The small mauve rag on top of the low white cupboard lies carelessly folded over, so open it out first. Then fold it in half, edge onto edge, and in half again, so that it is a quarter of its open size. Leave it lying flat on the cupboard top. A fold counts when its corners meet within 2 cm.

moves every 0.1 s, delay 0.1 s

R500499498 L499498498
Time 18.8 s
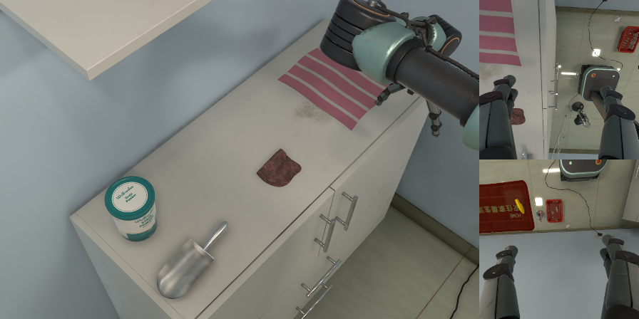C554 R772740361500600500427500569126t500425646i512574647m488574647e720708306 L603744460500600500573500431126t500575645i512426647m488426647e550645416

R500497499 L499495498
R500490499e501490501 L499488498e500490500
R500481499e500481501 L499480497e500481500
R500474498e501476501 L499474497e500475500
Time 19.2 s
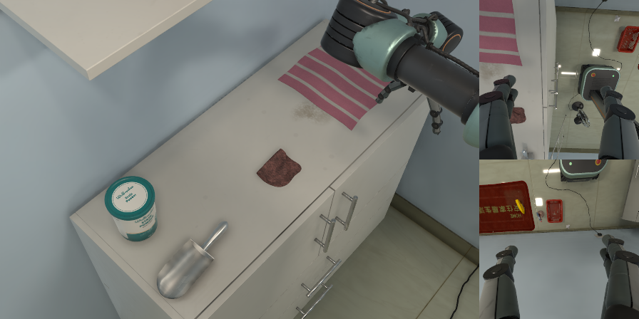C554 R772736361500600500427500569126t500425646i512574647m488574647e721704306 L603740460500600500573500431126t500575645i512426647m488426647e550641416

R500473498e501476501 L498471496e501475501
R500475498e501477501 L498472497e500477500
R500479499e500477500 L499477497e500478500
R500487499e499483500 L498486497e499485499
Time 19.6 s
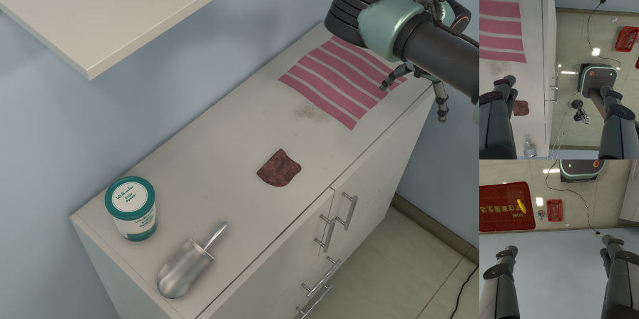C554 R772725361500600500427500569126t500425646i512574647m488574647e721694306 L603730460500600499573500431126t500575645i512426647m488426647e550631416

hold
hold
hold
hold
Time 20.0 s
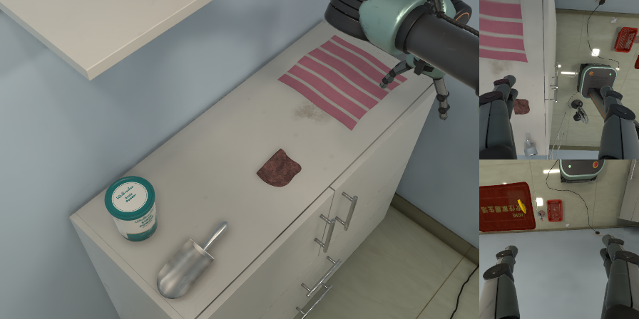C554 R772724361500600500427500569126t500425646i512574647m488574647e720692306 L603729460500600500573500431126t500575645i512426647m488426647e550629416

R500499498 L500497498
L499498498
L494504497
L485515497e497506497
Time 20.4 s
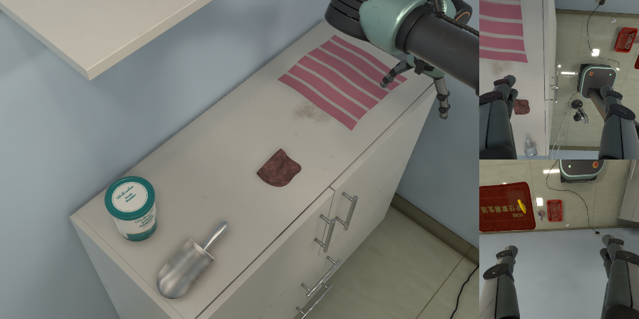C554 R772724361500600500427500569126t500425646i512574647m488574647e720693306 L602729460500600500573500431126t500575645i512426647m488426647e550630415

L473528496501499501500e495510495
L460538495501498501500e493513491
L446545490501498502500
L435547485502499504500
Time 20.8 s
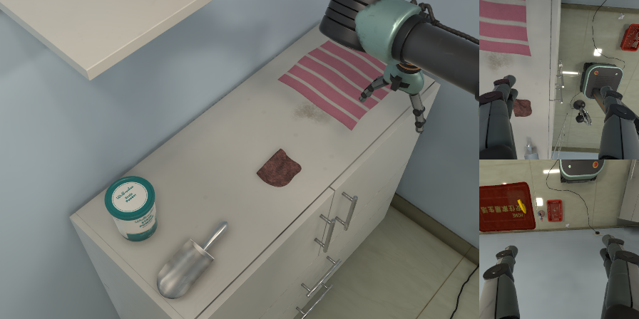C554 R772724361500600500427500569126t500425646i512574647m488574647e720693306 L586745458498600500574501433126t500575645i512426647m488426647e547634412

L426546480502499506500
L419541475502500507500
L417534471502501508500
L425524471502502508500
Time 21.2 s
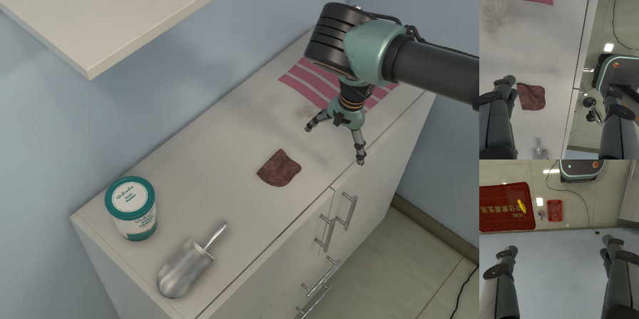C554 R772724361500600500427500569126t500425646i512574647m488574647e721693306 L553764449489599503573510433126t500575645i512426647m488426647e541641403

L437515474502502507500
L452508479501501506500
L471503487501501504500
L488500494
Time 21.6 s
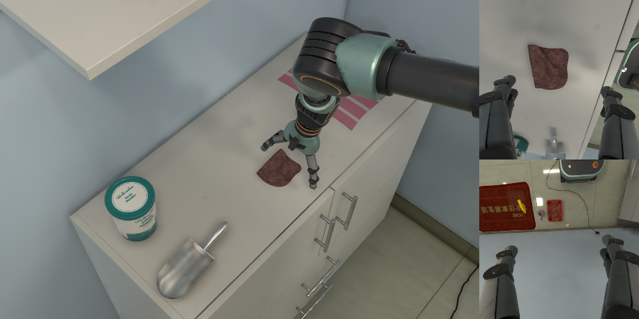C554 R772724361500600500427500569126t500425646i512574647m488574647e721692306 L532769440482598505571517432126t500575645i512426647m488426647e538642398

L498499498500500501500
hold
hold
hold
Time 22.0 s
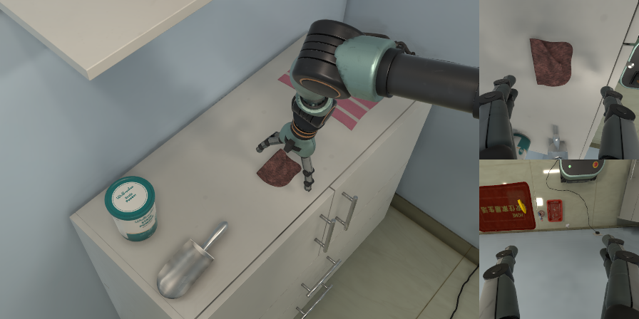C554 R772724361500600500427500569126t500425646i512574647m488574647e721692306 L531769440481598505571517432126t500575645i512426647m488426647e538642398

hold
L500498497
L501497497
L501497497
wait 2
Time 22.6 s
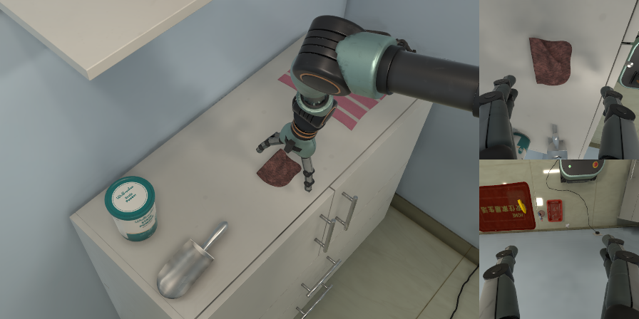C554 R772724361500600500427500569126t500425646i512574647m488574647e721692306 L531768440481598505571517432126t500575645i512426647m488426647e538641399

L500500499501500500500t500497500i500504500m500504500
L500501500t500488500i500512500m500512500
L501501500502500501500t500488500i500512500m500512500
L501502500503501501500t500490500i500511500m500511500
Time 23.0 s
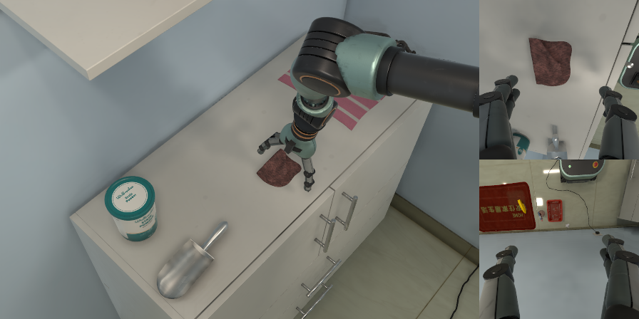C554 R772724361500600500427500569126t500425646i512574647m488574647e721692306 L531769440481598506571518432115t500567646i512435647m488435647e537642398

L502503500504501501500t500493500i500511500m500511500
L501503501504500501500t500494500i500511500m500511500
L502502500503500501500t500495500i500511500m500511500
L501503500503500501500t500494500i500511500m500511500
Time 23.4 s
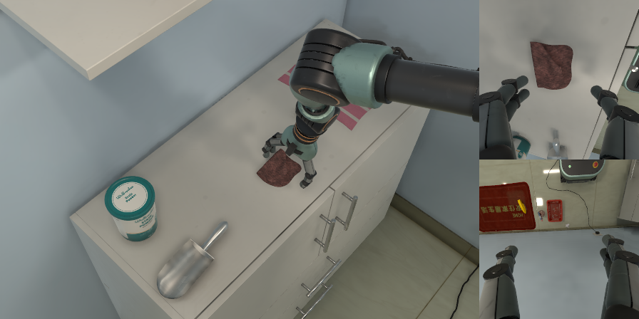C554 R772724361500600500427500569126t500425646i512574647m488574647e721692306 L532771441479597511570522432092t500557646i512448647m488448647e536645395

L501503500503500501500t500493500i500511500m500511500
L501503500503500501500t500491500i500511500m500511500
L501502501504501501500t500491500i500512500m500512500
L502503500504501500500t500491500i500512500m500512500
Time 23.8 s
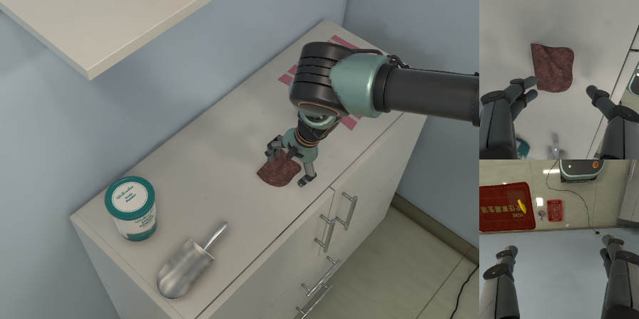C554 R772724361500600500427500569126t500425646i512574647m488574647e721692306 L532772442478596514570526433070t500549646i512461647m488461647e536648392

L502503500503500500500t500491500i500512500m500512500
L501503500503500501500t500491500i500513500m500513500
L501502501503500501500t500489500i500513500m500513500
L501502500503500501500t500488500i500513500m500513500
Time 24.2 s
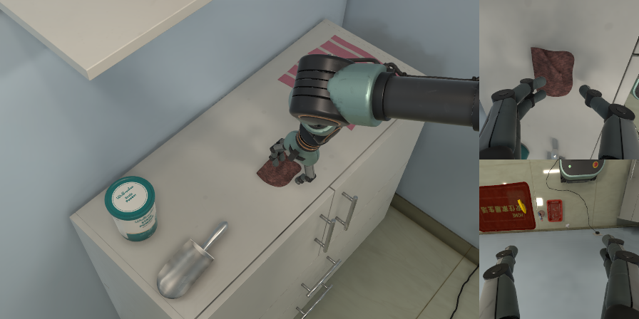C554 R772724361500600500427500569126t500425646i512574647m488574647e721692306 L533774442477595519569530434045t500538646i512476647m488476647e536652389

L501502500503500501500t500487499i500512499m500512499
L501501500t500486499i500506499m500506499
L500500499t500487500i500504500m500504500
Lt500488500i500502500m500502500
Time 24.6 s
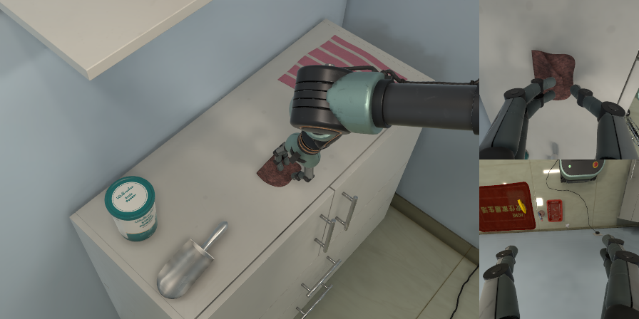C554 R772724361500600500427500569126t500425646i512574647m488574647e721692306 L533775443476595522569532435017t500522645i512488646m488488646e536653387

Lt500494498i500507498m500507498
Lt500497500i500501500m500501500
L500499499t500494498i500504499m500504499
L500503499501501500500t500499501i500498501m500498501
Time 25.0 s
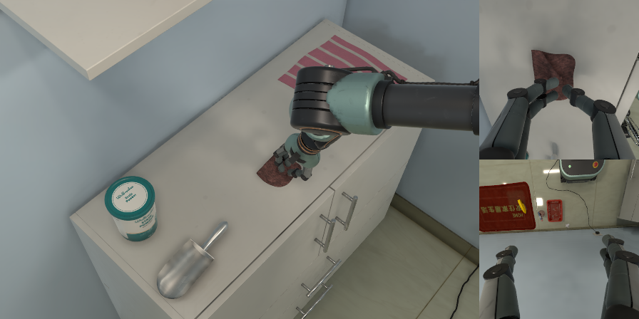C554 R772724361500600500427500569126t500425646i512574647m488574647e721692306 L533775443476595522569532435004t500513645i512492646m488492646e536654387

L500508498t500500501
L501510498
L501509498
L501505499i500499500m500499500
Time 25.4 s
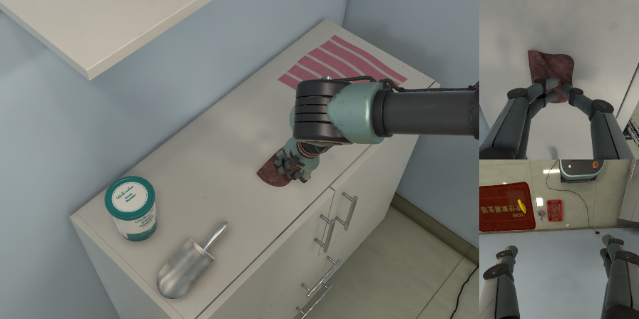C554 R772724361500600500427500569126t500425646i512574647m488574647e721692306 L533779443476594523568533435004t500512646i512490647m488490647e537660384

L500501499
hold
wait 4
L500500499
hold
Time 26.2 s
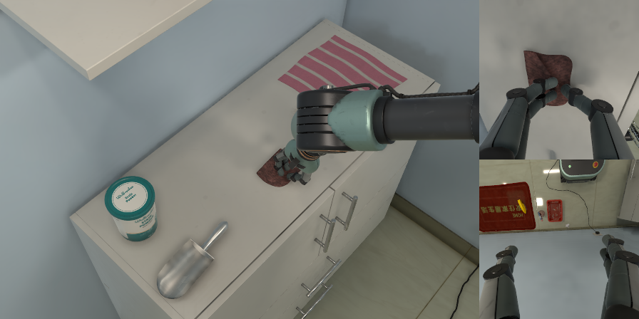C554 R772724361500600500427500569126t500425646i512574647m488574647e721692306 L533780443476594523568533435005t500511646i512490647m488490647e537661383

Lt500501500
hold
L500500499
hold
Lt500502501
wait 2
Lt500503501
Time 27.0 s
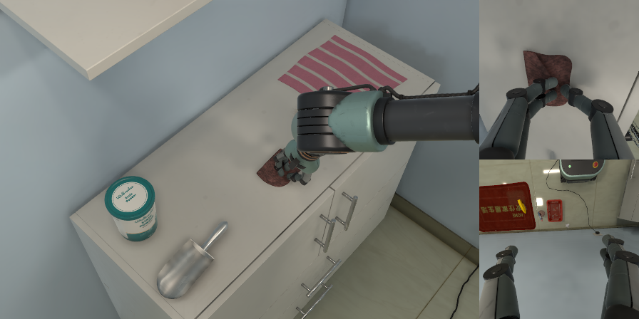C554 R772724361500600500427500569126t500425646i512574647m488574647e721692306 L533780443476594523568533435004t500511645i512490647m488490647e537661383

L500500499
hold
hold
Lt500503502
Lt500504502
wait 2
L503501496498500497500
L506501493495500494500
L506501492492500491500t500505502
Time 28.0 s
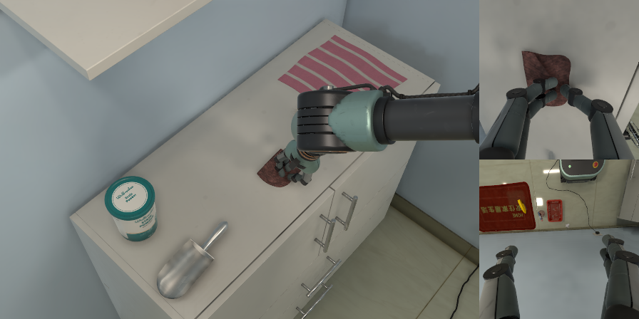C554 R772724361500600500427500569126t500425646i512574647m488574647e721692306 L535780442480596520569528433003t500510645i512490647m488490647e537660384

L505501493490500490500
L503501495491500491500t500506502
L502501497492500492500t500511502i500496500m500496500
L501501498494500494500t500515502i500491500m500493500
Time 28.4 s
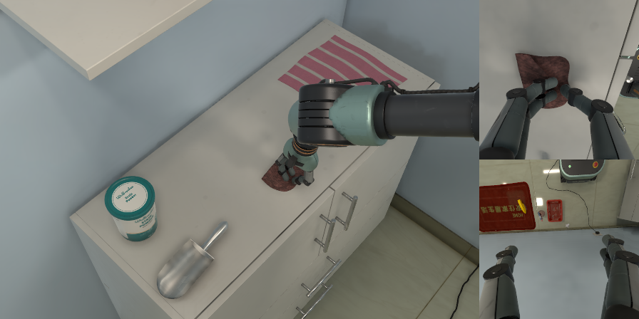C554 R772724361500600500427500569126t500425646i512574647m488574647e721692306 L536781440493599507572510431005t500512645i512489646m488489646e538660386

L500501499496500495500t500512502i500493500m500496500
L499501499t500519501i500486500m500490500
L499501499499500498500t500514501i500490500m500495500
L499501499499500499500t500521500i500483500m500486500
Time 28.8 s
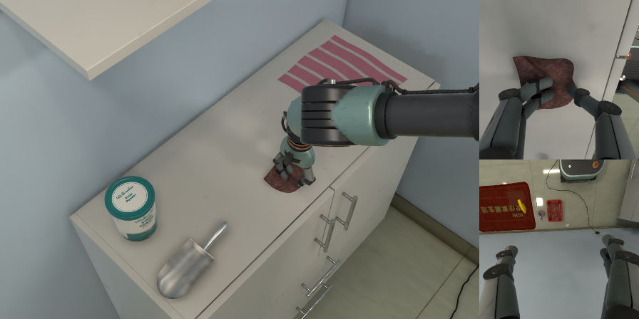C554 R772724361500600500427500569126t500425646i512574647m488574647e721692306 L536781440497600503572504431029t500526645i512478646m488481646e539661387

L499501500499499499500t500514500i500488500m500491500
Lt500520499i500482499m500482500
L499501499i500485499m500485500
L499501499t500521498i500479499m500477499
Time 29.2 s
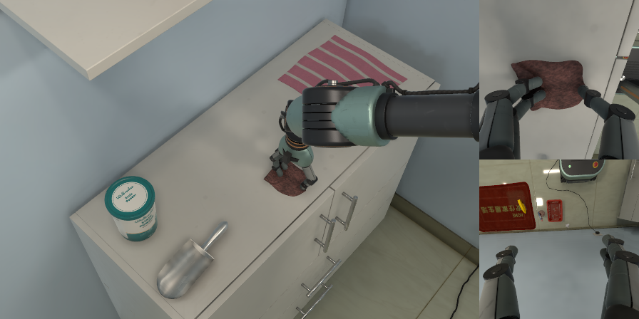C554 R772724361500600500427500569126t500425646i512574647m488574647e721692306 L536781441498600502573503431064t500545645i512461645m488466646e540662387

L498501500t500508500i500483499m500481499
L498501500499501499500t500504501i500479498m500476498
L498500500t500498501m500482497
Lt500506501i500482498m500479497
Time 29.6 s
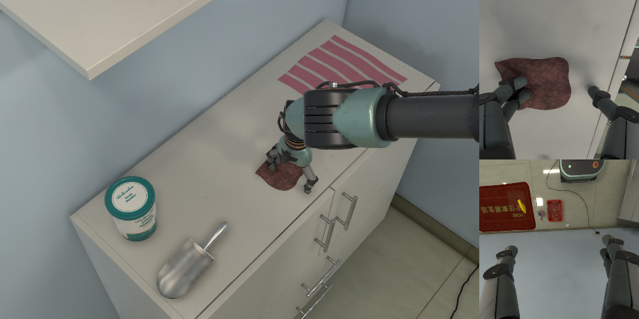C554 R772724361500600500427500569126t500425646i512574647m488574647e721692306 L535781441499600502572502431097t500554645i512438644m488440644e541663387

L499500500t500507500m500486498
L499499499t500508500i500502502m500502502
L500497498t500506500i500511503m500511503
L500488499i500512503m500511503
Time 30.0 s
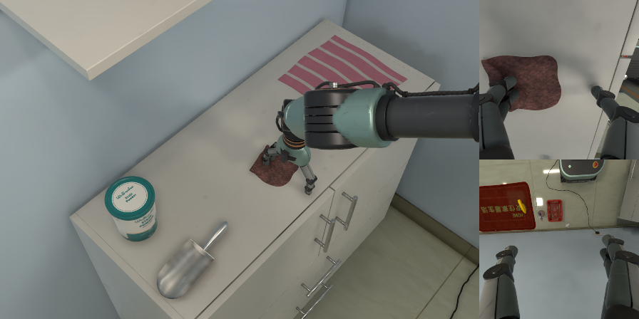C554 R772724361500600500427500569126t500425646i512574647m488574647e721692306 L535781441499600501572501431111t500562645i512433645m488434645e540663388

L500481499t500497500i500509502m500508502
L501483495t500493500i500508501m500508501
L502489490t500491500i500510500m500510500
L503491487499499499500t500492500i500513500m500512500
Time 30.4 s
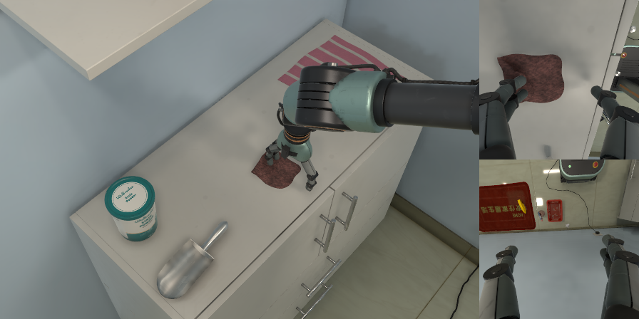C554 R772724361500600500427500569126t500425646i512574647m488574647e721692306 L535775440499600502572502431094t500556645i512445646m488445646e537653391

L504491486t500493500i500513500m500512500
L504491487t500494500i500513500m500513500
L503492488t500494500i500506500m500505500
L502495492t500493500i500505500m500505500
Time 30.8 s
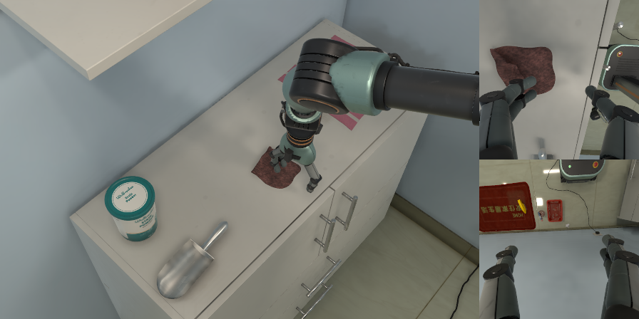C554 R772724361500600500427500569126t500425646i512574647m488574647e721692306 L537772435500600501573501431072t500548645i512460646m488459646e536644395

L501498496499500499500t500492500m500503500
Lt500500501i500503500
Lt500489499i500512499m500512499
L499499499501501500500t500493500i500505500m500505500
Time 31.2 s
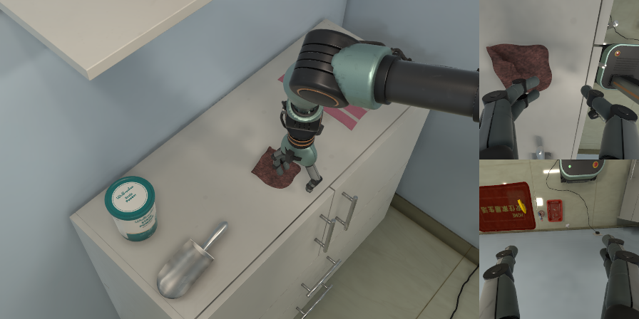C554 R772724361500600500427500569126t500425646i512574647m488574647e721692306 L537772434501600500573500431061t500542646i512464646m488464646e536644395

L498499501502501502500t500488499i500510500m500511500
L497500504503502503500t500488500i500511500m500511500
L496501509505503505500t500488500i500511500m500511500
L495502511507504506500t500489500i500511500m500511500
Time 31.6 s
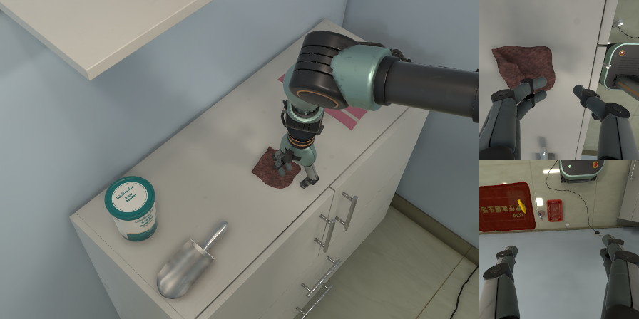C554 R772724361500600500427500569126t500425646i512574647m488574647e721692306 L535772436496600504570506429033t500527645i512477646m488476646e536645394

L495502512508504507500t500488500i500511500m500511500
L494502511508504507500t500490500i500507500m500507500
L494502512507504507500t500491497i500506498m500506498
L494503511507504506500t500498500i500502500m500502500
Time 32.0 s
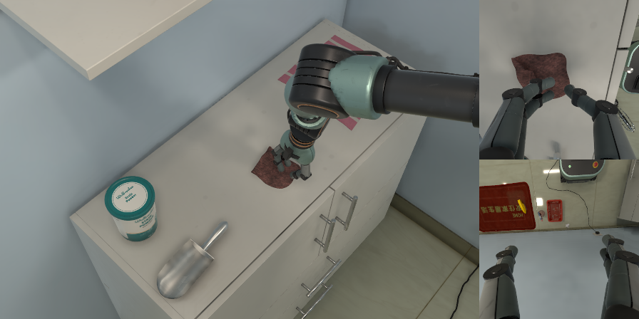C554 R772724361500600500427500569126t500425646i512574647m488574647e721692306 L533774441488598514565518427012t500515645i512486646m488486646e536648392

L495502509506503505500t500495498i500504499m500504499
L497501505504502504500t500485494i500511496m500511496
L499500502502501502500t500499500i500501500m500501500
L500499500t500493497i500507498m500507498
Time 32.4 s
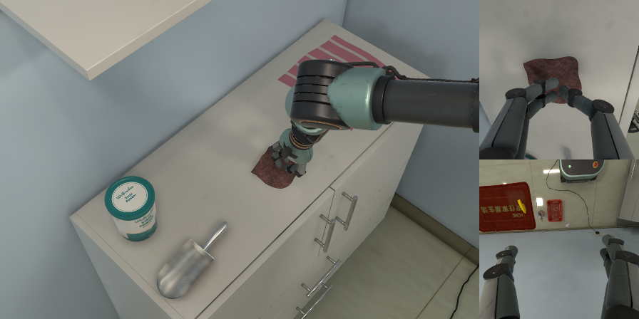C554 R772724361500600500427500569126t500425646i512574647m488574647e721692306 L531775445482596521561528426000t500505641i512493644m488493644e536652389

Lt500508504i500495503m500495503
hold
hold
L499503499
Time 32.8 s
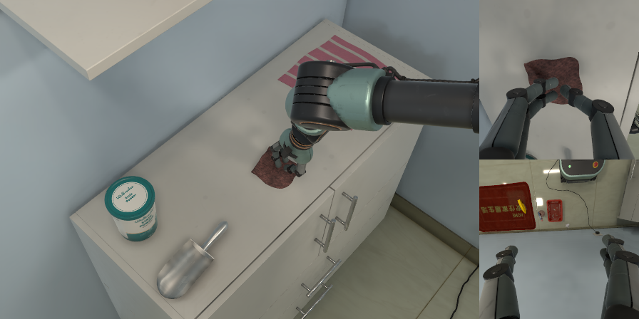C554 R772724361500600500427500569126t500425646i512574647m488574647e721692306 L531775445482596522561528426005t500512645i512489646m488489646e536652389

L499508498
L500510498
L501509498
L500505498
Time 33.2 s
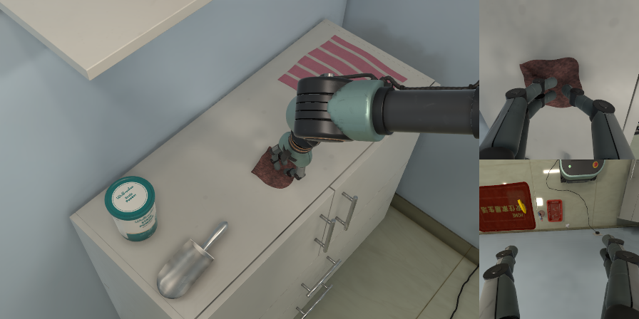C554 R772724361500600500427500569126t500425646i512574647m488574647e721692306 L531779445483596521561528426007t500513645i512489647m488489647e537658386

hold
L500499499
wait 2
L500499499
L500500499
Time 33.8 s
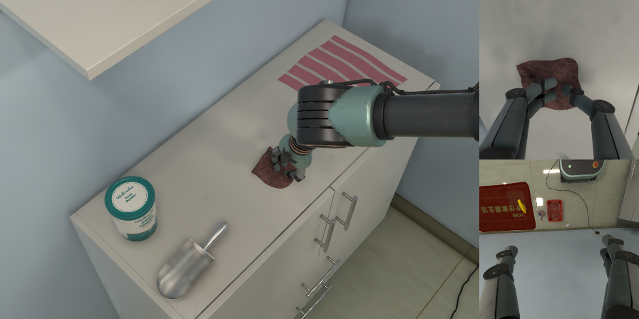C554 R772724361500600500427500569126t500425646i512574647m488574647e721692306 L531780445482596522561528426007t500513645i512489647m488489647e537660385

hold
L500501498
hold
L500501498
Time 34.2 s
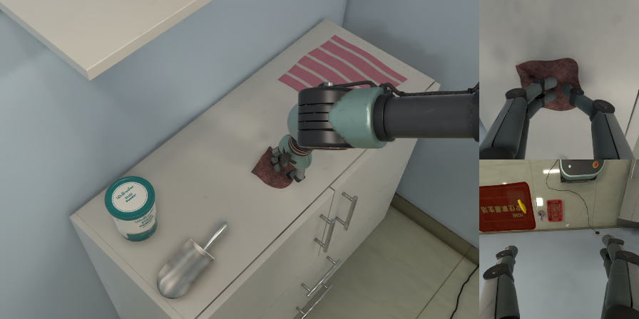C554 R772724361500600500427500569126t500425646i512574647m488574647e721692306 L531780445482596522561528426006t500512645i512489647m488489647e538660385

Lt500501501
hold
hold
Lt500503502
hold
Lt500504502
hold
hold
Lt500505502
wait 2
L503502496498500499500t500506502
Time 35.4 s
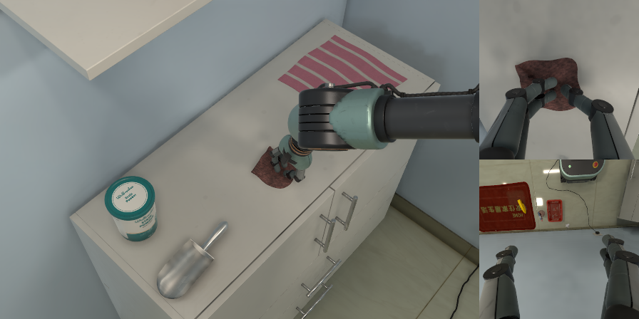C554 R772724361500600500427500569126t500425646i512574647m488574647e721692306 L531780445483596522561528426005t500511645i512489647m488489647e538661385

L507502492495500497500
L509502490493500494500
L508502491491500493500t500507503
L506502494492500493500t500508503
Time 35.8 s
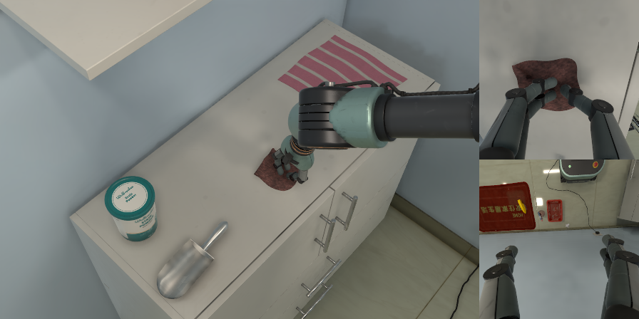C554 R772724361500600500427500569126t500425646i512574647m488574647e721692306 L534781443488598514562519424005t500510645i512489647m488488647e538660386

L504501496493500494500t500513503i500496500m500496500
L501501497495500496500t500517502i500493500m500493500
L500502499496500497500t500514502i500496500m500497500
L499502500497500497500t500520501i500490500m500491500
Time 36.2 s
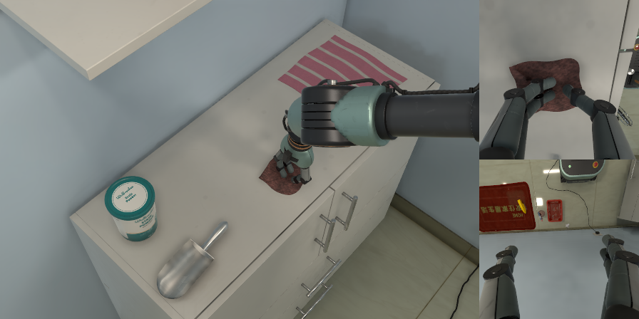C554 R772724361500600500427500569126t500425646i512574647m488574647e721692306 L535781442495600505563507423017t500518645i512484647m488484647e540662387

L499502500498500498500t500515501i500495500m500495500
L499502499499500499500t500521500i500488500m500488500
L499502499t500514500i500494500m500494500
L499502499t500519499i500488500m500488500
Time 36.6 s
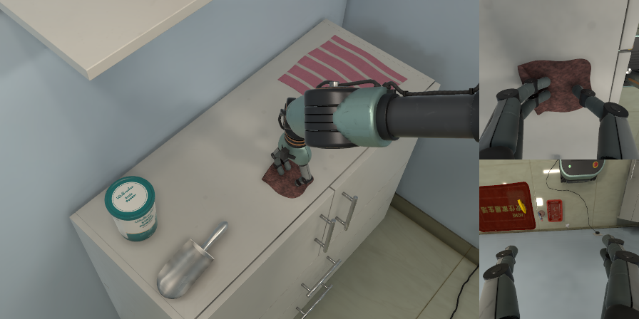C554 R772724361500600500427500569126t500425646i512574647m488574647e721692306 L535781442498600502563503422042t500535645i512475647m488475647e541663388

L499502500500500500500t500513499i500492500m500492500
L498502500t500518498i500486500m500485500
L499502500500500500500t500512499
L498501500t500517499i500480500m500479500
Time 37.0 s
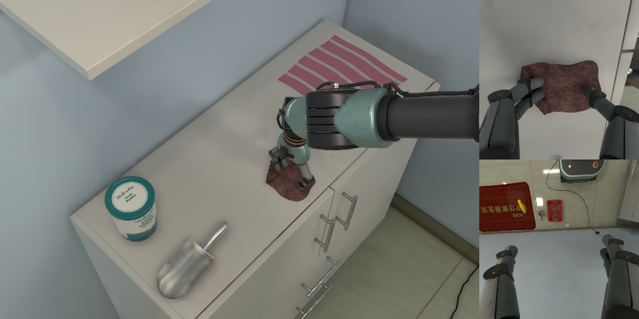C554 R772724361500600500427500569126t500425646i512574647m488574647e721692306 L535781443498600502563503422069t500551644i512465646m488465646e542664388

L498501500t500507500
L498502500t500508500i500478498m500478498
L498502501499500499500t500495502i500485498m500485498
Lt500500502i500480497m500481497
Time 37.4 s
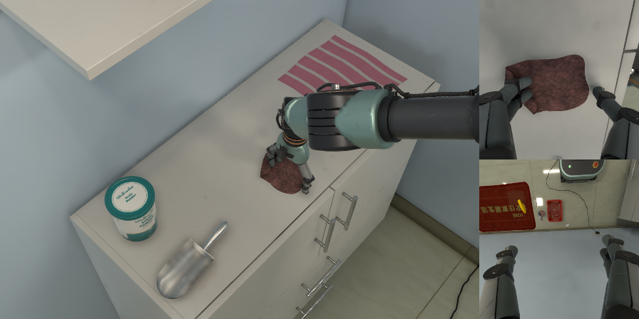C554 R772724361500600500427500569126t500425646i512574647m488574647e721692306 L534782443498600502563503422102t500563644i512444646m488443646e542665388

L499500500t500506502i500478496m500478496
L499499500t500508502i500486499m500487499
L499497499t500509500i500501502m500502502
L499489499t500506499i500509504m500510504
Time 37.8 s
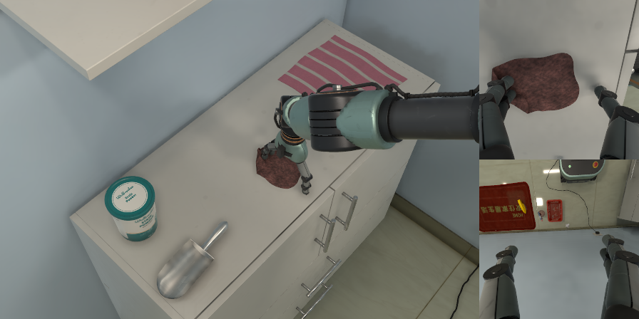C554 R772724361500600500427500569126t500425646i512574647m488574647e721692306 L534781444499600500563501422126t500568646i512422643m488422643e543665389

L500481498t500496500i500511503m500510503
L503483494500498501500i500509501m500508501
L505490488500497502500t500491500i500510500m500510500
L507492484499496502500t500491500i500512500m500512500
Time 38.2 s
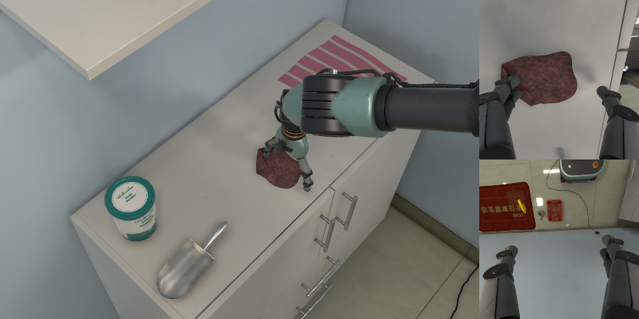C554 R772724361500600500427500569126t500425646i512574647m488574647e721692306 L534776443498600500564502424114t500566646i512435646m488435646e538656391

L508492483498495502500t500492499i500508500m500512500
L509492482498495503500t500494499i500513500m500513500
L509492481498495503500t500494500i500513500m500513500
L508493483499496502500t500494500i500513500m500511500
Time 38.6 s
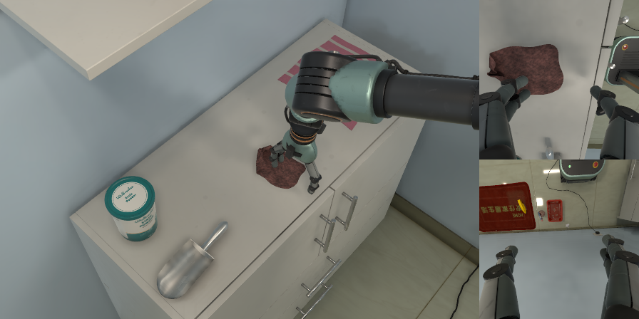C554 R772724361500600500427500569126t500425646i512574647m488574647e721692306 L538773436494600498569503428090t500557645i512449646m488450646e536647394

L506494486499497502500t500492500i500505500m500505500
L504496491499498501500t500491500i500504500m500503500
Lt500491500
Lt500496500i500507500m500507500
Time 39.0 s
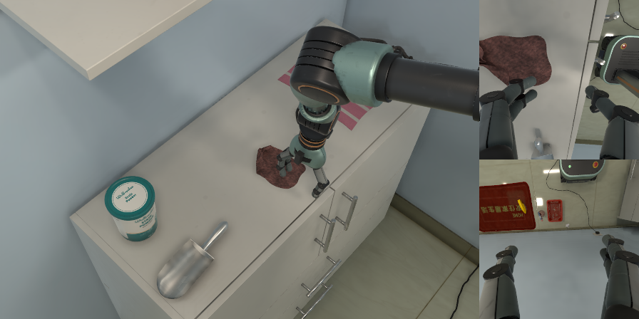C554 R772724361500600500427500569126t500425646i512574647m488574647e721692306 L540772431492600497572504431072t500547645i512458646m488458646e537643396

Lt500501500i500501500m500501500
Lt500495500i500503500m500503500
Lt500497500i500498500m500498500
L499499501501498501500t500492500i500509500m500509500
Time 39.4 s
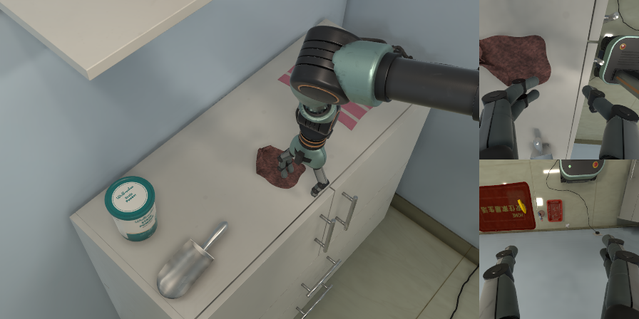C554 R772724361500600500427500569126t500425646i512574647m488574647e721692306 L540772431492600496572503431065t500543645i512461646m488461646e537643396

L497499505502495502500t500488500i500512500m500512500
L494500510503491502500t500488500i500512500m500512500
L492501515504487503500t500488500i500512500m500512500
L491502518505485504500t500488500i500512500m500512500
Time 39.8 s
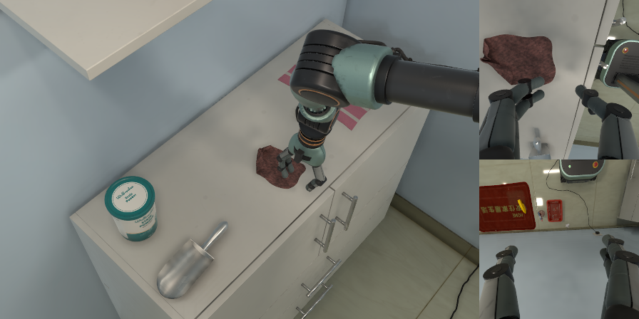C554 R772724361500600500427500569126t500425646i512574647m488574647e721692306 L538772435490599498578507438041t500531646i512472646m488472647e537647394

L490502519505485505500t500488500i500512500m500512500
L490501519505485505500t500493500i500503500m500504500
L491501519505485504500t500491497i500507498m500507498
L491501518505485504500t500497500i500503500m500503500
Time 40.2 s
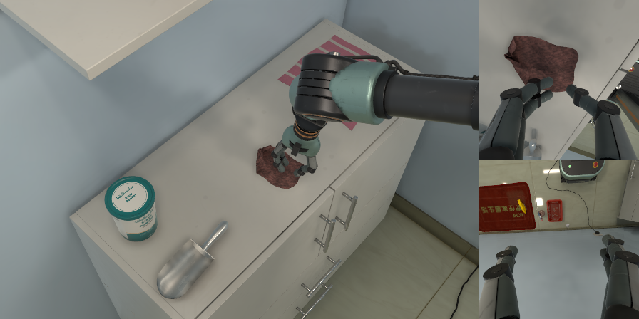C554 R772724361500600500427500569126t500425646i512574647m488574647e721692306 L534773443483599502589516458018t500518646i512483647m488483647e538655392

L491501518505484505500t500493497i500506498m500506498
L491501516505486504500t500483493i500513495m500513495
L494501511504490503500t500498500i500502500m500502500
L496500506503494502500t500493497i500506498m500506498
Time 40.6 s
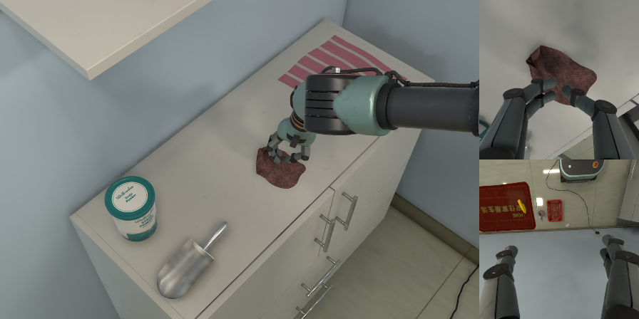C554 R772724361500600500427500569126t500425646i512574647m488574647e721692306 L530774451477597504595523479000t500506641i512493643m488493643e542662392

Lt500509504i500494503m500494503
Lt500507504
hold
hold
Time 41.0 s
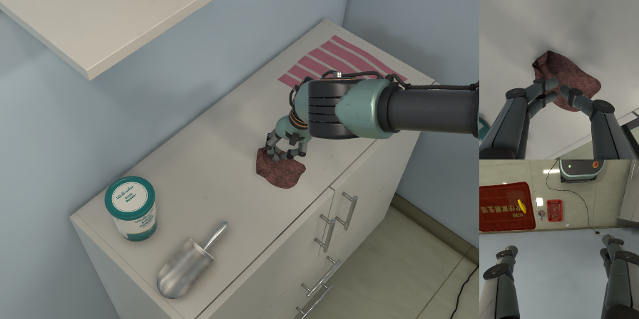C554 R772724361500600500427500569126t500425646i512574647m488574647e721692306 L529774452476597505595525482007t500512645i512489646m488489646e542662392

L500504499
L500509499
L500512499
L500510499
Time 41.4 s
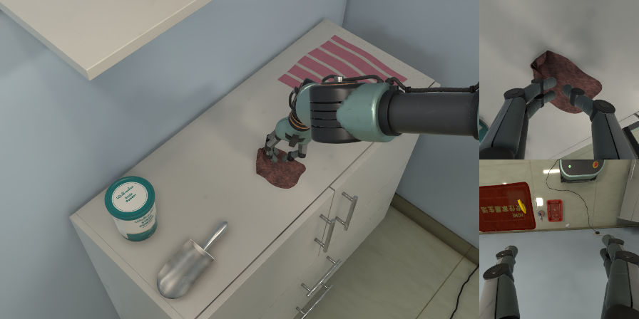C554 R772724361500600500427500569126t500425646i512574647m488574647e721692306 L529777452476597505595525482009t500514646i512488646m488488646e545667391

L500506498
hold
hold
hold
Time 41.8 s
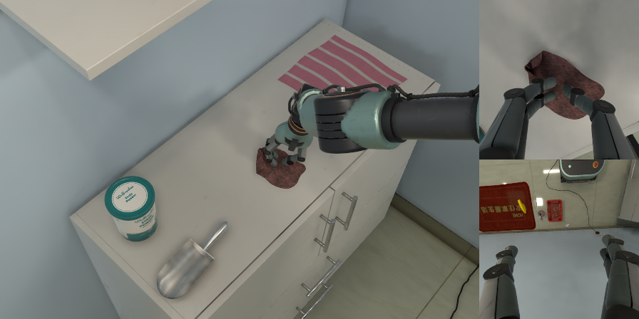C554 R772724361500600500427500569126t500425646i512574647m488574647e721692306 L529780452476597505595525482009t500514646i512488646m488488646e546669391

hold
L500499499
L500500499
L500501499
L500501499
L500501498t500501500
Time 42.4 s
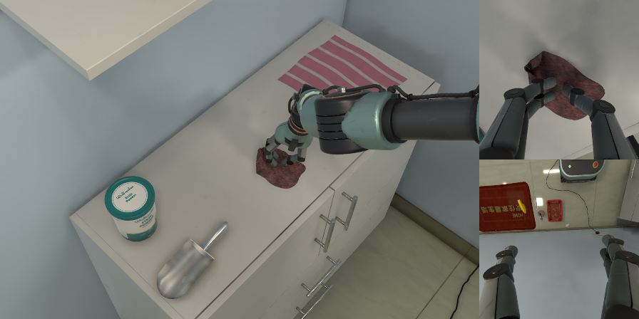C554 R772724361500600500427500569126t500425646i512574647m488574647e721692306 L529780453476597505595525482008t500513645i512488646m488488646e547670391

L500501498
hold
hold
L504500493499500499500t500503501
L509500487499500497500
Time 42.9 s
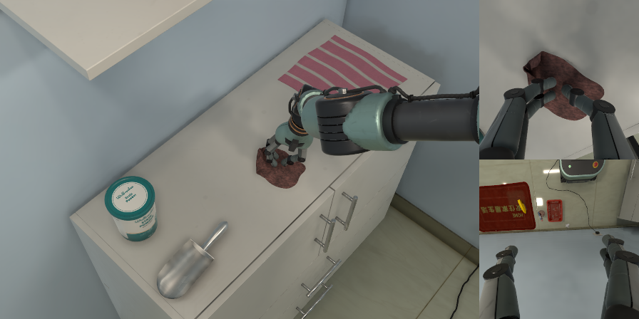C554 R772724361500600500427500569126t500425646i512574647m488574647e721692306 L529780452476597505595524482008t500512645i512488646m488488646e547669391

L514501482498500495500t500504501
L515501480498500493500
L515501481498500491500t500505502
L511501485498500490500t500510502i500495500m500495500
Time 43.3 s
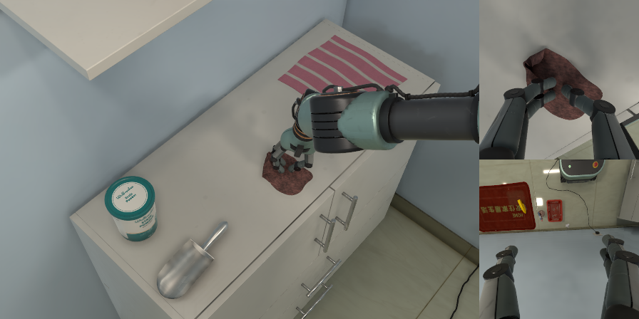C554 R772724361500600500427500569126t500425646i512574647m488574647e721692306 L535781446484599502597517481008t500512644i512487646m488488646e542665389

L503501491498500492500t500513502i500493500m500493500
L496501497499499495500i500496500m500496500
L494501499500499496500t500518501i500490500m500490500
L494501499500500497500t500513501i500495500m500495500
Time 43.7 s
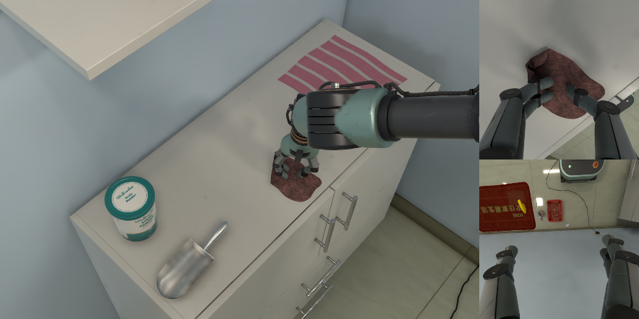C554 R772724361500600500427500569126t500425646i512574647m488574647e721692306 L536781443493600500598507482022t500521645i512482646m488482646e542664389

L493501499t500520500i500488500m500488500
L493501499500500499500t500513500i500494500m500494500
L493501499t500519499i500488500m500488500
L493501500t500512499i500493500m500493500
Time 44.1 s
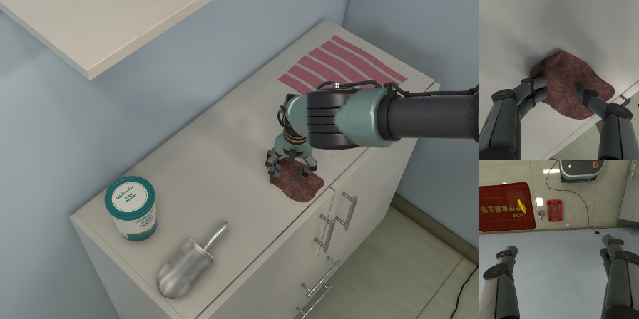C554 R772724361500600500427500569126t500425646i512574647m488574647e721692306 L533781444496600500598504481050t500538645i512472646m488472646e542665389

L494501500500500500500t500517498i500486500m500486500
L494501500t500510499i500492500m500492500
L493501499500500500500t500515499i500486500m500486500
L494501499t500512499i500486500m500485500
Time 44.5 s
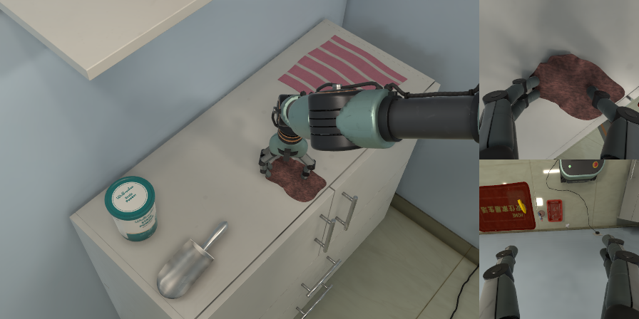C554 R772724361500600500427500569126t500425646i512574647m488574647e721692306 L530781444497600500598503481077t500554643i512460646m488460646e543666389

L496500499t500509500i500486500m500485500
L498500499500500500500t500503501i500493500m500494500
Lt500498501i500499500m500501500
Lt500495502i500502500
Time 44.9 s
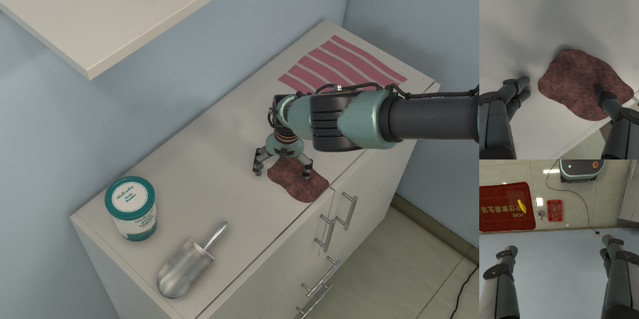C554 R772724361500600500427500569126t500425646i512574647m488574647e721692306 L529781445497600500598503481101t500565644i512446647m488446647e544667390

L500499499t500492502
L499492499t500491502
L500486498500501500500t500492501i500504500m500504500
L507484495500505500500t500489500i500505500m500505500
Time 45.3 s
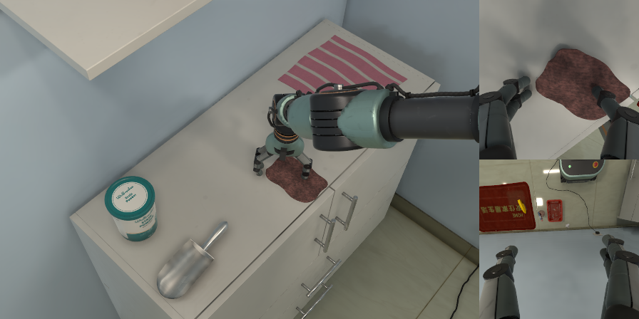C554 R772724361500600500427500569126t500425646i512574647m488574647e721692306 L529779445497600500598503481091t500557645i512448647m488449647e542663390

L516485490499510499500t500492500i500509500m500508500
L523489485499514498500t500490500i500510500m500505500
L526494483499516497500t500492500m500508500
L528496482499518497500t500493500i500512500m500512500
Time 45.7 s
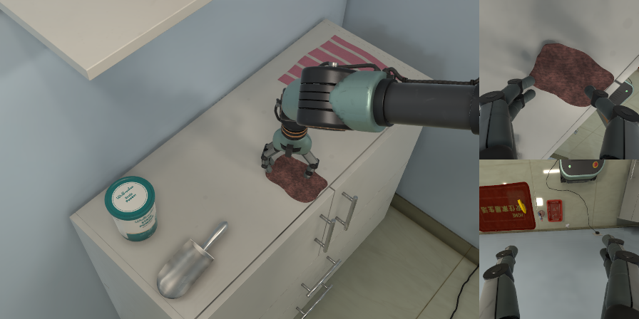C554 R772724361500600500427500569126t500425646i512574647m488574647e721692306 L536775440499600499594501466072t500546645i512458647m488456647e537653391

L528497483499519498500t500494500i500512500m500512500
L528497483499519498500t500490500i500512500m500512500
L527496483499517497500t500488500i500512500m500512500
L523496485499515497500t500488500i500507500m500512500
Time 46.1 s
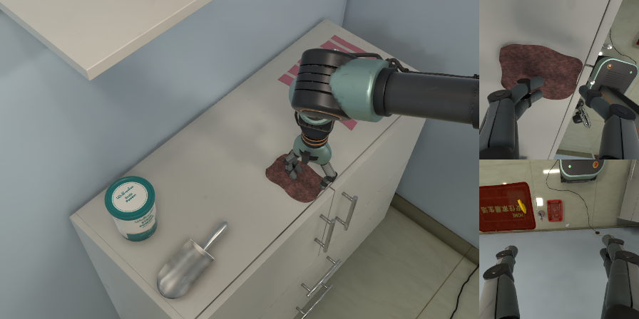C554 R772724361500600500427500569126t500425646i512574647m488574647e721692306 L548774434502600498581497442049t500536646i512471647m488470647e536648393

L518497488499512498500t500488500i500505500m500505500
L510498493499507499500t500495500i500504500m500504500
Lt500495500
L500499499t500494499i500505499m500506499
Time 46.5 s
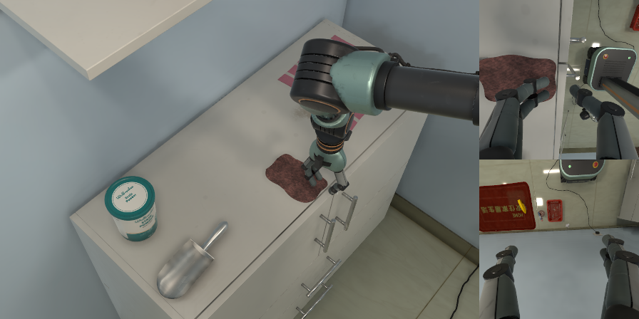C554 R772724361500600500427500569126t500425646i512574647m488574647e721692306 L554773430503600496572495431029t500524646i512478647m488478647e536647394

Lt500498500i500501500m500501500
hold
hold
L497506497501500500500
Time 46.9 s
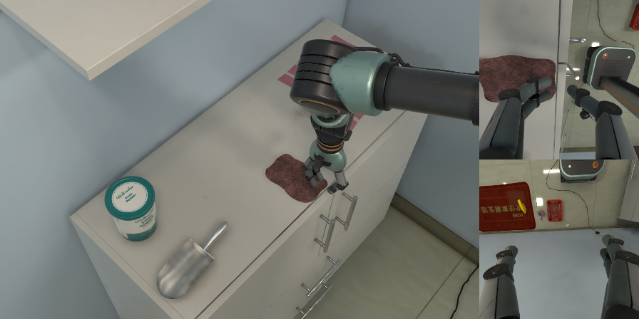C554 R772724361500600500427500569126t500425646i512574647m488574647e721692306 L554773430504600496572494431024t500522645i512480647m488480647e536647394

L495513496
L496515495
L498512497
L499507498
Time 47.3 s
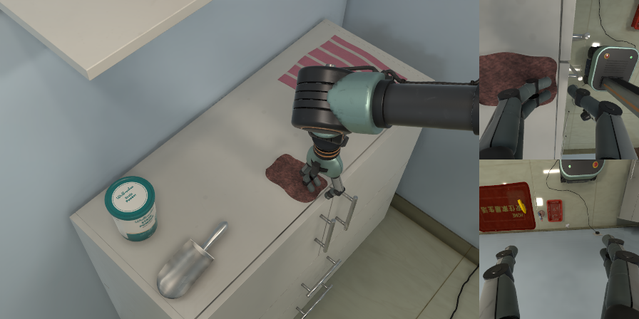C554 R772724361500600500427500569126t500425646i512574647m488574647e721692306 L553779429504600496572495431025t500522645i512480647m488480647e536656387

L500502499
hold
hold
hold
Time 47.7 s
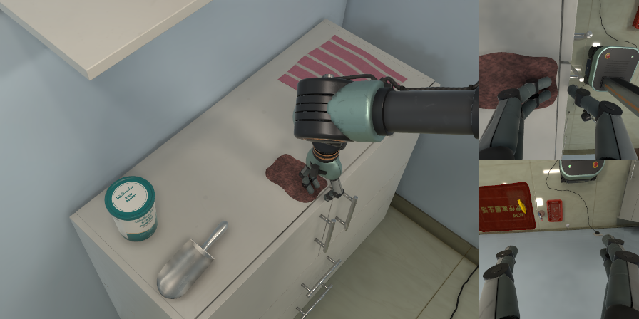C554 R772724361500600500427500569126t500425646i512574647m488574647e721692306 L553780429504600496572495431025t500522645i512480647m488480647e537657386

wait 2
L500500499
hold
L501500499
L501500498
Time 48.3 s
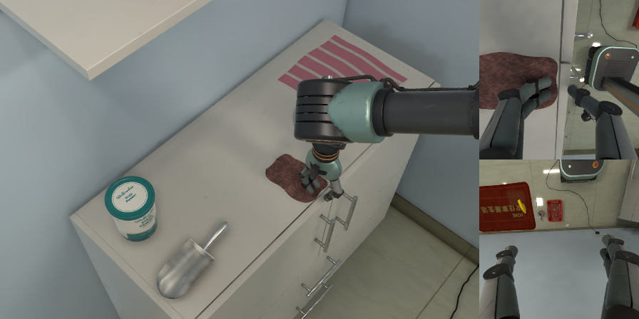C554 R772724361500600500427500569126t500425646i512574647m488574647e721692306 L553780429504600496572495431025t500522645i512480647m488480647e537658386

L500500498
hold
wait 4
L500500499
hold
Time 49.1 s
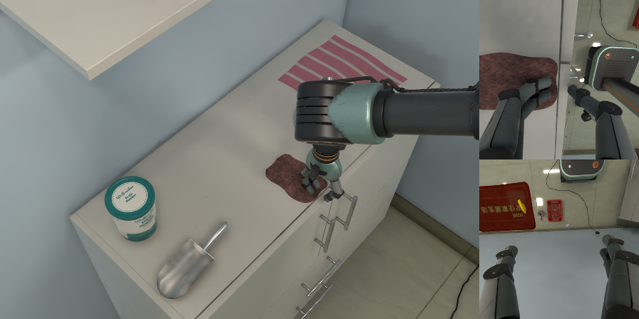C554 R772724361500600500427500569126t500425646i512574647m488574647e721692306 L553781429504600497572495431025t500522645i512480647m488480647e537658385

Li500499500
hold
Lm500499500
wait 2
L503500496
L506500492i500498501
L510500488501500500500
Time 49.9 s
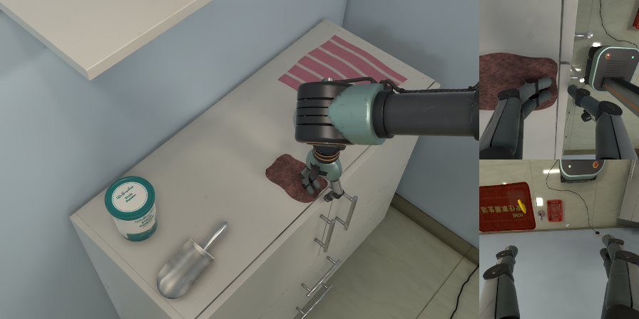C554 R772724361500600500427500569126t500425646i512574647m488574647e721692306 L553781428504600497572495431025t500522645i512480646m488480646e537658385

L512501487502500502500
L511503487505500506500
L508504490508500509500
L506504493511500511500
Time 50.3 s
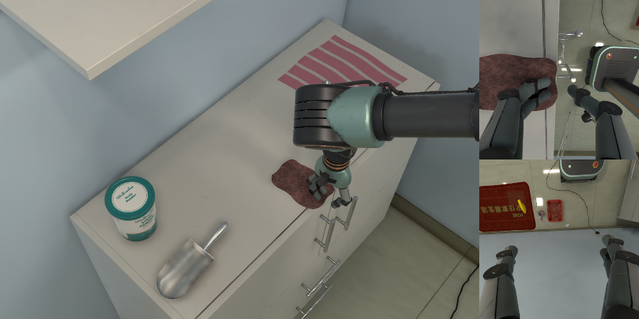C554 R772724361500600500427500569126t500425646i512574647m488574647e721692306 L557782424498600502572503431026t500522645i512479647m488479646e536659381

L503504495512500512500
L502504497512500512500i500501500
L502504498512500512500i500502500
L502503498511500511500
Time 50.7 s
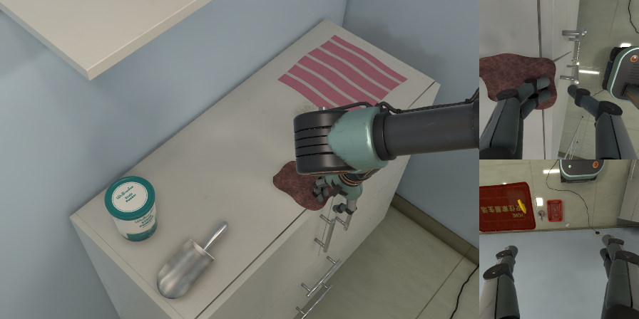C554 R772724361500600500427500569126t500425646i512574647m488574647e721692306 L558783423481596519570527433026t500522645i512478647m488479646e537667371

L501502499509500509500i500502500m500501501
L500501499i500502500
Li500502500
hold
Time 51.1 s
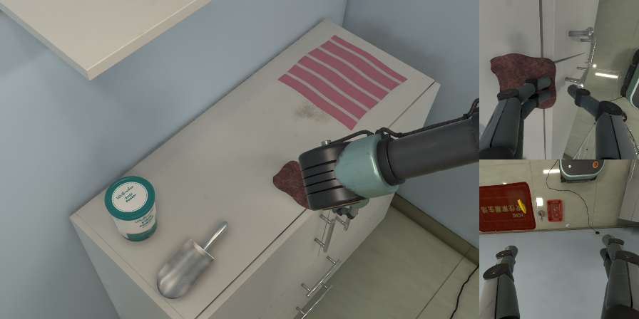C554 R772724361500600500427500569126t500425646i512574647m488574647e721692307 L559784423471591528566540437025t500522645i512479647m488479647e540672366

hold
L498499501500499500500t500499499i500502499m500503499
L497499502t500495499i500504499m500505499
L496498503t500495500i500505500m500506500
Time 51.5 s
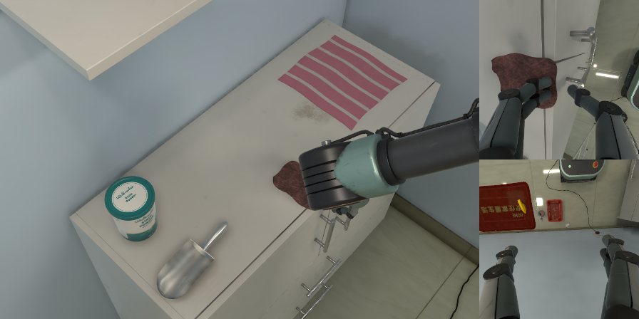C554 R772724361500600500427500569126t500425646i512574647m488574647e721692307 L558783424471591528567541437022t500520645i512482646m488482646e540672366

L497498502
L497498502t500497500i500504500m500505500
L497498501t500496500i500505500m500505500
L497497501499500499500t500496500i500505500m500505500
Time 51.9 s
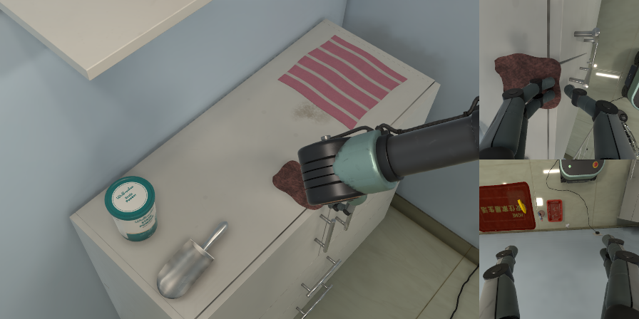C554 R772724361500600500427500569126t500425646i512574647m488574647e721692307 L557783425471591528567541437011t500515645i512487646m488488647e539671368

L498497500497500498500t500496500i500505500m500505500
L499497500497500497500t500496500i500505500m500505500
L499497500497500496500t500496500i500505500m500505500
L499498499497500497500t500496501i500505500m500505500
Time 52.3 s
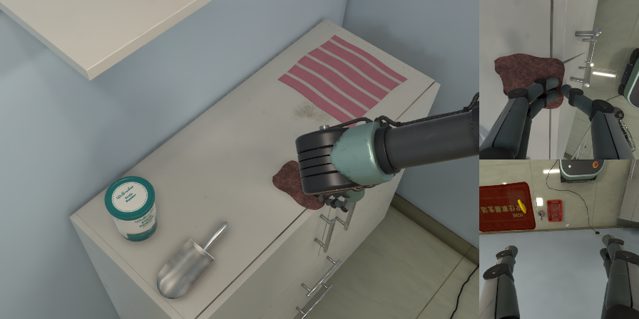C554 R772724361500600500427500569126t500425646i512574647m488574647e721692307 L556782426474594524568535436001t500510645i512492647m488493647e537667371

L499499499498500498500t500496501i500505500m500506500
Lt500495500i500505500m500506500
Lt500494499i500505499
Lt500497499i500502499m500503499
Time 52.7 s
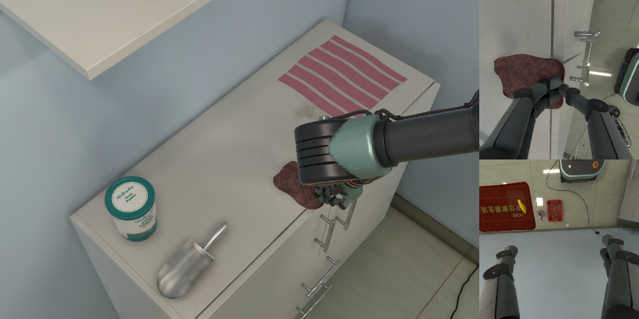C554 R772724361500600500427500569126t500425646i512574647m488574647e721692306 L556782426476594522569533435000t500508646i512496647m488496648e537666373

Lt500493497i500505498m500507497
Lt500490495i500508496m500510495
Lt500488494i500510496m500511495
Lm500511495
hold
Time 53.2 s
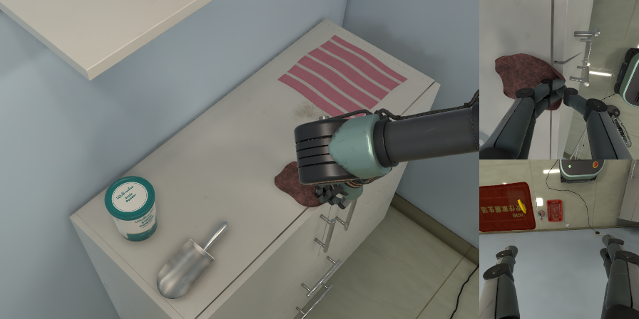C554 R772724361500600500427500569126t500425646i512574647m488574647e721692306 L556782426476594522569533435000t500503644i512500646m488497647e537666373

Lt500494497i500504498m500509496
Lt500493497
Li500506497m500506497
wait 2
Lm500507497
hold
L500500499
L499498499499500499500
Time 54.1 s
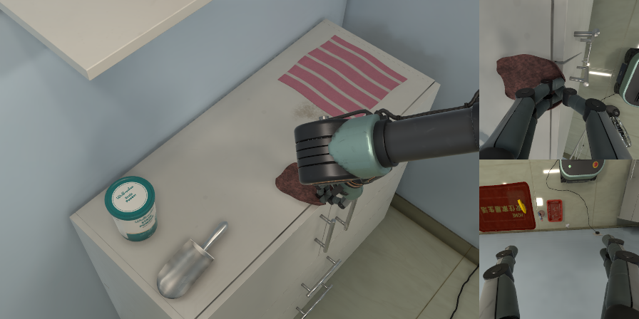C554 R772724361500600500427500569126t500425646i512574647m488574647e721692306 L556782426476594522569533435000t500502644i512500646m488500646e537666373

L498497500498500497500
L497495502497500496500
L496493502496500496500
L496492502495501496500
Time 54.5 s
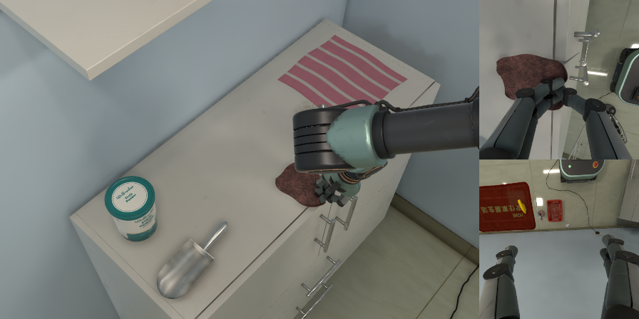C554 R772724361500600500427500569126t500425646i512574647m488574647e721692306 L555780426481596518570527434000t500502644i512500646m488501646e535661378

L496492502496501495500
L496492503496500495500
L496492502496500495500
L496493502496500496500
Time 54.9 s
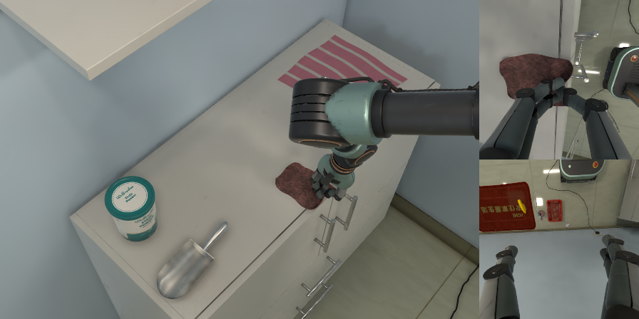C554 R772724361500600500427500569126t500425646i512574647m488574647e721692306 L554777428488598512571517432000t500502644i512500646m488501646e534654385

L495493503496500496500
L495494503497500496500
L495495503497500497500
L494495504497500497500
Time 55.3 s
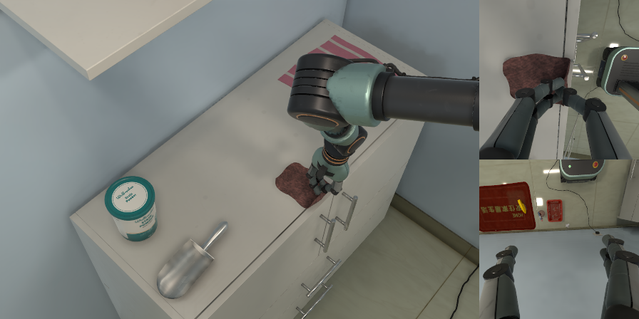C554 R772724361500600500427500569126t500425646i512574647m488574647e721692306 L552775429493599507572510431000t500502644i512500646m488501646e535649390

L494495504497500497500
L494496503497500497500
L495496504497500497500
L494495504497500497500t500493496
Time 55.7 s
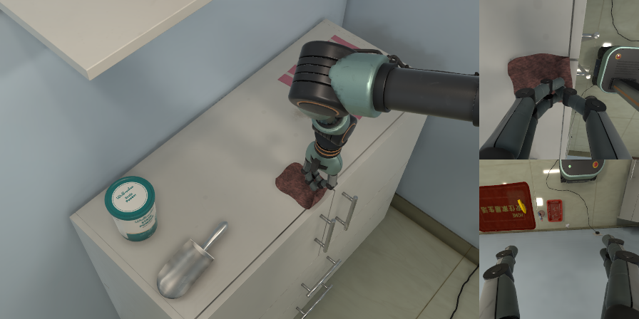C554 R772724361500600500427500569126t500425646i512574647m488574647e721692306 L549774431497600502572504431000t500502644i512500646m488501646e536646393

L494495504497500497500
L494497504498500497500
L494498504498500497500t500503502i500496501m500495501
L494498504498500497500
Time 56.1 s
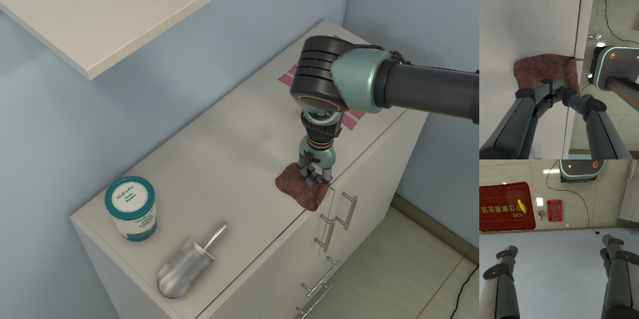C554 R772724361500600500427500569126t500425646i512574647m488574647e721692306 L547773434502600499572498431000t500502644i512499646m488500646e536646394

L494498504498500498500t500503501
L494498504498500498500
L494498504498500498500i500499500m500498500
L494498504498500498500t500501500i500500499m500499499
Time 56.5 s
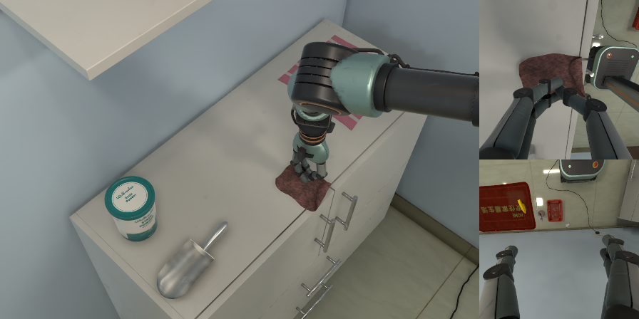C554 R772724361500600500427500569126t500425646i512574647m488574647e721692306 L545773436505600496572494431000t500503644i512497646m488498646e537648394

L495499502t500499500i500501499m500500499
L498499501499500499500t500497499i500503499m500502499
Lt500496499i500504499m500503499
L500498499t500498499i500503499m500502499
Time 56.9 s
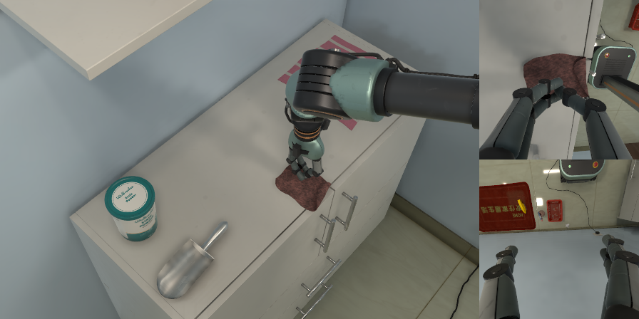C554 R772724361500600500427500569126t500425646i512574647m488574647e721692306 L543773437507600493572490431000t500501644i512497646m488498646e537651393

Lt500501500i500501499m500501500
Lm500499500
Lt500499499i500502499m500501499
Lt500497499i500503499m500502499
Lt500496499i500504499m500503499
Lt500497499
Lt500499500i500502500m500501500
Lt500502501i500501500m500499500
Li500500499m500499500
Lt500503501i500499500m500499500
Lt500501500i500500499
Lt500499500i500502500m500501500
Lt500499499i500503499m500502499
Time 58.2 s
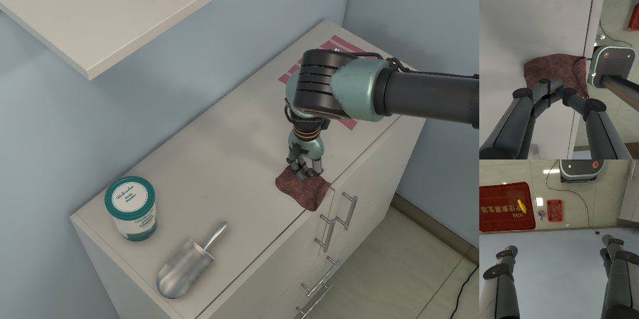C554 R772724361500600500427500569126t500425646i512574647m488574647e721692306 L543773437507600493572491431000t500501644i512497646m488498646e537650393

hold
Lt500501501i500501500m500500499
Lt500499500i500502499m500501500
Lm500501500
Lt500501500i500501499m500501500
Lm500499500
Lm500500499
Lt500499499i500502499m500501499
Lt500497499i500503499m500502499
Lt500496499i500504499m500503499
hold
Lt500499500i500502499m500501500
Lt500502501i500500499m500499500
Li500499500m500499500
Li500501500
Lt500500499i500502499m500501499
Lt500500499i500502499
Lt500499500i500502499
Lt500496498i500505498m500504498
hold
Lt500498499i500503499m500502499
Lt500497499i500503498m500503499
hold
Lt500498499
Li500503499m500502499
hold
Lt500497499i500504499m500503499
Lt500498499
Li500503499m500502499
Lt500499500i500502499m500501499
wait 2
Lt500499500
Li500502499m500501500
Lt500501500
L501499498500499500500i500501499m500500499
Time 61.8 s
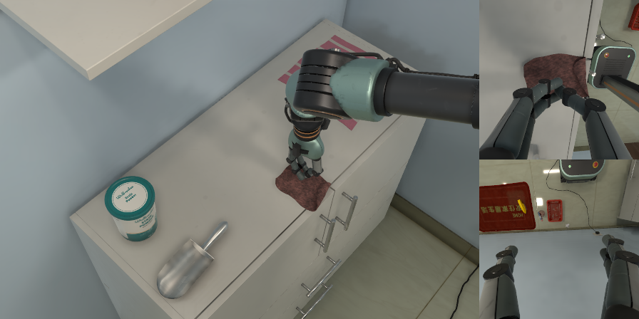C554 R772724361500600500427500569126t500425646i512574647m488574647e721692306 L543773437507600493572491431000t500502644i512497646m488498646e537650393

L502501497499496498500t500505501i500497500m500497500
L503503497498492497500t500509501i500493500m500492500
L504504497497488495500t500511502i500492501m500491501
L506506497497487495500i500493501
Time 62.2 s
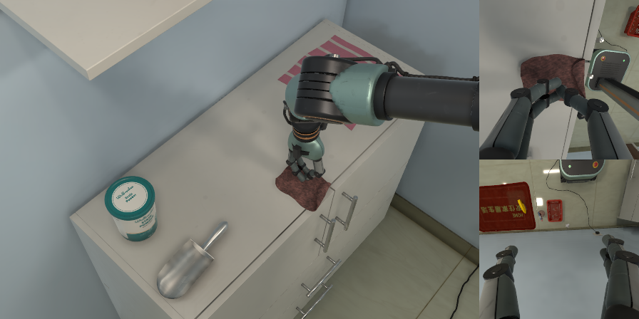C554 R772724361500600500427500569126t500425646i512574647m488574647e721692306 L544774437510599492577487438000t500507644i512493646m488494646e537652392

L504510497497491496500m500496501
L502512498498495498500
L501511498
L501508498
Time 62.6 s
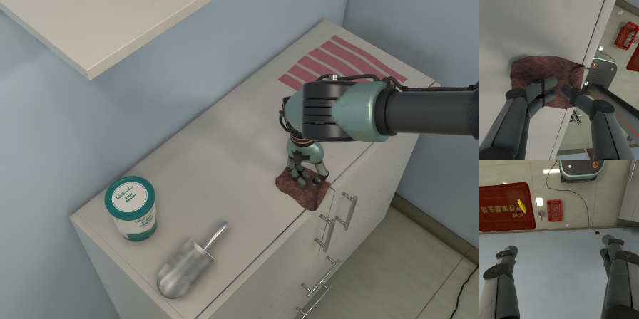C554 R772724361500600500427500569126t500425646i512574647m488574647e721692306 L546779436517598490583480448007t500513646i512488647m488489647e541662389

hold
hold
hold
hold
L500500499
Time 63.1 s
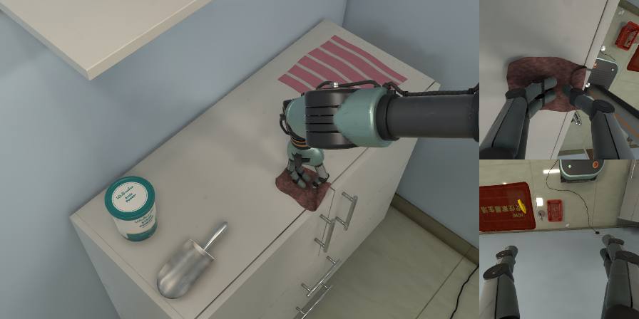C554 R772724361500600500427500569126t500425646i512574647m488574647e721692306 L546780436516598490583481448008t500513646i512488647m488489647e541664388

hold
L500501499
hold
L500501498
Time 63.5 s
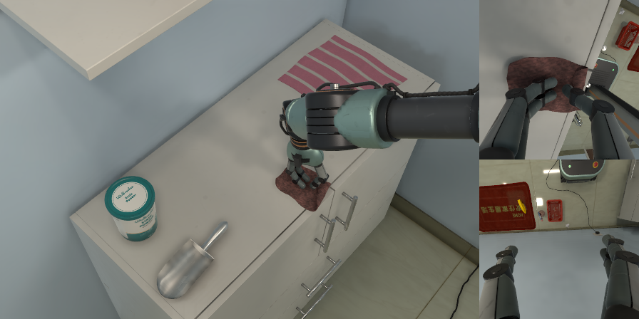C554 R772724361500600500427500569126t500425646i512574647m488574647e721692306 L546781436516598490583481448007t500513646i512489646m488489646e542665388

Li500499500
hold
Li500498501m500498501
hold
Lm500497501
Li500497501
L499500499m500497501
L496500502500499499500m500497501
L493500506m500496501
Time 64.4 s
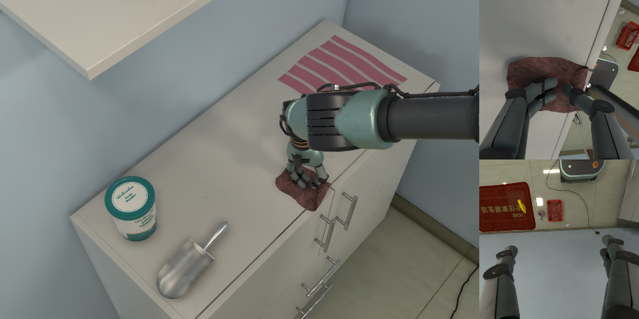C554 R772724361500600500427500569126t500425646i512574647m488574647e721692306 L546781436516598490583481448007t500513646i512489646m488489646e542665388

L490500509i500497502
L489501510501499501500m500496502
L490501509503499505500i500496502
L492501507505500508500
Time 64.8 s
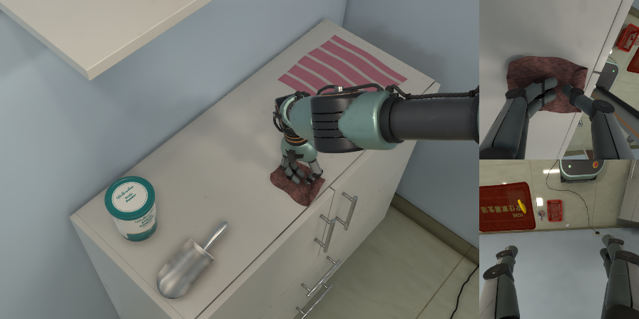C554 R772724361500600500427500569126t500425646i512574647m488574647e721692306 L542781440516598491584482449007t500513646i512490646m488489646e545667390

L493501504505500508500
L496501502504500507500t500505500i500489502m500490502
L500501499503500505500t500507499i500486501m500487501
L505501496502500503500t500504500i500488501m500488501
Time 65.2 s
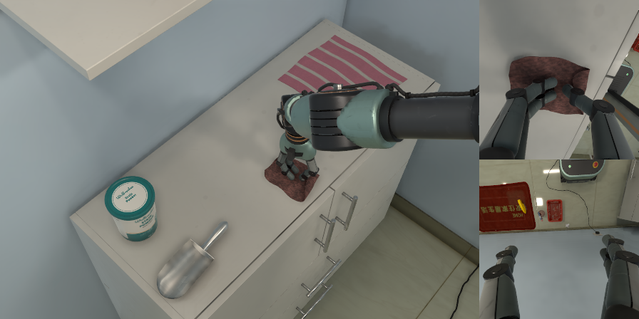C554 R772724361500600500427500569126t500425646i512574647m488574647e721692306 L540781442505600497585494448012t500516646i512486647m488486647e542665389

L506502494501500502500t500509500i500482500m500482500
L507502494501500501500t500506500i500487500m500487501
L507501494t500512500i500480500m500480500
L506501495501500500500t500506500i500487500m500487500
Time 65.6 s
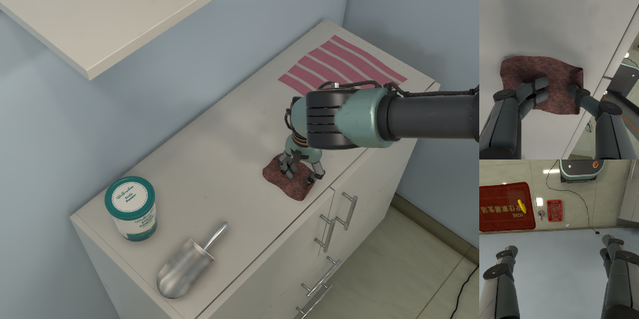C554 R772724361500600500427500569126t500425646i512574647m488574647e721692306 L542781441502600499586498448035t500524645i512472646m488472646e541663388

L506502495t500512500i500482499m500481499
L507502494500500500500t500508500i500488499m500487500
L507502494t500516500i500482499m500481499
L505501495t500514500i500485499m500483499
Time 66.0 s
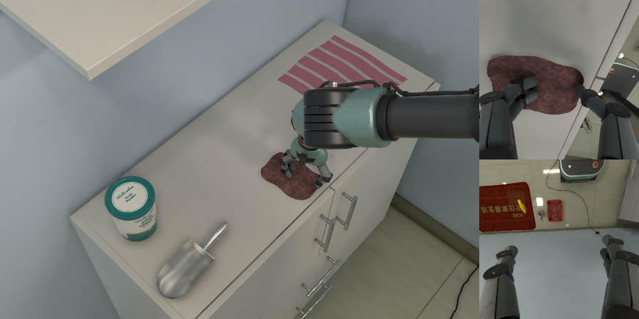C554 R772724361500600500427500569126t500425646i512574647m488574647e721692306 L545781439501600500585499448064t500536646i512455645m488456645e540662387

L503501496t500509500
L501497498t500502500i500496500m500494500
L500487499i500501501m500501501
L500481498500501500500t500496500i500508502m500508502
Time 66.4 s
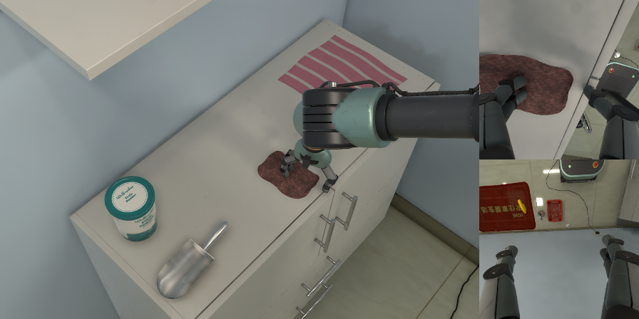C554 R772724361500600500427500569126t500425646i512574647m488574647e721692306 L546781438501600500586499448088t500547646i512442645m488441645e540662387

L503485495499503500500t500499500i500515502m500515502
L505492491499505499500t500495500i500514501m500514501
L505494490499507498500t500497500i500512500m500513500
L505494489499508499500t500497500i500512500m500512500
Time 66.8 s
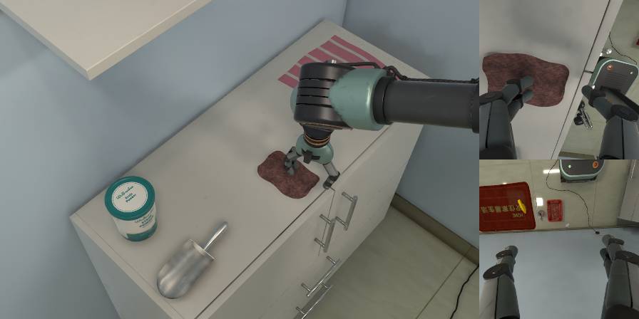C554 R772724361500600500427500569126t500425646i512574647m488574647e721692306 L547776436502600499583498444070t500543646i512456647m488456647e537652391

L506495488499508499500t500497500i500512500m500512500
L507495488499508498500t500493500i500512500m500512500
L506495490499507498500t500489500i500512500m500512500
L504496492500505499500t500488500i500511500m500512500
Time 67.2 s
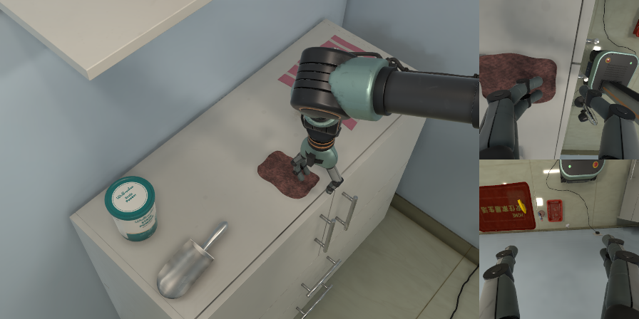C554 R772724361500600500427500569126t500425646i512574647m488574647e721692306 L550774432504600497575495434050t500537646i512470647m488470647e536647393

L502498495500503500500t500488500i500505500m500505500
Lt500494500i500504500m500505500
Lt500494500
Lt500496498i500504499m500504499
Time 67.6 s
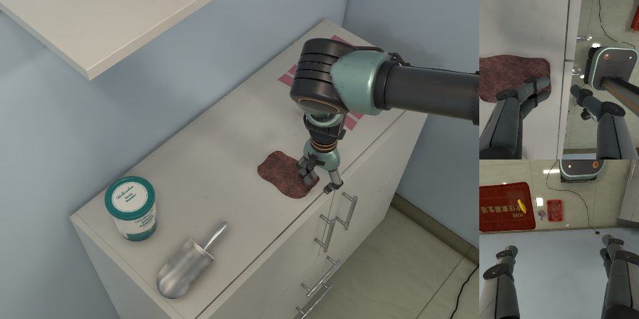C554 R772724361500600500427500569126t500425646i512574647m488574647e721692306 L551773431504600497573495432030t500525646i512478647m488478647e536647394

Lt500498500i500501500m500501500
Lt500499500
L500498499
hold
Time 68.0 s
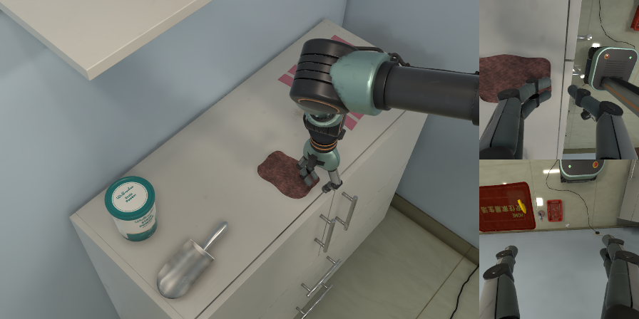C554 R772724361500600500427500569126t500425646i512574647m488574647e721692306 L551773431504600497573495432025t500522645i512480647m488480647e536646394

hold
hold
hold
hold
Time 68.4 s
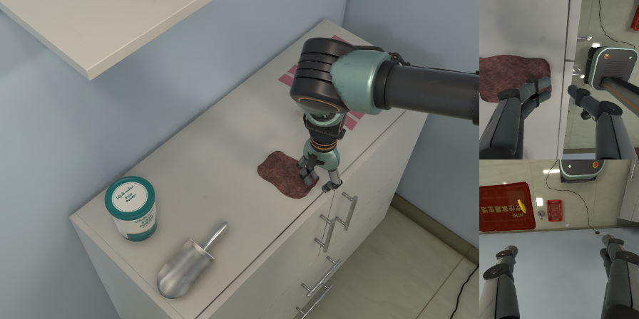C554 R772724361500600500427500569126t500425646i512574647m488574647e721692306 L551773431504600497573495432025t500522645i512480647m488480647e536646394

hold
L493506502
L487513505500501500500
L489515503
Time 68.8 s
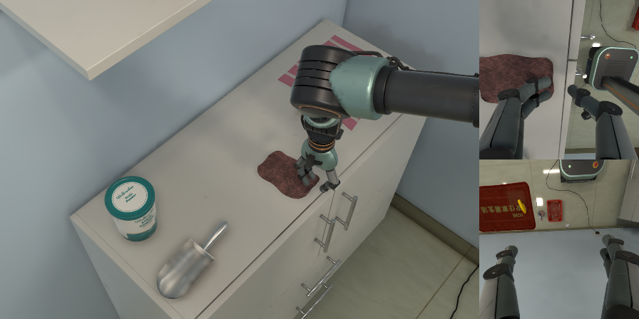C554 R772724361500600500427500569126t500425646i512574647m488574647e721692306 L548776432504600496573495431025t500522645i512480647m488480647e536652390

L494513500
L498508499
hold
hold
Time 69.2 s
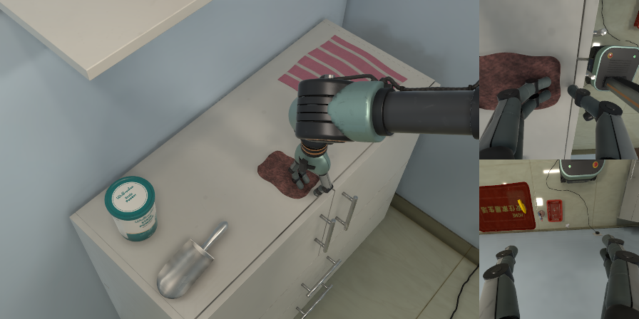C554 R772724361500600500427500569126t500425646i512574647m488574647e721692306 L546780433504600496572494431025t500522645i512480647m488480647e538658387

hold
hold
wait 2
L500500499
hold
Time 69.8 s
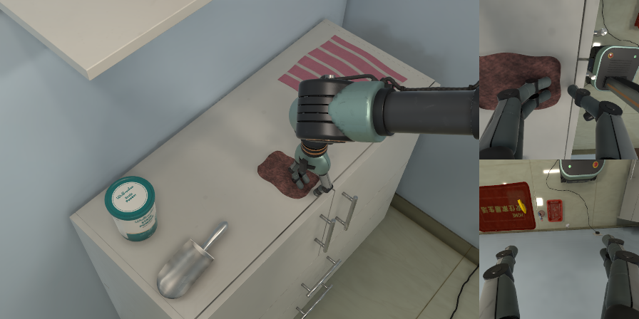C554 R772724361500600500427500569126t500425646i512574647m488574647e721692306 L546780433504600496572495431025t500522645i512480647m488480647e537658387

L500500498
L500500498
hold
hold
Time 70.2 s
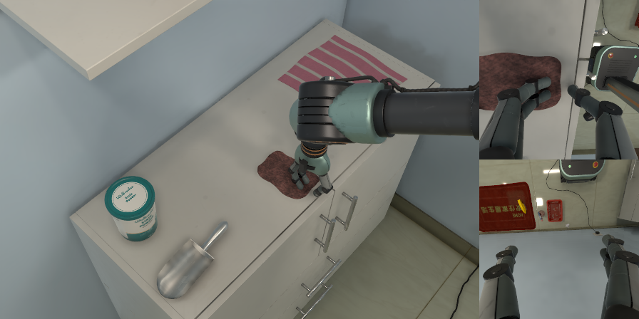C554 R772724361500600500427500569126t500425646i512574647m488574647e721692306 L546781433504600496572495431025t500522645i512480647m488480647e538659386

hold
hold
L500500499
hold
hold
Lm500499500
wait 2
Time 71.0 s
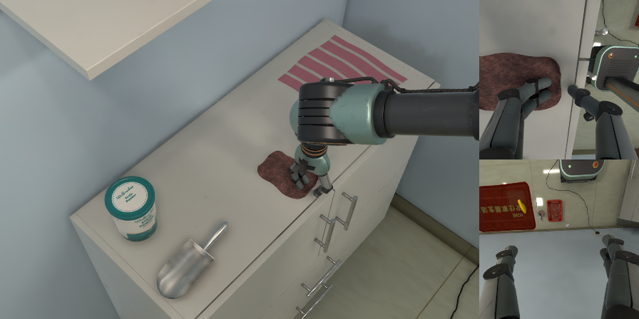C554 R772724361500600500427500569126t500425646i512574647m488574647e721692306 L546781433504600497572495431025t500522645i512480646m488480646e538659386

hold
L505499495
L509499490
L513499487
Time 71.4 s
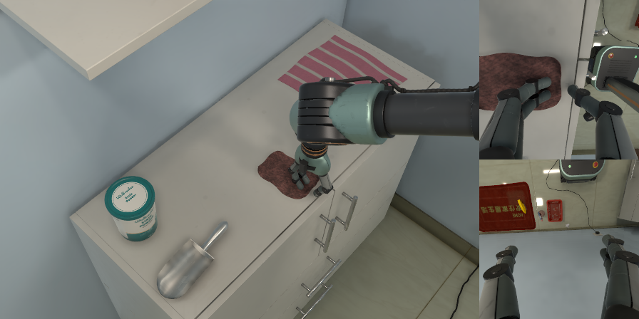C554 R772724361500600500427500569126t500425646i512574647m488574647e721692306 L548781432504600497572495431025t500522645i512480646m488480646e537658386

L515499484
L516500483500500501500
L515501483501500502500i500499501m500500501
L514502485504500505500
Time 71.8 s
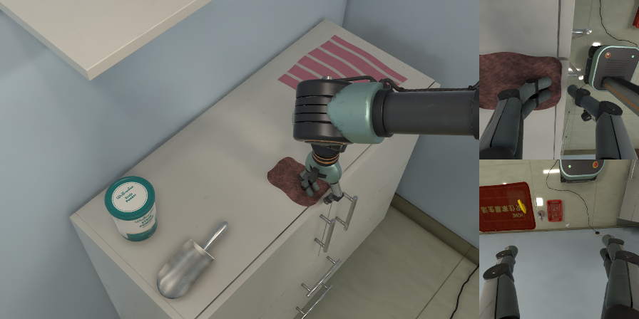C554 R772724361500600500427500569126t500425646i512574647m488574647e721692306 L554781426503600497572496431025t500522645i512480646m488479646e536657384

L510504488507500508500
L506503493510500511500
L503504495512500512500
L502504497513500513500i500501499
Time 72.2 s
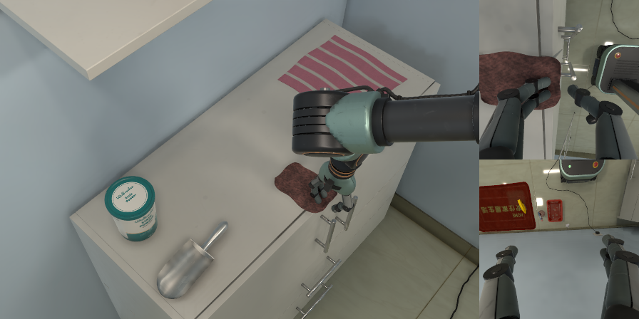C554 R772724361500600500427500569126t500425646i512574647m488574647e721692306 L557782422490599509571513431026t500522645i512479647m488479647e535661377

L502504498513500513500m500500499
L501503499512500511500
L501502499509500509500
hold
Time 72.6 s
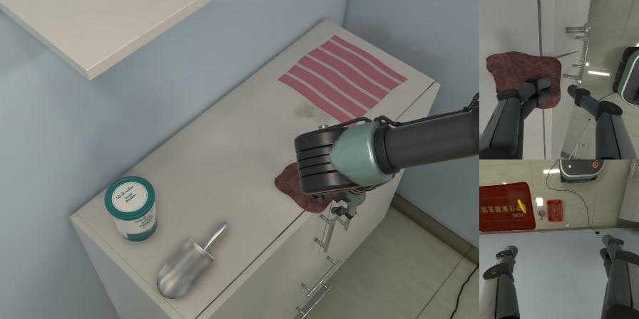C554 R772724361500600500427500569126t500425646i512574647m488574647e721692307 L557783422474593525567537436025t500522645i512480646m488480646e539670367

L500500499502500502500
hold
L500499499
hold
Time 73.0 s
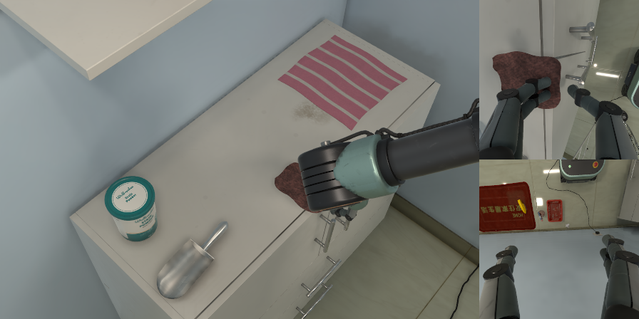C554 R772724361500600500427500569126t500425646i512574647m488574647e721692307 L558784422471591528566541437025t500522645i512480646m488479646e539672365

L499499499i500499500
L497499501t500496499i500502500m500502500
L496498502t500498500i500501500
L496498502t500496500i500504500m500504500
L497498501t500496501i500504501m500504501
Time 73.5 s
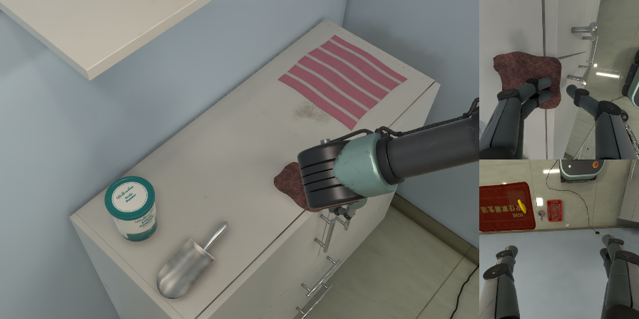C554 R772724361500600500427500569126t500425646i512574647m488574647e721692307 L557783423471591528566541437021t500519645i512481646m488481646e539671367

L497497501t500496500m500504500
L498496501499499499500t500495500i500505500m500505500
L498496501498499498500t500495500i500506500m500505500
L499496501498500497500t500495500i500506500m500505500
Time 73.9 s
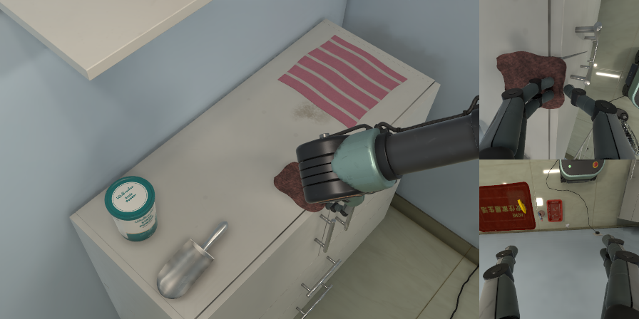C554 R772724361500600500427500569126t500425646i512574647m488574647e721692306 L556782424471592527567539437011t500514645i512486647m488486646e538669369

L499497500497500497500t500495500i500505500m500505500
L499498499497500497500t500495500i500506500m500505500
L499498499498500497500t500495500i500506500m500505500
Lt500495500i500506500m500505500
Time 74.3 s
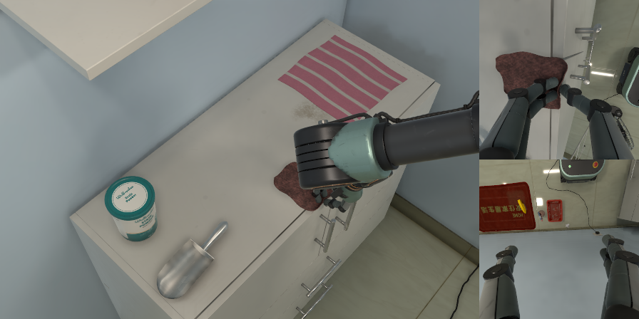C554 R772724361500600500427500569126t500425646i512574647m488574647e721692306 L555782424475594523568534435000t500508646i512492647m488492647e536665372

L500499499499500499500t500495500i500506500m500505500
Lt500494500i500506499m500506500
Lt500496498i500505498m500503499
Lt500491496i500509496m500507497
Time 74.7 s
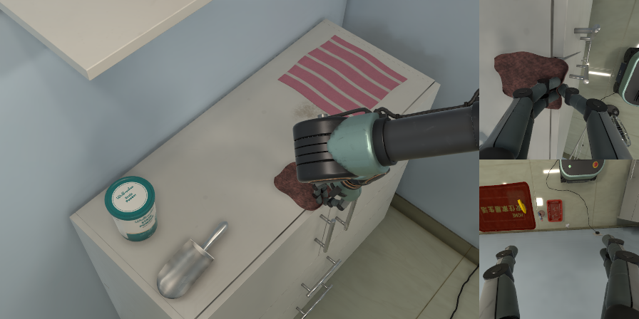C554 R772724361500600500427500569126t500425646i512574647m488574647e721692306 L555782424477595522569532435000t500507647i512494649m488494648e536665373

L500500499t500487494i500512495m500511495
Lt500486494i500513495m500511495
Lm500511495
hold
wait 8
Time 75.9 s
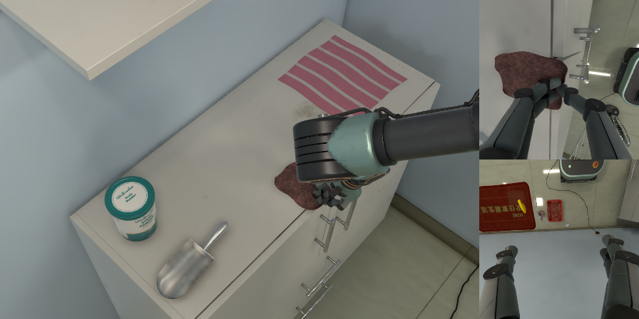C554 R772724361500600500427500569126t500425646i512574647m488574647e721692307 L555782424477595522569532435000t500506647i512495648m488494648e536665373

hold
hold
hold
hold
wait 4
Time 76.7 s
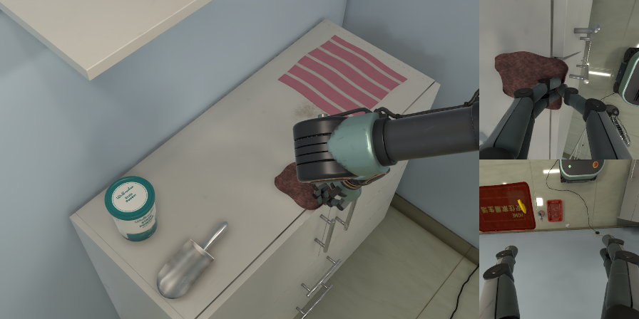C554 R772724361500600500427500569126t500425646i512574647m488574647e721692307 L555782424477595522569532435000t500506647i512495648m488494648e536665373

hold
hold
hold
hold
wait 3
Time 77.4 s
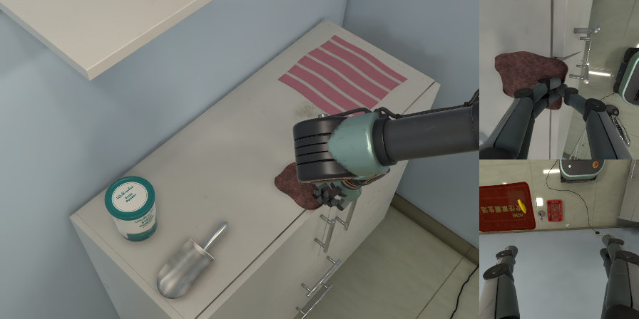C554 R772724361500600500427500569126t500425646i512574647m488574647e721692306 L555782424477595522569532435000t500506647i512495648m488494648e536665373

hold
hold
hold
L499498500499500499500
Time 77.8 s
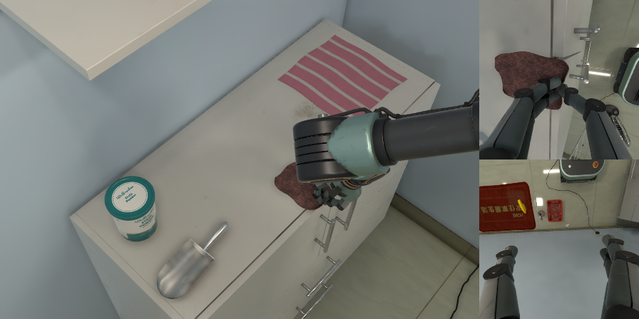C554 R772724361500600500427500569126t500425646i512574647m488574647e721692306 L555782424477595522569532435000t500506647i512495648m488494648e536665373

L498496500498500498500
L497495501497501497500
L497494501497500496500
L497493502496500496500
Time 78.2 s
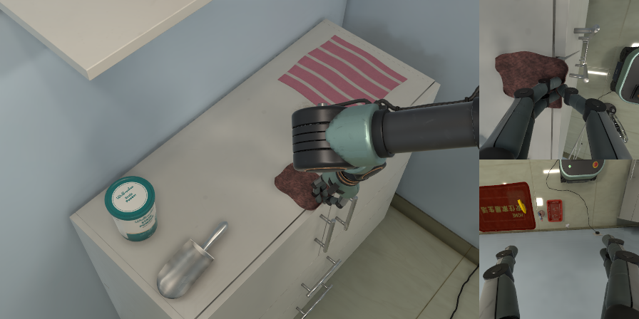C554 R772724361500600500427500569126t500425646i512574647m488574647e721692306 L554780425481596519570527434000t500506647i512495648m488495648e535660377

L497492502496500496500
L496492502496500496500
L497493502497500496500
L497493501497501496500
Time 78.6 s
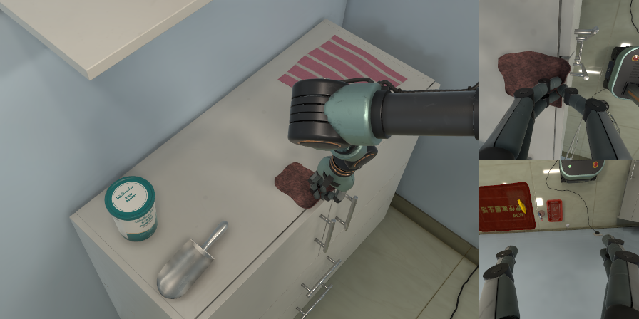C554 R772724361500600500427500569126t500425646i512574647m488574647e721692306 L553777426486598513571519432000t500506647i512495648m488495648e534654384

L497493501496500496500
L496494502496500497500
L495495503497500497500
L495495503497500497500
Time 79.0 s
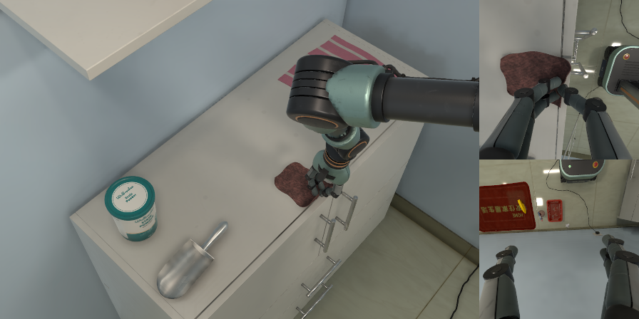C554 R772724361500600500427500569126t500425646i512574647m488574647e721692306 L552775428491599508572512431000t500506647i512495648m488495648e535648389

L495495504497500497500
L495496503497500497500
L495496503498500497500
L495496503498500497500
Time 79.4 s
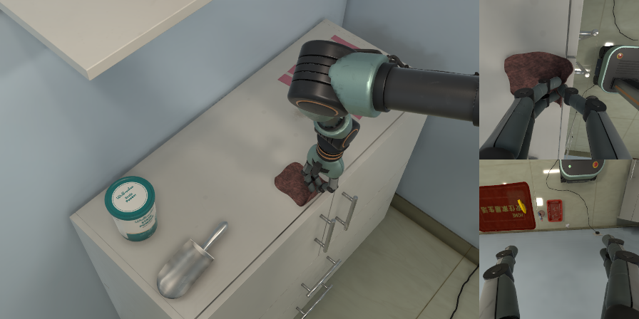C554 R772724361500600500427500569126t500425646i512574647m488574647e721692306 L550774429496600504572506431000t500506647i512495648m488495648e535646393

L495495503497500497500
L496496503
L497497502498500498500
L498497501
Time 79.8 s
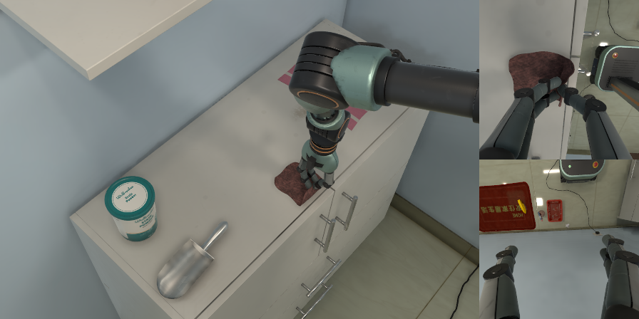C554 R772724361500600500427500569126t500425646i512574647m488574647e721692306 L548773431499600500572501431000t500506647i512495648m488495648e536644395

hold
hold
hold
hold
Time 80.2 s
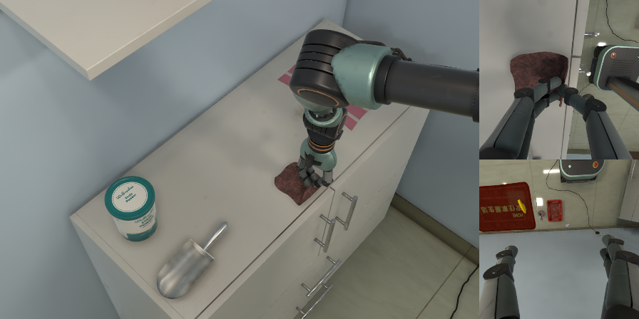C554 R772724361500600500427500569126t500425646i512574647m488574647e721692306 L548773431500600500572500431000t500506647i512495648m488495648e536644395

hold
hold
hold
hold
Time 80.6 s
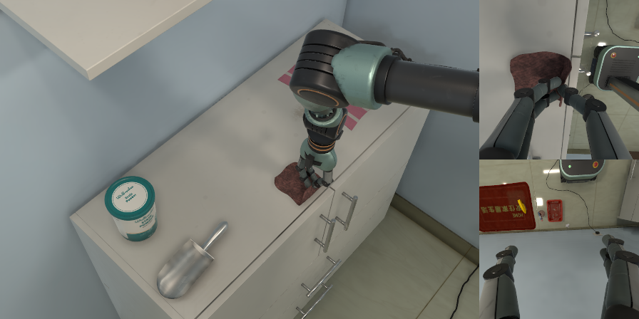C554 R772724361500600500427500569126t500425646i512574647m488574647e721692306 L548773431500600500572500431000t500506647i512495648m488495648e536644395

hold
hold
hold
hold
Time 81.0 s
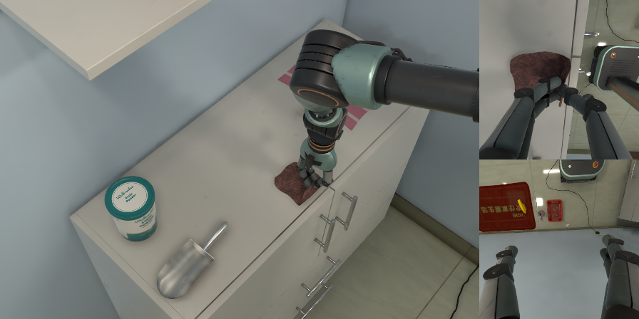C554 R772724361500600500427500569126t500425646i512574647m488574647e721692306 L548773431500600500572500431000t500506647i512495648m488495648e536644395

hold
hold
hold
hold
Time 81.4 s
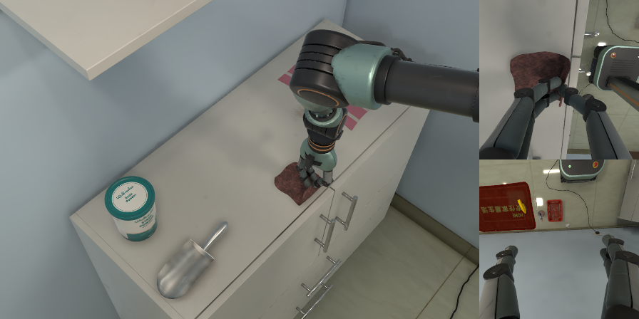C554 R772724361500600500427500569126t500425646i512574647m488574647e721692306 L548773431500600500572500431000t500506647i512495648m488495648e536644395

hold
hold
hold
hold
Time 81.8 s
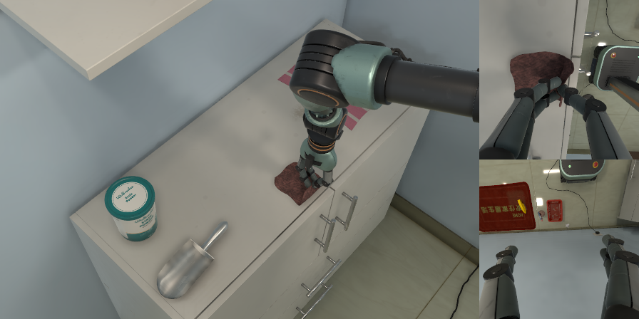C554 R772724361500600500427500569126t500425646i512574647m488574647e721692306 L548773431500600500572500431000t500506647i512495648m488495648e536644395

hold
hold
hold
hold
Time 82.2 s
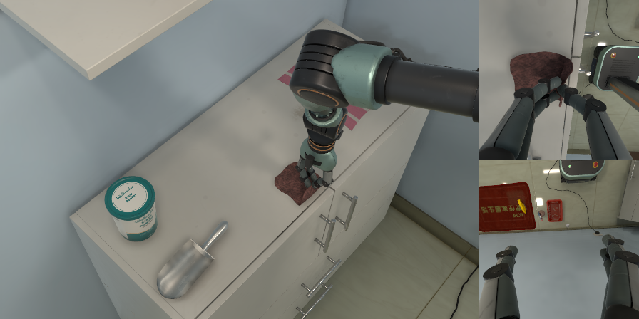C554 R772724361500600500427500569126t500425646i512574647m488574647e721692306 L548773431500600500572500431000t500506647i512495648m488495648e536644395

hold
hold
hold
hold
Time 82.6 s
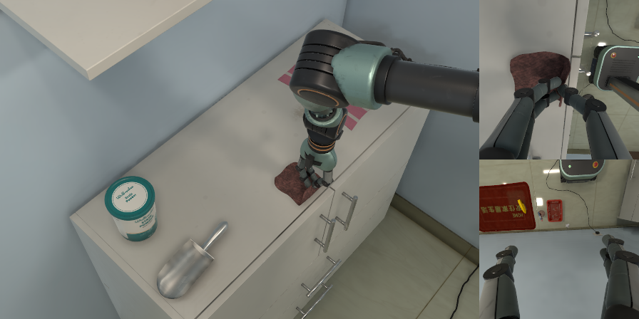C554 R772724361500600500427500569126t500425646i512574647m488574647e721692306 L548773431500600500572500431000t500506647i512495648m488495648e536644395

hold
hold
hold
L498499500499500499500
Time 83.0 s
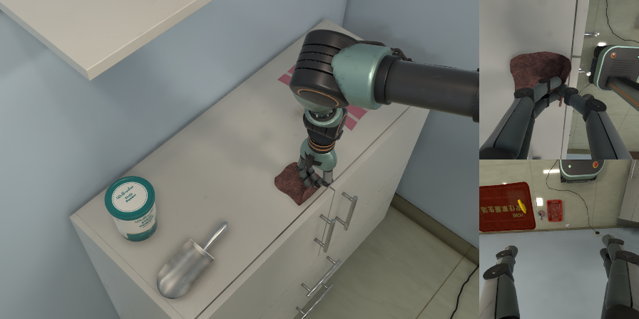C554 R772724361500600500427500569126t500425646i512574647m488574647e721692306 L548773431500600500572500431000t500506647i512495648m488495648e536644395

L496499501498500498500
L495498503498500497500
L495498503497500497500
L494498504497500497500
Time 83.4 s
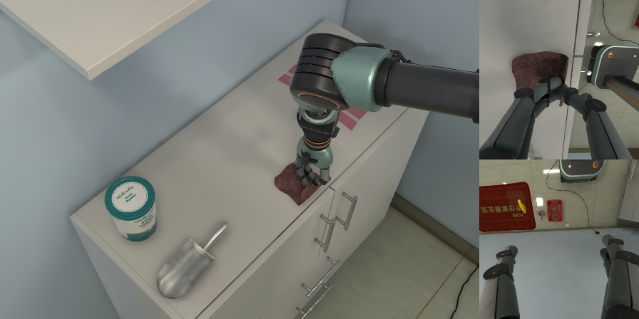C554 R772724361500600500427500569126t500425646i512574647m488574647e721692306 L546773433503600496572495431000t500506647i512495648m488495648e536646394

L494498504497500496500
L494498503497500496500
L494498503497500497500
L495499504497500497500
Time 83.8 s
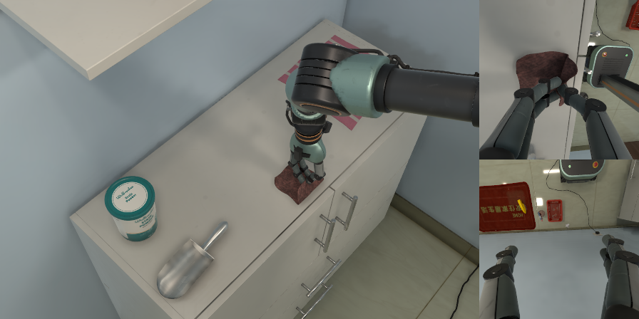C554 R772724361500600500427500569126t500425646i512574647m488574647e721692306 L544772434508599492572489431000t500506647i512495648m488495648e537648393

L495499504498500497500
L495500504498500497500
L495501503498500498500
L495501503498500498500
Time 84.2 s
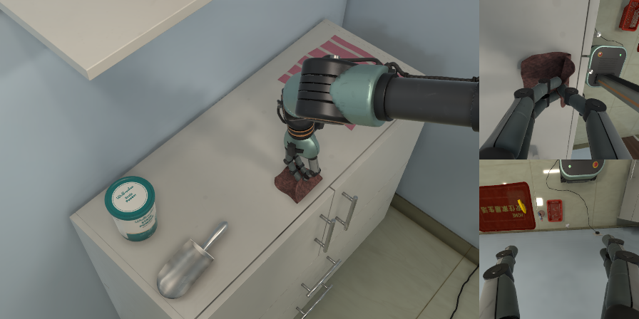C554 R772724361500600500427500569126t500425646i512574647m488574647e721692306 L542773437513598488571483432000t500506647i512495648m488495648e538655392

L494501503497500497500
L494501504497500497500
L495501503498500498500
L496500503498500498500
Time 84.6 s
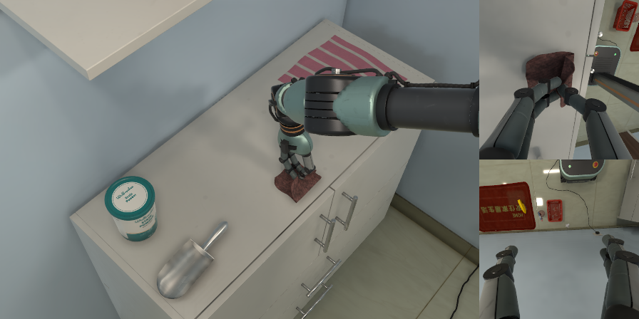C554 R772724361500600500427500569126t500425646i512574647m488574647e721692306 L539774439517597484570477433000t500506647i512495648m488495648e542661392

L497500502498500498500
hold
hold
hold
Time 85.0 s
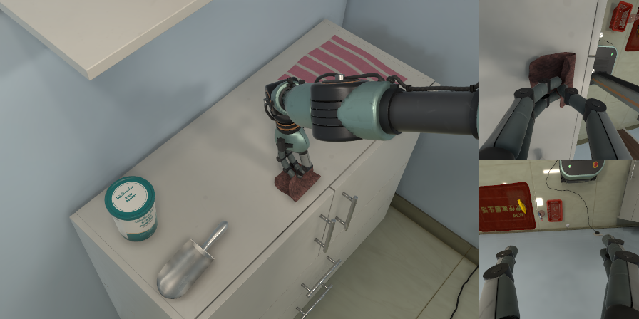C554 R772724361500600500427500569126t500425646i512574647m488574647e721692306 L539774440519597482570474433000t500506647i512495648m488495648e544664393

L499499499
hold
hold
hold
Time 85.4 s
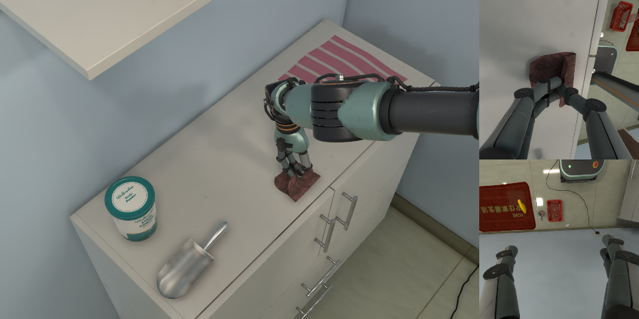C554 R772724361500600500427500569126t500425646i512574647m488574647e721692306 L538774440519597482570474433000t500506647i512495648m488495648e544664393

hold
L500498498
hold
hold
hold
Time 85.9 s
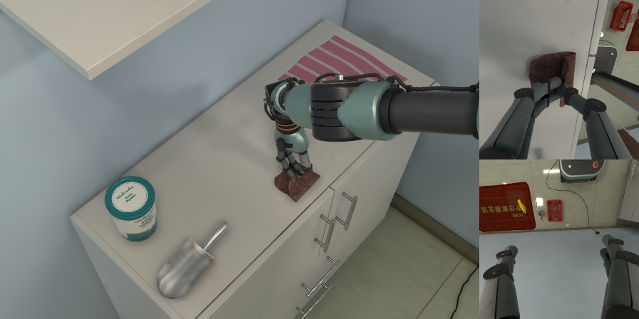C554 R772724361500600500427500569126t500425646i512574647m488574647e721692306 L538774439518597482570474433000t500506647i512495648m488495648e544664393

hold
hold
hold
hold
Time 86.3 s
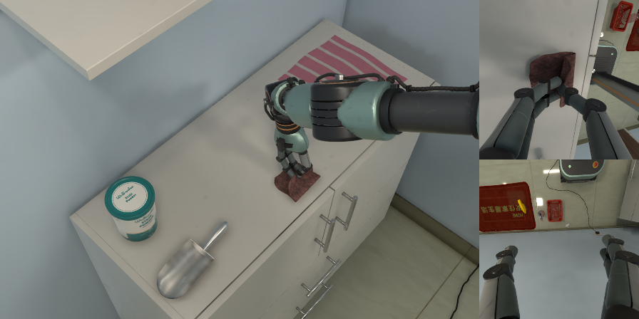C554 R772724361500600500427500569126t500425646i512574647m488574647e721692306 L538774440518597482570474433000t500506647i512495648m488495648e544664393

hold
hold
hold
hold
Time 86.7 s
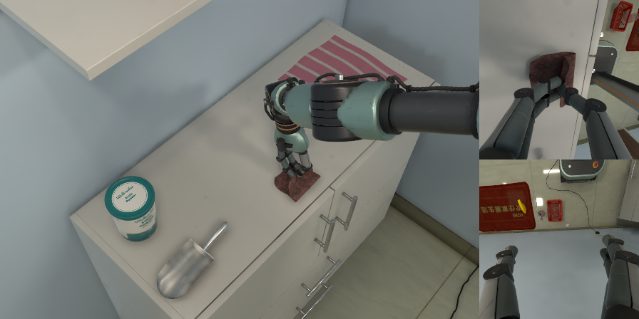C554 R772724361500600500427500569126t500425646i512574647m488574647e721692306 L538774440518597482570474433000t500506647i512495648m488495648e544664393

hold
hold
hold
hold
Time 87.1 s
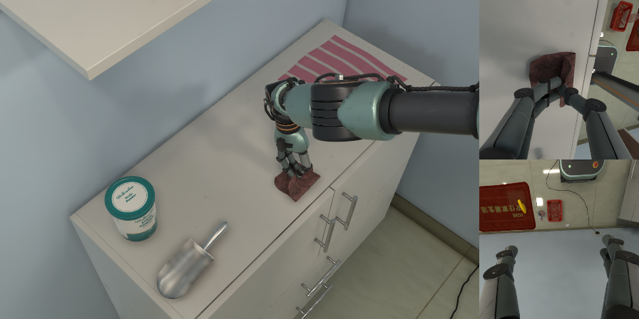C554 R772724361500600500427500569126t500425646i512574647m488574647e721692306 L538774440518597482570474433000t500506647i512495648m488495648e544664393

hold
hold
hold
hold
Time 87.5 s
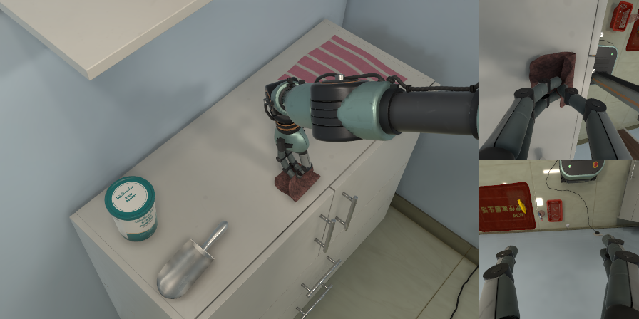C554 R772724361500600500427500569126t500425646i512574647m488574647e721692306 L538774440518597482570474433000t500506647i512495648m488495648e544664393

hold
hold
hold
hold
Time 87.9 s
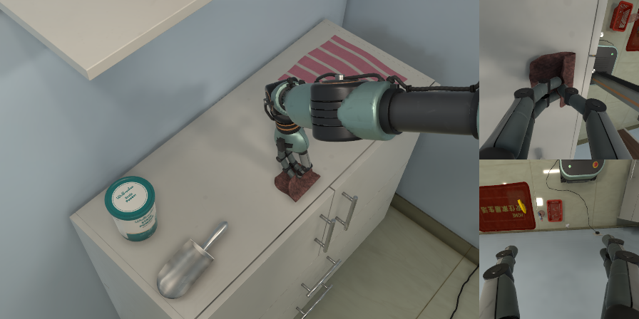C554 R772724361500600500427500569126t500425646i512574647m488574647e721692306 L538774440518597482570474433000t500506647i512495648m488495648e544664393

R500500498
R500503498e500504500 Le497499501
R500508498e500508501 L500498499e493497501
R500512499e500513501 Le491495503
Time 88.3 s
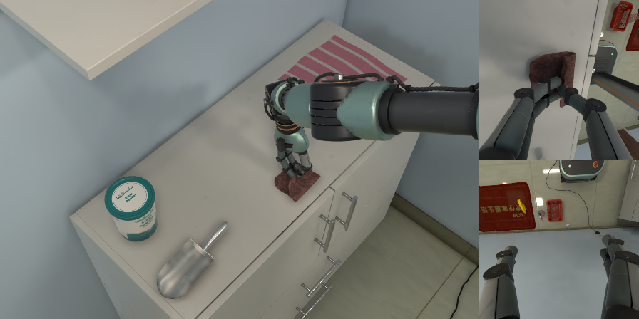C554 R772726361500600500427500569126t500425646i512574647m488574647e721694306 L538774440518597482570475433000t500506647i512495648m488495648e543664393

R500514499e500515501 Le490493505
R500516499e500517501 Le491492507
R500515498e500516500 Le494491509
R500514498e500515500 Le496491510
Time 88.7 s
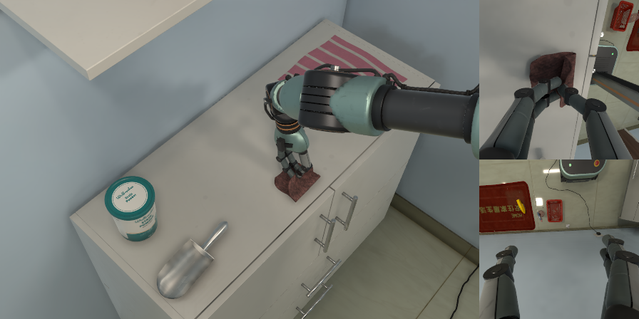C554 R772733361500600500427500569126t500425646i512574647m488574647e721701306 L538774440518597482570475433000t500506647i512495648m488495648e539660396

R500511498e500512500 L500499498e498492509
R500508499e500509501 Le500495507
hold
hold
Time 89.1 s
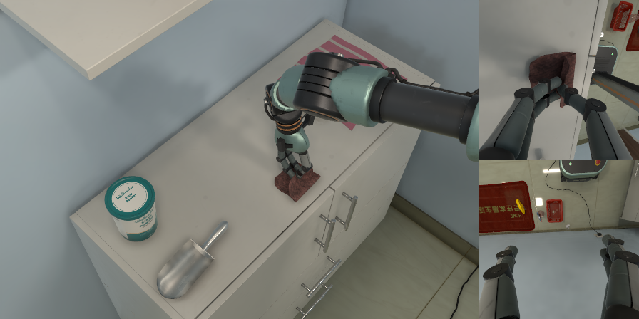C554 R772737361500600500427500569126t500425646i512574647m488574647e721705306 L538774440518597482570475433000t500506647i512495648m488495648e539657399

hold
R500500498
hold
hold
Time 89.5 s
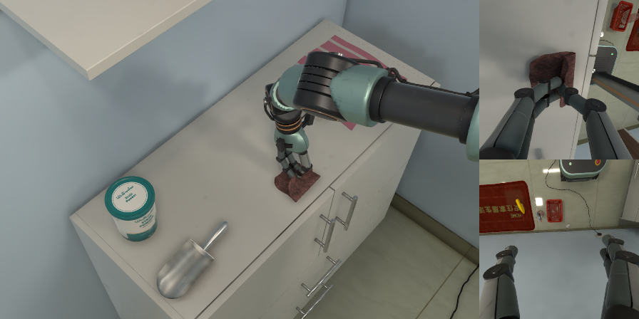C554 R772737361500600500427500569126t500425646i512574647m488574647e721705306 L538774439518597482570474433000t500506647i512496648m488495648e539657399

hold
L499499500500500499500
L498499501499500499500
L496500502499500499500
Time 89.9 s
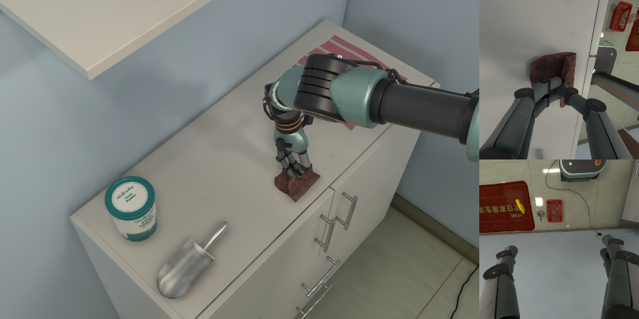C554 R772737361500600500427500569126t500425646i512574647m488574647e721705306 L538774440519596482570473433000t500506647i512496648m488495648e539659398

L495501503498500498500
L495501503498500498500
L496501503498500498500
L496501502
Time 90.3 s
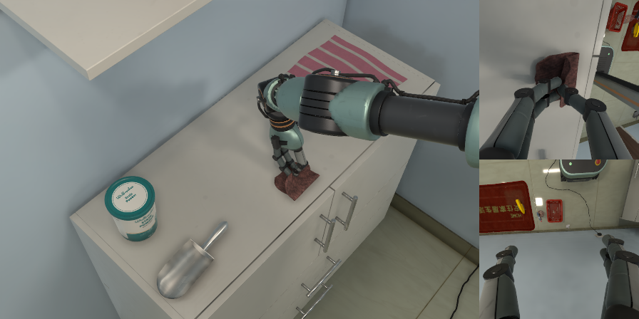C554 R772737361500600500427500569126t500425646i512574647m488574647e721705306 L536775442522595479569470434000t500506647i512496648m488495648e541667397

L497502502
L496503502
L497504502
L497504501
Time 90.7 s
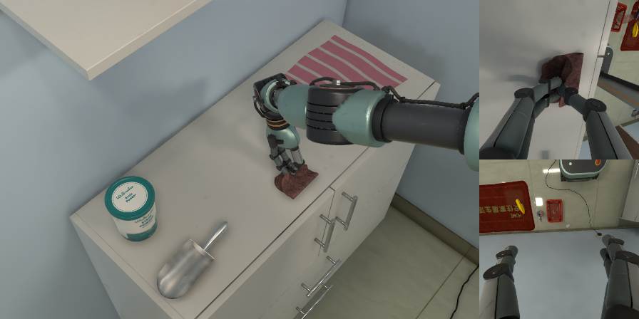C554 R772737361500600500427500569126t500425646i512574647m488574647e721705306 L535777443522595479569469434000t500506647i512496648m488495648e543671397

L497503501
L498503500
L499503500
hold
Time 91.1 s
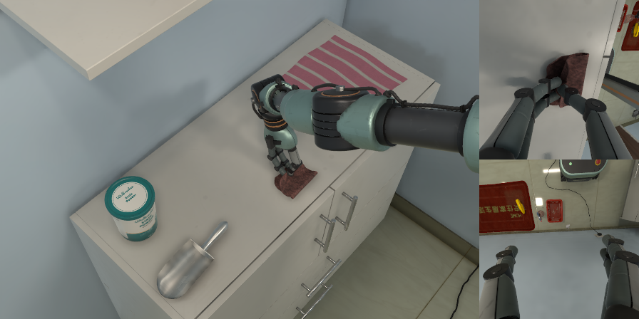C554 R772737361500600500427500569126t500425646i512574647m488574647e721705306 L534779444522595479569469434000t500506647i512496648m488495648e547676398

hold
hold
hold
hold
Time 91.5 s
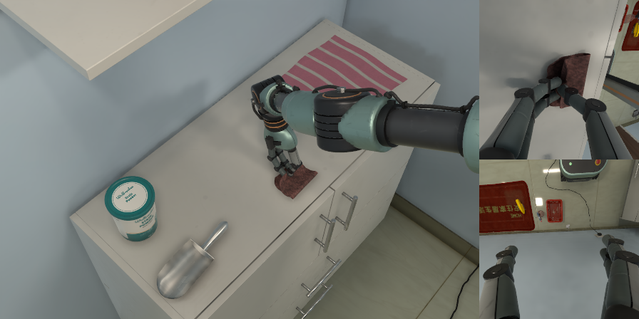C554 R772737361500600500427500569126t500425646i512574647m488574647e721705306 L534779444522595479569469434000t500506647i512496648m488495648e547676398

hold
hold
hold
hold
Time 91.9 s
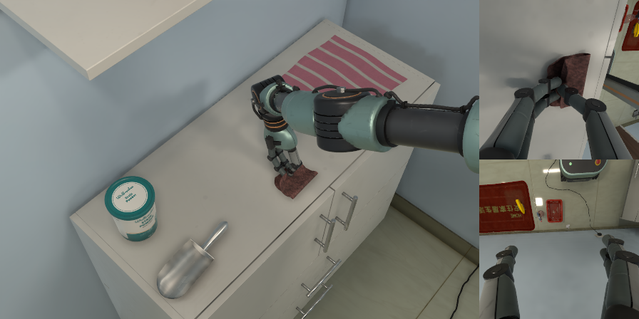C554 R772737361500600500427500569126t500425646i512574647m488574647e721705306 L534779444522595479569469434000t500506647i512496648m488495648e547676398

hold
hold
hold
hold
hold
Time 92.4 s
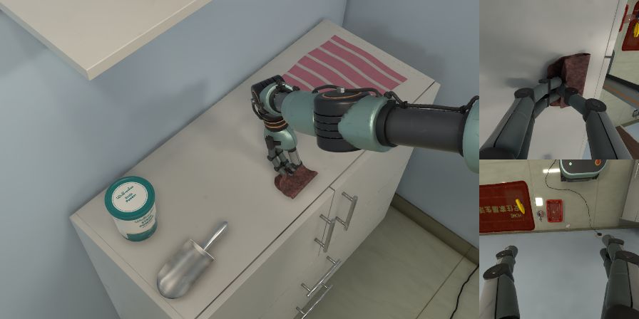C554 R772737361500600500427500569126t500425646i512574647m488574647e721705306 L534779444522595479569469434000t500506647i512496648m488495648e547676398

hold
hold
hold
hold
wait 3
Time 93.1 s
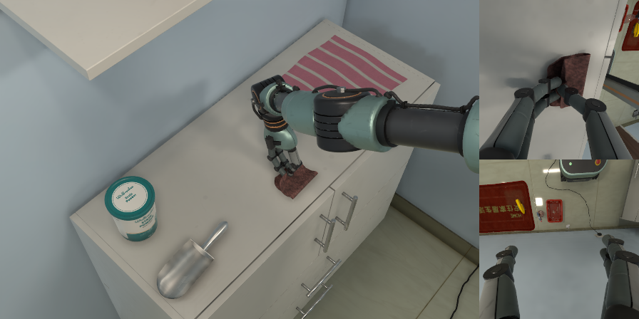C554 R772737361500600500427500569126t500425646i512574647m488574647e721705306 L534779444522595479569469434000t500506647i512496648m488495648e547676398

hold
hold
hold
hold
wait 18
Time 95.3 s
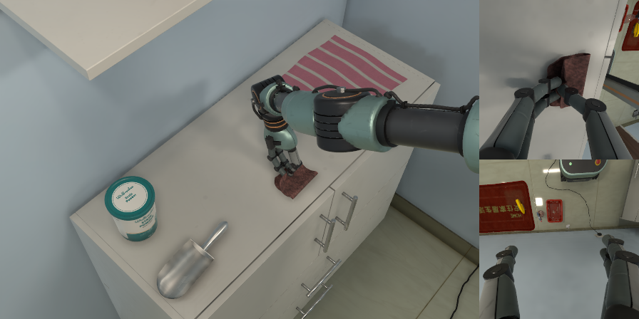C554 R772737361500600500427500569126t500425646i512574647m488574647e721705306 L534779444522595479569469434000t500506647i512496648m488495648e547676398

hold
hold
hold
hold
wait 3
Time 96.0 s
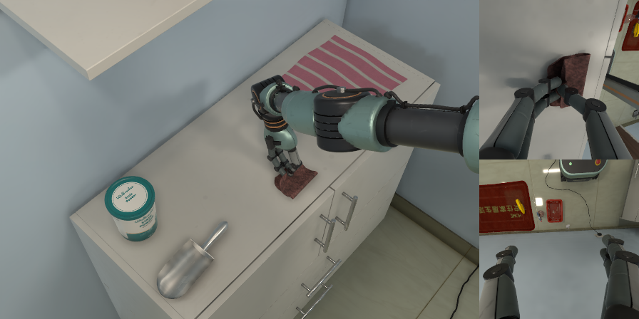C554 R772737361500600500427500569126t500425646i512574647m488574647e721705306 L534779444522595479569469434000t500506647i512496648m488495648e547676398

hold
hold
hold
hold
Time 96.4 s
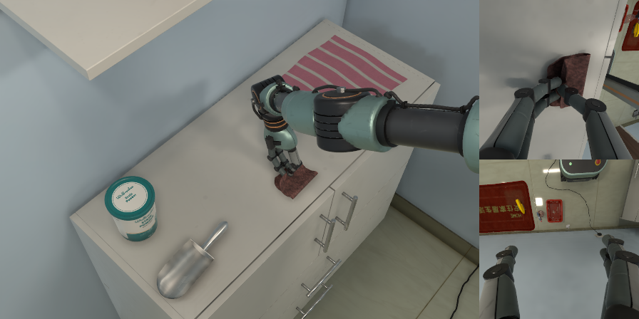C554 R772737361500600500427500569126t500425646i512574647m488574647e721705306 L534779444522595479569469434000t500506647i512496648m488495648e547676398

hold
hold
hold
L497498501504500505500t500488494i500510495m500509496
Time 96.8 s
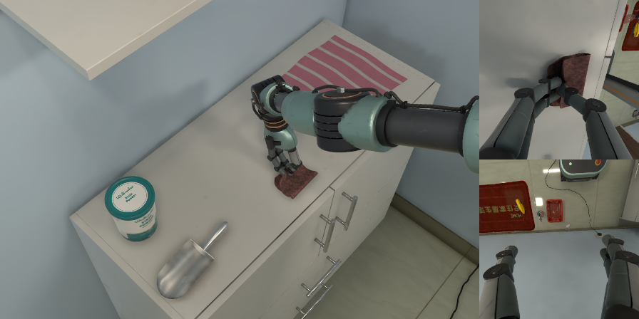C554 R772737361500600500427500569126t500425646i512574647m488574647e721705306 L534779444522595479569469434000t500506647i512496648m488495648e547676398

L495499502509500509500t500493496i500506496m500506497
L495499501512500512500t500506498i500493498m500494499
L496499501513500513500t500501499i500499499m500499499
L497498502511500511500t500510499i500490499m500491499
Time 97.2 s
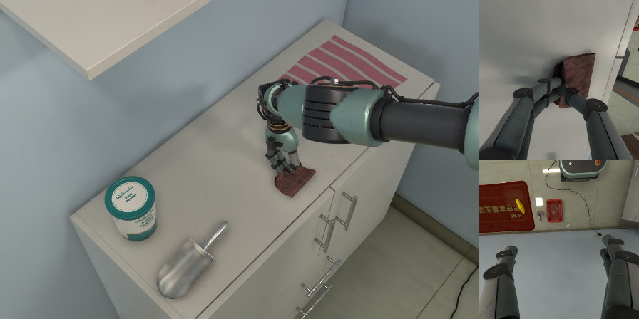C554 R772737361500600500427500569126t500425646i512574647m488574647e721705306 L531779446509599491572488432000t500508645i512493647m488493647e539664396

L497498504509500509500t500505500i500495500m500496500
L496498505508500508500t500511500i500489500m500489500
L495498504507500507500t500504500i500496500m500496500
L494498503507500507500t500507500i500493500m500493500
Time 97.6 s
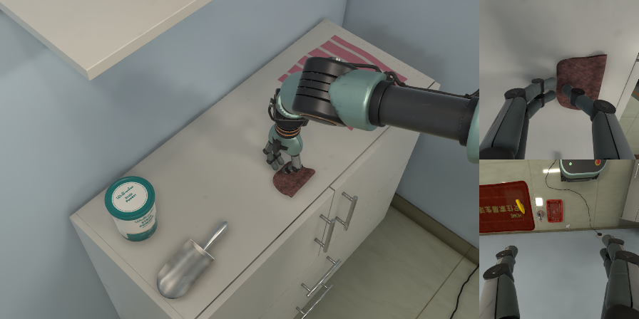C554 R772737361500600500427500569126t500425646i512574647m488574647e721705306 L529779448495600504572506431015t500517645i512485647m488485646e538657398

L496498502506500506500t500504500
L498498501504500503500
hold
hold
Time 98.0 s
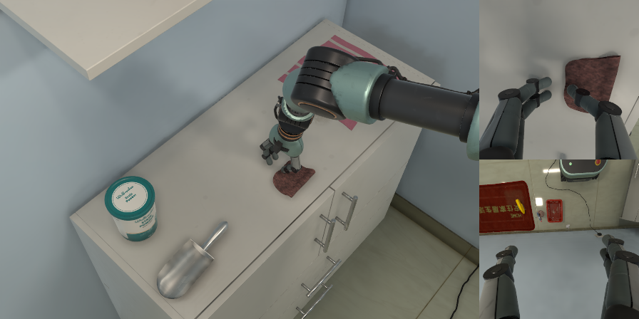C554 R772737361500600500427500569126t500425646i512574647m488574647e721705306 L528779449489599511572516432024t500521645i512480647m488480646e538655398

hold
hold
hold
hold
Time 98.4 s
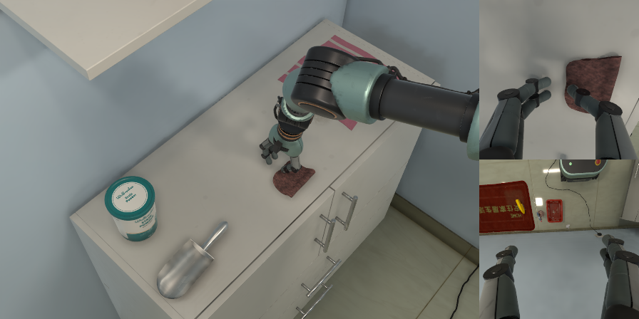C554 R772737361500600500427500569126t500425646i512574647m488574647e721705306 L528779450489599511572516432025t500522645i512480647m488480646e538655398

hold
R500495498e500496501 L500495499e500497500
R500488499e500489501 L500487499e500489500
R500480499e500481501 L500478498e501479502
R500476498e500477501 L500474498e501474503
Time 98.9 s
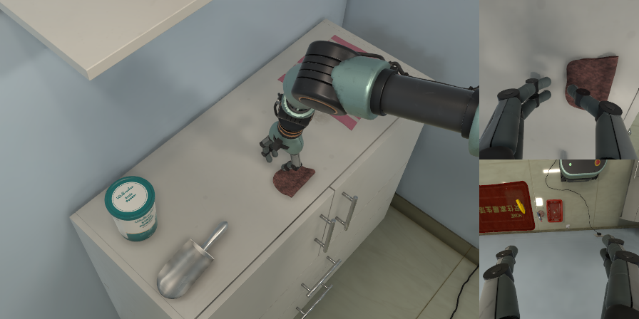C554 R772732361500600500427500569126t500425646i512574647m488574647e721701307 L528774450489599511572516432025t500522645i512480647m488480646e538650399

R500476498e500478501 L500475498e501477502
R500480498e500479500 L500479498e499484496
R500489499e499486500 L500488498e498494494
hold
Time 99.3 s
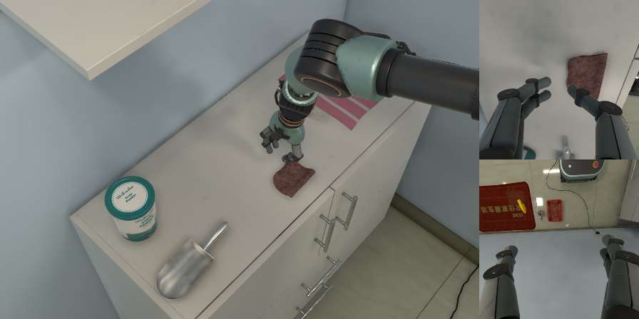C554 R772724361500600500427500569126t500425646i512574647m488574647e721692306 L528766449489599511572515432025t500522645i512480647m488480646e538643398

hold
hold
hold
hold
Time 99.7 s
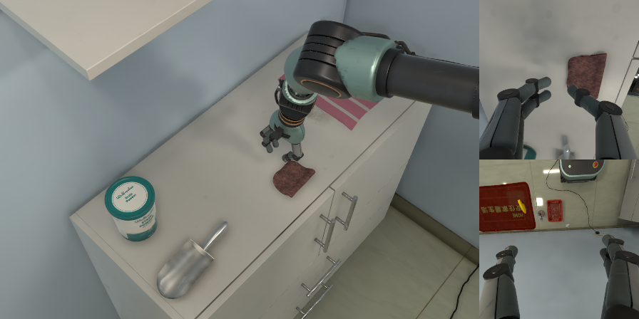C554 R772724361500600500427500569126t500425646i512574647m488574647e721692306 L528767450489599511572515432025t500522645i512480647m488480646e538643398

hold
hold
hold
hold
hold
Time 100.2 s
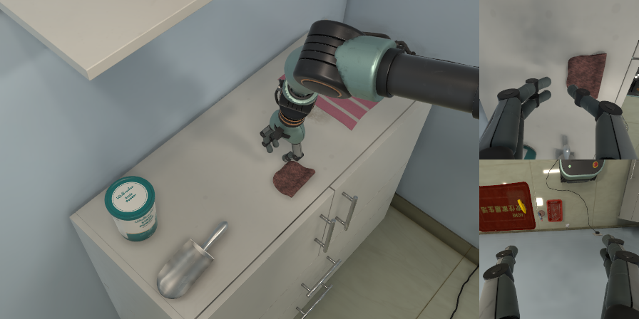C554 R772724361500600500427500569126t500425646i512574647m488574647e721692306 L528767449489599511572515432025t500522645i512480647m488480646e538643399

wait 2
R500499498
hold
L501499498
L508501495498500499500
L517504490497499497500
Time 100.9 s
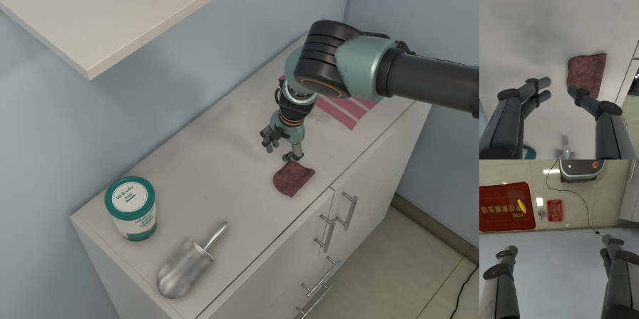C554 R772724361500600500427500569126t500425646i512574647m488574647e721692306 L528767449489599511572515432025t500522645i512480647m488480646e538643398

L526506486495498494500
L532508483494498493500
L535509482493499492500
L535510482493499492500
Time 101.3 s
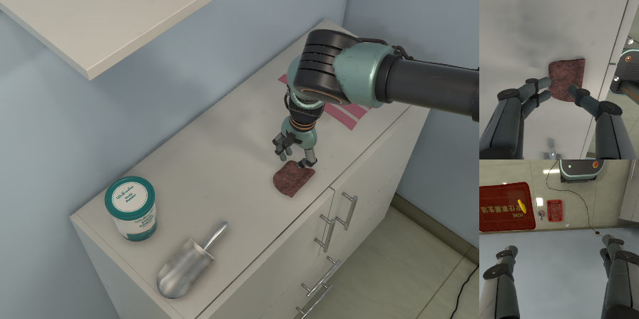C554 R772724361500600500427500569126t500425646i512574647m488574647e721692306 L540770444497600503574504433025t500522645i512480647m488480646e538648395

L527511485494499494500
L517511490497499496500
L508512495
L503512497
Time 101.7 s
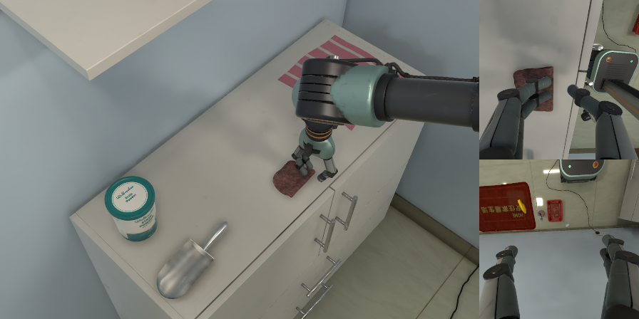C554 R772724361500600500427500569126t500425646i512574647m488574647e721692306 L549775439504600496575494434025t500522645i512480647m488480646e538654392

L501510498500500500500
L500508498
L500504498
hold
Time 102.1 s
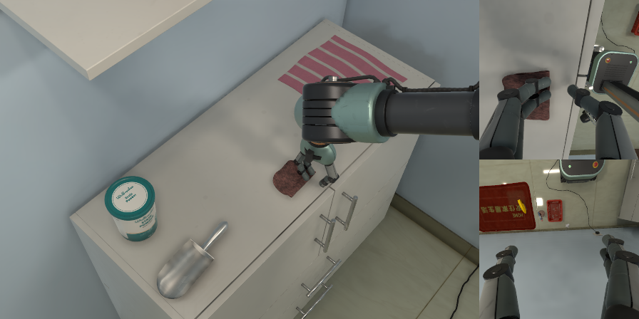C554 R772724361500600500427500569126t500425646i512574647m488574647e721692306 L550780438505600496575493434025t500522645i512480647m488480646e540662388

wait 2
L500499499
hold
L500500499
L500501499
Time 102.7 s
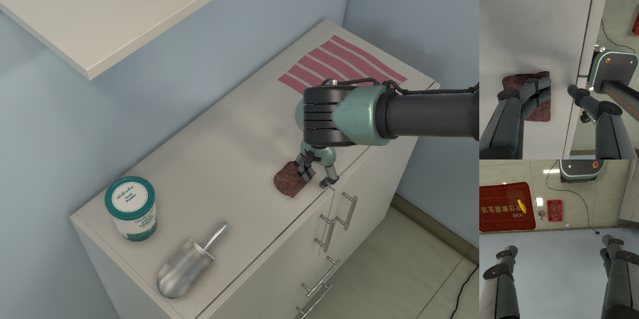C554 R772724361500600500427500569126t500425646i512574647m488574647e721692306 L550780438505600496575493434025t500522645i512480647m488480646e540662388

hold
L500501498
hold
Lm500499501
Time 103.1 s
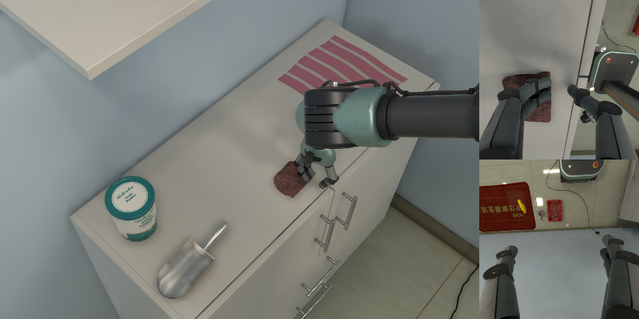C554 R772724361500600500427500569126t500425646i512574647m488574647e721692306 L550780438505600496575494434024t500522645i512480646m488480646e541663388

hold
Li500498501m500498501
hold
L500500499
L500495499
L500489499m500498501
L499485499500498500500
L499484500500495500500i500501500m500501500
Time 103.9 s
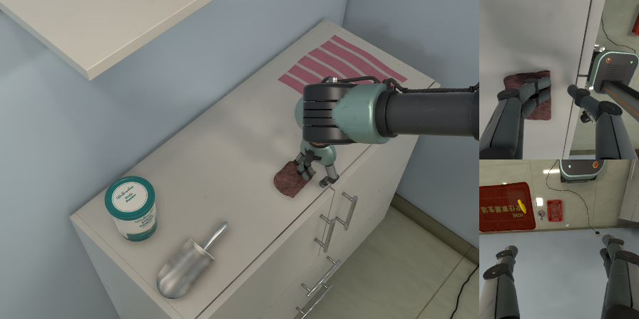C554 R772724361500600500427500569126t500425646i512574647m488574647e721692306 L550778438505600496575494434026t500522645i512479647m488479647e539658390

L499487501500489500500
L499493502500485500500
L498497503500483500500
L497499503500482500500
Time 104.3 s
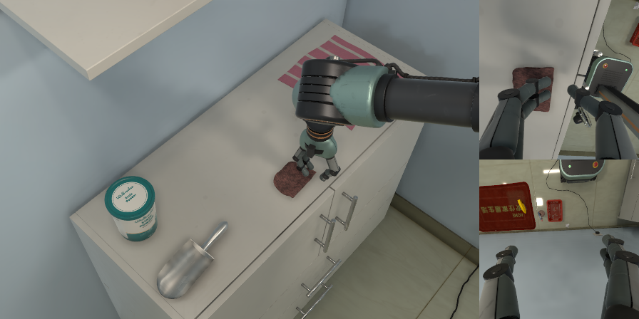C554 R772724361500600500427500569126t500425646i512574647m488574647e721692306 L550774440505600496585494448025t500522645i512480647m488480647e538654392

L497498503500482500500
L498498502500482500500
L498498503500483500500
L498498503500482500500
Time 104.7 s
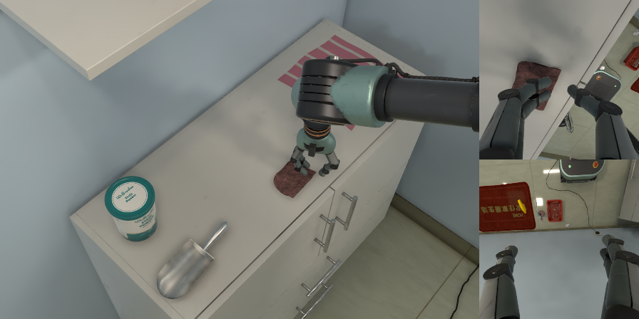C554 R772724361500600500427500569126t500425646i512574647m488574647e721692306 L549774441506600498596494472025t500522645i512480647m488480647e538654392

L498498503500482500500
L498498503500482500500
L497498503500482500500
L497498502500482500500
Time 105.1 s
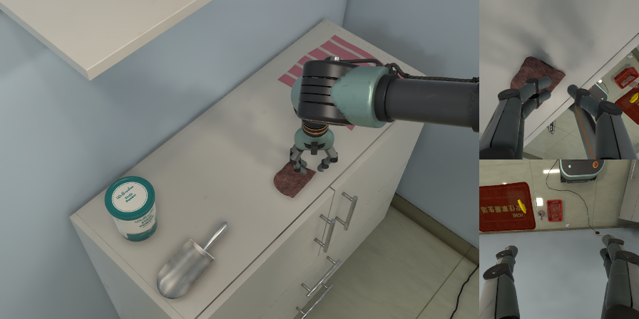C554 R772724361500600500427500569126t500425646i512574647m488574647e721692306 L548774443506600499600494498025t500522645i512480647m488480647e539654393

L497498503500482501500
L498498503500483501500
L498498503500483500500
L498498503500482500500
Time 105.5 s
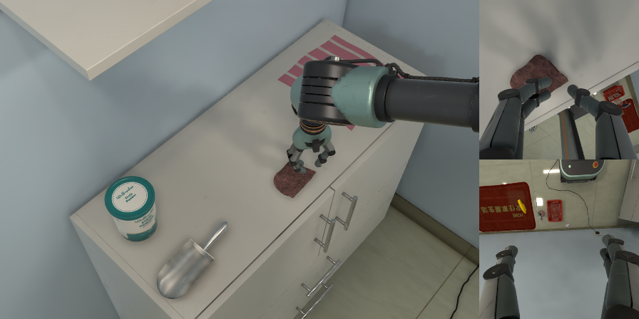C554 R772724361500600500427500569126t500425646i512574647m488574647e721692306 L547773445506600500597494523025t500522645i512480647m488480647e539655393

L498498503500482500500
L497498502501483500500
L497498502501483501500
L498498503500482501500
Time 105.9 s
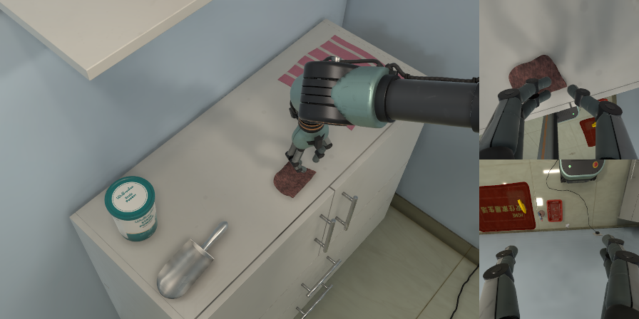C554 R772724361500600500427500569126t500425646i512574647m488574647e721692306 L545773447506600502588494548025t500522645i512480647m488480647e539655393

L498498503500482500500
L498498503500483500500
L498498502500485500500
L498498502500488500500
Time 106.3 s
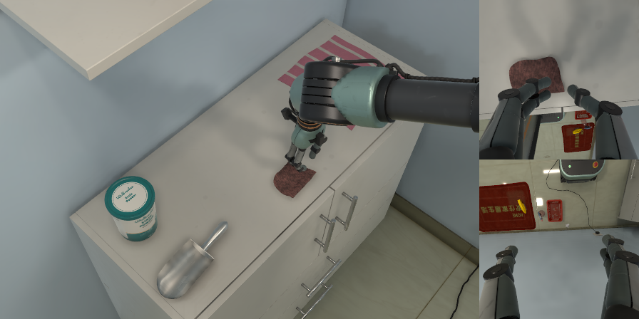C554 R772724361500600500427500569126t500425646i512574647m488574647e721692306 L545773449504600503573495569025t500522645i512480647m488480647e539655393

L499498500500493500500
hold
hold
L500507499501500501500
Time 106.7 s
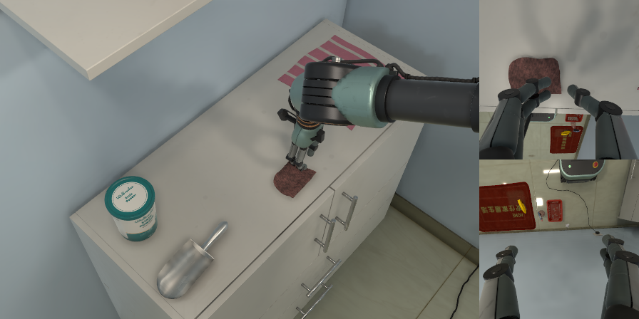C554 R772724361500600500427500569126t500425646i512574647m488574647e721692306 L544773449504600503566495575025t500522645i512480647m488480647e540655393

L500515499501499501500
L500516499
L500512499
L500507498
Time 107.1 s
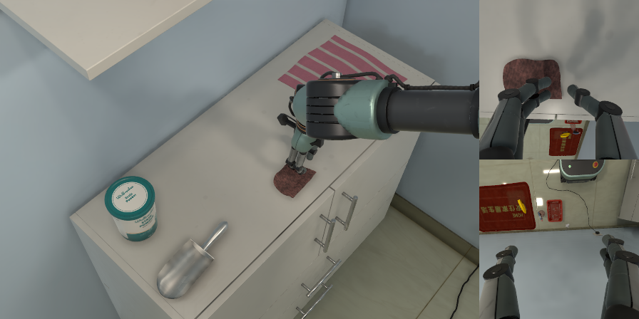C554 R772724361500600500427500569126t500425646i512574647m488574647e721692306 L544778449504600504565495575025t500522645i512480647m488480647e543664390

hold
hold
L500498499
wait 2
L500500499
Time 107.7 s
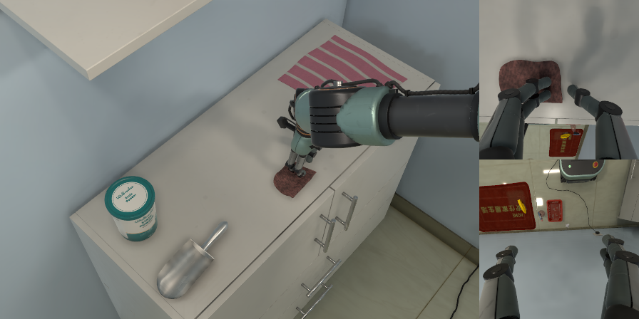C554 R772724361500600500427500569126t500425646i512574647m488574647e721692306 L544780449503600504565495575025t500522645i512480647m488480647e543665390

hold
hold
L500500498
hold
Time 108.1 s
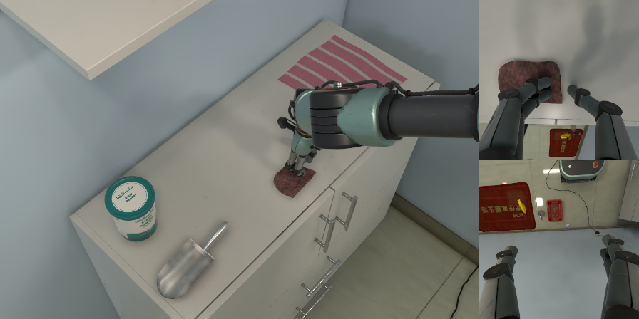C554 R772724361500600500427500569126t500425646i512574647m488574647e721692306 L544780449503600504565495575025t500522645i512480647m488480647e544666390

hold
Li500499500
hold
Lm500499500
hold
Li500499500
L500499499
Lm500499500
hold
L500500499
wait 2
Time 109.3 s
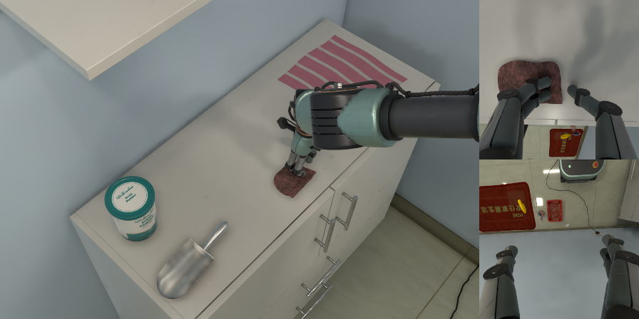C554 R772724361500600500427500569126t500425646i512574647m488574647e721692306 L544780449503600504565495575025t500522645i512480646m488480646e544666390

hold
L502499497501504500500
L504499495501509500500
L506500492501513500500
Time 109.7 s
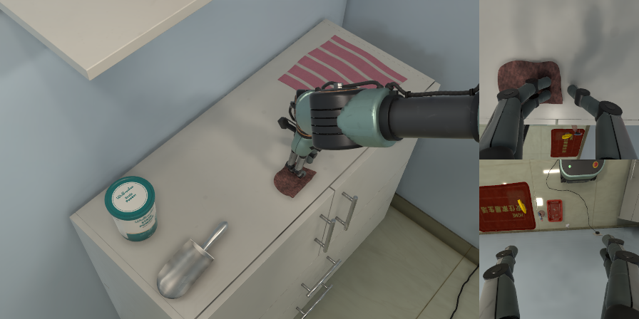C554 R772724361500600500427500569126t500425646i512574647m488574647e721692306 L545780449503600504570495571025t500522645i512480646m488480646e543666390

L507500491500516500500
L507499490500518500500
L507499490500518500500
L507500490500518500500
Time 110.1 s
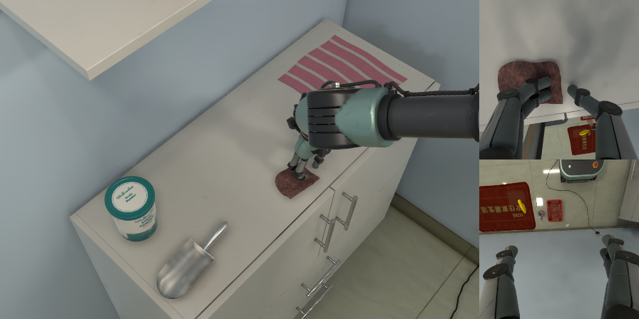C554 R772724361500600500427500569126t500425646i512574647m488574647e721692306 L548780445504600503585495552025t500522645i512480646m488480646e542664389

L506500490500518500500
L506499490500518500500
L506500490500518500500
L506500490500518500500
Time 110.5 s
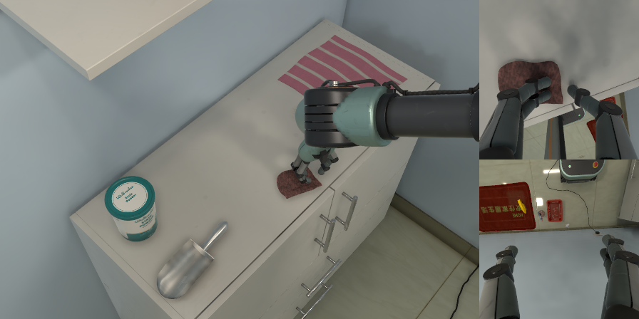C554 R772724361500600500427500569126t500425646i512574647m488574647e721692306 L550780442504600502596495528025t500522645i512480646m488480646e540663388

L506500490500517499500i500499501
L506500489500518499500
L505500489500518500500m500499501
L505500490500518500500
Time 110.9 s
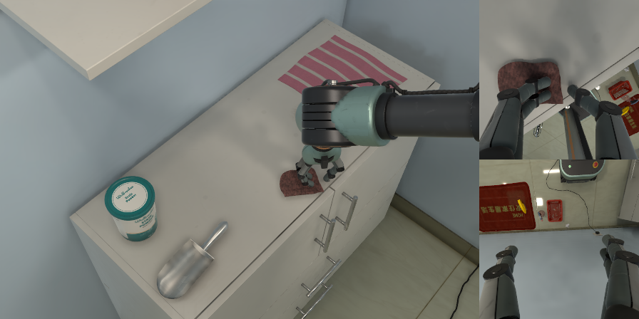C554 R772724361500600500427500569126t500425646i512574647m488574647e721692306 L553780438505600501600495505025t500522645i512479647m488480646e539662387

L504500490500518500500
L504500490500517500500
L504500490500518500500
L505500490500518499500
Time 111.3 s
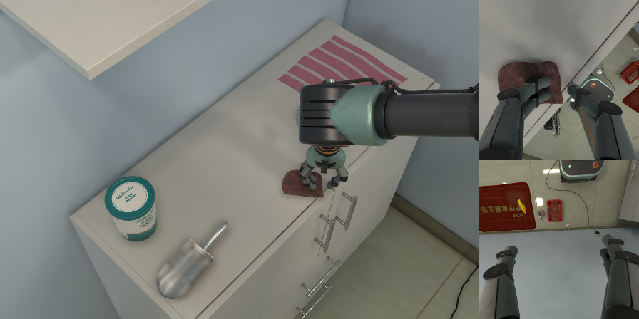C554 R772724361500600500427500569126t500425646i512574647m488574647e721692306 L554780434504600500597496476025t500522645i512479647m488479647e538660386

L504500490500518499500
L504500490499517500500
L504500490499517500500
L504500490500518500500i500501500
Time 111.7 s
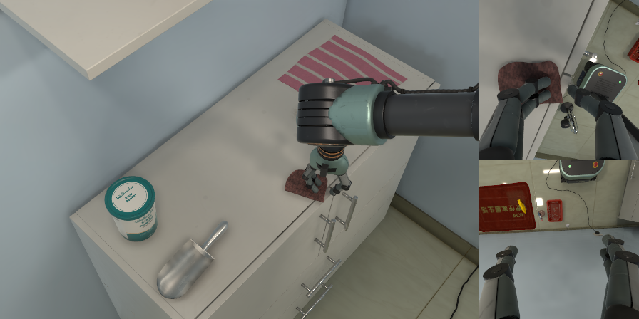C554 R772724361500600500427500569126t500425646i512574647m488574647e721692306 L556780431504600498589496455025t500522645i512479647m488479647e538659386

L503501490500518500500
L505501489500516501500
L506502488501513502500i500500499
L506503489505507506500
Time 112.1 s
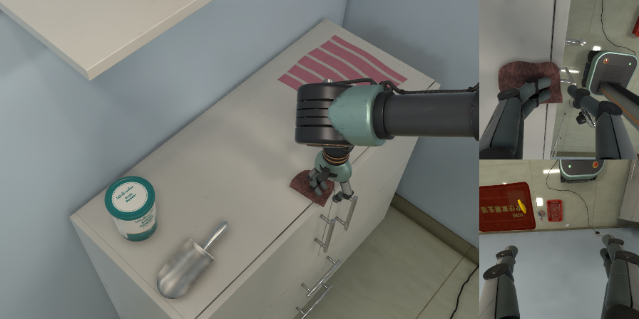C554 R772724361500600500427500569126t500425646i512574647m488574647e721692306 L558781427502600498574498433025t500522645i512480647m488479647e537659384

L506504491508502509500
L505504493511500511500
L503504496512500512500i500500501
L502504497513500513500m500501500
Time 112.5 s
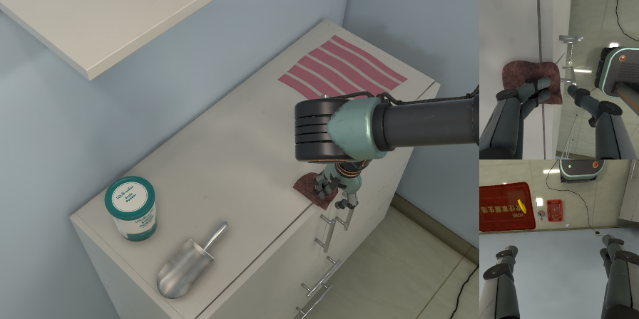C554 R772724361500600500427500569126t500425646i512574647m488574647e721692306 L560782425487598513571518432026t500522645i512479646m488478647e537663377

L502504498513499513500
L502503499511499511500
L501502499508499508500
L500501499505500504500
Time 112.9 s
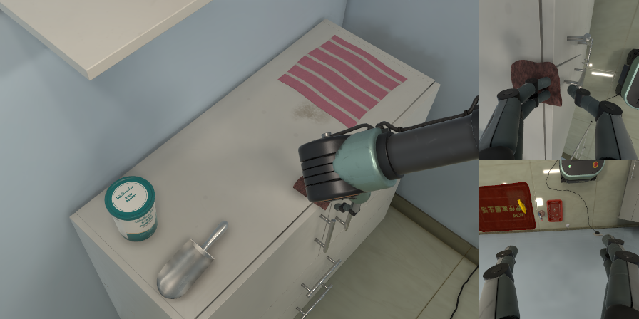C554 R772724361500600500427500569126t500425646i512574647m488574647e721692306 L560783425472592527567539437025t500522645i512479647m488479647e540672367

Li500501500
Lm500501499
hold
hold
Lm500501500
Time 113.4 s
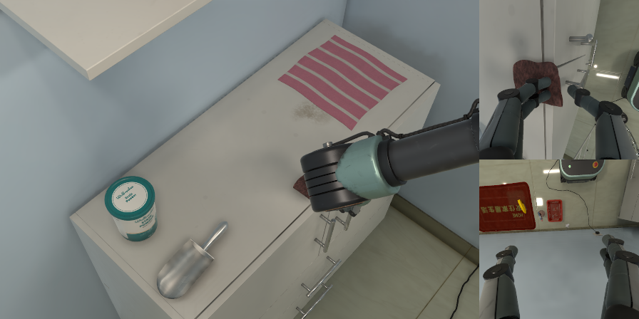C554 R772724361500600500427500569126t500425646i512574647m488574647e721692306 L560783425471591529566541437025t500522645i512480647m488480647e540673366

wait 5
Lm500500501
hold
hold
L499501499503499504500m500501500
L498501500505499507500t500496499i500503499m500504499
L497499501t500497500i500504500m500504500
L496498502501500500500t500496500i500505500m500505500
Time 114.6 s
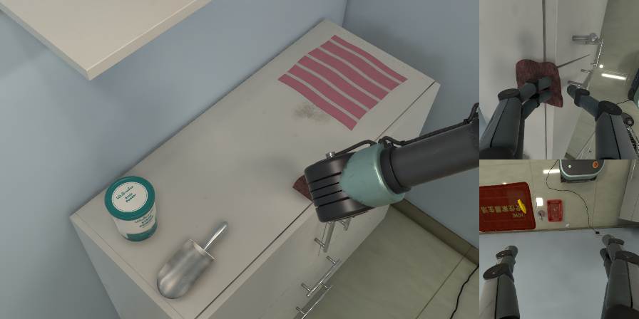C554 R772724361500600500427500569126t500425646i512574647m488574647e721692306 L559783425465588532564548440020t500519645i512482646m488482647e543676363

L496498502498500497500t500496500i500504500m500505500
L497497502496500496500t500496500i500505500m500505500
L497497501496500496500t500496500i500505500m500505500
L498497501497500497500t500496500i500505500m500505500
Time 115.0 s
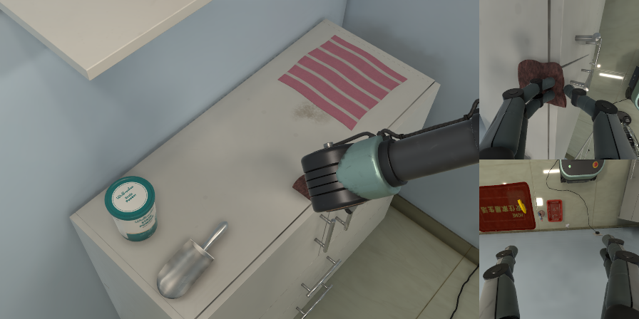C554 R772724361500600500427500569126t500425646i512574647m488574647e721692306 L558783426469591529566542438010t500515645i512487647m488487647e540672367

L498497501498500497500t500496500i500505500m500505500
L499497500498500497500t500496500i500505500m500505500
L499497500497500497500t500496500i500505500m500506500
L500498500497500496500t500496500i500505500m500506500
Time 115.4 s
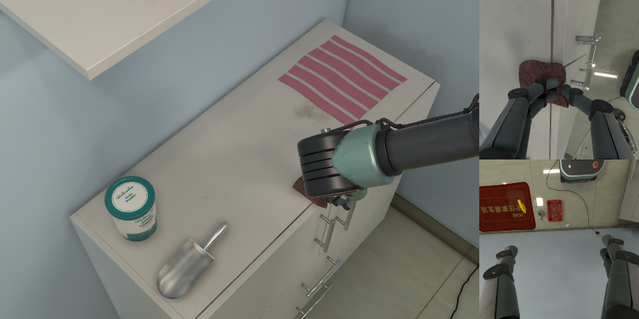C554 R772724361500600500427500569126t500425646i512574647m488574647e721692306 L558782427473593525568537436001t500510645i512492647m488492647e538669371

L499498500497500497500t500496500i500505499m500506499
L499498499498500498500t500495500i500506500m500506499
Lt500494500i500506500
Lt500497499i500503499m500504499
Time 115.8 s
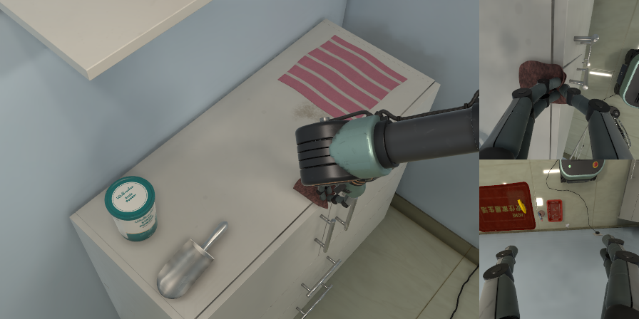C554 R772724361500600500427500569126t500425646i512574647m488574647e721692306 L558781427476594523569533435000t500509647i512495648m488495648e537667373

Lt500492496i500507497m500508497
Lt500487494i500510495m500512495
L500500499t500486494i500511495m500512495
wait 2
L499498499499500498500
L499497500497500497500
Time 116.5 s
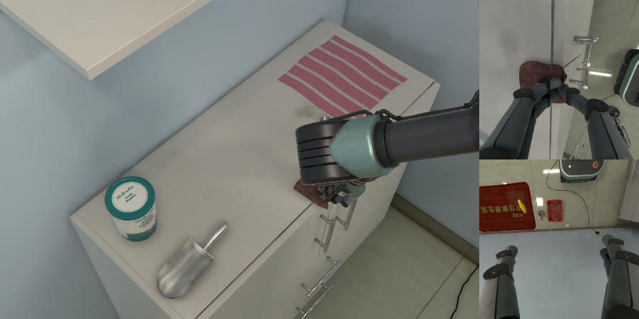C554 R772724361500600500427500569126t500425646i512574647m488574647e721692306 L558781427476594522569533435000t500508646i512495648m488496648e537666374

L498496501497501497500
L498495501496501496500
L497494500496500495500
L497493501496500496500
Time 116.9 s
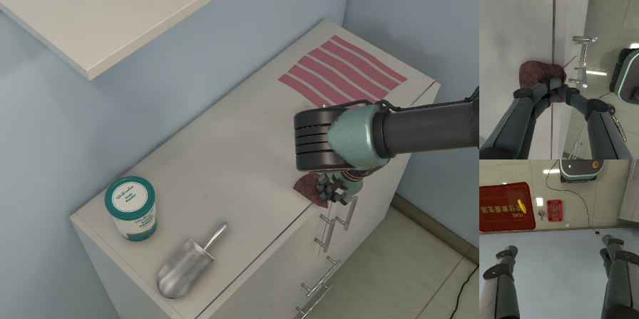C554 R772724361500600500427500569126t500425646i512574647m488574647e721692306 L557780427481597517570525433000t500508647i512496648m488496648e536661379

L498493501496500496500
L498494501496500496500
L498494501496500496500
L498494501496500495500
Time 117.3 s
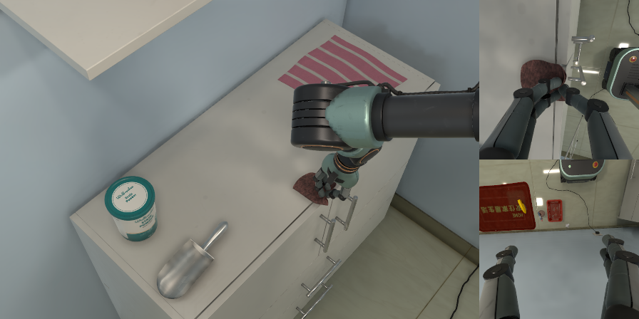C554 R772724361500600500427500569126t500425646i512574647m488574647e721692306 L556778428487598512571518432000t500508647i512496648m488496648e535655384

L497495501496500496500
L496495502497500496500
L496495502497500496500
L496496502497500496500
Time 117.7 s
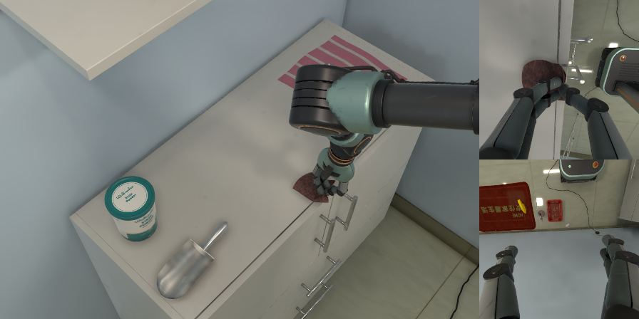C554 R772724361500600500427500569126t500425646i512574647m488574647e721692306 L555776429493600507572509431000t500508647i512496648m488496648e535651389

L497496502496500496500
L496496502496500497500
L496496502497500497500
L497497502498500497500
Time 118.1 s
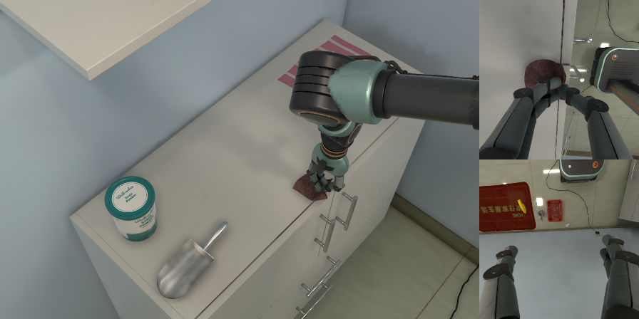C554 R772724361500600500427500569126t500425646i512574647m488574647e721692306 L554775430498600502572503431000t500508647i512496648m488496648e536649391

hold
hold
hold
hold
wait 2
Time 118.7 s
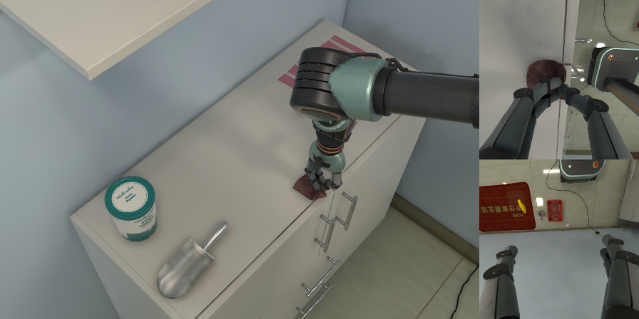C554 R772724361500600500427500569126t500425646i512574647m488574647e721692306 L553775431500600500572499431000t500508647i512496648m488496648e536649392

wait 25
L499498500499501499500
L497498501498502498500
L496498502497503497500
L496498502496504496500
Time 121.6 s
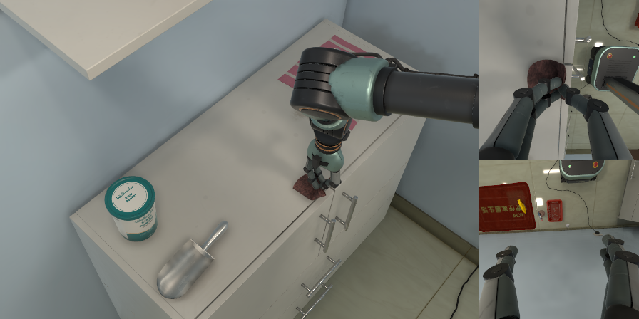C554 R772724361500600500427500569126t500425646i512574647m488574647e721692306 L552774432503600497571496429000t500508647i512496648m488496648e536649392

L496498502496504496500
L495499503496503496500
L495499503496503497500
L496498503496504496500
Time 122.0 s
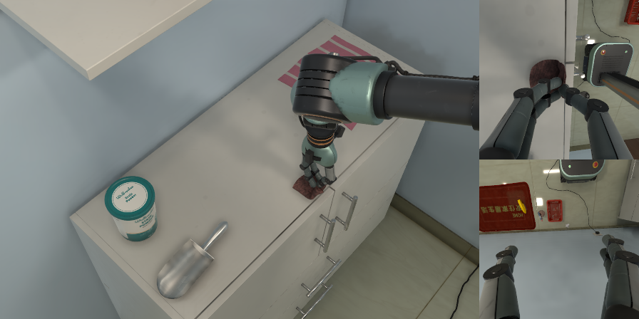C554 R772724361500600500427500569126t500425646i512574647m488574647e721692306 L550774433508599490566487426000t500508647i512496648m488496648e537653392

L496498502495504496500
L496500502495504496500
L496501503495504496500
L496501503495504496500
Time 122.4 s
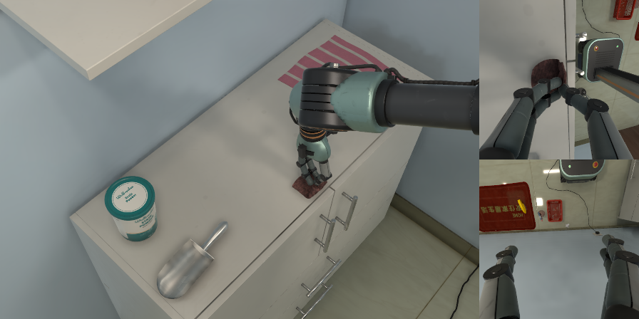C554 R772724361500600500427500569126t500425646i512574647m488574647e721692306 L549774435513598483561478424000t500508647i512496648m488496648e540658391

L495501503495504496500
L496501502495504496500
L497501501495504497500
L498500500496503498500
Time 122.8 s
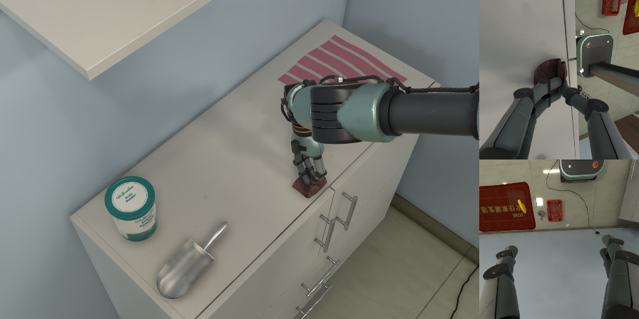C554 R772724361500600500427500569126t500425646i512574647m488574647e721692306 L547775436518595474555469422000t500508647i512496648m488497648e545666392

hold
L499499499
L499499499500500500500
hold
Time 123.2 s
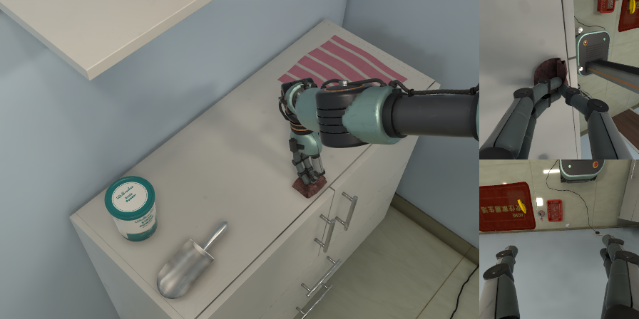C554 R772724361500600500427500569126t500425646i512574647m488574647e721692306 L547776436519594472553467422000t500508647i512496648m488497648e547668393

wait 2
L500499499500499500500
L498499500500497499500
L497500501500495499500
L497501501500494500500
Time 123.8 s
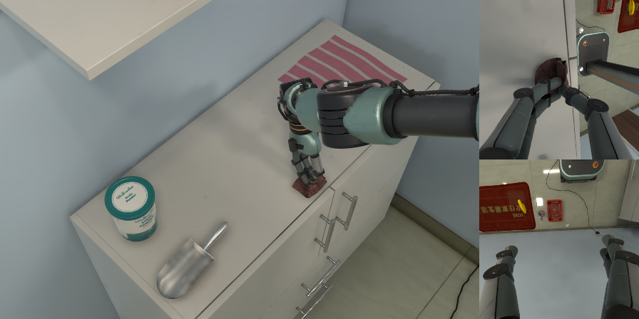C554 R772724361500600500427500569126t500425646i512574647m488574647e721692306 L546776437520594472555466424000t500508647i512496648m488497648e548669394

L497501501500494500500
L497501501500494500500
L497501501501494500500
L497501500501494501500
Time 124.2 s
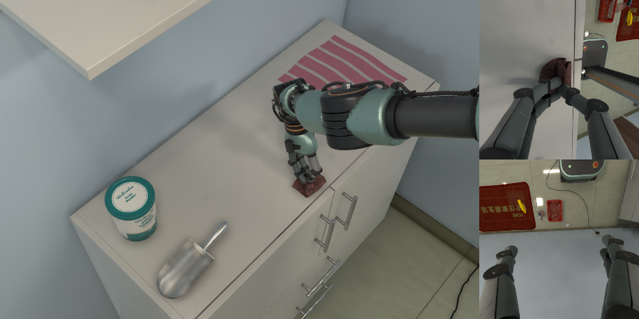C554 R772724361500600500427500569126t500425646i512574647m488574647e721692306 L545777438523594474562466429000t500508647i512496648m488497648e550671395

L497501500501494501500
L498501501502494501500
L498502501502494501500
L498501500501495501500
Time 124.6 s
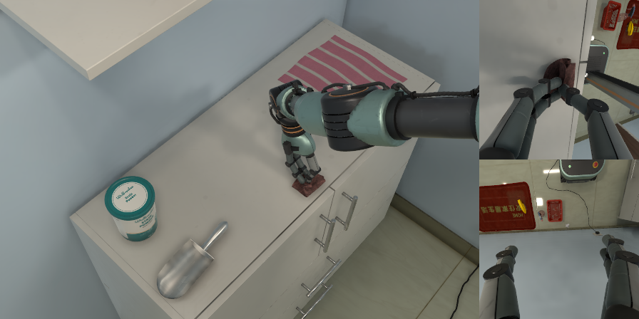C554 R772724361500600500427500569126t500425646i512574647m488574647e721692306 L544778439524595477568467434000t500508647i512496648m488497648e550671394

hold
L500499499
hold
hold
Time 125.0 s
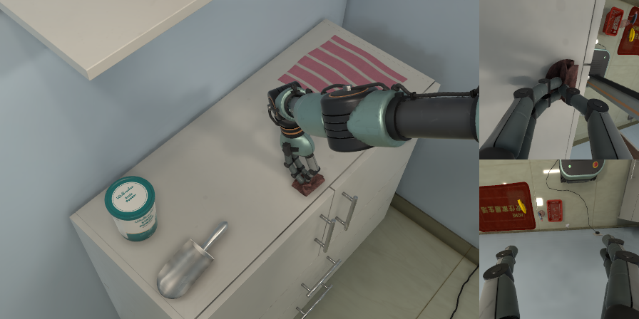C554 R772724361500600500427500569126t500425646i512574647m488574647e721692306 L543778439524595479571468437000t500508647i512496648m488496648e550671394

hold
hold
hold
hold
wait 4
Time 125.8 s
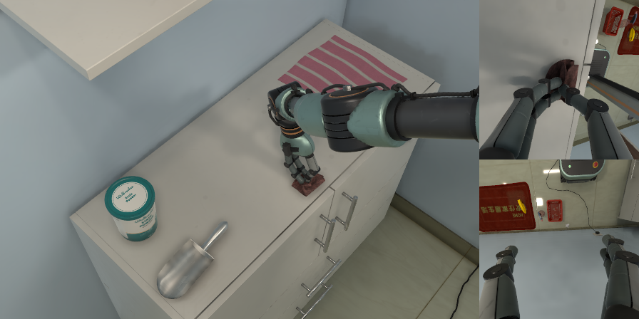C554 R772724361500600500427500569126t500425646i512574647m488574647e721692306 L544778439524595479571468437000t500508647i512496648m488496648e550671394

hold
hold
hold
hold
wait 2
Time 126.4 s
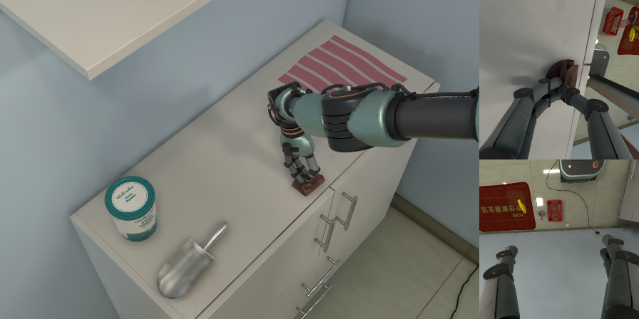C554 R772724361500600500427500569126t500425646i512574647m488574647e721692306 L544778439524595479571468437000t500508647i512496648m488496648e550671394

hold
hold
hold
hold
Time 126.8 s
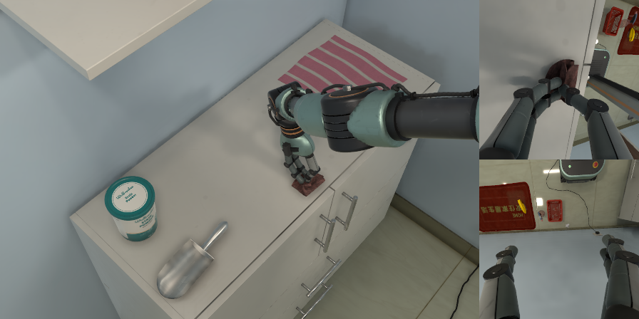C554 R772724361500600500427500569126t500425646i512574647m488574647e721692306 L544778439524595479571468437000t500508647i512496648m488496648e550671394

hold
hold
hold
hold
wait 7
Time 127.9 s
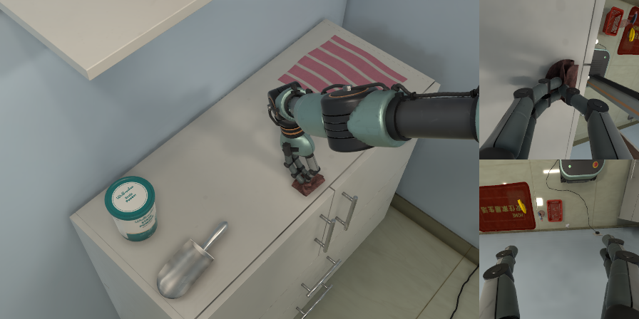C554 R772724361500600500427500569126t500425646i512574647m488574647e721692306 L544778439524595479571468437000t500508647i512496648m488496648e550671394

hold
hold
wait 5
L499499500504501504500t500488494i500509495m500510495
L497499502507501508500t500492496i500505497m500506497
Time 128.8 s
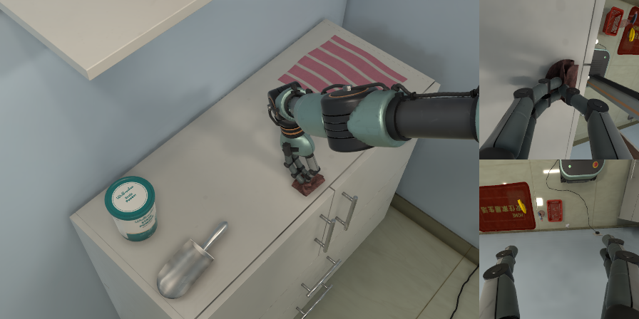C554 R772724361500600500427500569126t500425646i512574647m488574647e721692306 L544778439523595480571469437000t500508647i512496648m488496648e549670393

L496499502510502511500t500504499i500493499m500493499
L497499503511502511500t500501499i500497499m500497499
L498498504509502509500t500510500i500489500m500488499
L499499505508502507500t500504500i500496500m500495500
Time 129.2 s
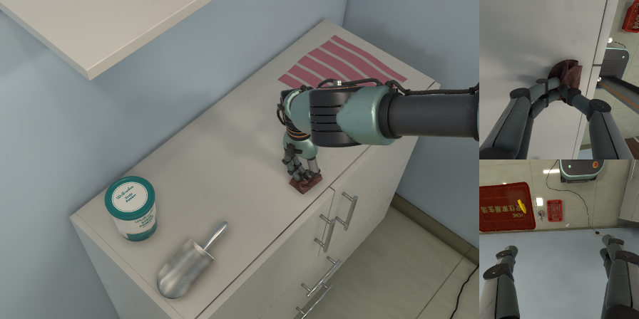C554 R772724361500600500427500569126t500425646i512574647m488574647e721692306 L542779441508599493572489432000t500510645i512492646m488493647e542663390

L498499506506503506500t500509500i500490500m500490500
L498499506505503505500t500503500i500496500m500496500
L498498505505502505500t500506500i500494500m500494500
L498498505506502505500t500503500
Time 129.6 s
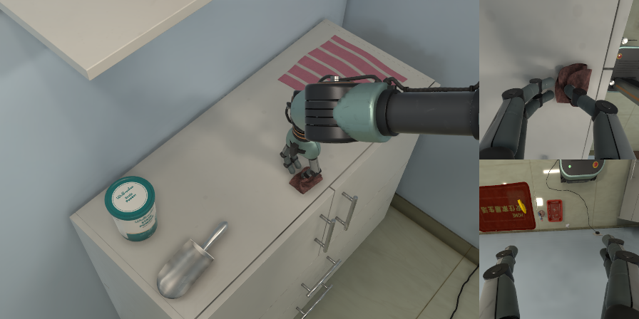C554 R772724361500600500427500569126t500425646i512574647m488574647e721692306 L541779444499600501570501428017t500518646i512484647m488484647e541661390

L498498505505502505500t500503500i500497500m500496500
L498496505504502504500i500498500m500498500
L499489503503502503500
L500482500
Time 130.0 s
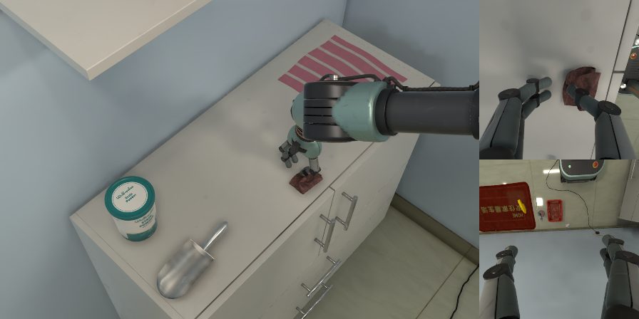C554 R772724361500600500427500569126t500425646i512574647m488574647e721692306 L540778447493599508568510427024t500521646i512480647m488480647e539659390

L500479499
L500481498
L500489498
L501495498
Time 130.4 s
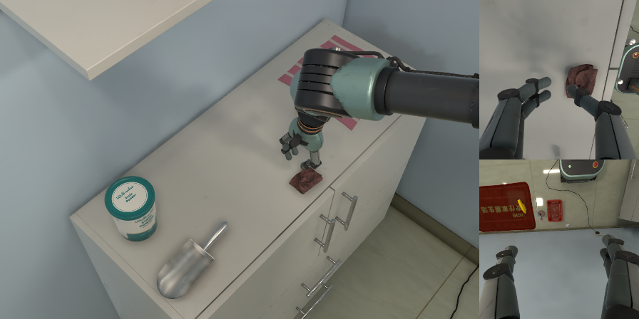C554 R772724361500600500427500569126t500425646i512574647m488574647e721692306 L540770447492599508567512426024t500521646i512480647m488480647e538648396

hold
hold
L502499498501495501500t500495500i500504500m500505500
L505500497501489502500t500494500i500505500
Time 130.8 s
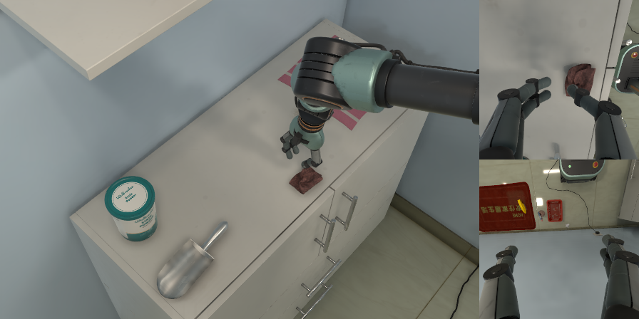C554 R772724361500600500427500569126t500425646i512574647m488574647e721692306 L540770447492599508567512427024t500521646i512480647m488480647e538647396

L508500495501485503500t500494500i500505500m500505500
L509500494501483504500t500495500i500505500m500506500
L510500495501482504500t500498500i500502500m500502500
L509500495502482504500t500492497i500506498m500506498
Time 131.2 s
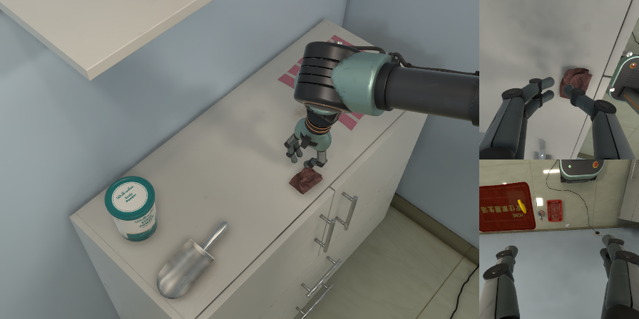C554 R772724361500600500427500569126t500425646i512574647m488574647e721692306 L543771446485599507581516444010t500514646i512486647m488487647e538650395

L509501495502482504500t500499500i500503500m500502500
L509501495501482504500t500495498i500504499m500505499
L510501495501482503500t500490496i500507497m500508497
L509500495502482504500t500502501i500500501m500499501
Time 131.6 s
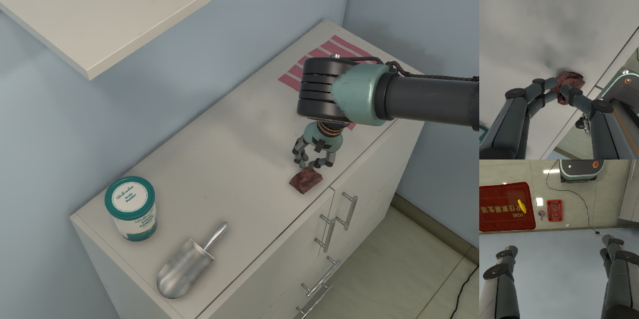C554 R772724361500600500427500569126t500425646i512574647m488574647e721692306 L547772444478598504592522467001t500509644i512490646m488491646e539656392

L509500495502482504500m500497501
L509501495501482504500
L509501495501483504500
L509501495501483504500i500499500
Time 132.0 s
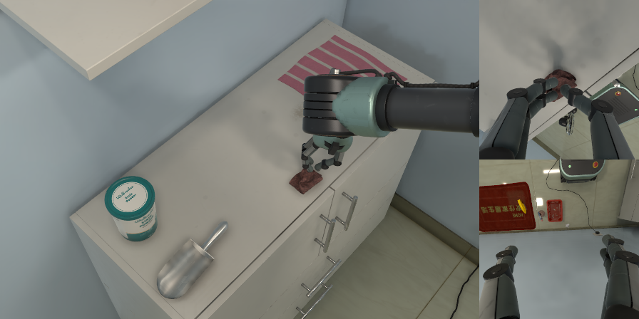C554 R772724361500600500427500569126t500425646i512574647m488574647e721692306 L550772442472596500596527493004t500511645i512490647m488490646e541662390

L509501495501482504500
L507501495501483503500
L502504496501489502500
L497507496
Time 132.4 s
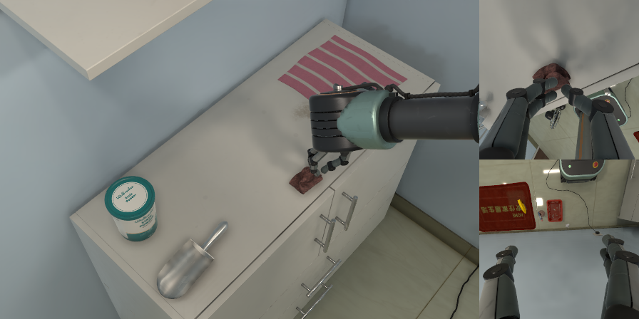C554 R772724361500600500427500569126t500425646i512574647m488574647e721692306 L554773441468595494593532517005t500512646i512489647m488490646e545668389

L494509497
L493509497
L494508498
L496506498
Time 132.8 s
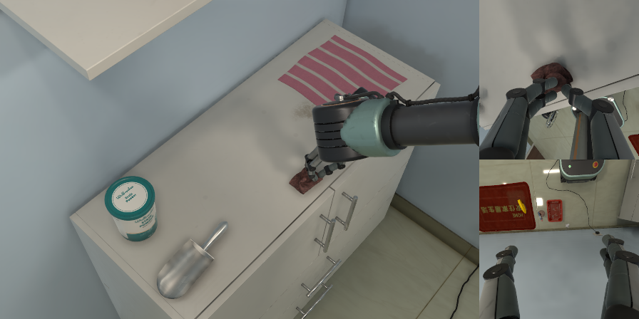C554 R772724361500600500427500569126t500425646i512574647m488574647e721692306 L551777440468595493593533518005t500512646i512489647m488490646e546672387

hold
hold
hold
L499499499
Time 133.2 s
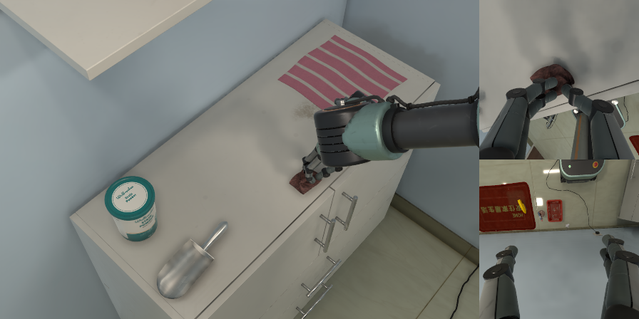C554 R772724361500600500427500569126t500425646i512574647m488574647e721692306 L551779440468595493593532518005t500512645i512489647m488490646e547672387

hold
hold
L500500498
hold
L500500499
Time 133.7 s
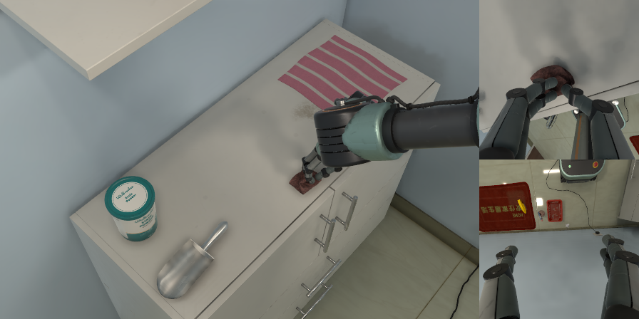C554 R772724361500600500427500569126t500425646i512574647m488574647e721692306 L550779440468595493593532518005t500512645i512489647m488490646e547672387

L500500499
hold
hold
Lt500502500
hold
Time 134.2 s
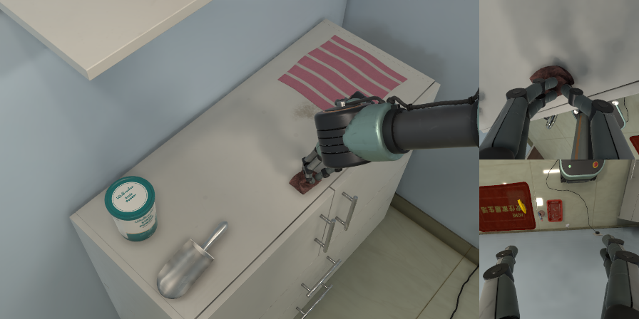C554 R772724361500600500427500569126t500425646i512574647m488574647e721692306 L550779440468595493593532518005t500511645i512489647m488490646e547673387

Lt500502501
hold
L500500499
hold
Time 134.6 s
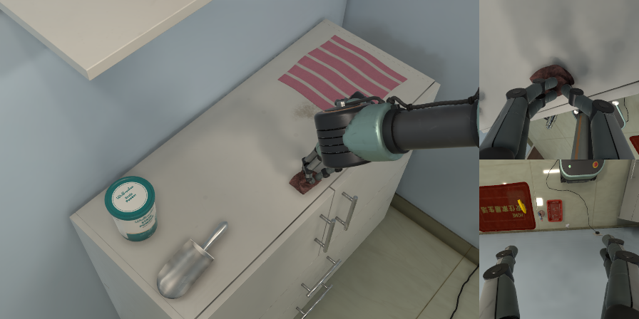C554 R772724361500600500427500569126t500425646i512574647m488574647e721692306 L550779440468595493593532518005t500511645i512489647m488490646e547673387

Lt500502501
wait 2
L499501498t500503501
hold
L500500499500499501500t500503502
L500500499
Lt500503502
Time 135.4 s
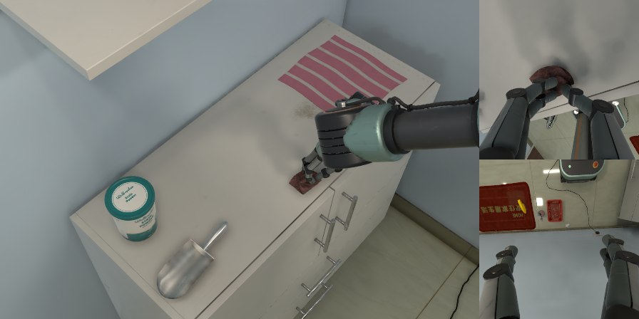C554 R772724361500600500427500569126t500425646i512574647m488574647e721692306 L551779440468594493592533519005t500511645i512489647m488490646e548673387

hold
Lt500504501
hold
Lt500505501
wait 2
Lt500504502
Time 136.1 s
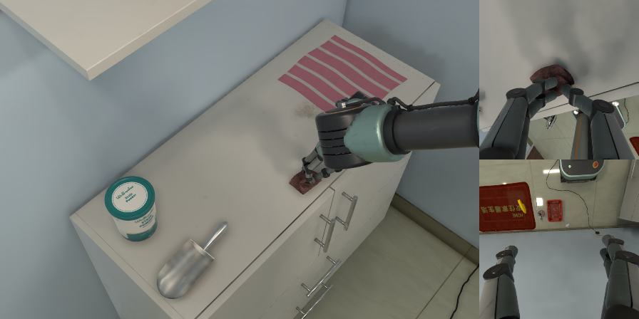C554 R772724361500600500427500569126t500425646i512574647m488574647e721692306 L550779440467594493592533519005t500512645i512489647m488490646e548673387

hold
hold
hold
hold
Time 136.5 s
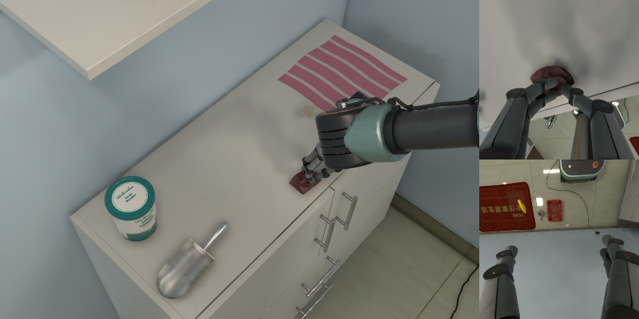C554 R772724361500600500427500569126t500425646i512574647m488574647e721692306 L550779440467594493592533519005t500512645i512489647m488490646e547673387

hold
hold
Lt500505502
hold
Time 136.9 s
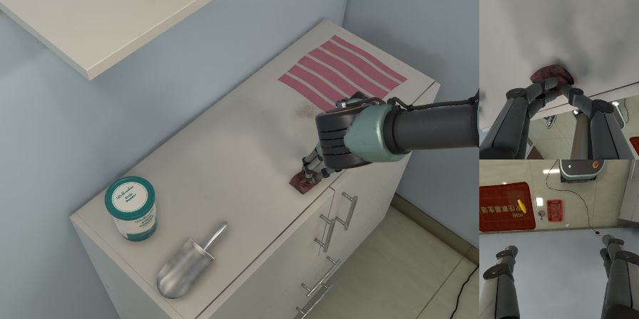C554 R772724361500600500427500569126t500425646i512574647m488574647e721692306 L550779440467594493592533519005t500512645i512489647m488490646e547673387

hold
hold
L499501498501500498500i500499500m500499500
L497502498502500492500t500507502i500498500m500498500
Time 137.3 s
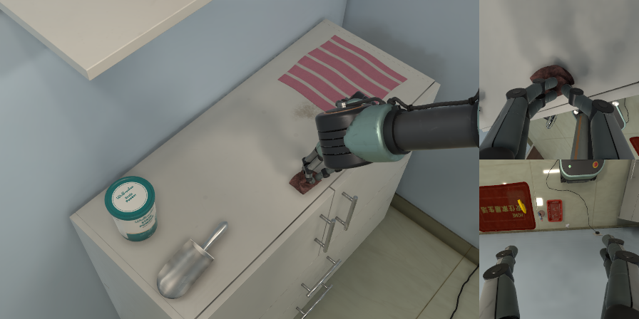C554 R772724361500600500427500569126t500425646i512574647m488574647e721692306 L550779440468595494593532519005t500512645i512489647m488489646e547673387

L495502498503501485500t500510502i500496500m500496500
L494501497503500485500t500511502i500496500m500496500
L494501498502500488500t500512502m500496500
L495501498502500491500t500514501i500494500m500494500
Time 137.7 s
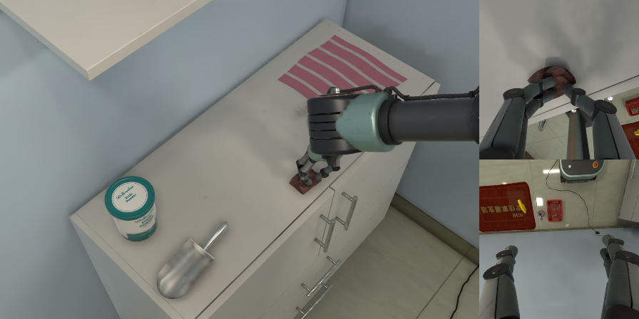C554 R772724361500600500427500569126t500425646i512574647m488574647e721692306 L549780439486599497597514519014t500517646i512485647m488485646e542665388

L495501498501500494500i500496500m500496500
L495501498501500497500t500515500i500492500m500492500
L495500498501500498500i500494500m500494500
L495500498501500498500t500514500i500491500m500490501
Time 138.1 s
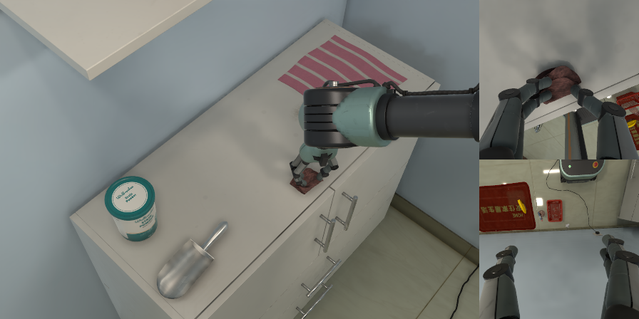C554 R772724361500600500427500569126t500425646i512574647m488574647e721692306 L547780439493600499598508520035t500530645i512478647m488479646e540662388

L494500498t500511500i500493500
L495500498500500499500t500512499i500491500m500489500
L495500498500500499500t500510499i500492500m500489500
L495500498t500511499i500491500m500486500
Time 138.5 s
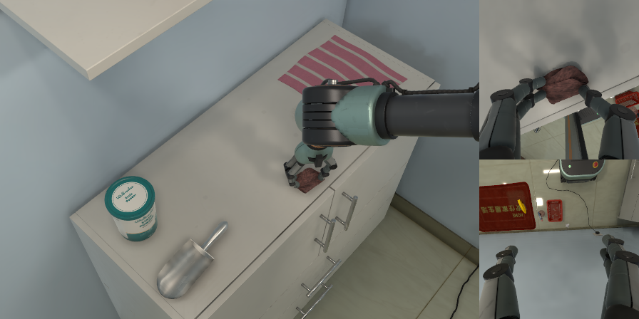C554 R772724361500600500427500569126t500425646i512574647m488574647e721692306 L545780439494600499598506520054t500541645i512470647m488470647e540662388

L495500498501500499500t500509500i500492500m500492500
L495500498t500508500i500492500m500494500
L495499498t500505500
L496499498t500501500
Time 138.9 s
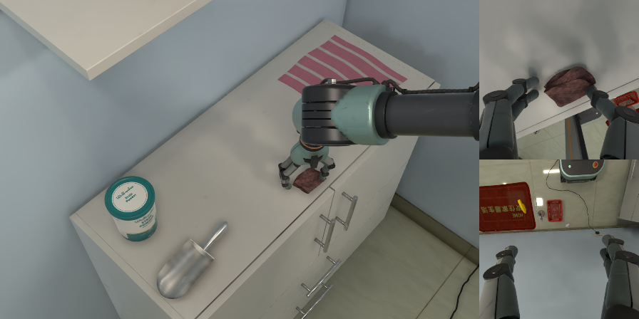C554 R772724361500600500427500569126t500425646i512574647m488574647e721692306 L542780438496600500598504520075t500552644i512460647m488459647e539661387

L498500498500500500500t500498501
Lt500496501
Lt500494501
Lt500494501
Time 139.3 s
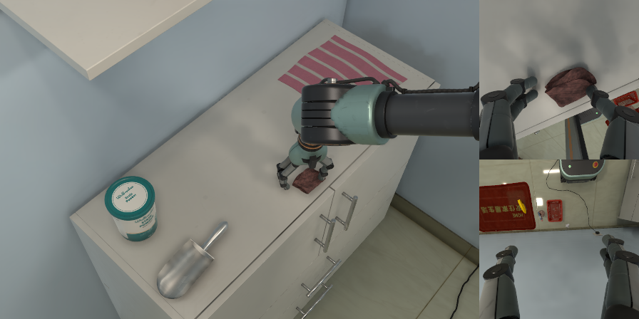C554 R772724361500600500427500569126t500425646i512574647m488574647e721692306 L542780438496600500598504520075t500550645i512459647m488459647e539661387

Lt500494501
Lt500494501
Lt500495500
Lt500495500
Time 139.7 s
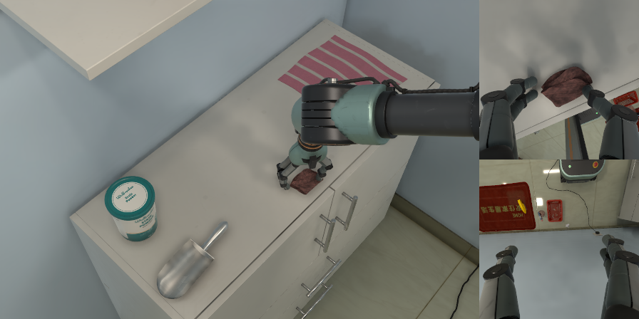C554 R772724361500600500427500569126t500425646i512574647m488574647e721692306 L542780438497600500598503520068t500544646i512459647m488459647e539661387

hold
L500500499
Lt500499500
L499498499
L499492499
L500487499500501500500m500501500
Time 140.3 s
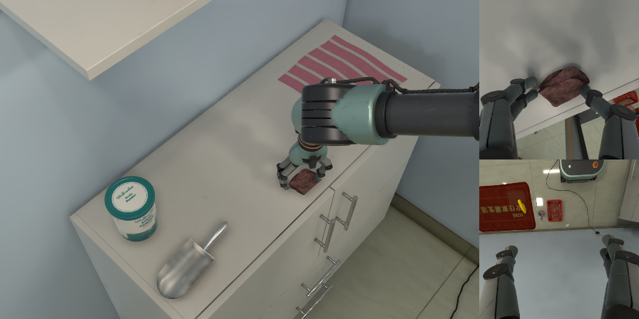C554 R772724361500600500427500569126t500425646i512574647m488574647e721692306 L542780438496600500598504520065t500541645i512459647m488459647e539659388

L501484499500504500500t500501500
L502485498500508500500t500499500i500501500
L503490498499512499500t500495500i500504500m500503500
L504496498499516499500t500498500m500503500
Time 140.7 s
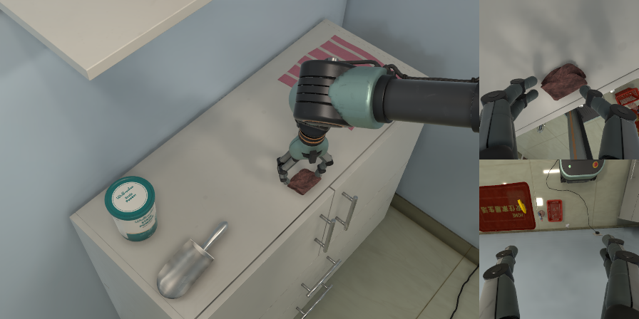C554 R772724361500600500427500569126t500425646i512574647m488574647e721692306 L542774438496600500599504512064t500541645i512459647m488459647e537651392

L504498499499518498500t500493499i500505499m500506499
L503499499500518498500t500499500i500501500m500501500
L503499499500518499500i500501500m500502500
L504499498499518499500t500500501
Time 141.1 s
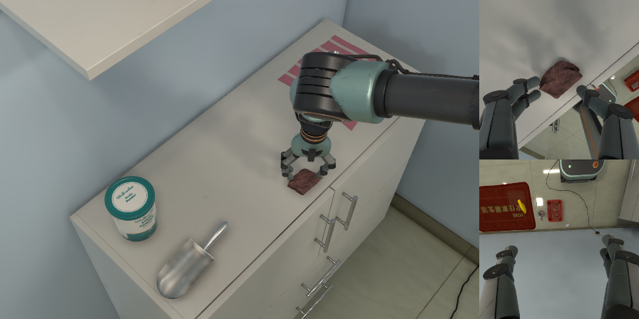C554 R772724361500600500427500569126t500425646i512574647m488574647e721692306 L544774438498600500599502486056t500536645i512463646m488463646e537651392

L504498499499517499500t500495500i500504500m500504500
L503498499500517499500t500497500i500504500
L503498499500518498500t500493498i500506499m500506499
L503498498499518498500t500499500i500501500m500501500
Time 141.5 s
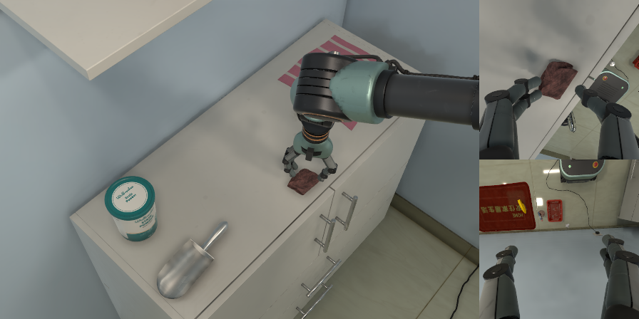C554 R772724361500600500427500569126t500425646i512574647m488574647e721692306 L545774439500600499592500461050t500533646i512466646m488466646e537651392

L503499499499518499500t500497500i500502500m500502500
L504499499500517499500t500492499i500506500m500506500
L504498499500517499500t500499500i500503500m500503500
L504498499500517499500t500495499i500505499m500505499
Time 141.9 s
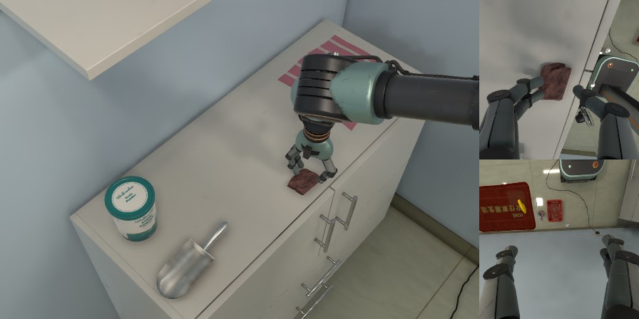C554 R772724361500600500427500569126t500425646i512574647m488574647e721692306 L547774438501600498579498439039t500527645i512470646m488471646e537651393

L503498499500515499500t500503501i500501500m500500501
L502499499500510499500m500500501
L501499499500505499500
hold
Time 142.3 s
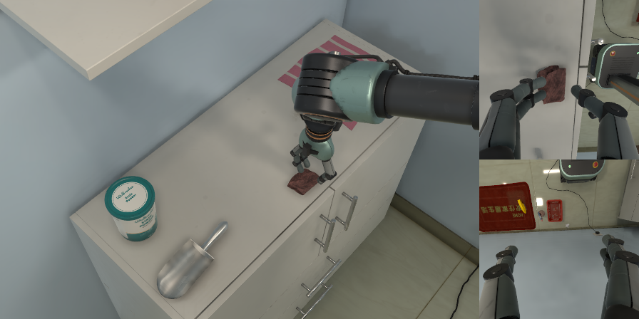C554 R772724361500600500427500569126t500425646i512574647m488574647e721692306 L548774439502600497566496425040t500529645i512472646m488472647e538652392

hold
L500503499500496500500
L501507500500492500500
L501510501500490500500
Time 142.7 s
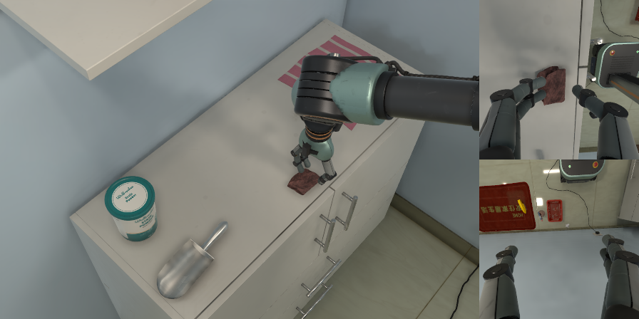C554 R772724361500600500427500569126t500425646i512574647m488574647e721692306 L548775439503600497569496427040t500529645i512472646m488472647e538655391

L500510501500491501500
L500509500500494500500
L501506499
L501503499
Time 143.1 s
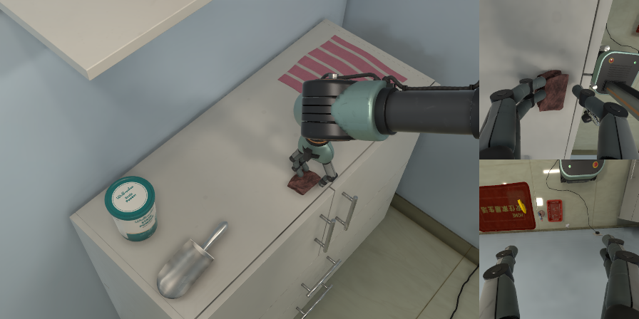C554 R772724361500600500427500569126t500425646i512574647m488574647e721692306 L548779439503600497576496435040t500529645i512472646m488472647e540662388

L500500499
hold
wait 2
L500500499
Lm500500499
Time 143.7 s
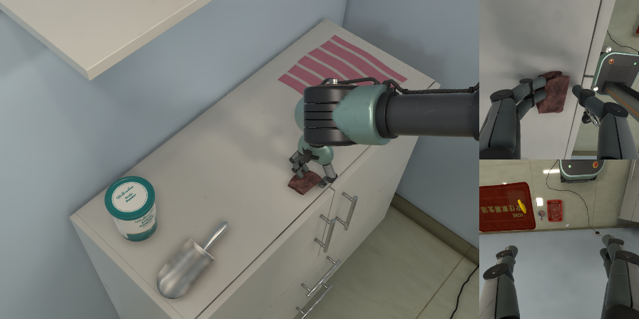C554 R772724361500600500427500569126t500425646i512574647m488574647e721692306 L548780440503600497576496435040t500529645i512472646m488472647e540662388

hold
Lm500499500
Li500499501
L500500499
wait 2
L499500499t500498500i500501500m500502500
L499500500t500495499i500504499m500503500
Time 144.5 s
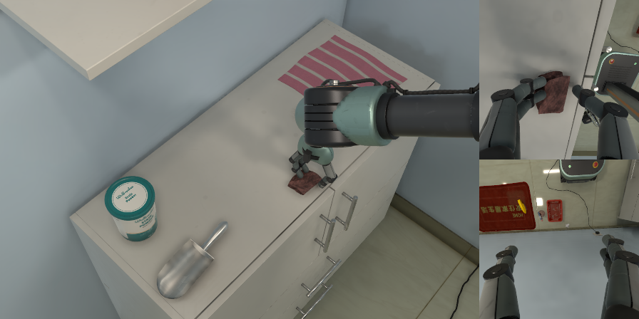C554 R772724361500600500427500569126t500425646i512574647m488574647e721692306 L548780440503600497576496435040t500529645i512472647m488472646e541663388

L499500501t500497500i500503500
L498500501500500499500t500494499i500504500m500504500
L498499500t500485495i500511497m500511497
L498499500t500496501i500504501m500503501
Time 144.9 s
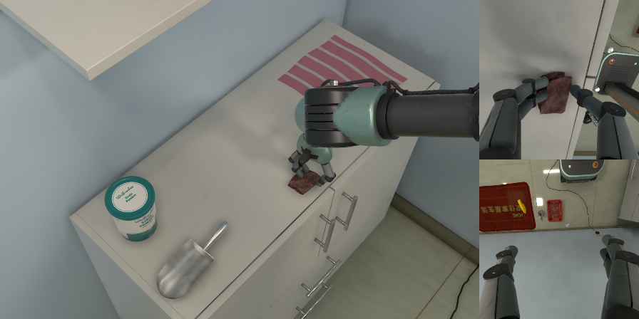C554 R772724361500600500427500569126t500425646i512574647m488574647e721692306 L548780441503600497576496435029t500523645i512477646m488477646e541663388

L498499500499500499500t500499500i500501500m500501500
L499499500t500490497i500509498m500509498
L498499500t500476489i500519493m500519493
L498499500t500477489i500519493m500519493
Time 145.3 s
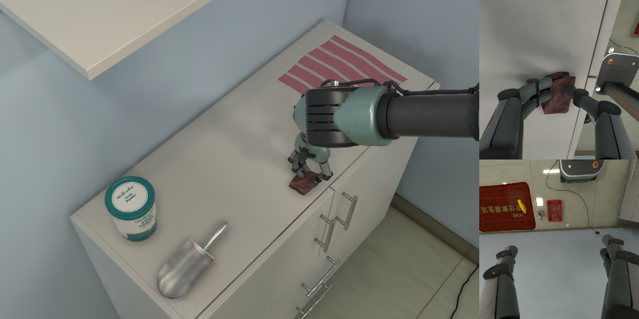C554 R772724361500600500427500569126t500425646i512574647m488574647e721692306 L547780441504600496576494435010t500512642i512486644m488485644e542664389

Lt500488495i500511497m500511497
L500499499t500497500i500505499m500503500
Lt500502503i500502501m500498503
Lt500503503i500501501m500497503
Lt500505503i500500501m500497502
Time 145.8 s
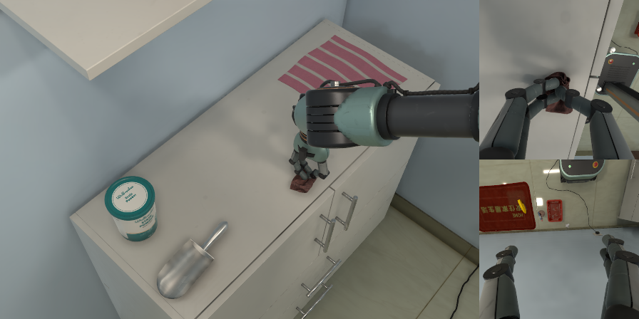C554 R772724361500600500427500569126t500425646i512574647m488574647e721692306 L547780441504600496576494435000t500504640i512492644m488494643e542664389

Lt500504503m500498502
Li500499501m500498501
Lt500502502m500498501
Lt500502501i500499501
Lt500502501i500499501
Lt500502501
Lt500502501m500498501
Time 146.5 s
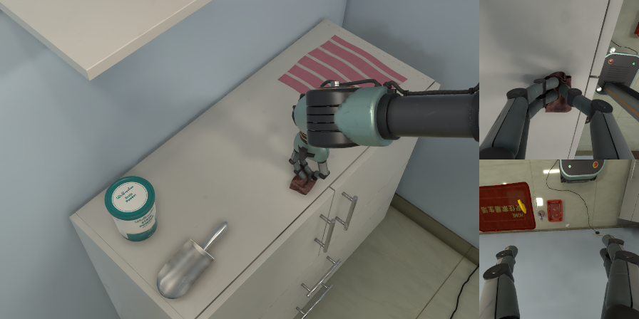C554 R772724361500600500427500569126t500425646i512574647m488574647e721692306 L547780441504600496576494435001t500509644i512491646m488490646e542664389

hold
Li500499501
L498498500501500502500t500504501i500497501m500497501
L496497501503500504500t500505501i500495501m500496501
L497498501504500505500t500511501i500489500m500490501
L498498500504500504500t500505500i500495500m500496500
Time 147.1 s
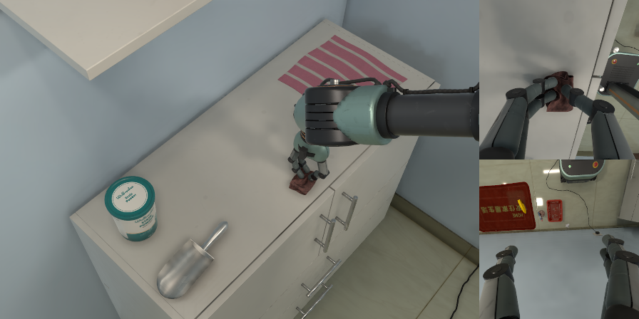C554 R772724361500600500427500569126t500425646i512574647m488574647e721692306 L545780442500600499576500435011t500515645i512486647m488486647e541662389

L499498500503500502500t500511500i500491500m500491500
L499499500t500507500i500496500m500496500
L498499501t500513500i500492500m500492500
L497499501t500509500i500495500m500496500
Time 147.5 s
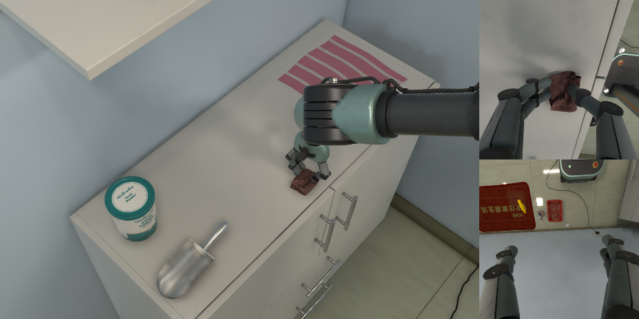C554 R772724361500600500427500569126t500425646i512574647m488574647e721692306 L545780443498600502576503435029t500525645i512479647m488478647e540662388

L497499502t500512500i500492500m500492500
L497499501t500509500
L498498500
L499496499
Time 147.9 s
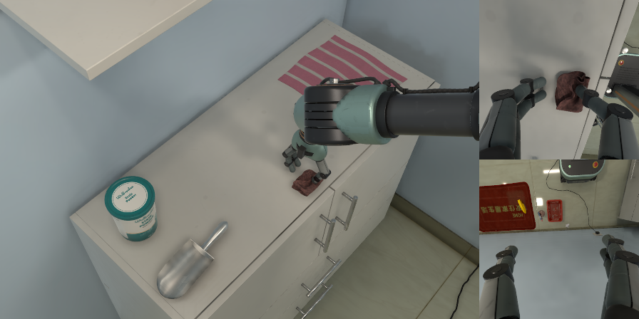C554 R772724361500600500427500569126t500425646i512574647m488574647e721692306 L544780444498600502576503435048t500536645i512471647m488471647e541662389

L500489499500500500500t500500501
L500482499t500496501
L500479499t500494500
L501482498t500495500
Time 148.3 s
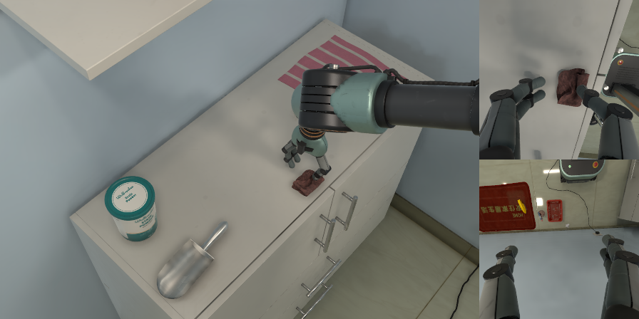C554 R772724361500600500427500569126t500425646i512574647m488574647e721692306 L543774444498600502576503435046t500534646i512471647m488471647e538654392

L501489498t500497500
hold
L500498499t500499500
hold
L501499497499501499500
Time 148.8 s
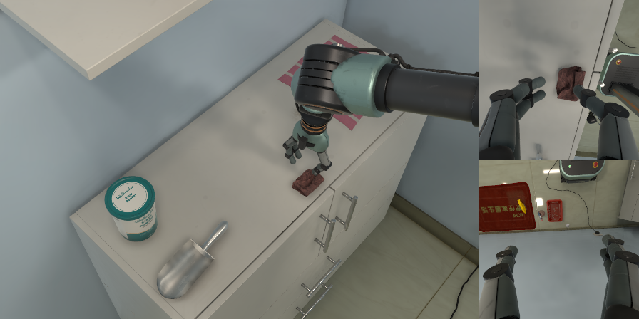C554 R772724361500600500427500569126t500425646i512574647m488574647e721692306 L544771444498600502576503435043t500531646i512471647m488471647e538649395

L507500490498504498500
L515500483498507498500
L521500478497509497500
L523501477496510496500
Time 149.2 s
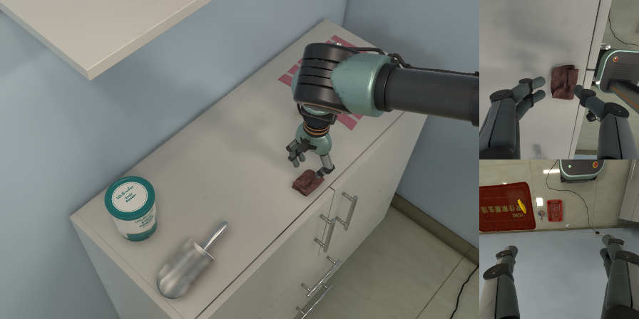C554 R772724361500600500427500569126t500425646i512574647m488574647e721692306 L548772439501600499571499430043t500531646i512471647m488471647e537648395

L520503480496509496500
L515504484497507497500
L507506492499504498500
L500507499
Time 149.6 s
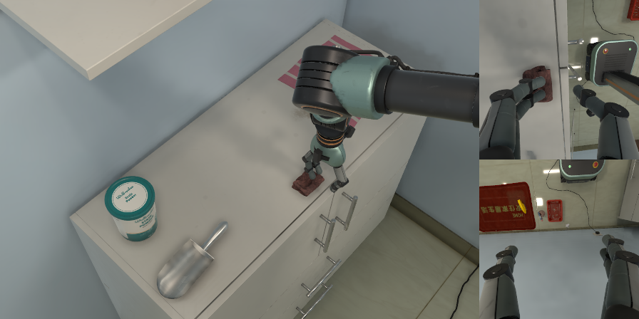C554 R772724361500600500427500569126t500425646i512574647m488574647e721692306 L556774432505600494562492422043t500531646i512471647m488471647e537651392

L497507502
L497506502
L497505502
L498505502
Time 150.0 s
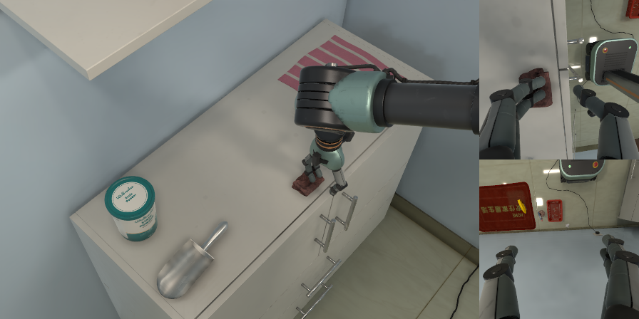C554 R772724361500600500427500569126t500425646i512574647m488574647e721692306 L555777433506600494562492422043t500531646i512471647m488471647e538657389

L498504502
L498504501
hold
hold
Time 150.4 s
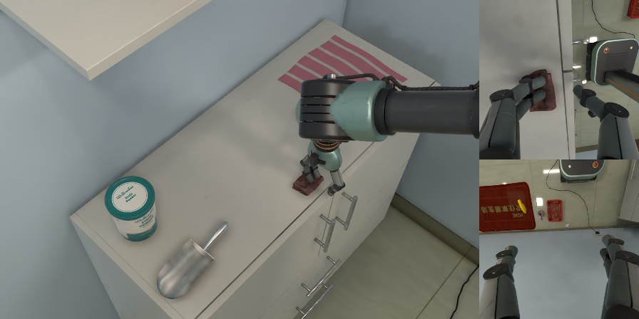C554 R772724361500600500427500569126t500425646i512574647m488574647e721692306 L554779434505600494562492422043t500531646i512471647m488471647e539660388

hold
L500500499499500500500
hold
L500499498500500500500
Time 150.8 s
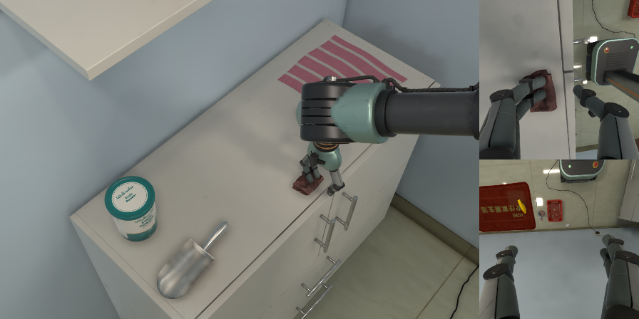C554 R772724361500600500427500569126t500425646i512574647m488574647e721692306 L554779434505600493562491422042t500531646i512471646m488471646e539660388

L500499498
Li500499501m500498501
hold
hold
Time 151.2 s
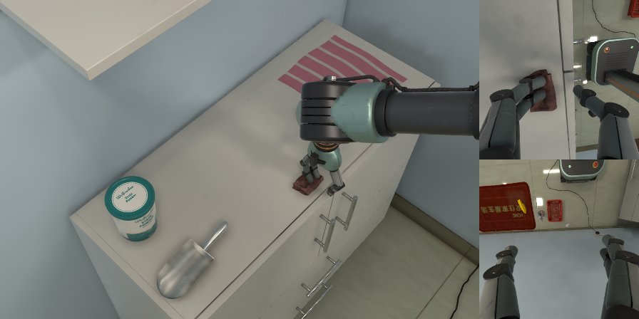C554 R772724361500600500427500569126t500425646i512574647m488574647e721692306 L554779434505600493562492422042t500531646i512471647m488471647e539660388

Li500499500
L499500499
hold
hold
Li500498500
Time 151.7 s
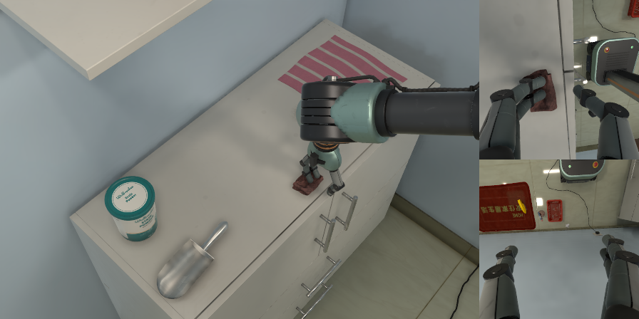C554 R772724361500600500427500569126t500425646i512574647m488574647e721692306 L554779434505600493562492422043t500531646i512470647m488471647e539660388

hold
Lm500498500
L500500499
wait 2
L500494498
L499488498
L496484495500497500500i500500501
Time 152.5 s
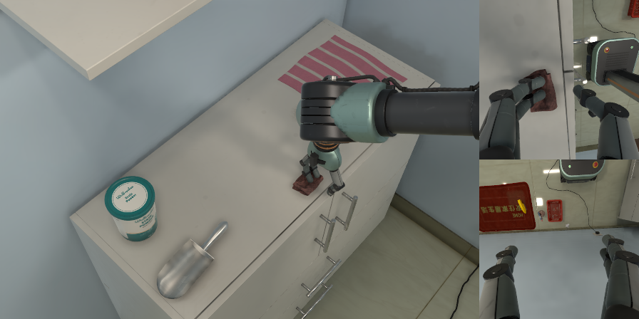C554 R772724361500600500427500569126t500425646i512574647m488574647e721692306 L554778434505600493562492422044t500531646i512470647m488470647e538657389

L493484491500494500500i500501500m500501500
L490488486500491500500
L489493484500490500500
L493496489500493500500
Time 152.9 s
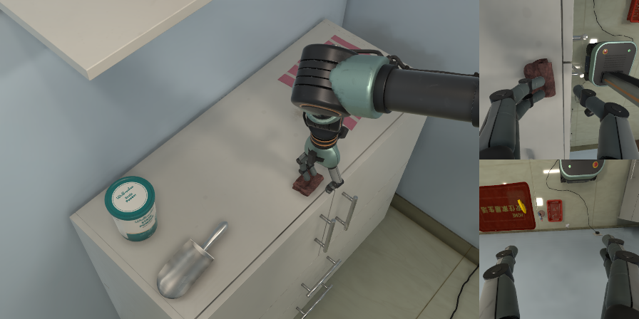C554 R772724361500600500427500569126t500425646i512574647m488574647e721692306 L550773430505600494569492428043t500531646i512470647m488470647e536645395

L497498495
hold
L500499499
Lt500496500i500504500m500504500
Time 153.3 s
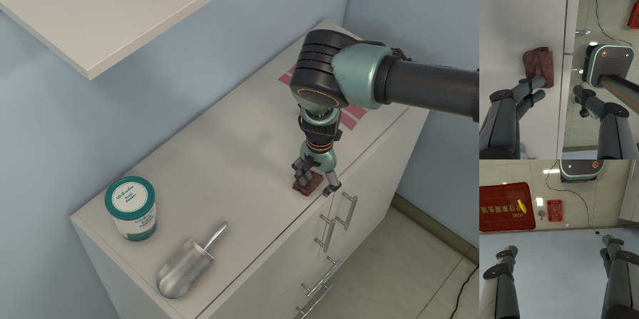C554 R772724361500600500427500569126t500425646i512574647m488574647e721692306 L549772429506600494572492431043t500531646i512470647m488471647e536644395

L501499502502499502500t500495500i500505500m500505500
L501500505505498505500t500495500i500505500m500505500
L503500508508496508500t500495500i500505500m500505500
L503501511509496510500t500495500i500505500m500505500
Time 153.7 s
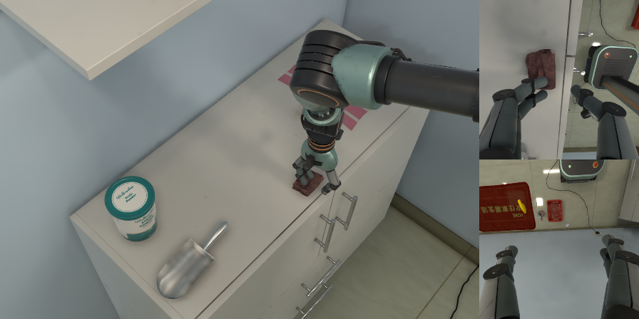C554 R772724361500600500427500569126t500425646i512574647m488574647e721692306 L549773431501600499574498433033t500526646i512475647m488475647e536645395

L504501513510496511500t500495500i500505500m500505500
L503501513510495511500t500495500i500505500m500505500
L502500511509496510500t500495500i500505500m500505500
L502500507506497507500t500495500i500505500m500505500
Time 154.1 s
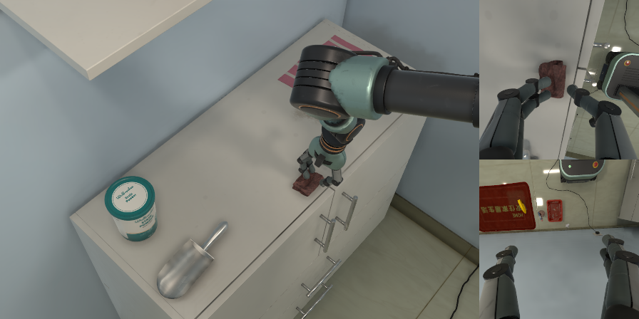C554 R772724361500600500427500569126t500425646i512574647m488574647e721692306 L550774437485598512577519439021t500519646i512481647m488481647e536651390

L501500503t500495500i500505500m500505500
L500499500502500501500t500495500i500505500m500505500
Lt500496500i500505500m500505500
Lt500493497i500506498m500506498
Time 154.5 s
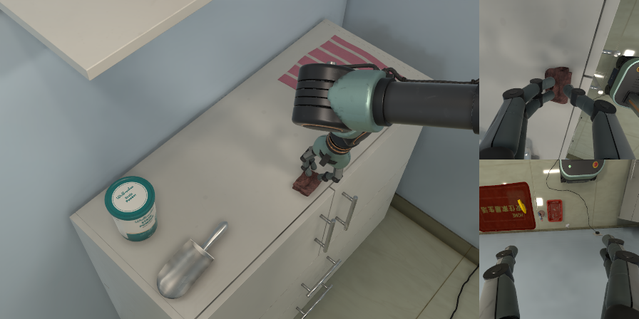C554 R772724361500600500427500569126t500425646i512574647m488574647e721692306 L550774438481597515577525441011t500514646i512486647m488486647e536653389

L500499499t500499500i500501500m500501500
Lt500492497i500506498m500506498
L500499498499499501500t500502501i500499501m500499501
Lt500496499i500504499m500504499
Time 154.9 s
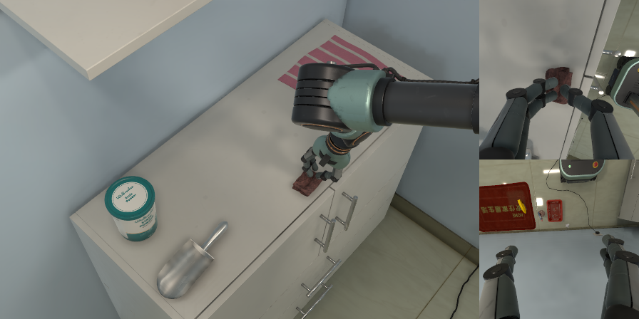C554 R772724361500600500427500569126t500425646i512574647m488574647e721692306 L550774439481597516577525441000t500507644i512492646m488492646e536653389

L500499498500500500500t500504502i500498501m500498501
hold
hold
hold
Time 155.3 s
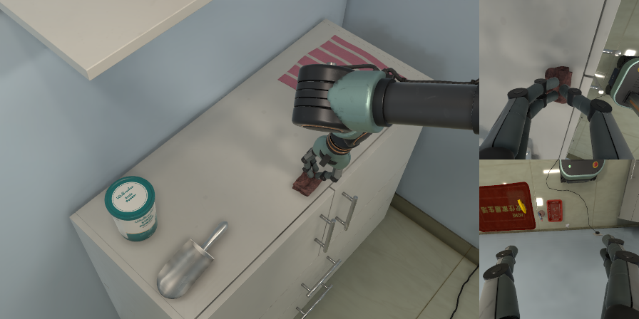C554 R772724361500600500427500569126t500425646i512574647m488574647e721692306 L550774438480597515577525441003t500510645i512491646m488491646e536654389

L500502499
L500505499
L499508499
L500510499
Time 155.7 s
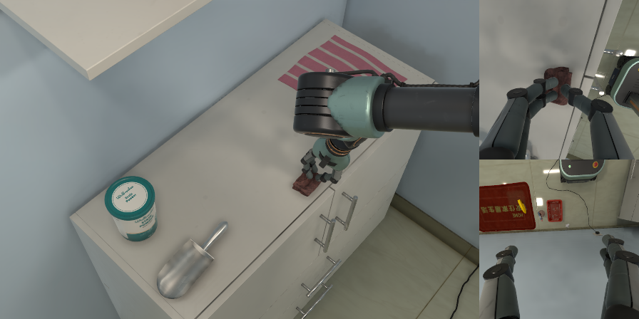C554 R772724361500600500427500569126t500425646i512574647m488574647e721692306 L550776438480597515577525441003t500511646i512490646m488490646e537657386

L500509499
L501507498
hold
L500500499
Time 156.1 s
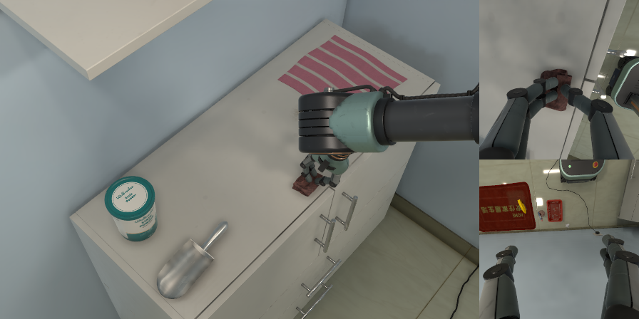C554 R772724361500600500427500569126t500425646i512574647m488574647e721692306 L550780438480597515577525441003t500510645i512490646m488490646e538662383

hold
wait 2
L500500499
Lt500502500
Lt500502501
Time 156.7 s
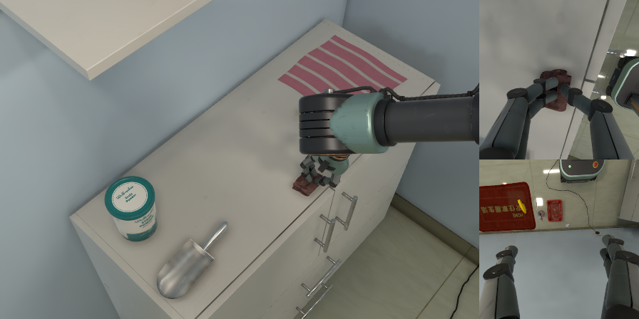C554 R772724361500600500427500569126t500425646i512574647m488574647e721692306 L550780438480597515577525441002t500510645i512490646m488490646e538662383

hold
L500500499t500502501
hold
Lt500503501
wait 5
L500501499t500503502
hold
L500500498t500504502
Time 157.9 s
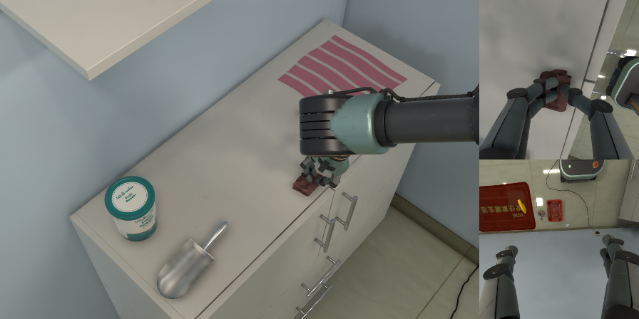C554 R772724361500600500427500569126t500425646i512574647m488574647e721692306 L550780438480597515577525441002t500510645i512490646m488490646e538663383

hold
hold
hold
L498501499497500496500t500505501
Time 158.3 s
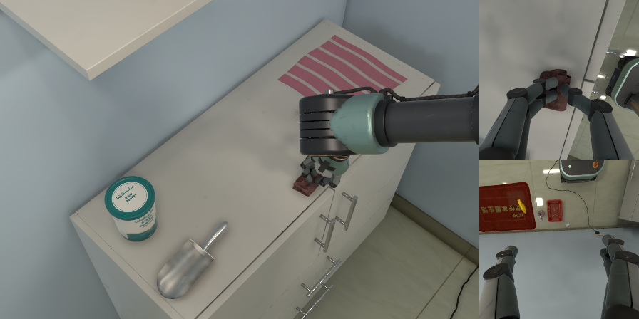C554 R772724361500600500427500569126t500425646i512574647m488574647e721692306 L550780438480597515577525441003t500510645i512490646m488490646e538663383

L497501500494500492500
L497501501493500491500t500505502
L498501501494500492500t500507502i500497500m500497500
L498500501496500494500t500507502
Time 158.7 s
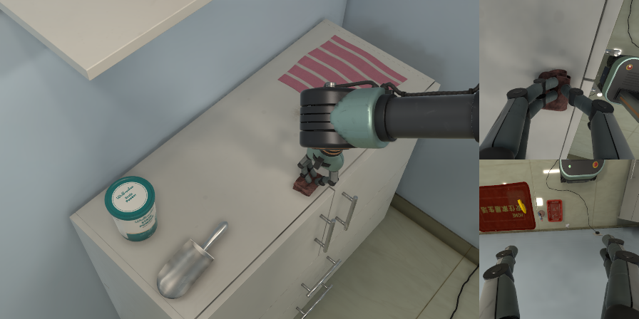C554 R772724361500600500427500569126t500425646i512574647m488574647e721692306 L550780439491599506579511439005t500512645i512490646m488490646e539661386

L498500501498500496500t500509501i500494500m500494500
L497500501t500507501i500494501m500494501
L497500501499500499500t500507500i500492501m500492501
L497499501t500503500i500492501m500492501
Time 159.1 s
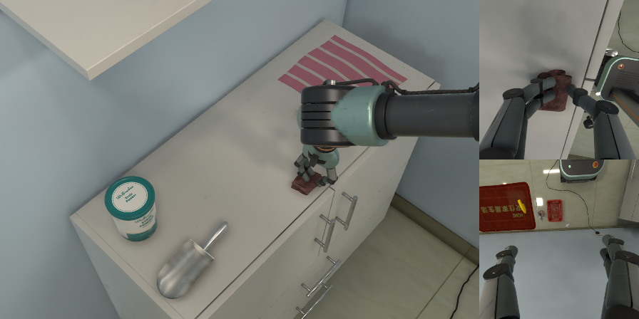C554 R772724361500600500427500569126t500425646i512574647m488574647e721692306 L549780439495600504579506439017t500520647i512486646m488486646e539661387

L497499501499500499500t500501499i500491501m500491501
L496500501i500491500m500491500
L497500501t500502499i500491500m500491500
L497499501t500503500i500491500m500491500
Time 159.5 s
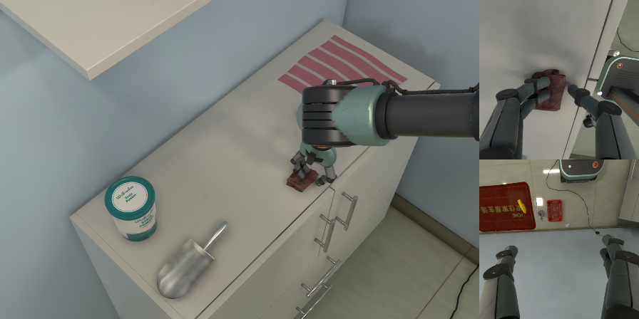C554 R772724361500600500427500569126t500425646i512574647m488574647e721692306 L548780440496600503579505439029t500522646i512476646m488476646e540662387

L497499501
L498498500
L499496499i500499500m500499500
L499488499i500501500m500501500
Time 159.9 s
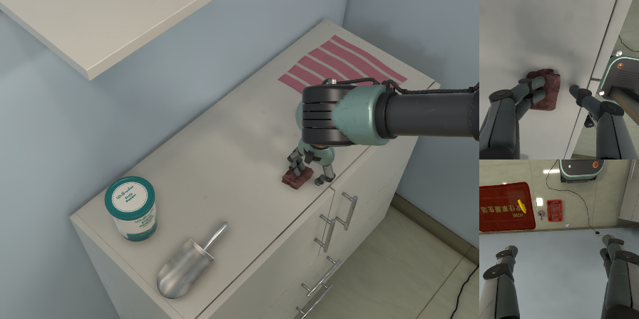C554 R772724361500600500427500569126t500425646i512574647m488574647e721692306 L547780441496600503579505439038t500525646i512470646m488470646e539661388

L500481497500501500500i500504500m500504500
L500483489498503498500i500505500m500505500
L500489481496505495500i500505500
L499492476495507493500m500503500
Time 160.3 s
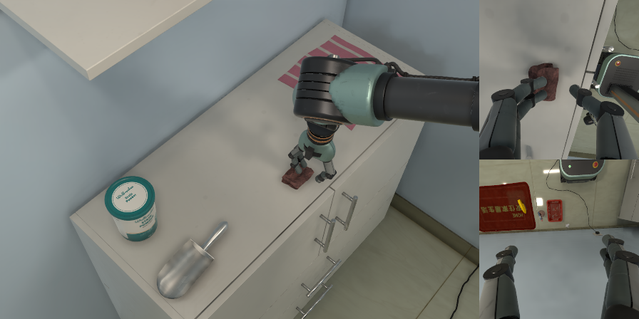C554 R772724361500600500427500569126t500425646i512574647m488574647e721692306 L547774437499600500577501436033t500525646i512474646m488474646e537650393

L499493478495507494500
L499496486496504496500
hold
L500499498
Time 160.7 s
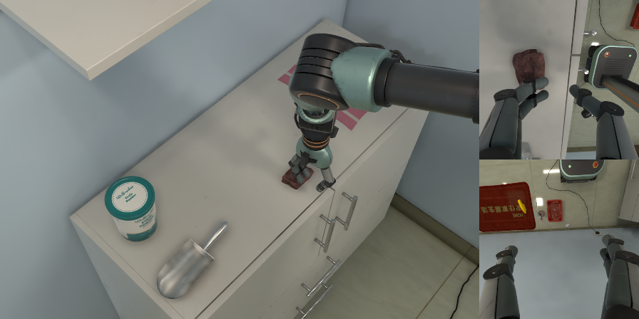C554 R772724361500600500427500569126t500425646i512574647m488574647e721692306 L547772431505600495572493431032t500525646i512476646m488476646e536645394

hold
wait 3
L508503505500503499500
L515509511499504499500
L515511511499504499500
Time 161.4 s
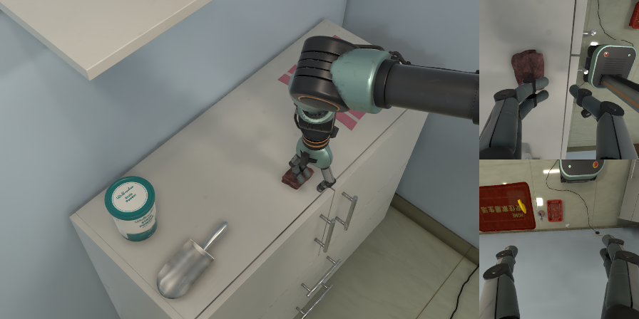C554 R772724361500600500427500569126t500425646i512574647m488574647e721692306 L549774433506600494570492430032t500525646i512476646m488476646e537651392

L509510508
L502507505500501500500
L498505504
L496502503
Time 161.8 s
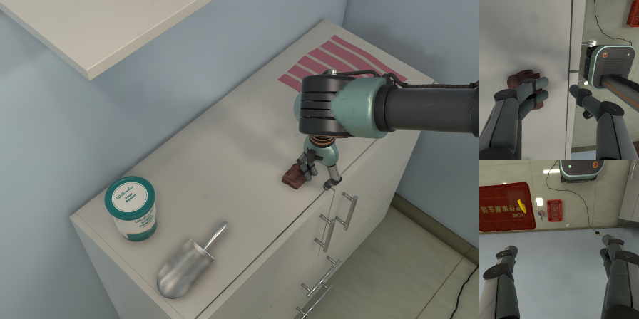C554 R772724361500600500427500569126t500425646i512574647m488574647e721692306 L552778437506600493568490428032t500525646i512476646m488476646e540660389

L496501502
L496500502
L496499503
L497493502
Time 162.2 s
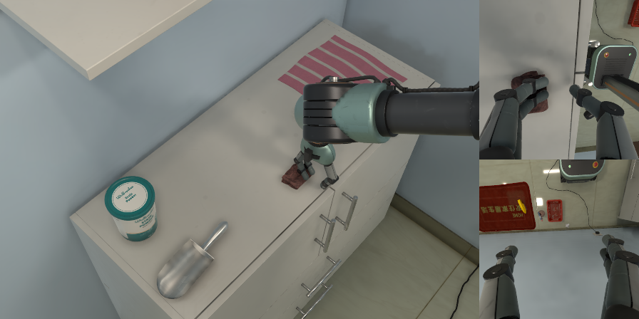C554 R772724361500600500427500569126t500425646i512574647m488574647e721692306 L550779438506600493568491428032t500525646i512476646m488476646e541662389

L497487501
L492483498500499500500
L486483497500498500500
L479488494500497500500
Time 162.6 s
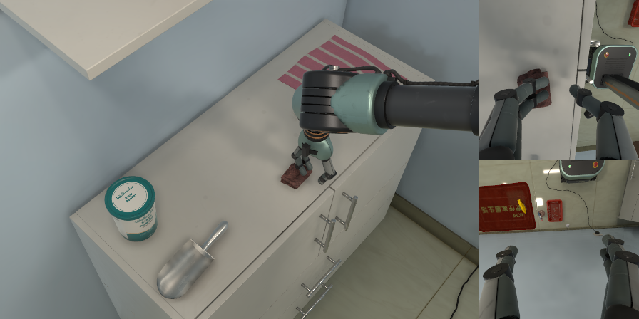C554 R772724361500600500427500569126t500425646i512574647m488574647e721692306 L548774439506600493569491428032t500525646i512476646m488476646e538653393

L476494492500496499500
L483497493
hold
hold
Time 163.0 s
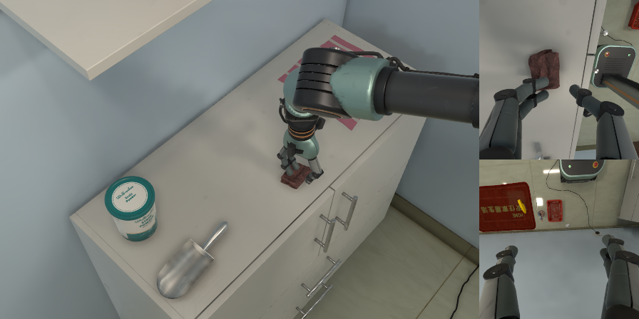C554 R772724361500600500427500569126t500425646i512574647m488574647e721692306 L540772437507599493572490431032t500525646i512476646m488476646e537650393

hold
hold
hold
hold
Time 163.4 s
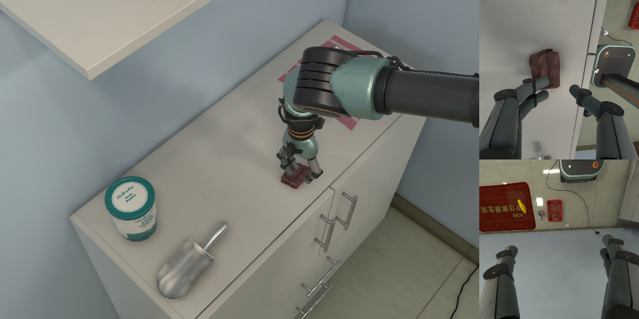C554 R772724361500600500427500569126t500425646i512574647m488574647e721692306 L540772437507600493572490431032t500525646i512476646m488476646e537649393

L500499498
hold
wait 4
L497505499
L495512499500500501500
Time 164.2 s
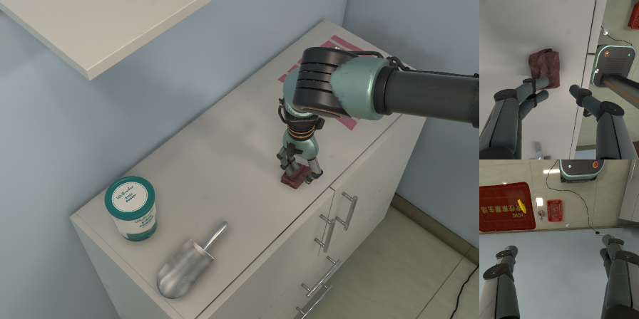C554 R772724361500600500427500569126t500425646i512574647m488574647e721692306 L540773437507599493572490431032t500525646i512476646m488476646e537651392

L496513498
L498511498
L499509499
L500507500
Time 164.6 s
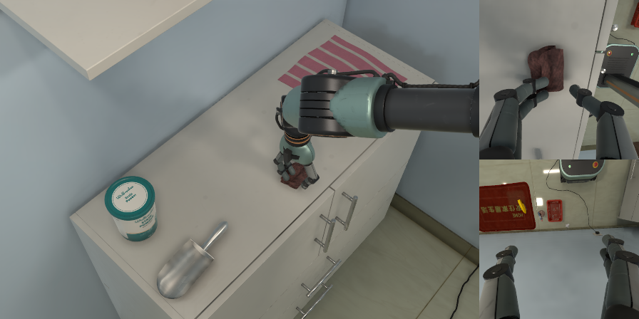C554 R772724361500600500427500569126t500425646i512574647m488574647e721692306 L538778437507600493572490431032t500525646i512476646m488476646e539660389

L500503499
L500499498
L499493499
L499488500
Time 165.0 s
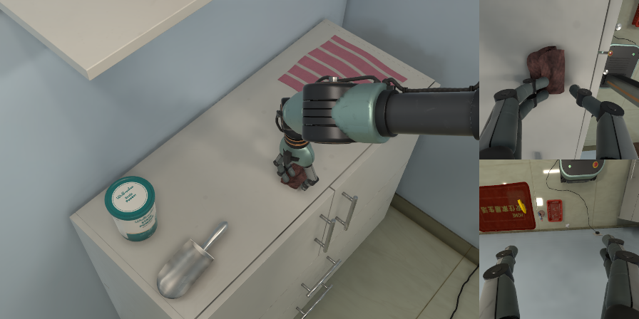C554 R772724361500600500427500569126t500425646i512574647m488574647e721692306 L538779437506600493572491431031t500525646i512476646m488476646e540661388

L497484501
L494480504
L492480507
L493483507
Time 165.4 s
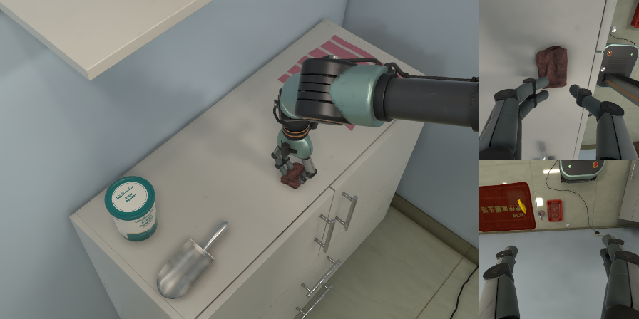C554 R772724361500600500427500569126t500425646i512574647m488574647e721692306 L536771439506600493572491431031t500525646i512476646m488476646e538651393

L495489504
hold
hold
hold
hold
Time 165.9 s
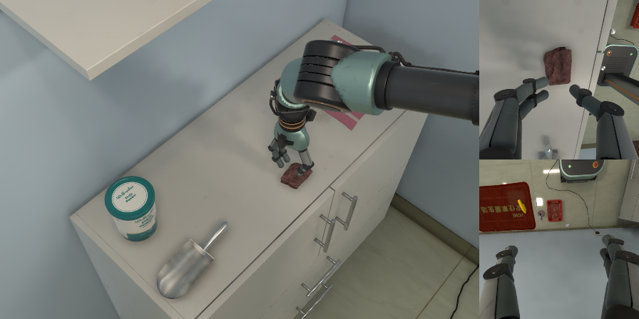C554 R772724361500600500427500569126t500425646i512574647m488574647e721692306 L535769440507600493572491431031t500525646i512476646m488476646e538648395

L507495496498499502500t500504499i500496500m500496500
L515491493495499504500
L527484489491500506500t500512500i500488500m500488500
L536480485488500508500t500504500i500496500m500496500
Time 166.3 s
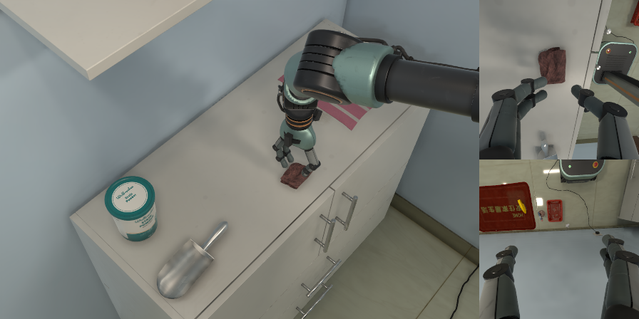C554 R772724361500600500427500569126t500425646i512574647m488574647e721692306 L541766438502599486573489432042t500530645i512471646m488471646e539643400

L541478482486500510500t500510500i500490500m500490500
L542477481485500510500t500504500i500496500m500496500
L540477483486500510500t500511500i500489500m500488500
L539477482486500510500t500503500i500496500m500496500
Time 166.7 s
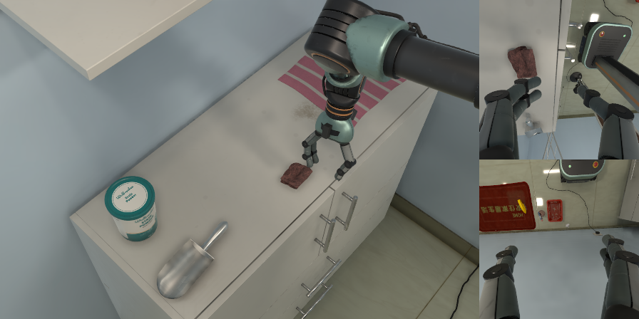C554 R772724361500600500427500569126t500425646i512574647m488574647e721692306 L558757431487593466574487435059t500539645i512463647m488462647e542640405

L538477482486500510500t500510500i500490500m500490500
L538478483486500510500t500504500i500496500m500496500
L532483487489500508500t500511500i500489500m500489500
L523489491492500505500t500516500i500483500m500483500
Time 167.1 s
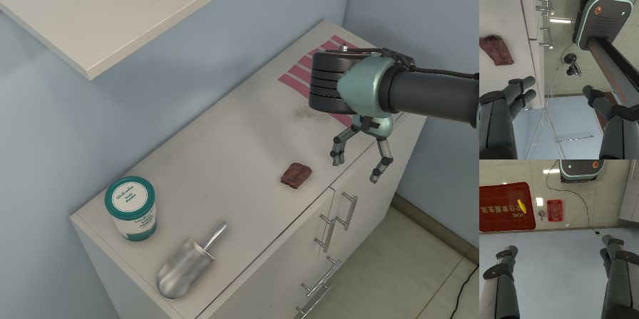C554 R772724361500600500427500569126t500425646i512574647m488574647e720693306 L572748424475583451576486437076t500548646i512454647m488454647e545660398

L511494494t500521500i500479500m500479500
Lt500515500
hold
Lt500503500
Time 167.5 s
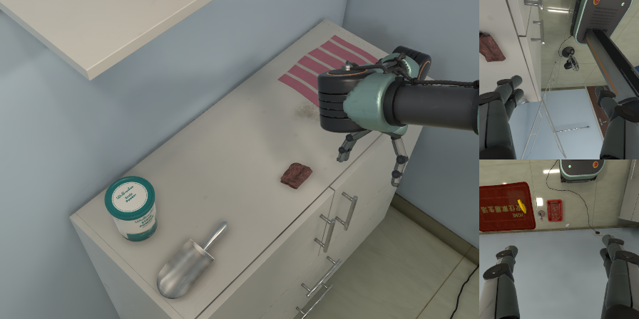C554 R772724361500600500427500569126t500425646i512574647m488574647e720692306 L575747423473581448577485438117t500568646i512434647m488434647e547664398

L500499498t500501500
Li500499500
hold
hold
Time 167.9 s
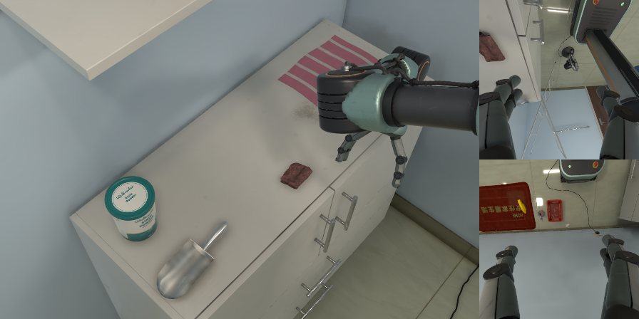C554 R772724361500600500427500569126t500425646i512574647m488574647e720692306 L575747423474581447577485438119t500569646i512433647m488433647e547664397

hold
hold
hold
hold
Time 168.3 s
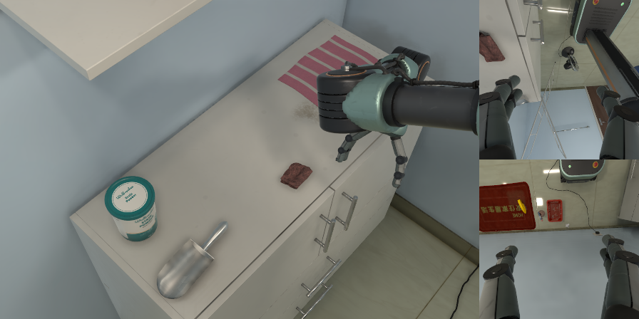C554 R772724361500600500427500569126t500425646i512574647m488574647e720692306 L575747423474581447577484438119t500569646i512432647m488433647e547664397

hold
hold
hold
hold
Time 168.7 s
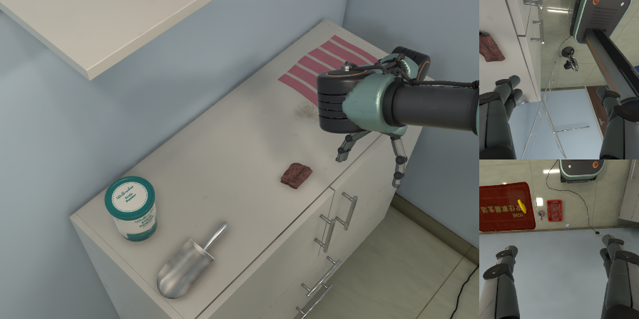C554 R772724361500600500427500569126t500425646i512574647m488574647e720692306 L575747423474581447577484438119t500569646i512432647m488433647e547664397

done
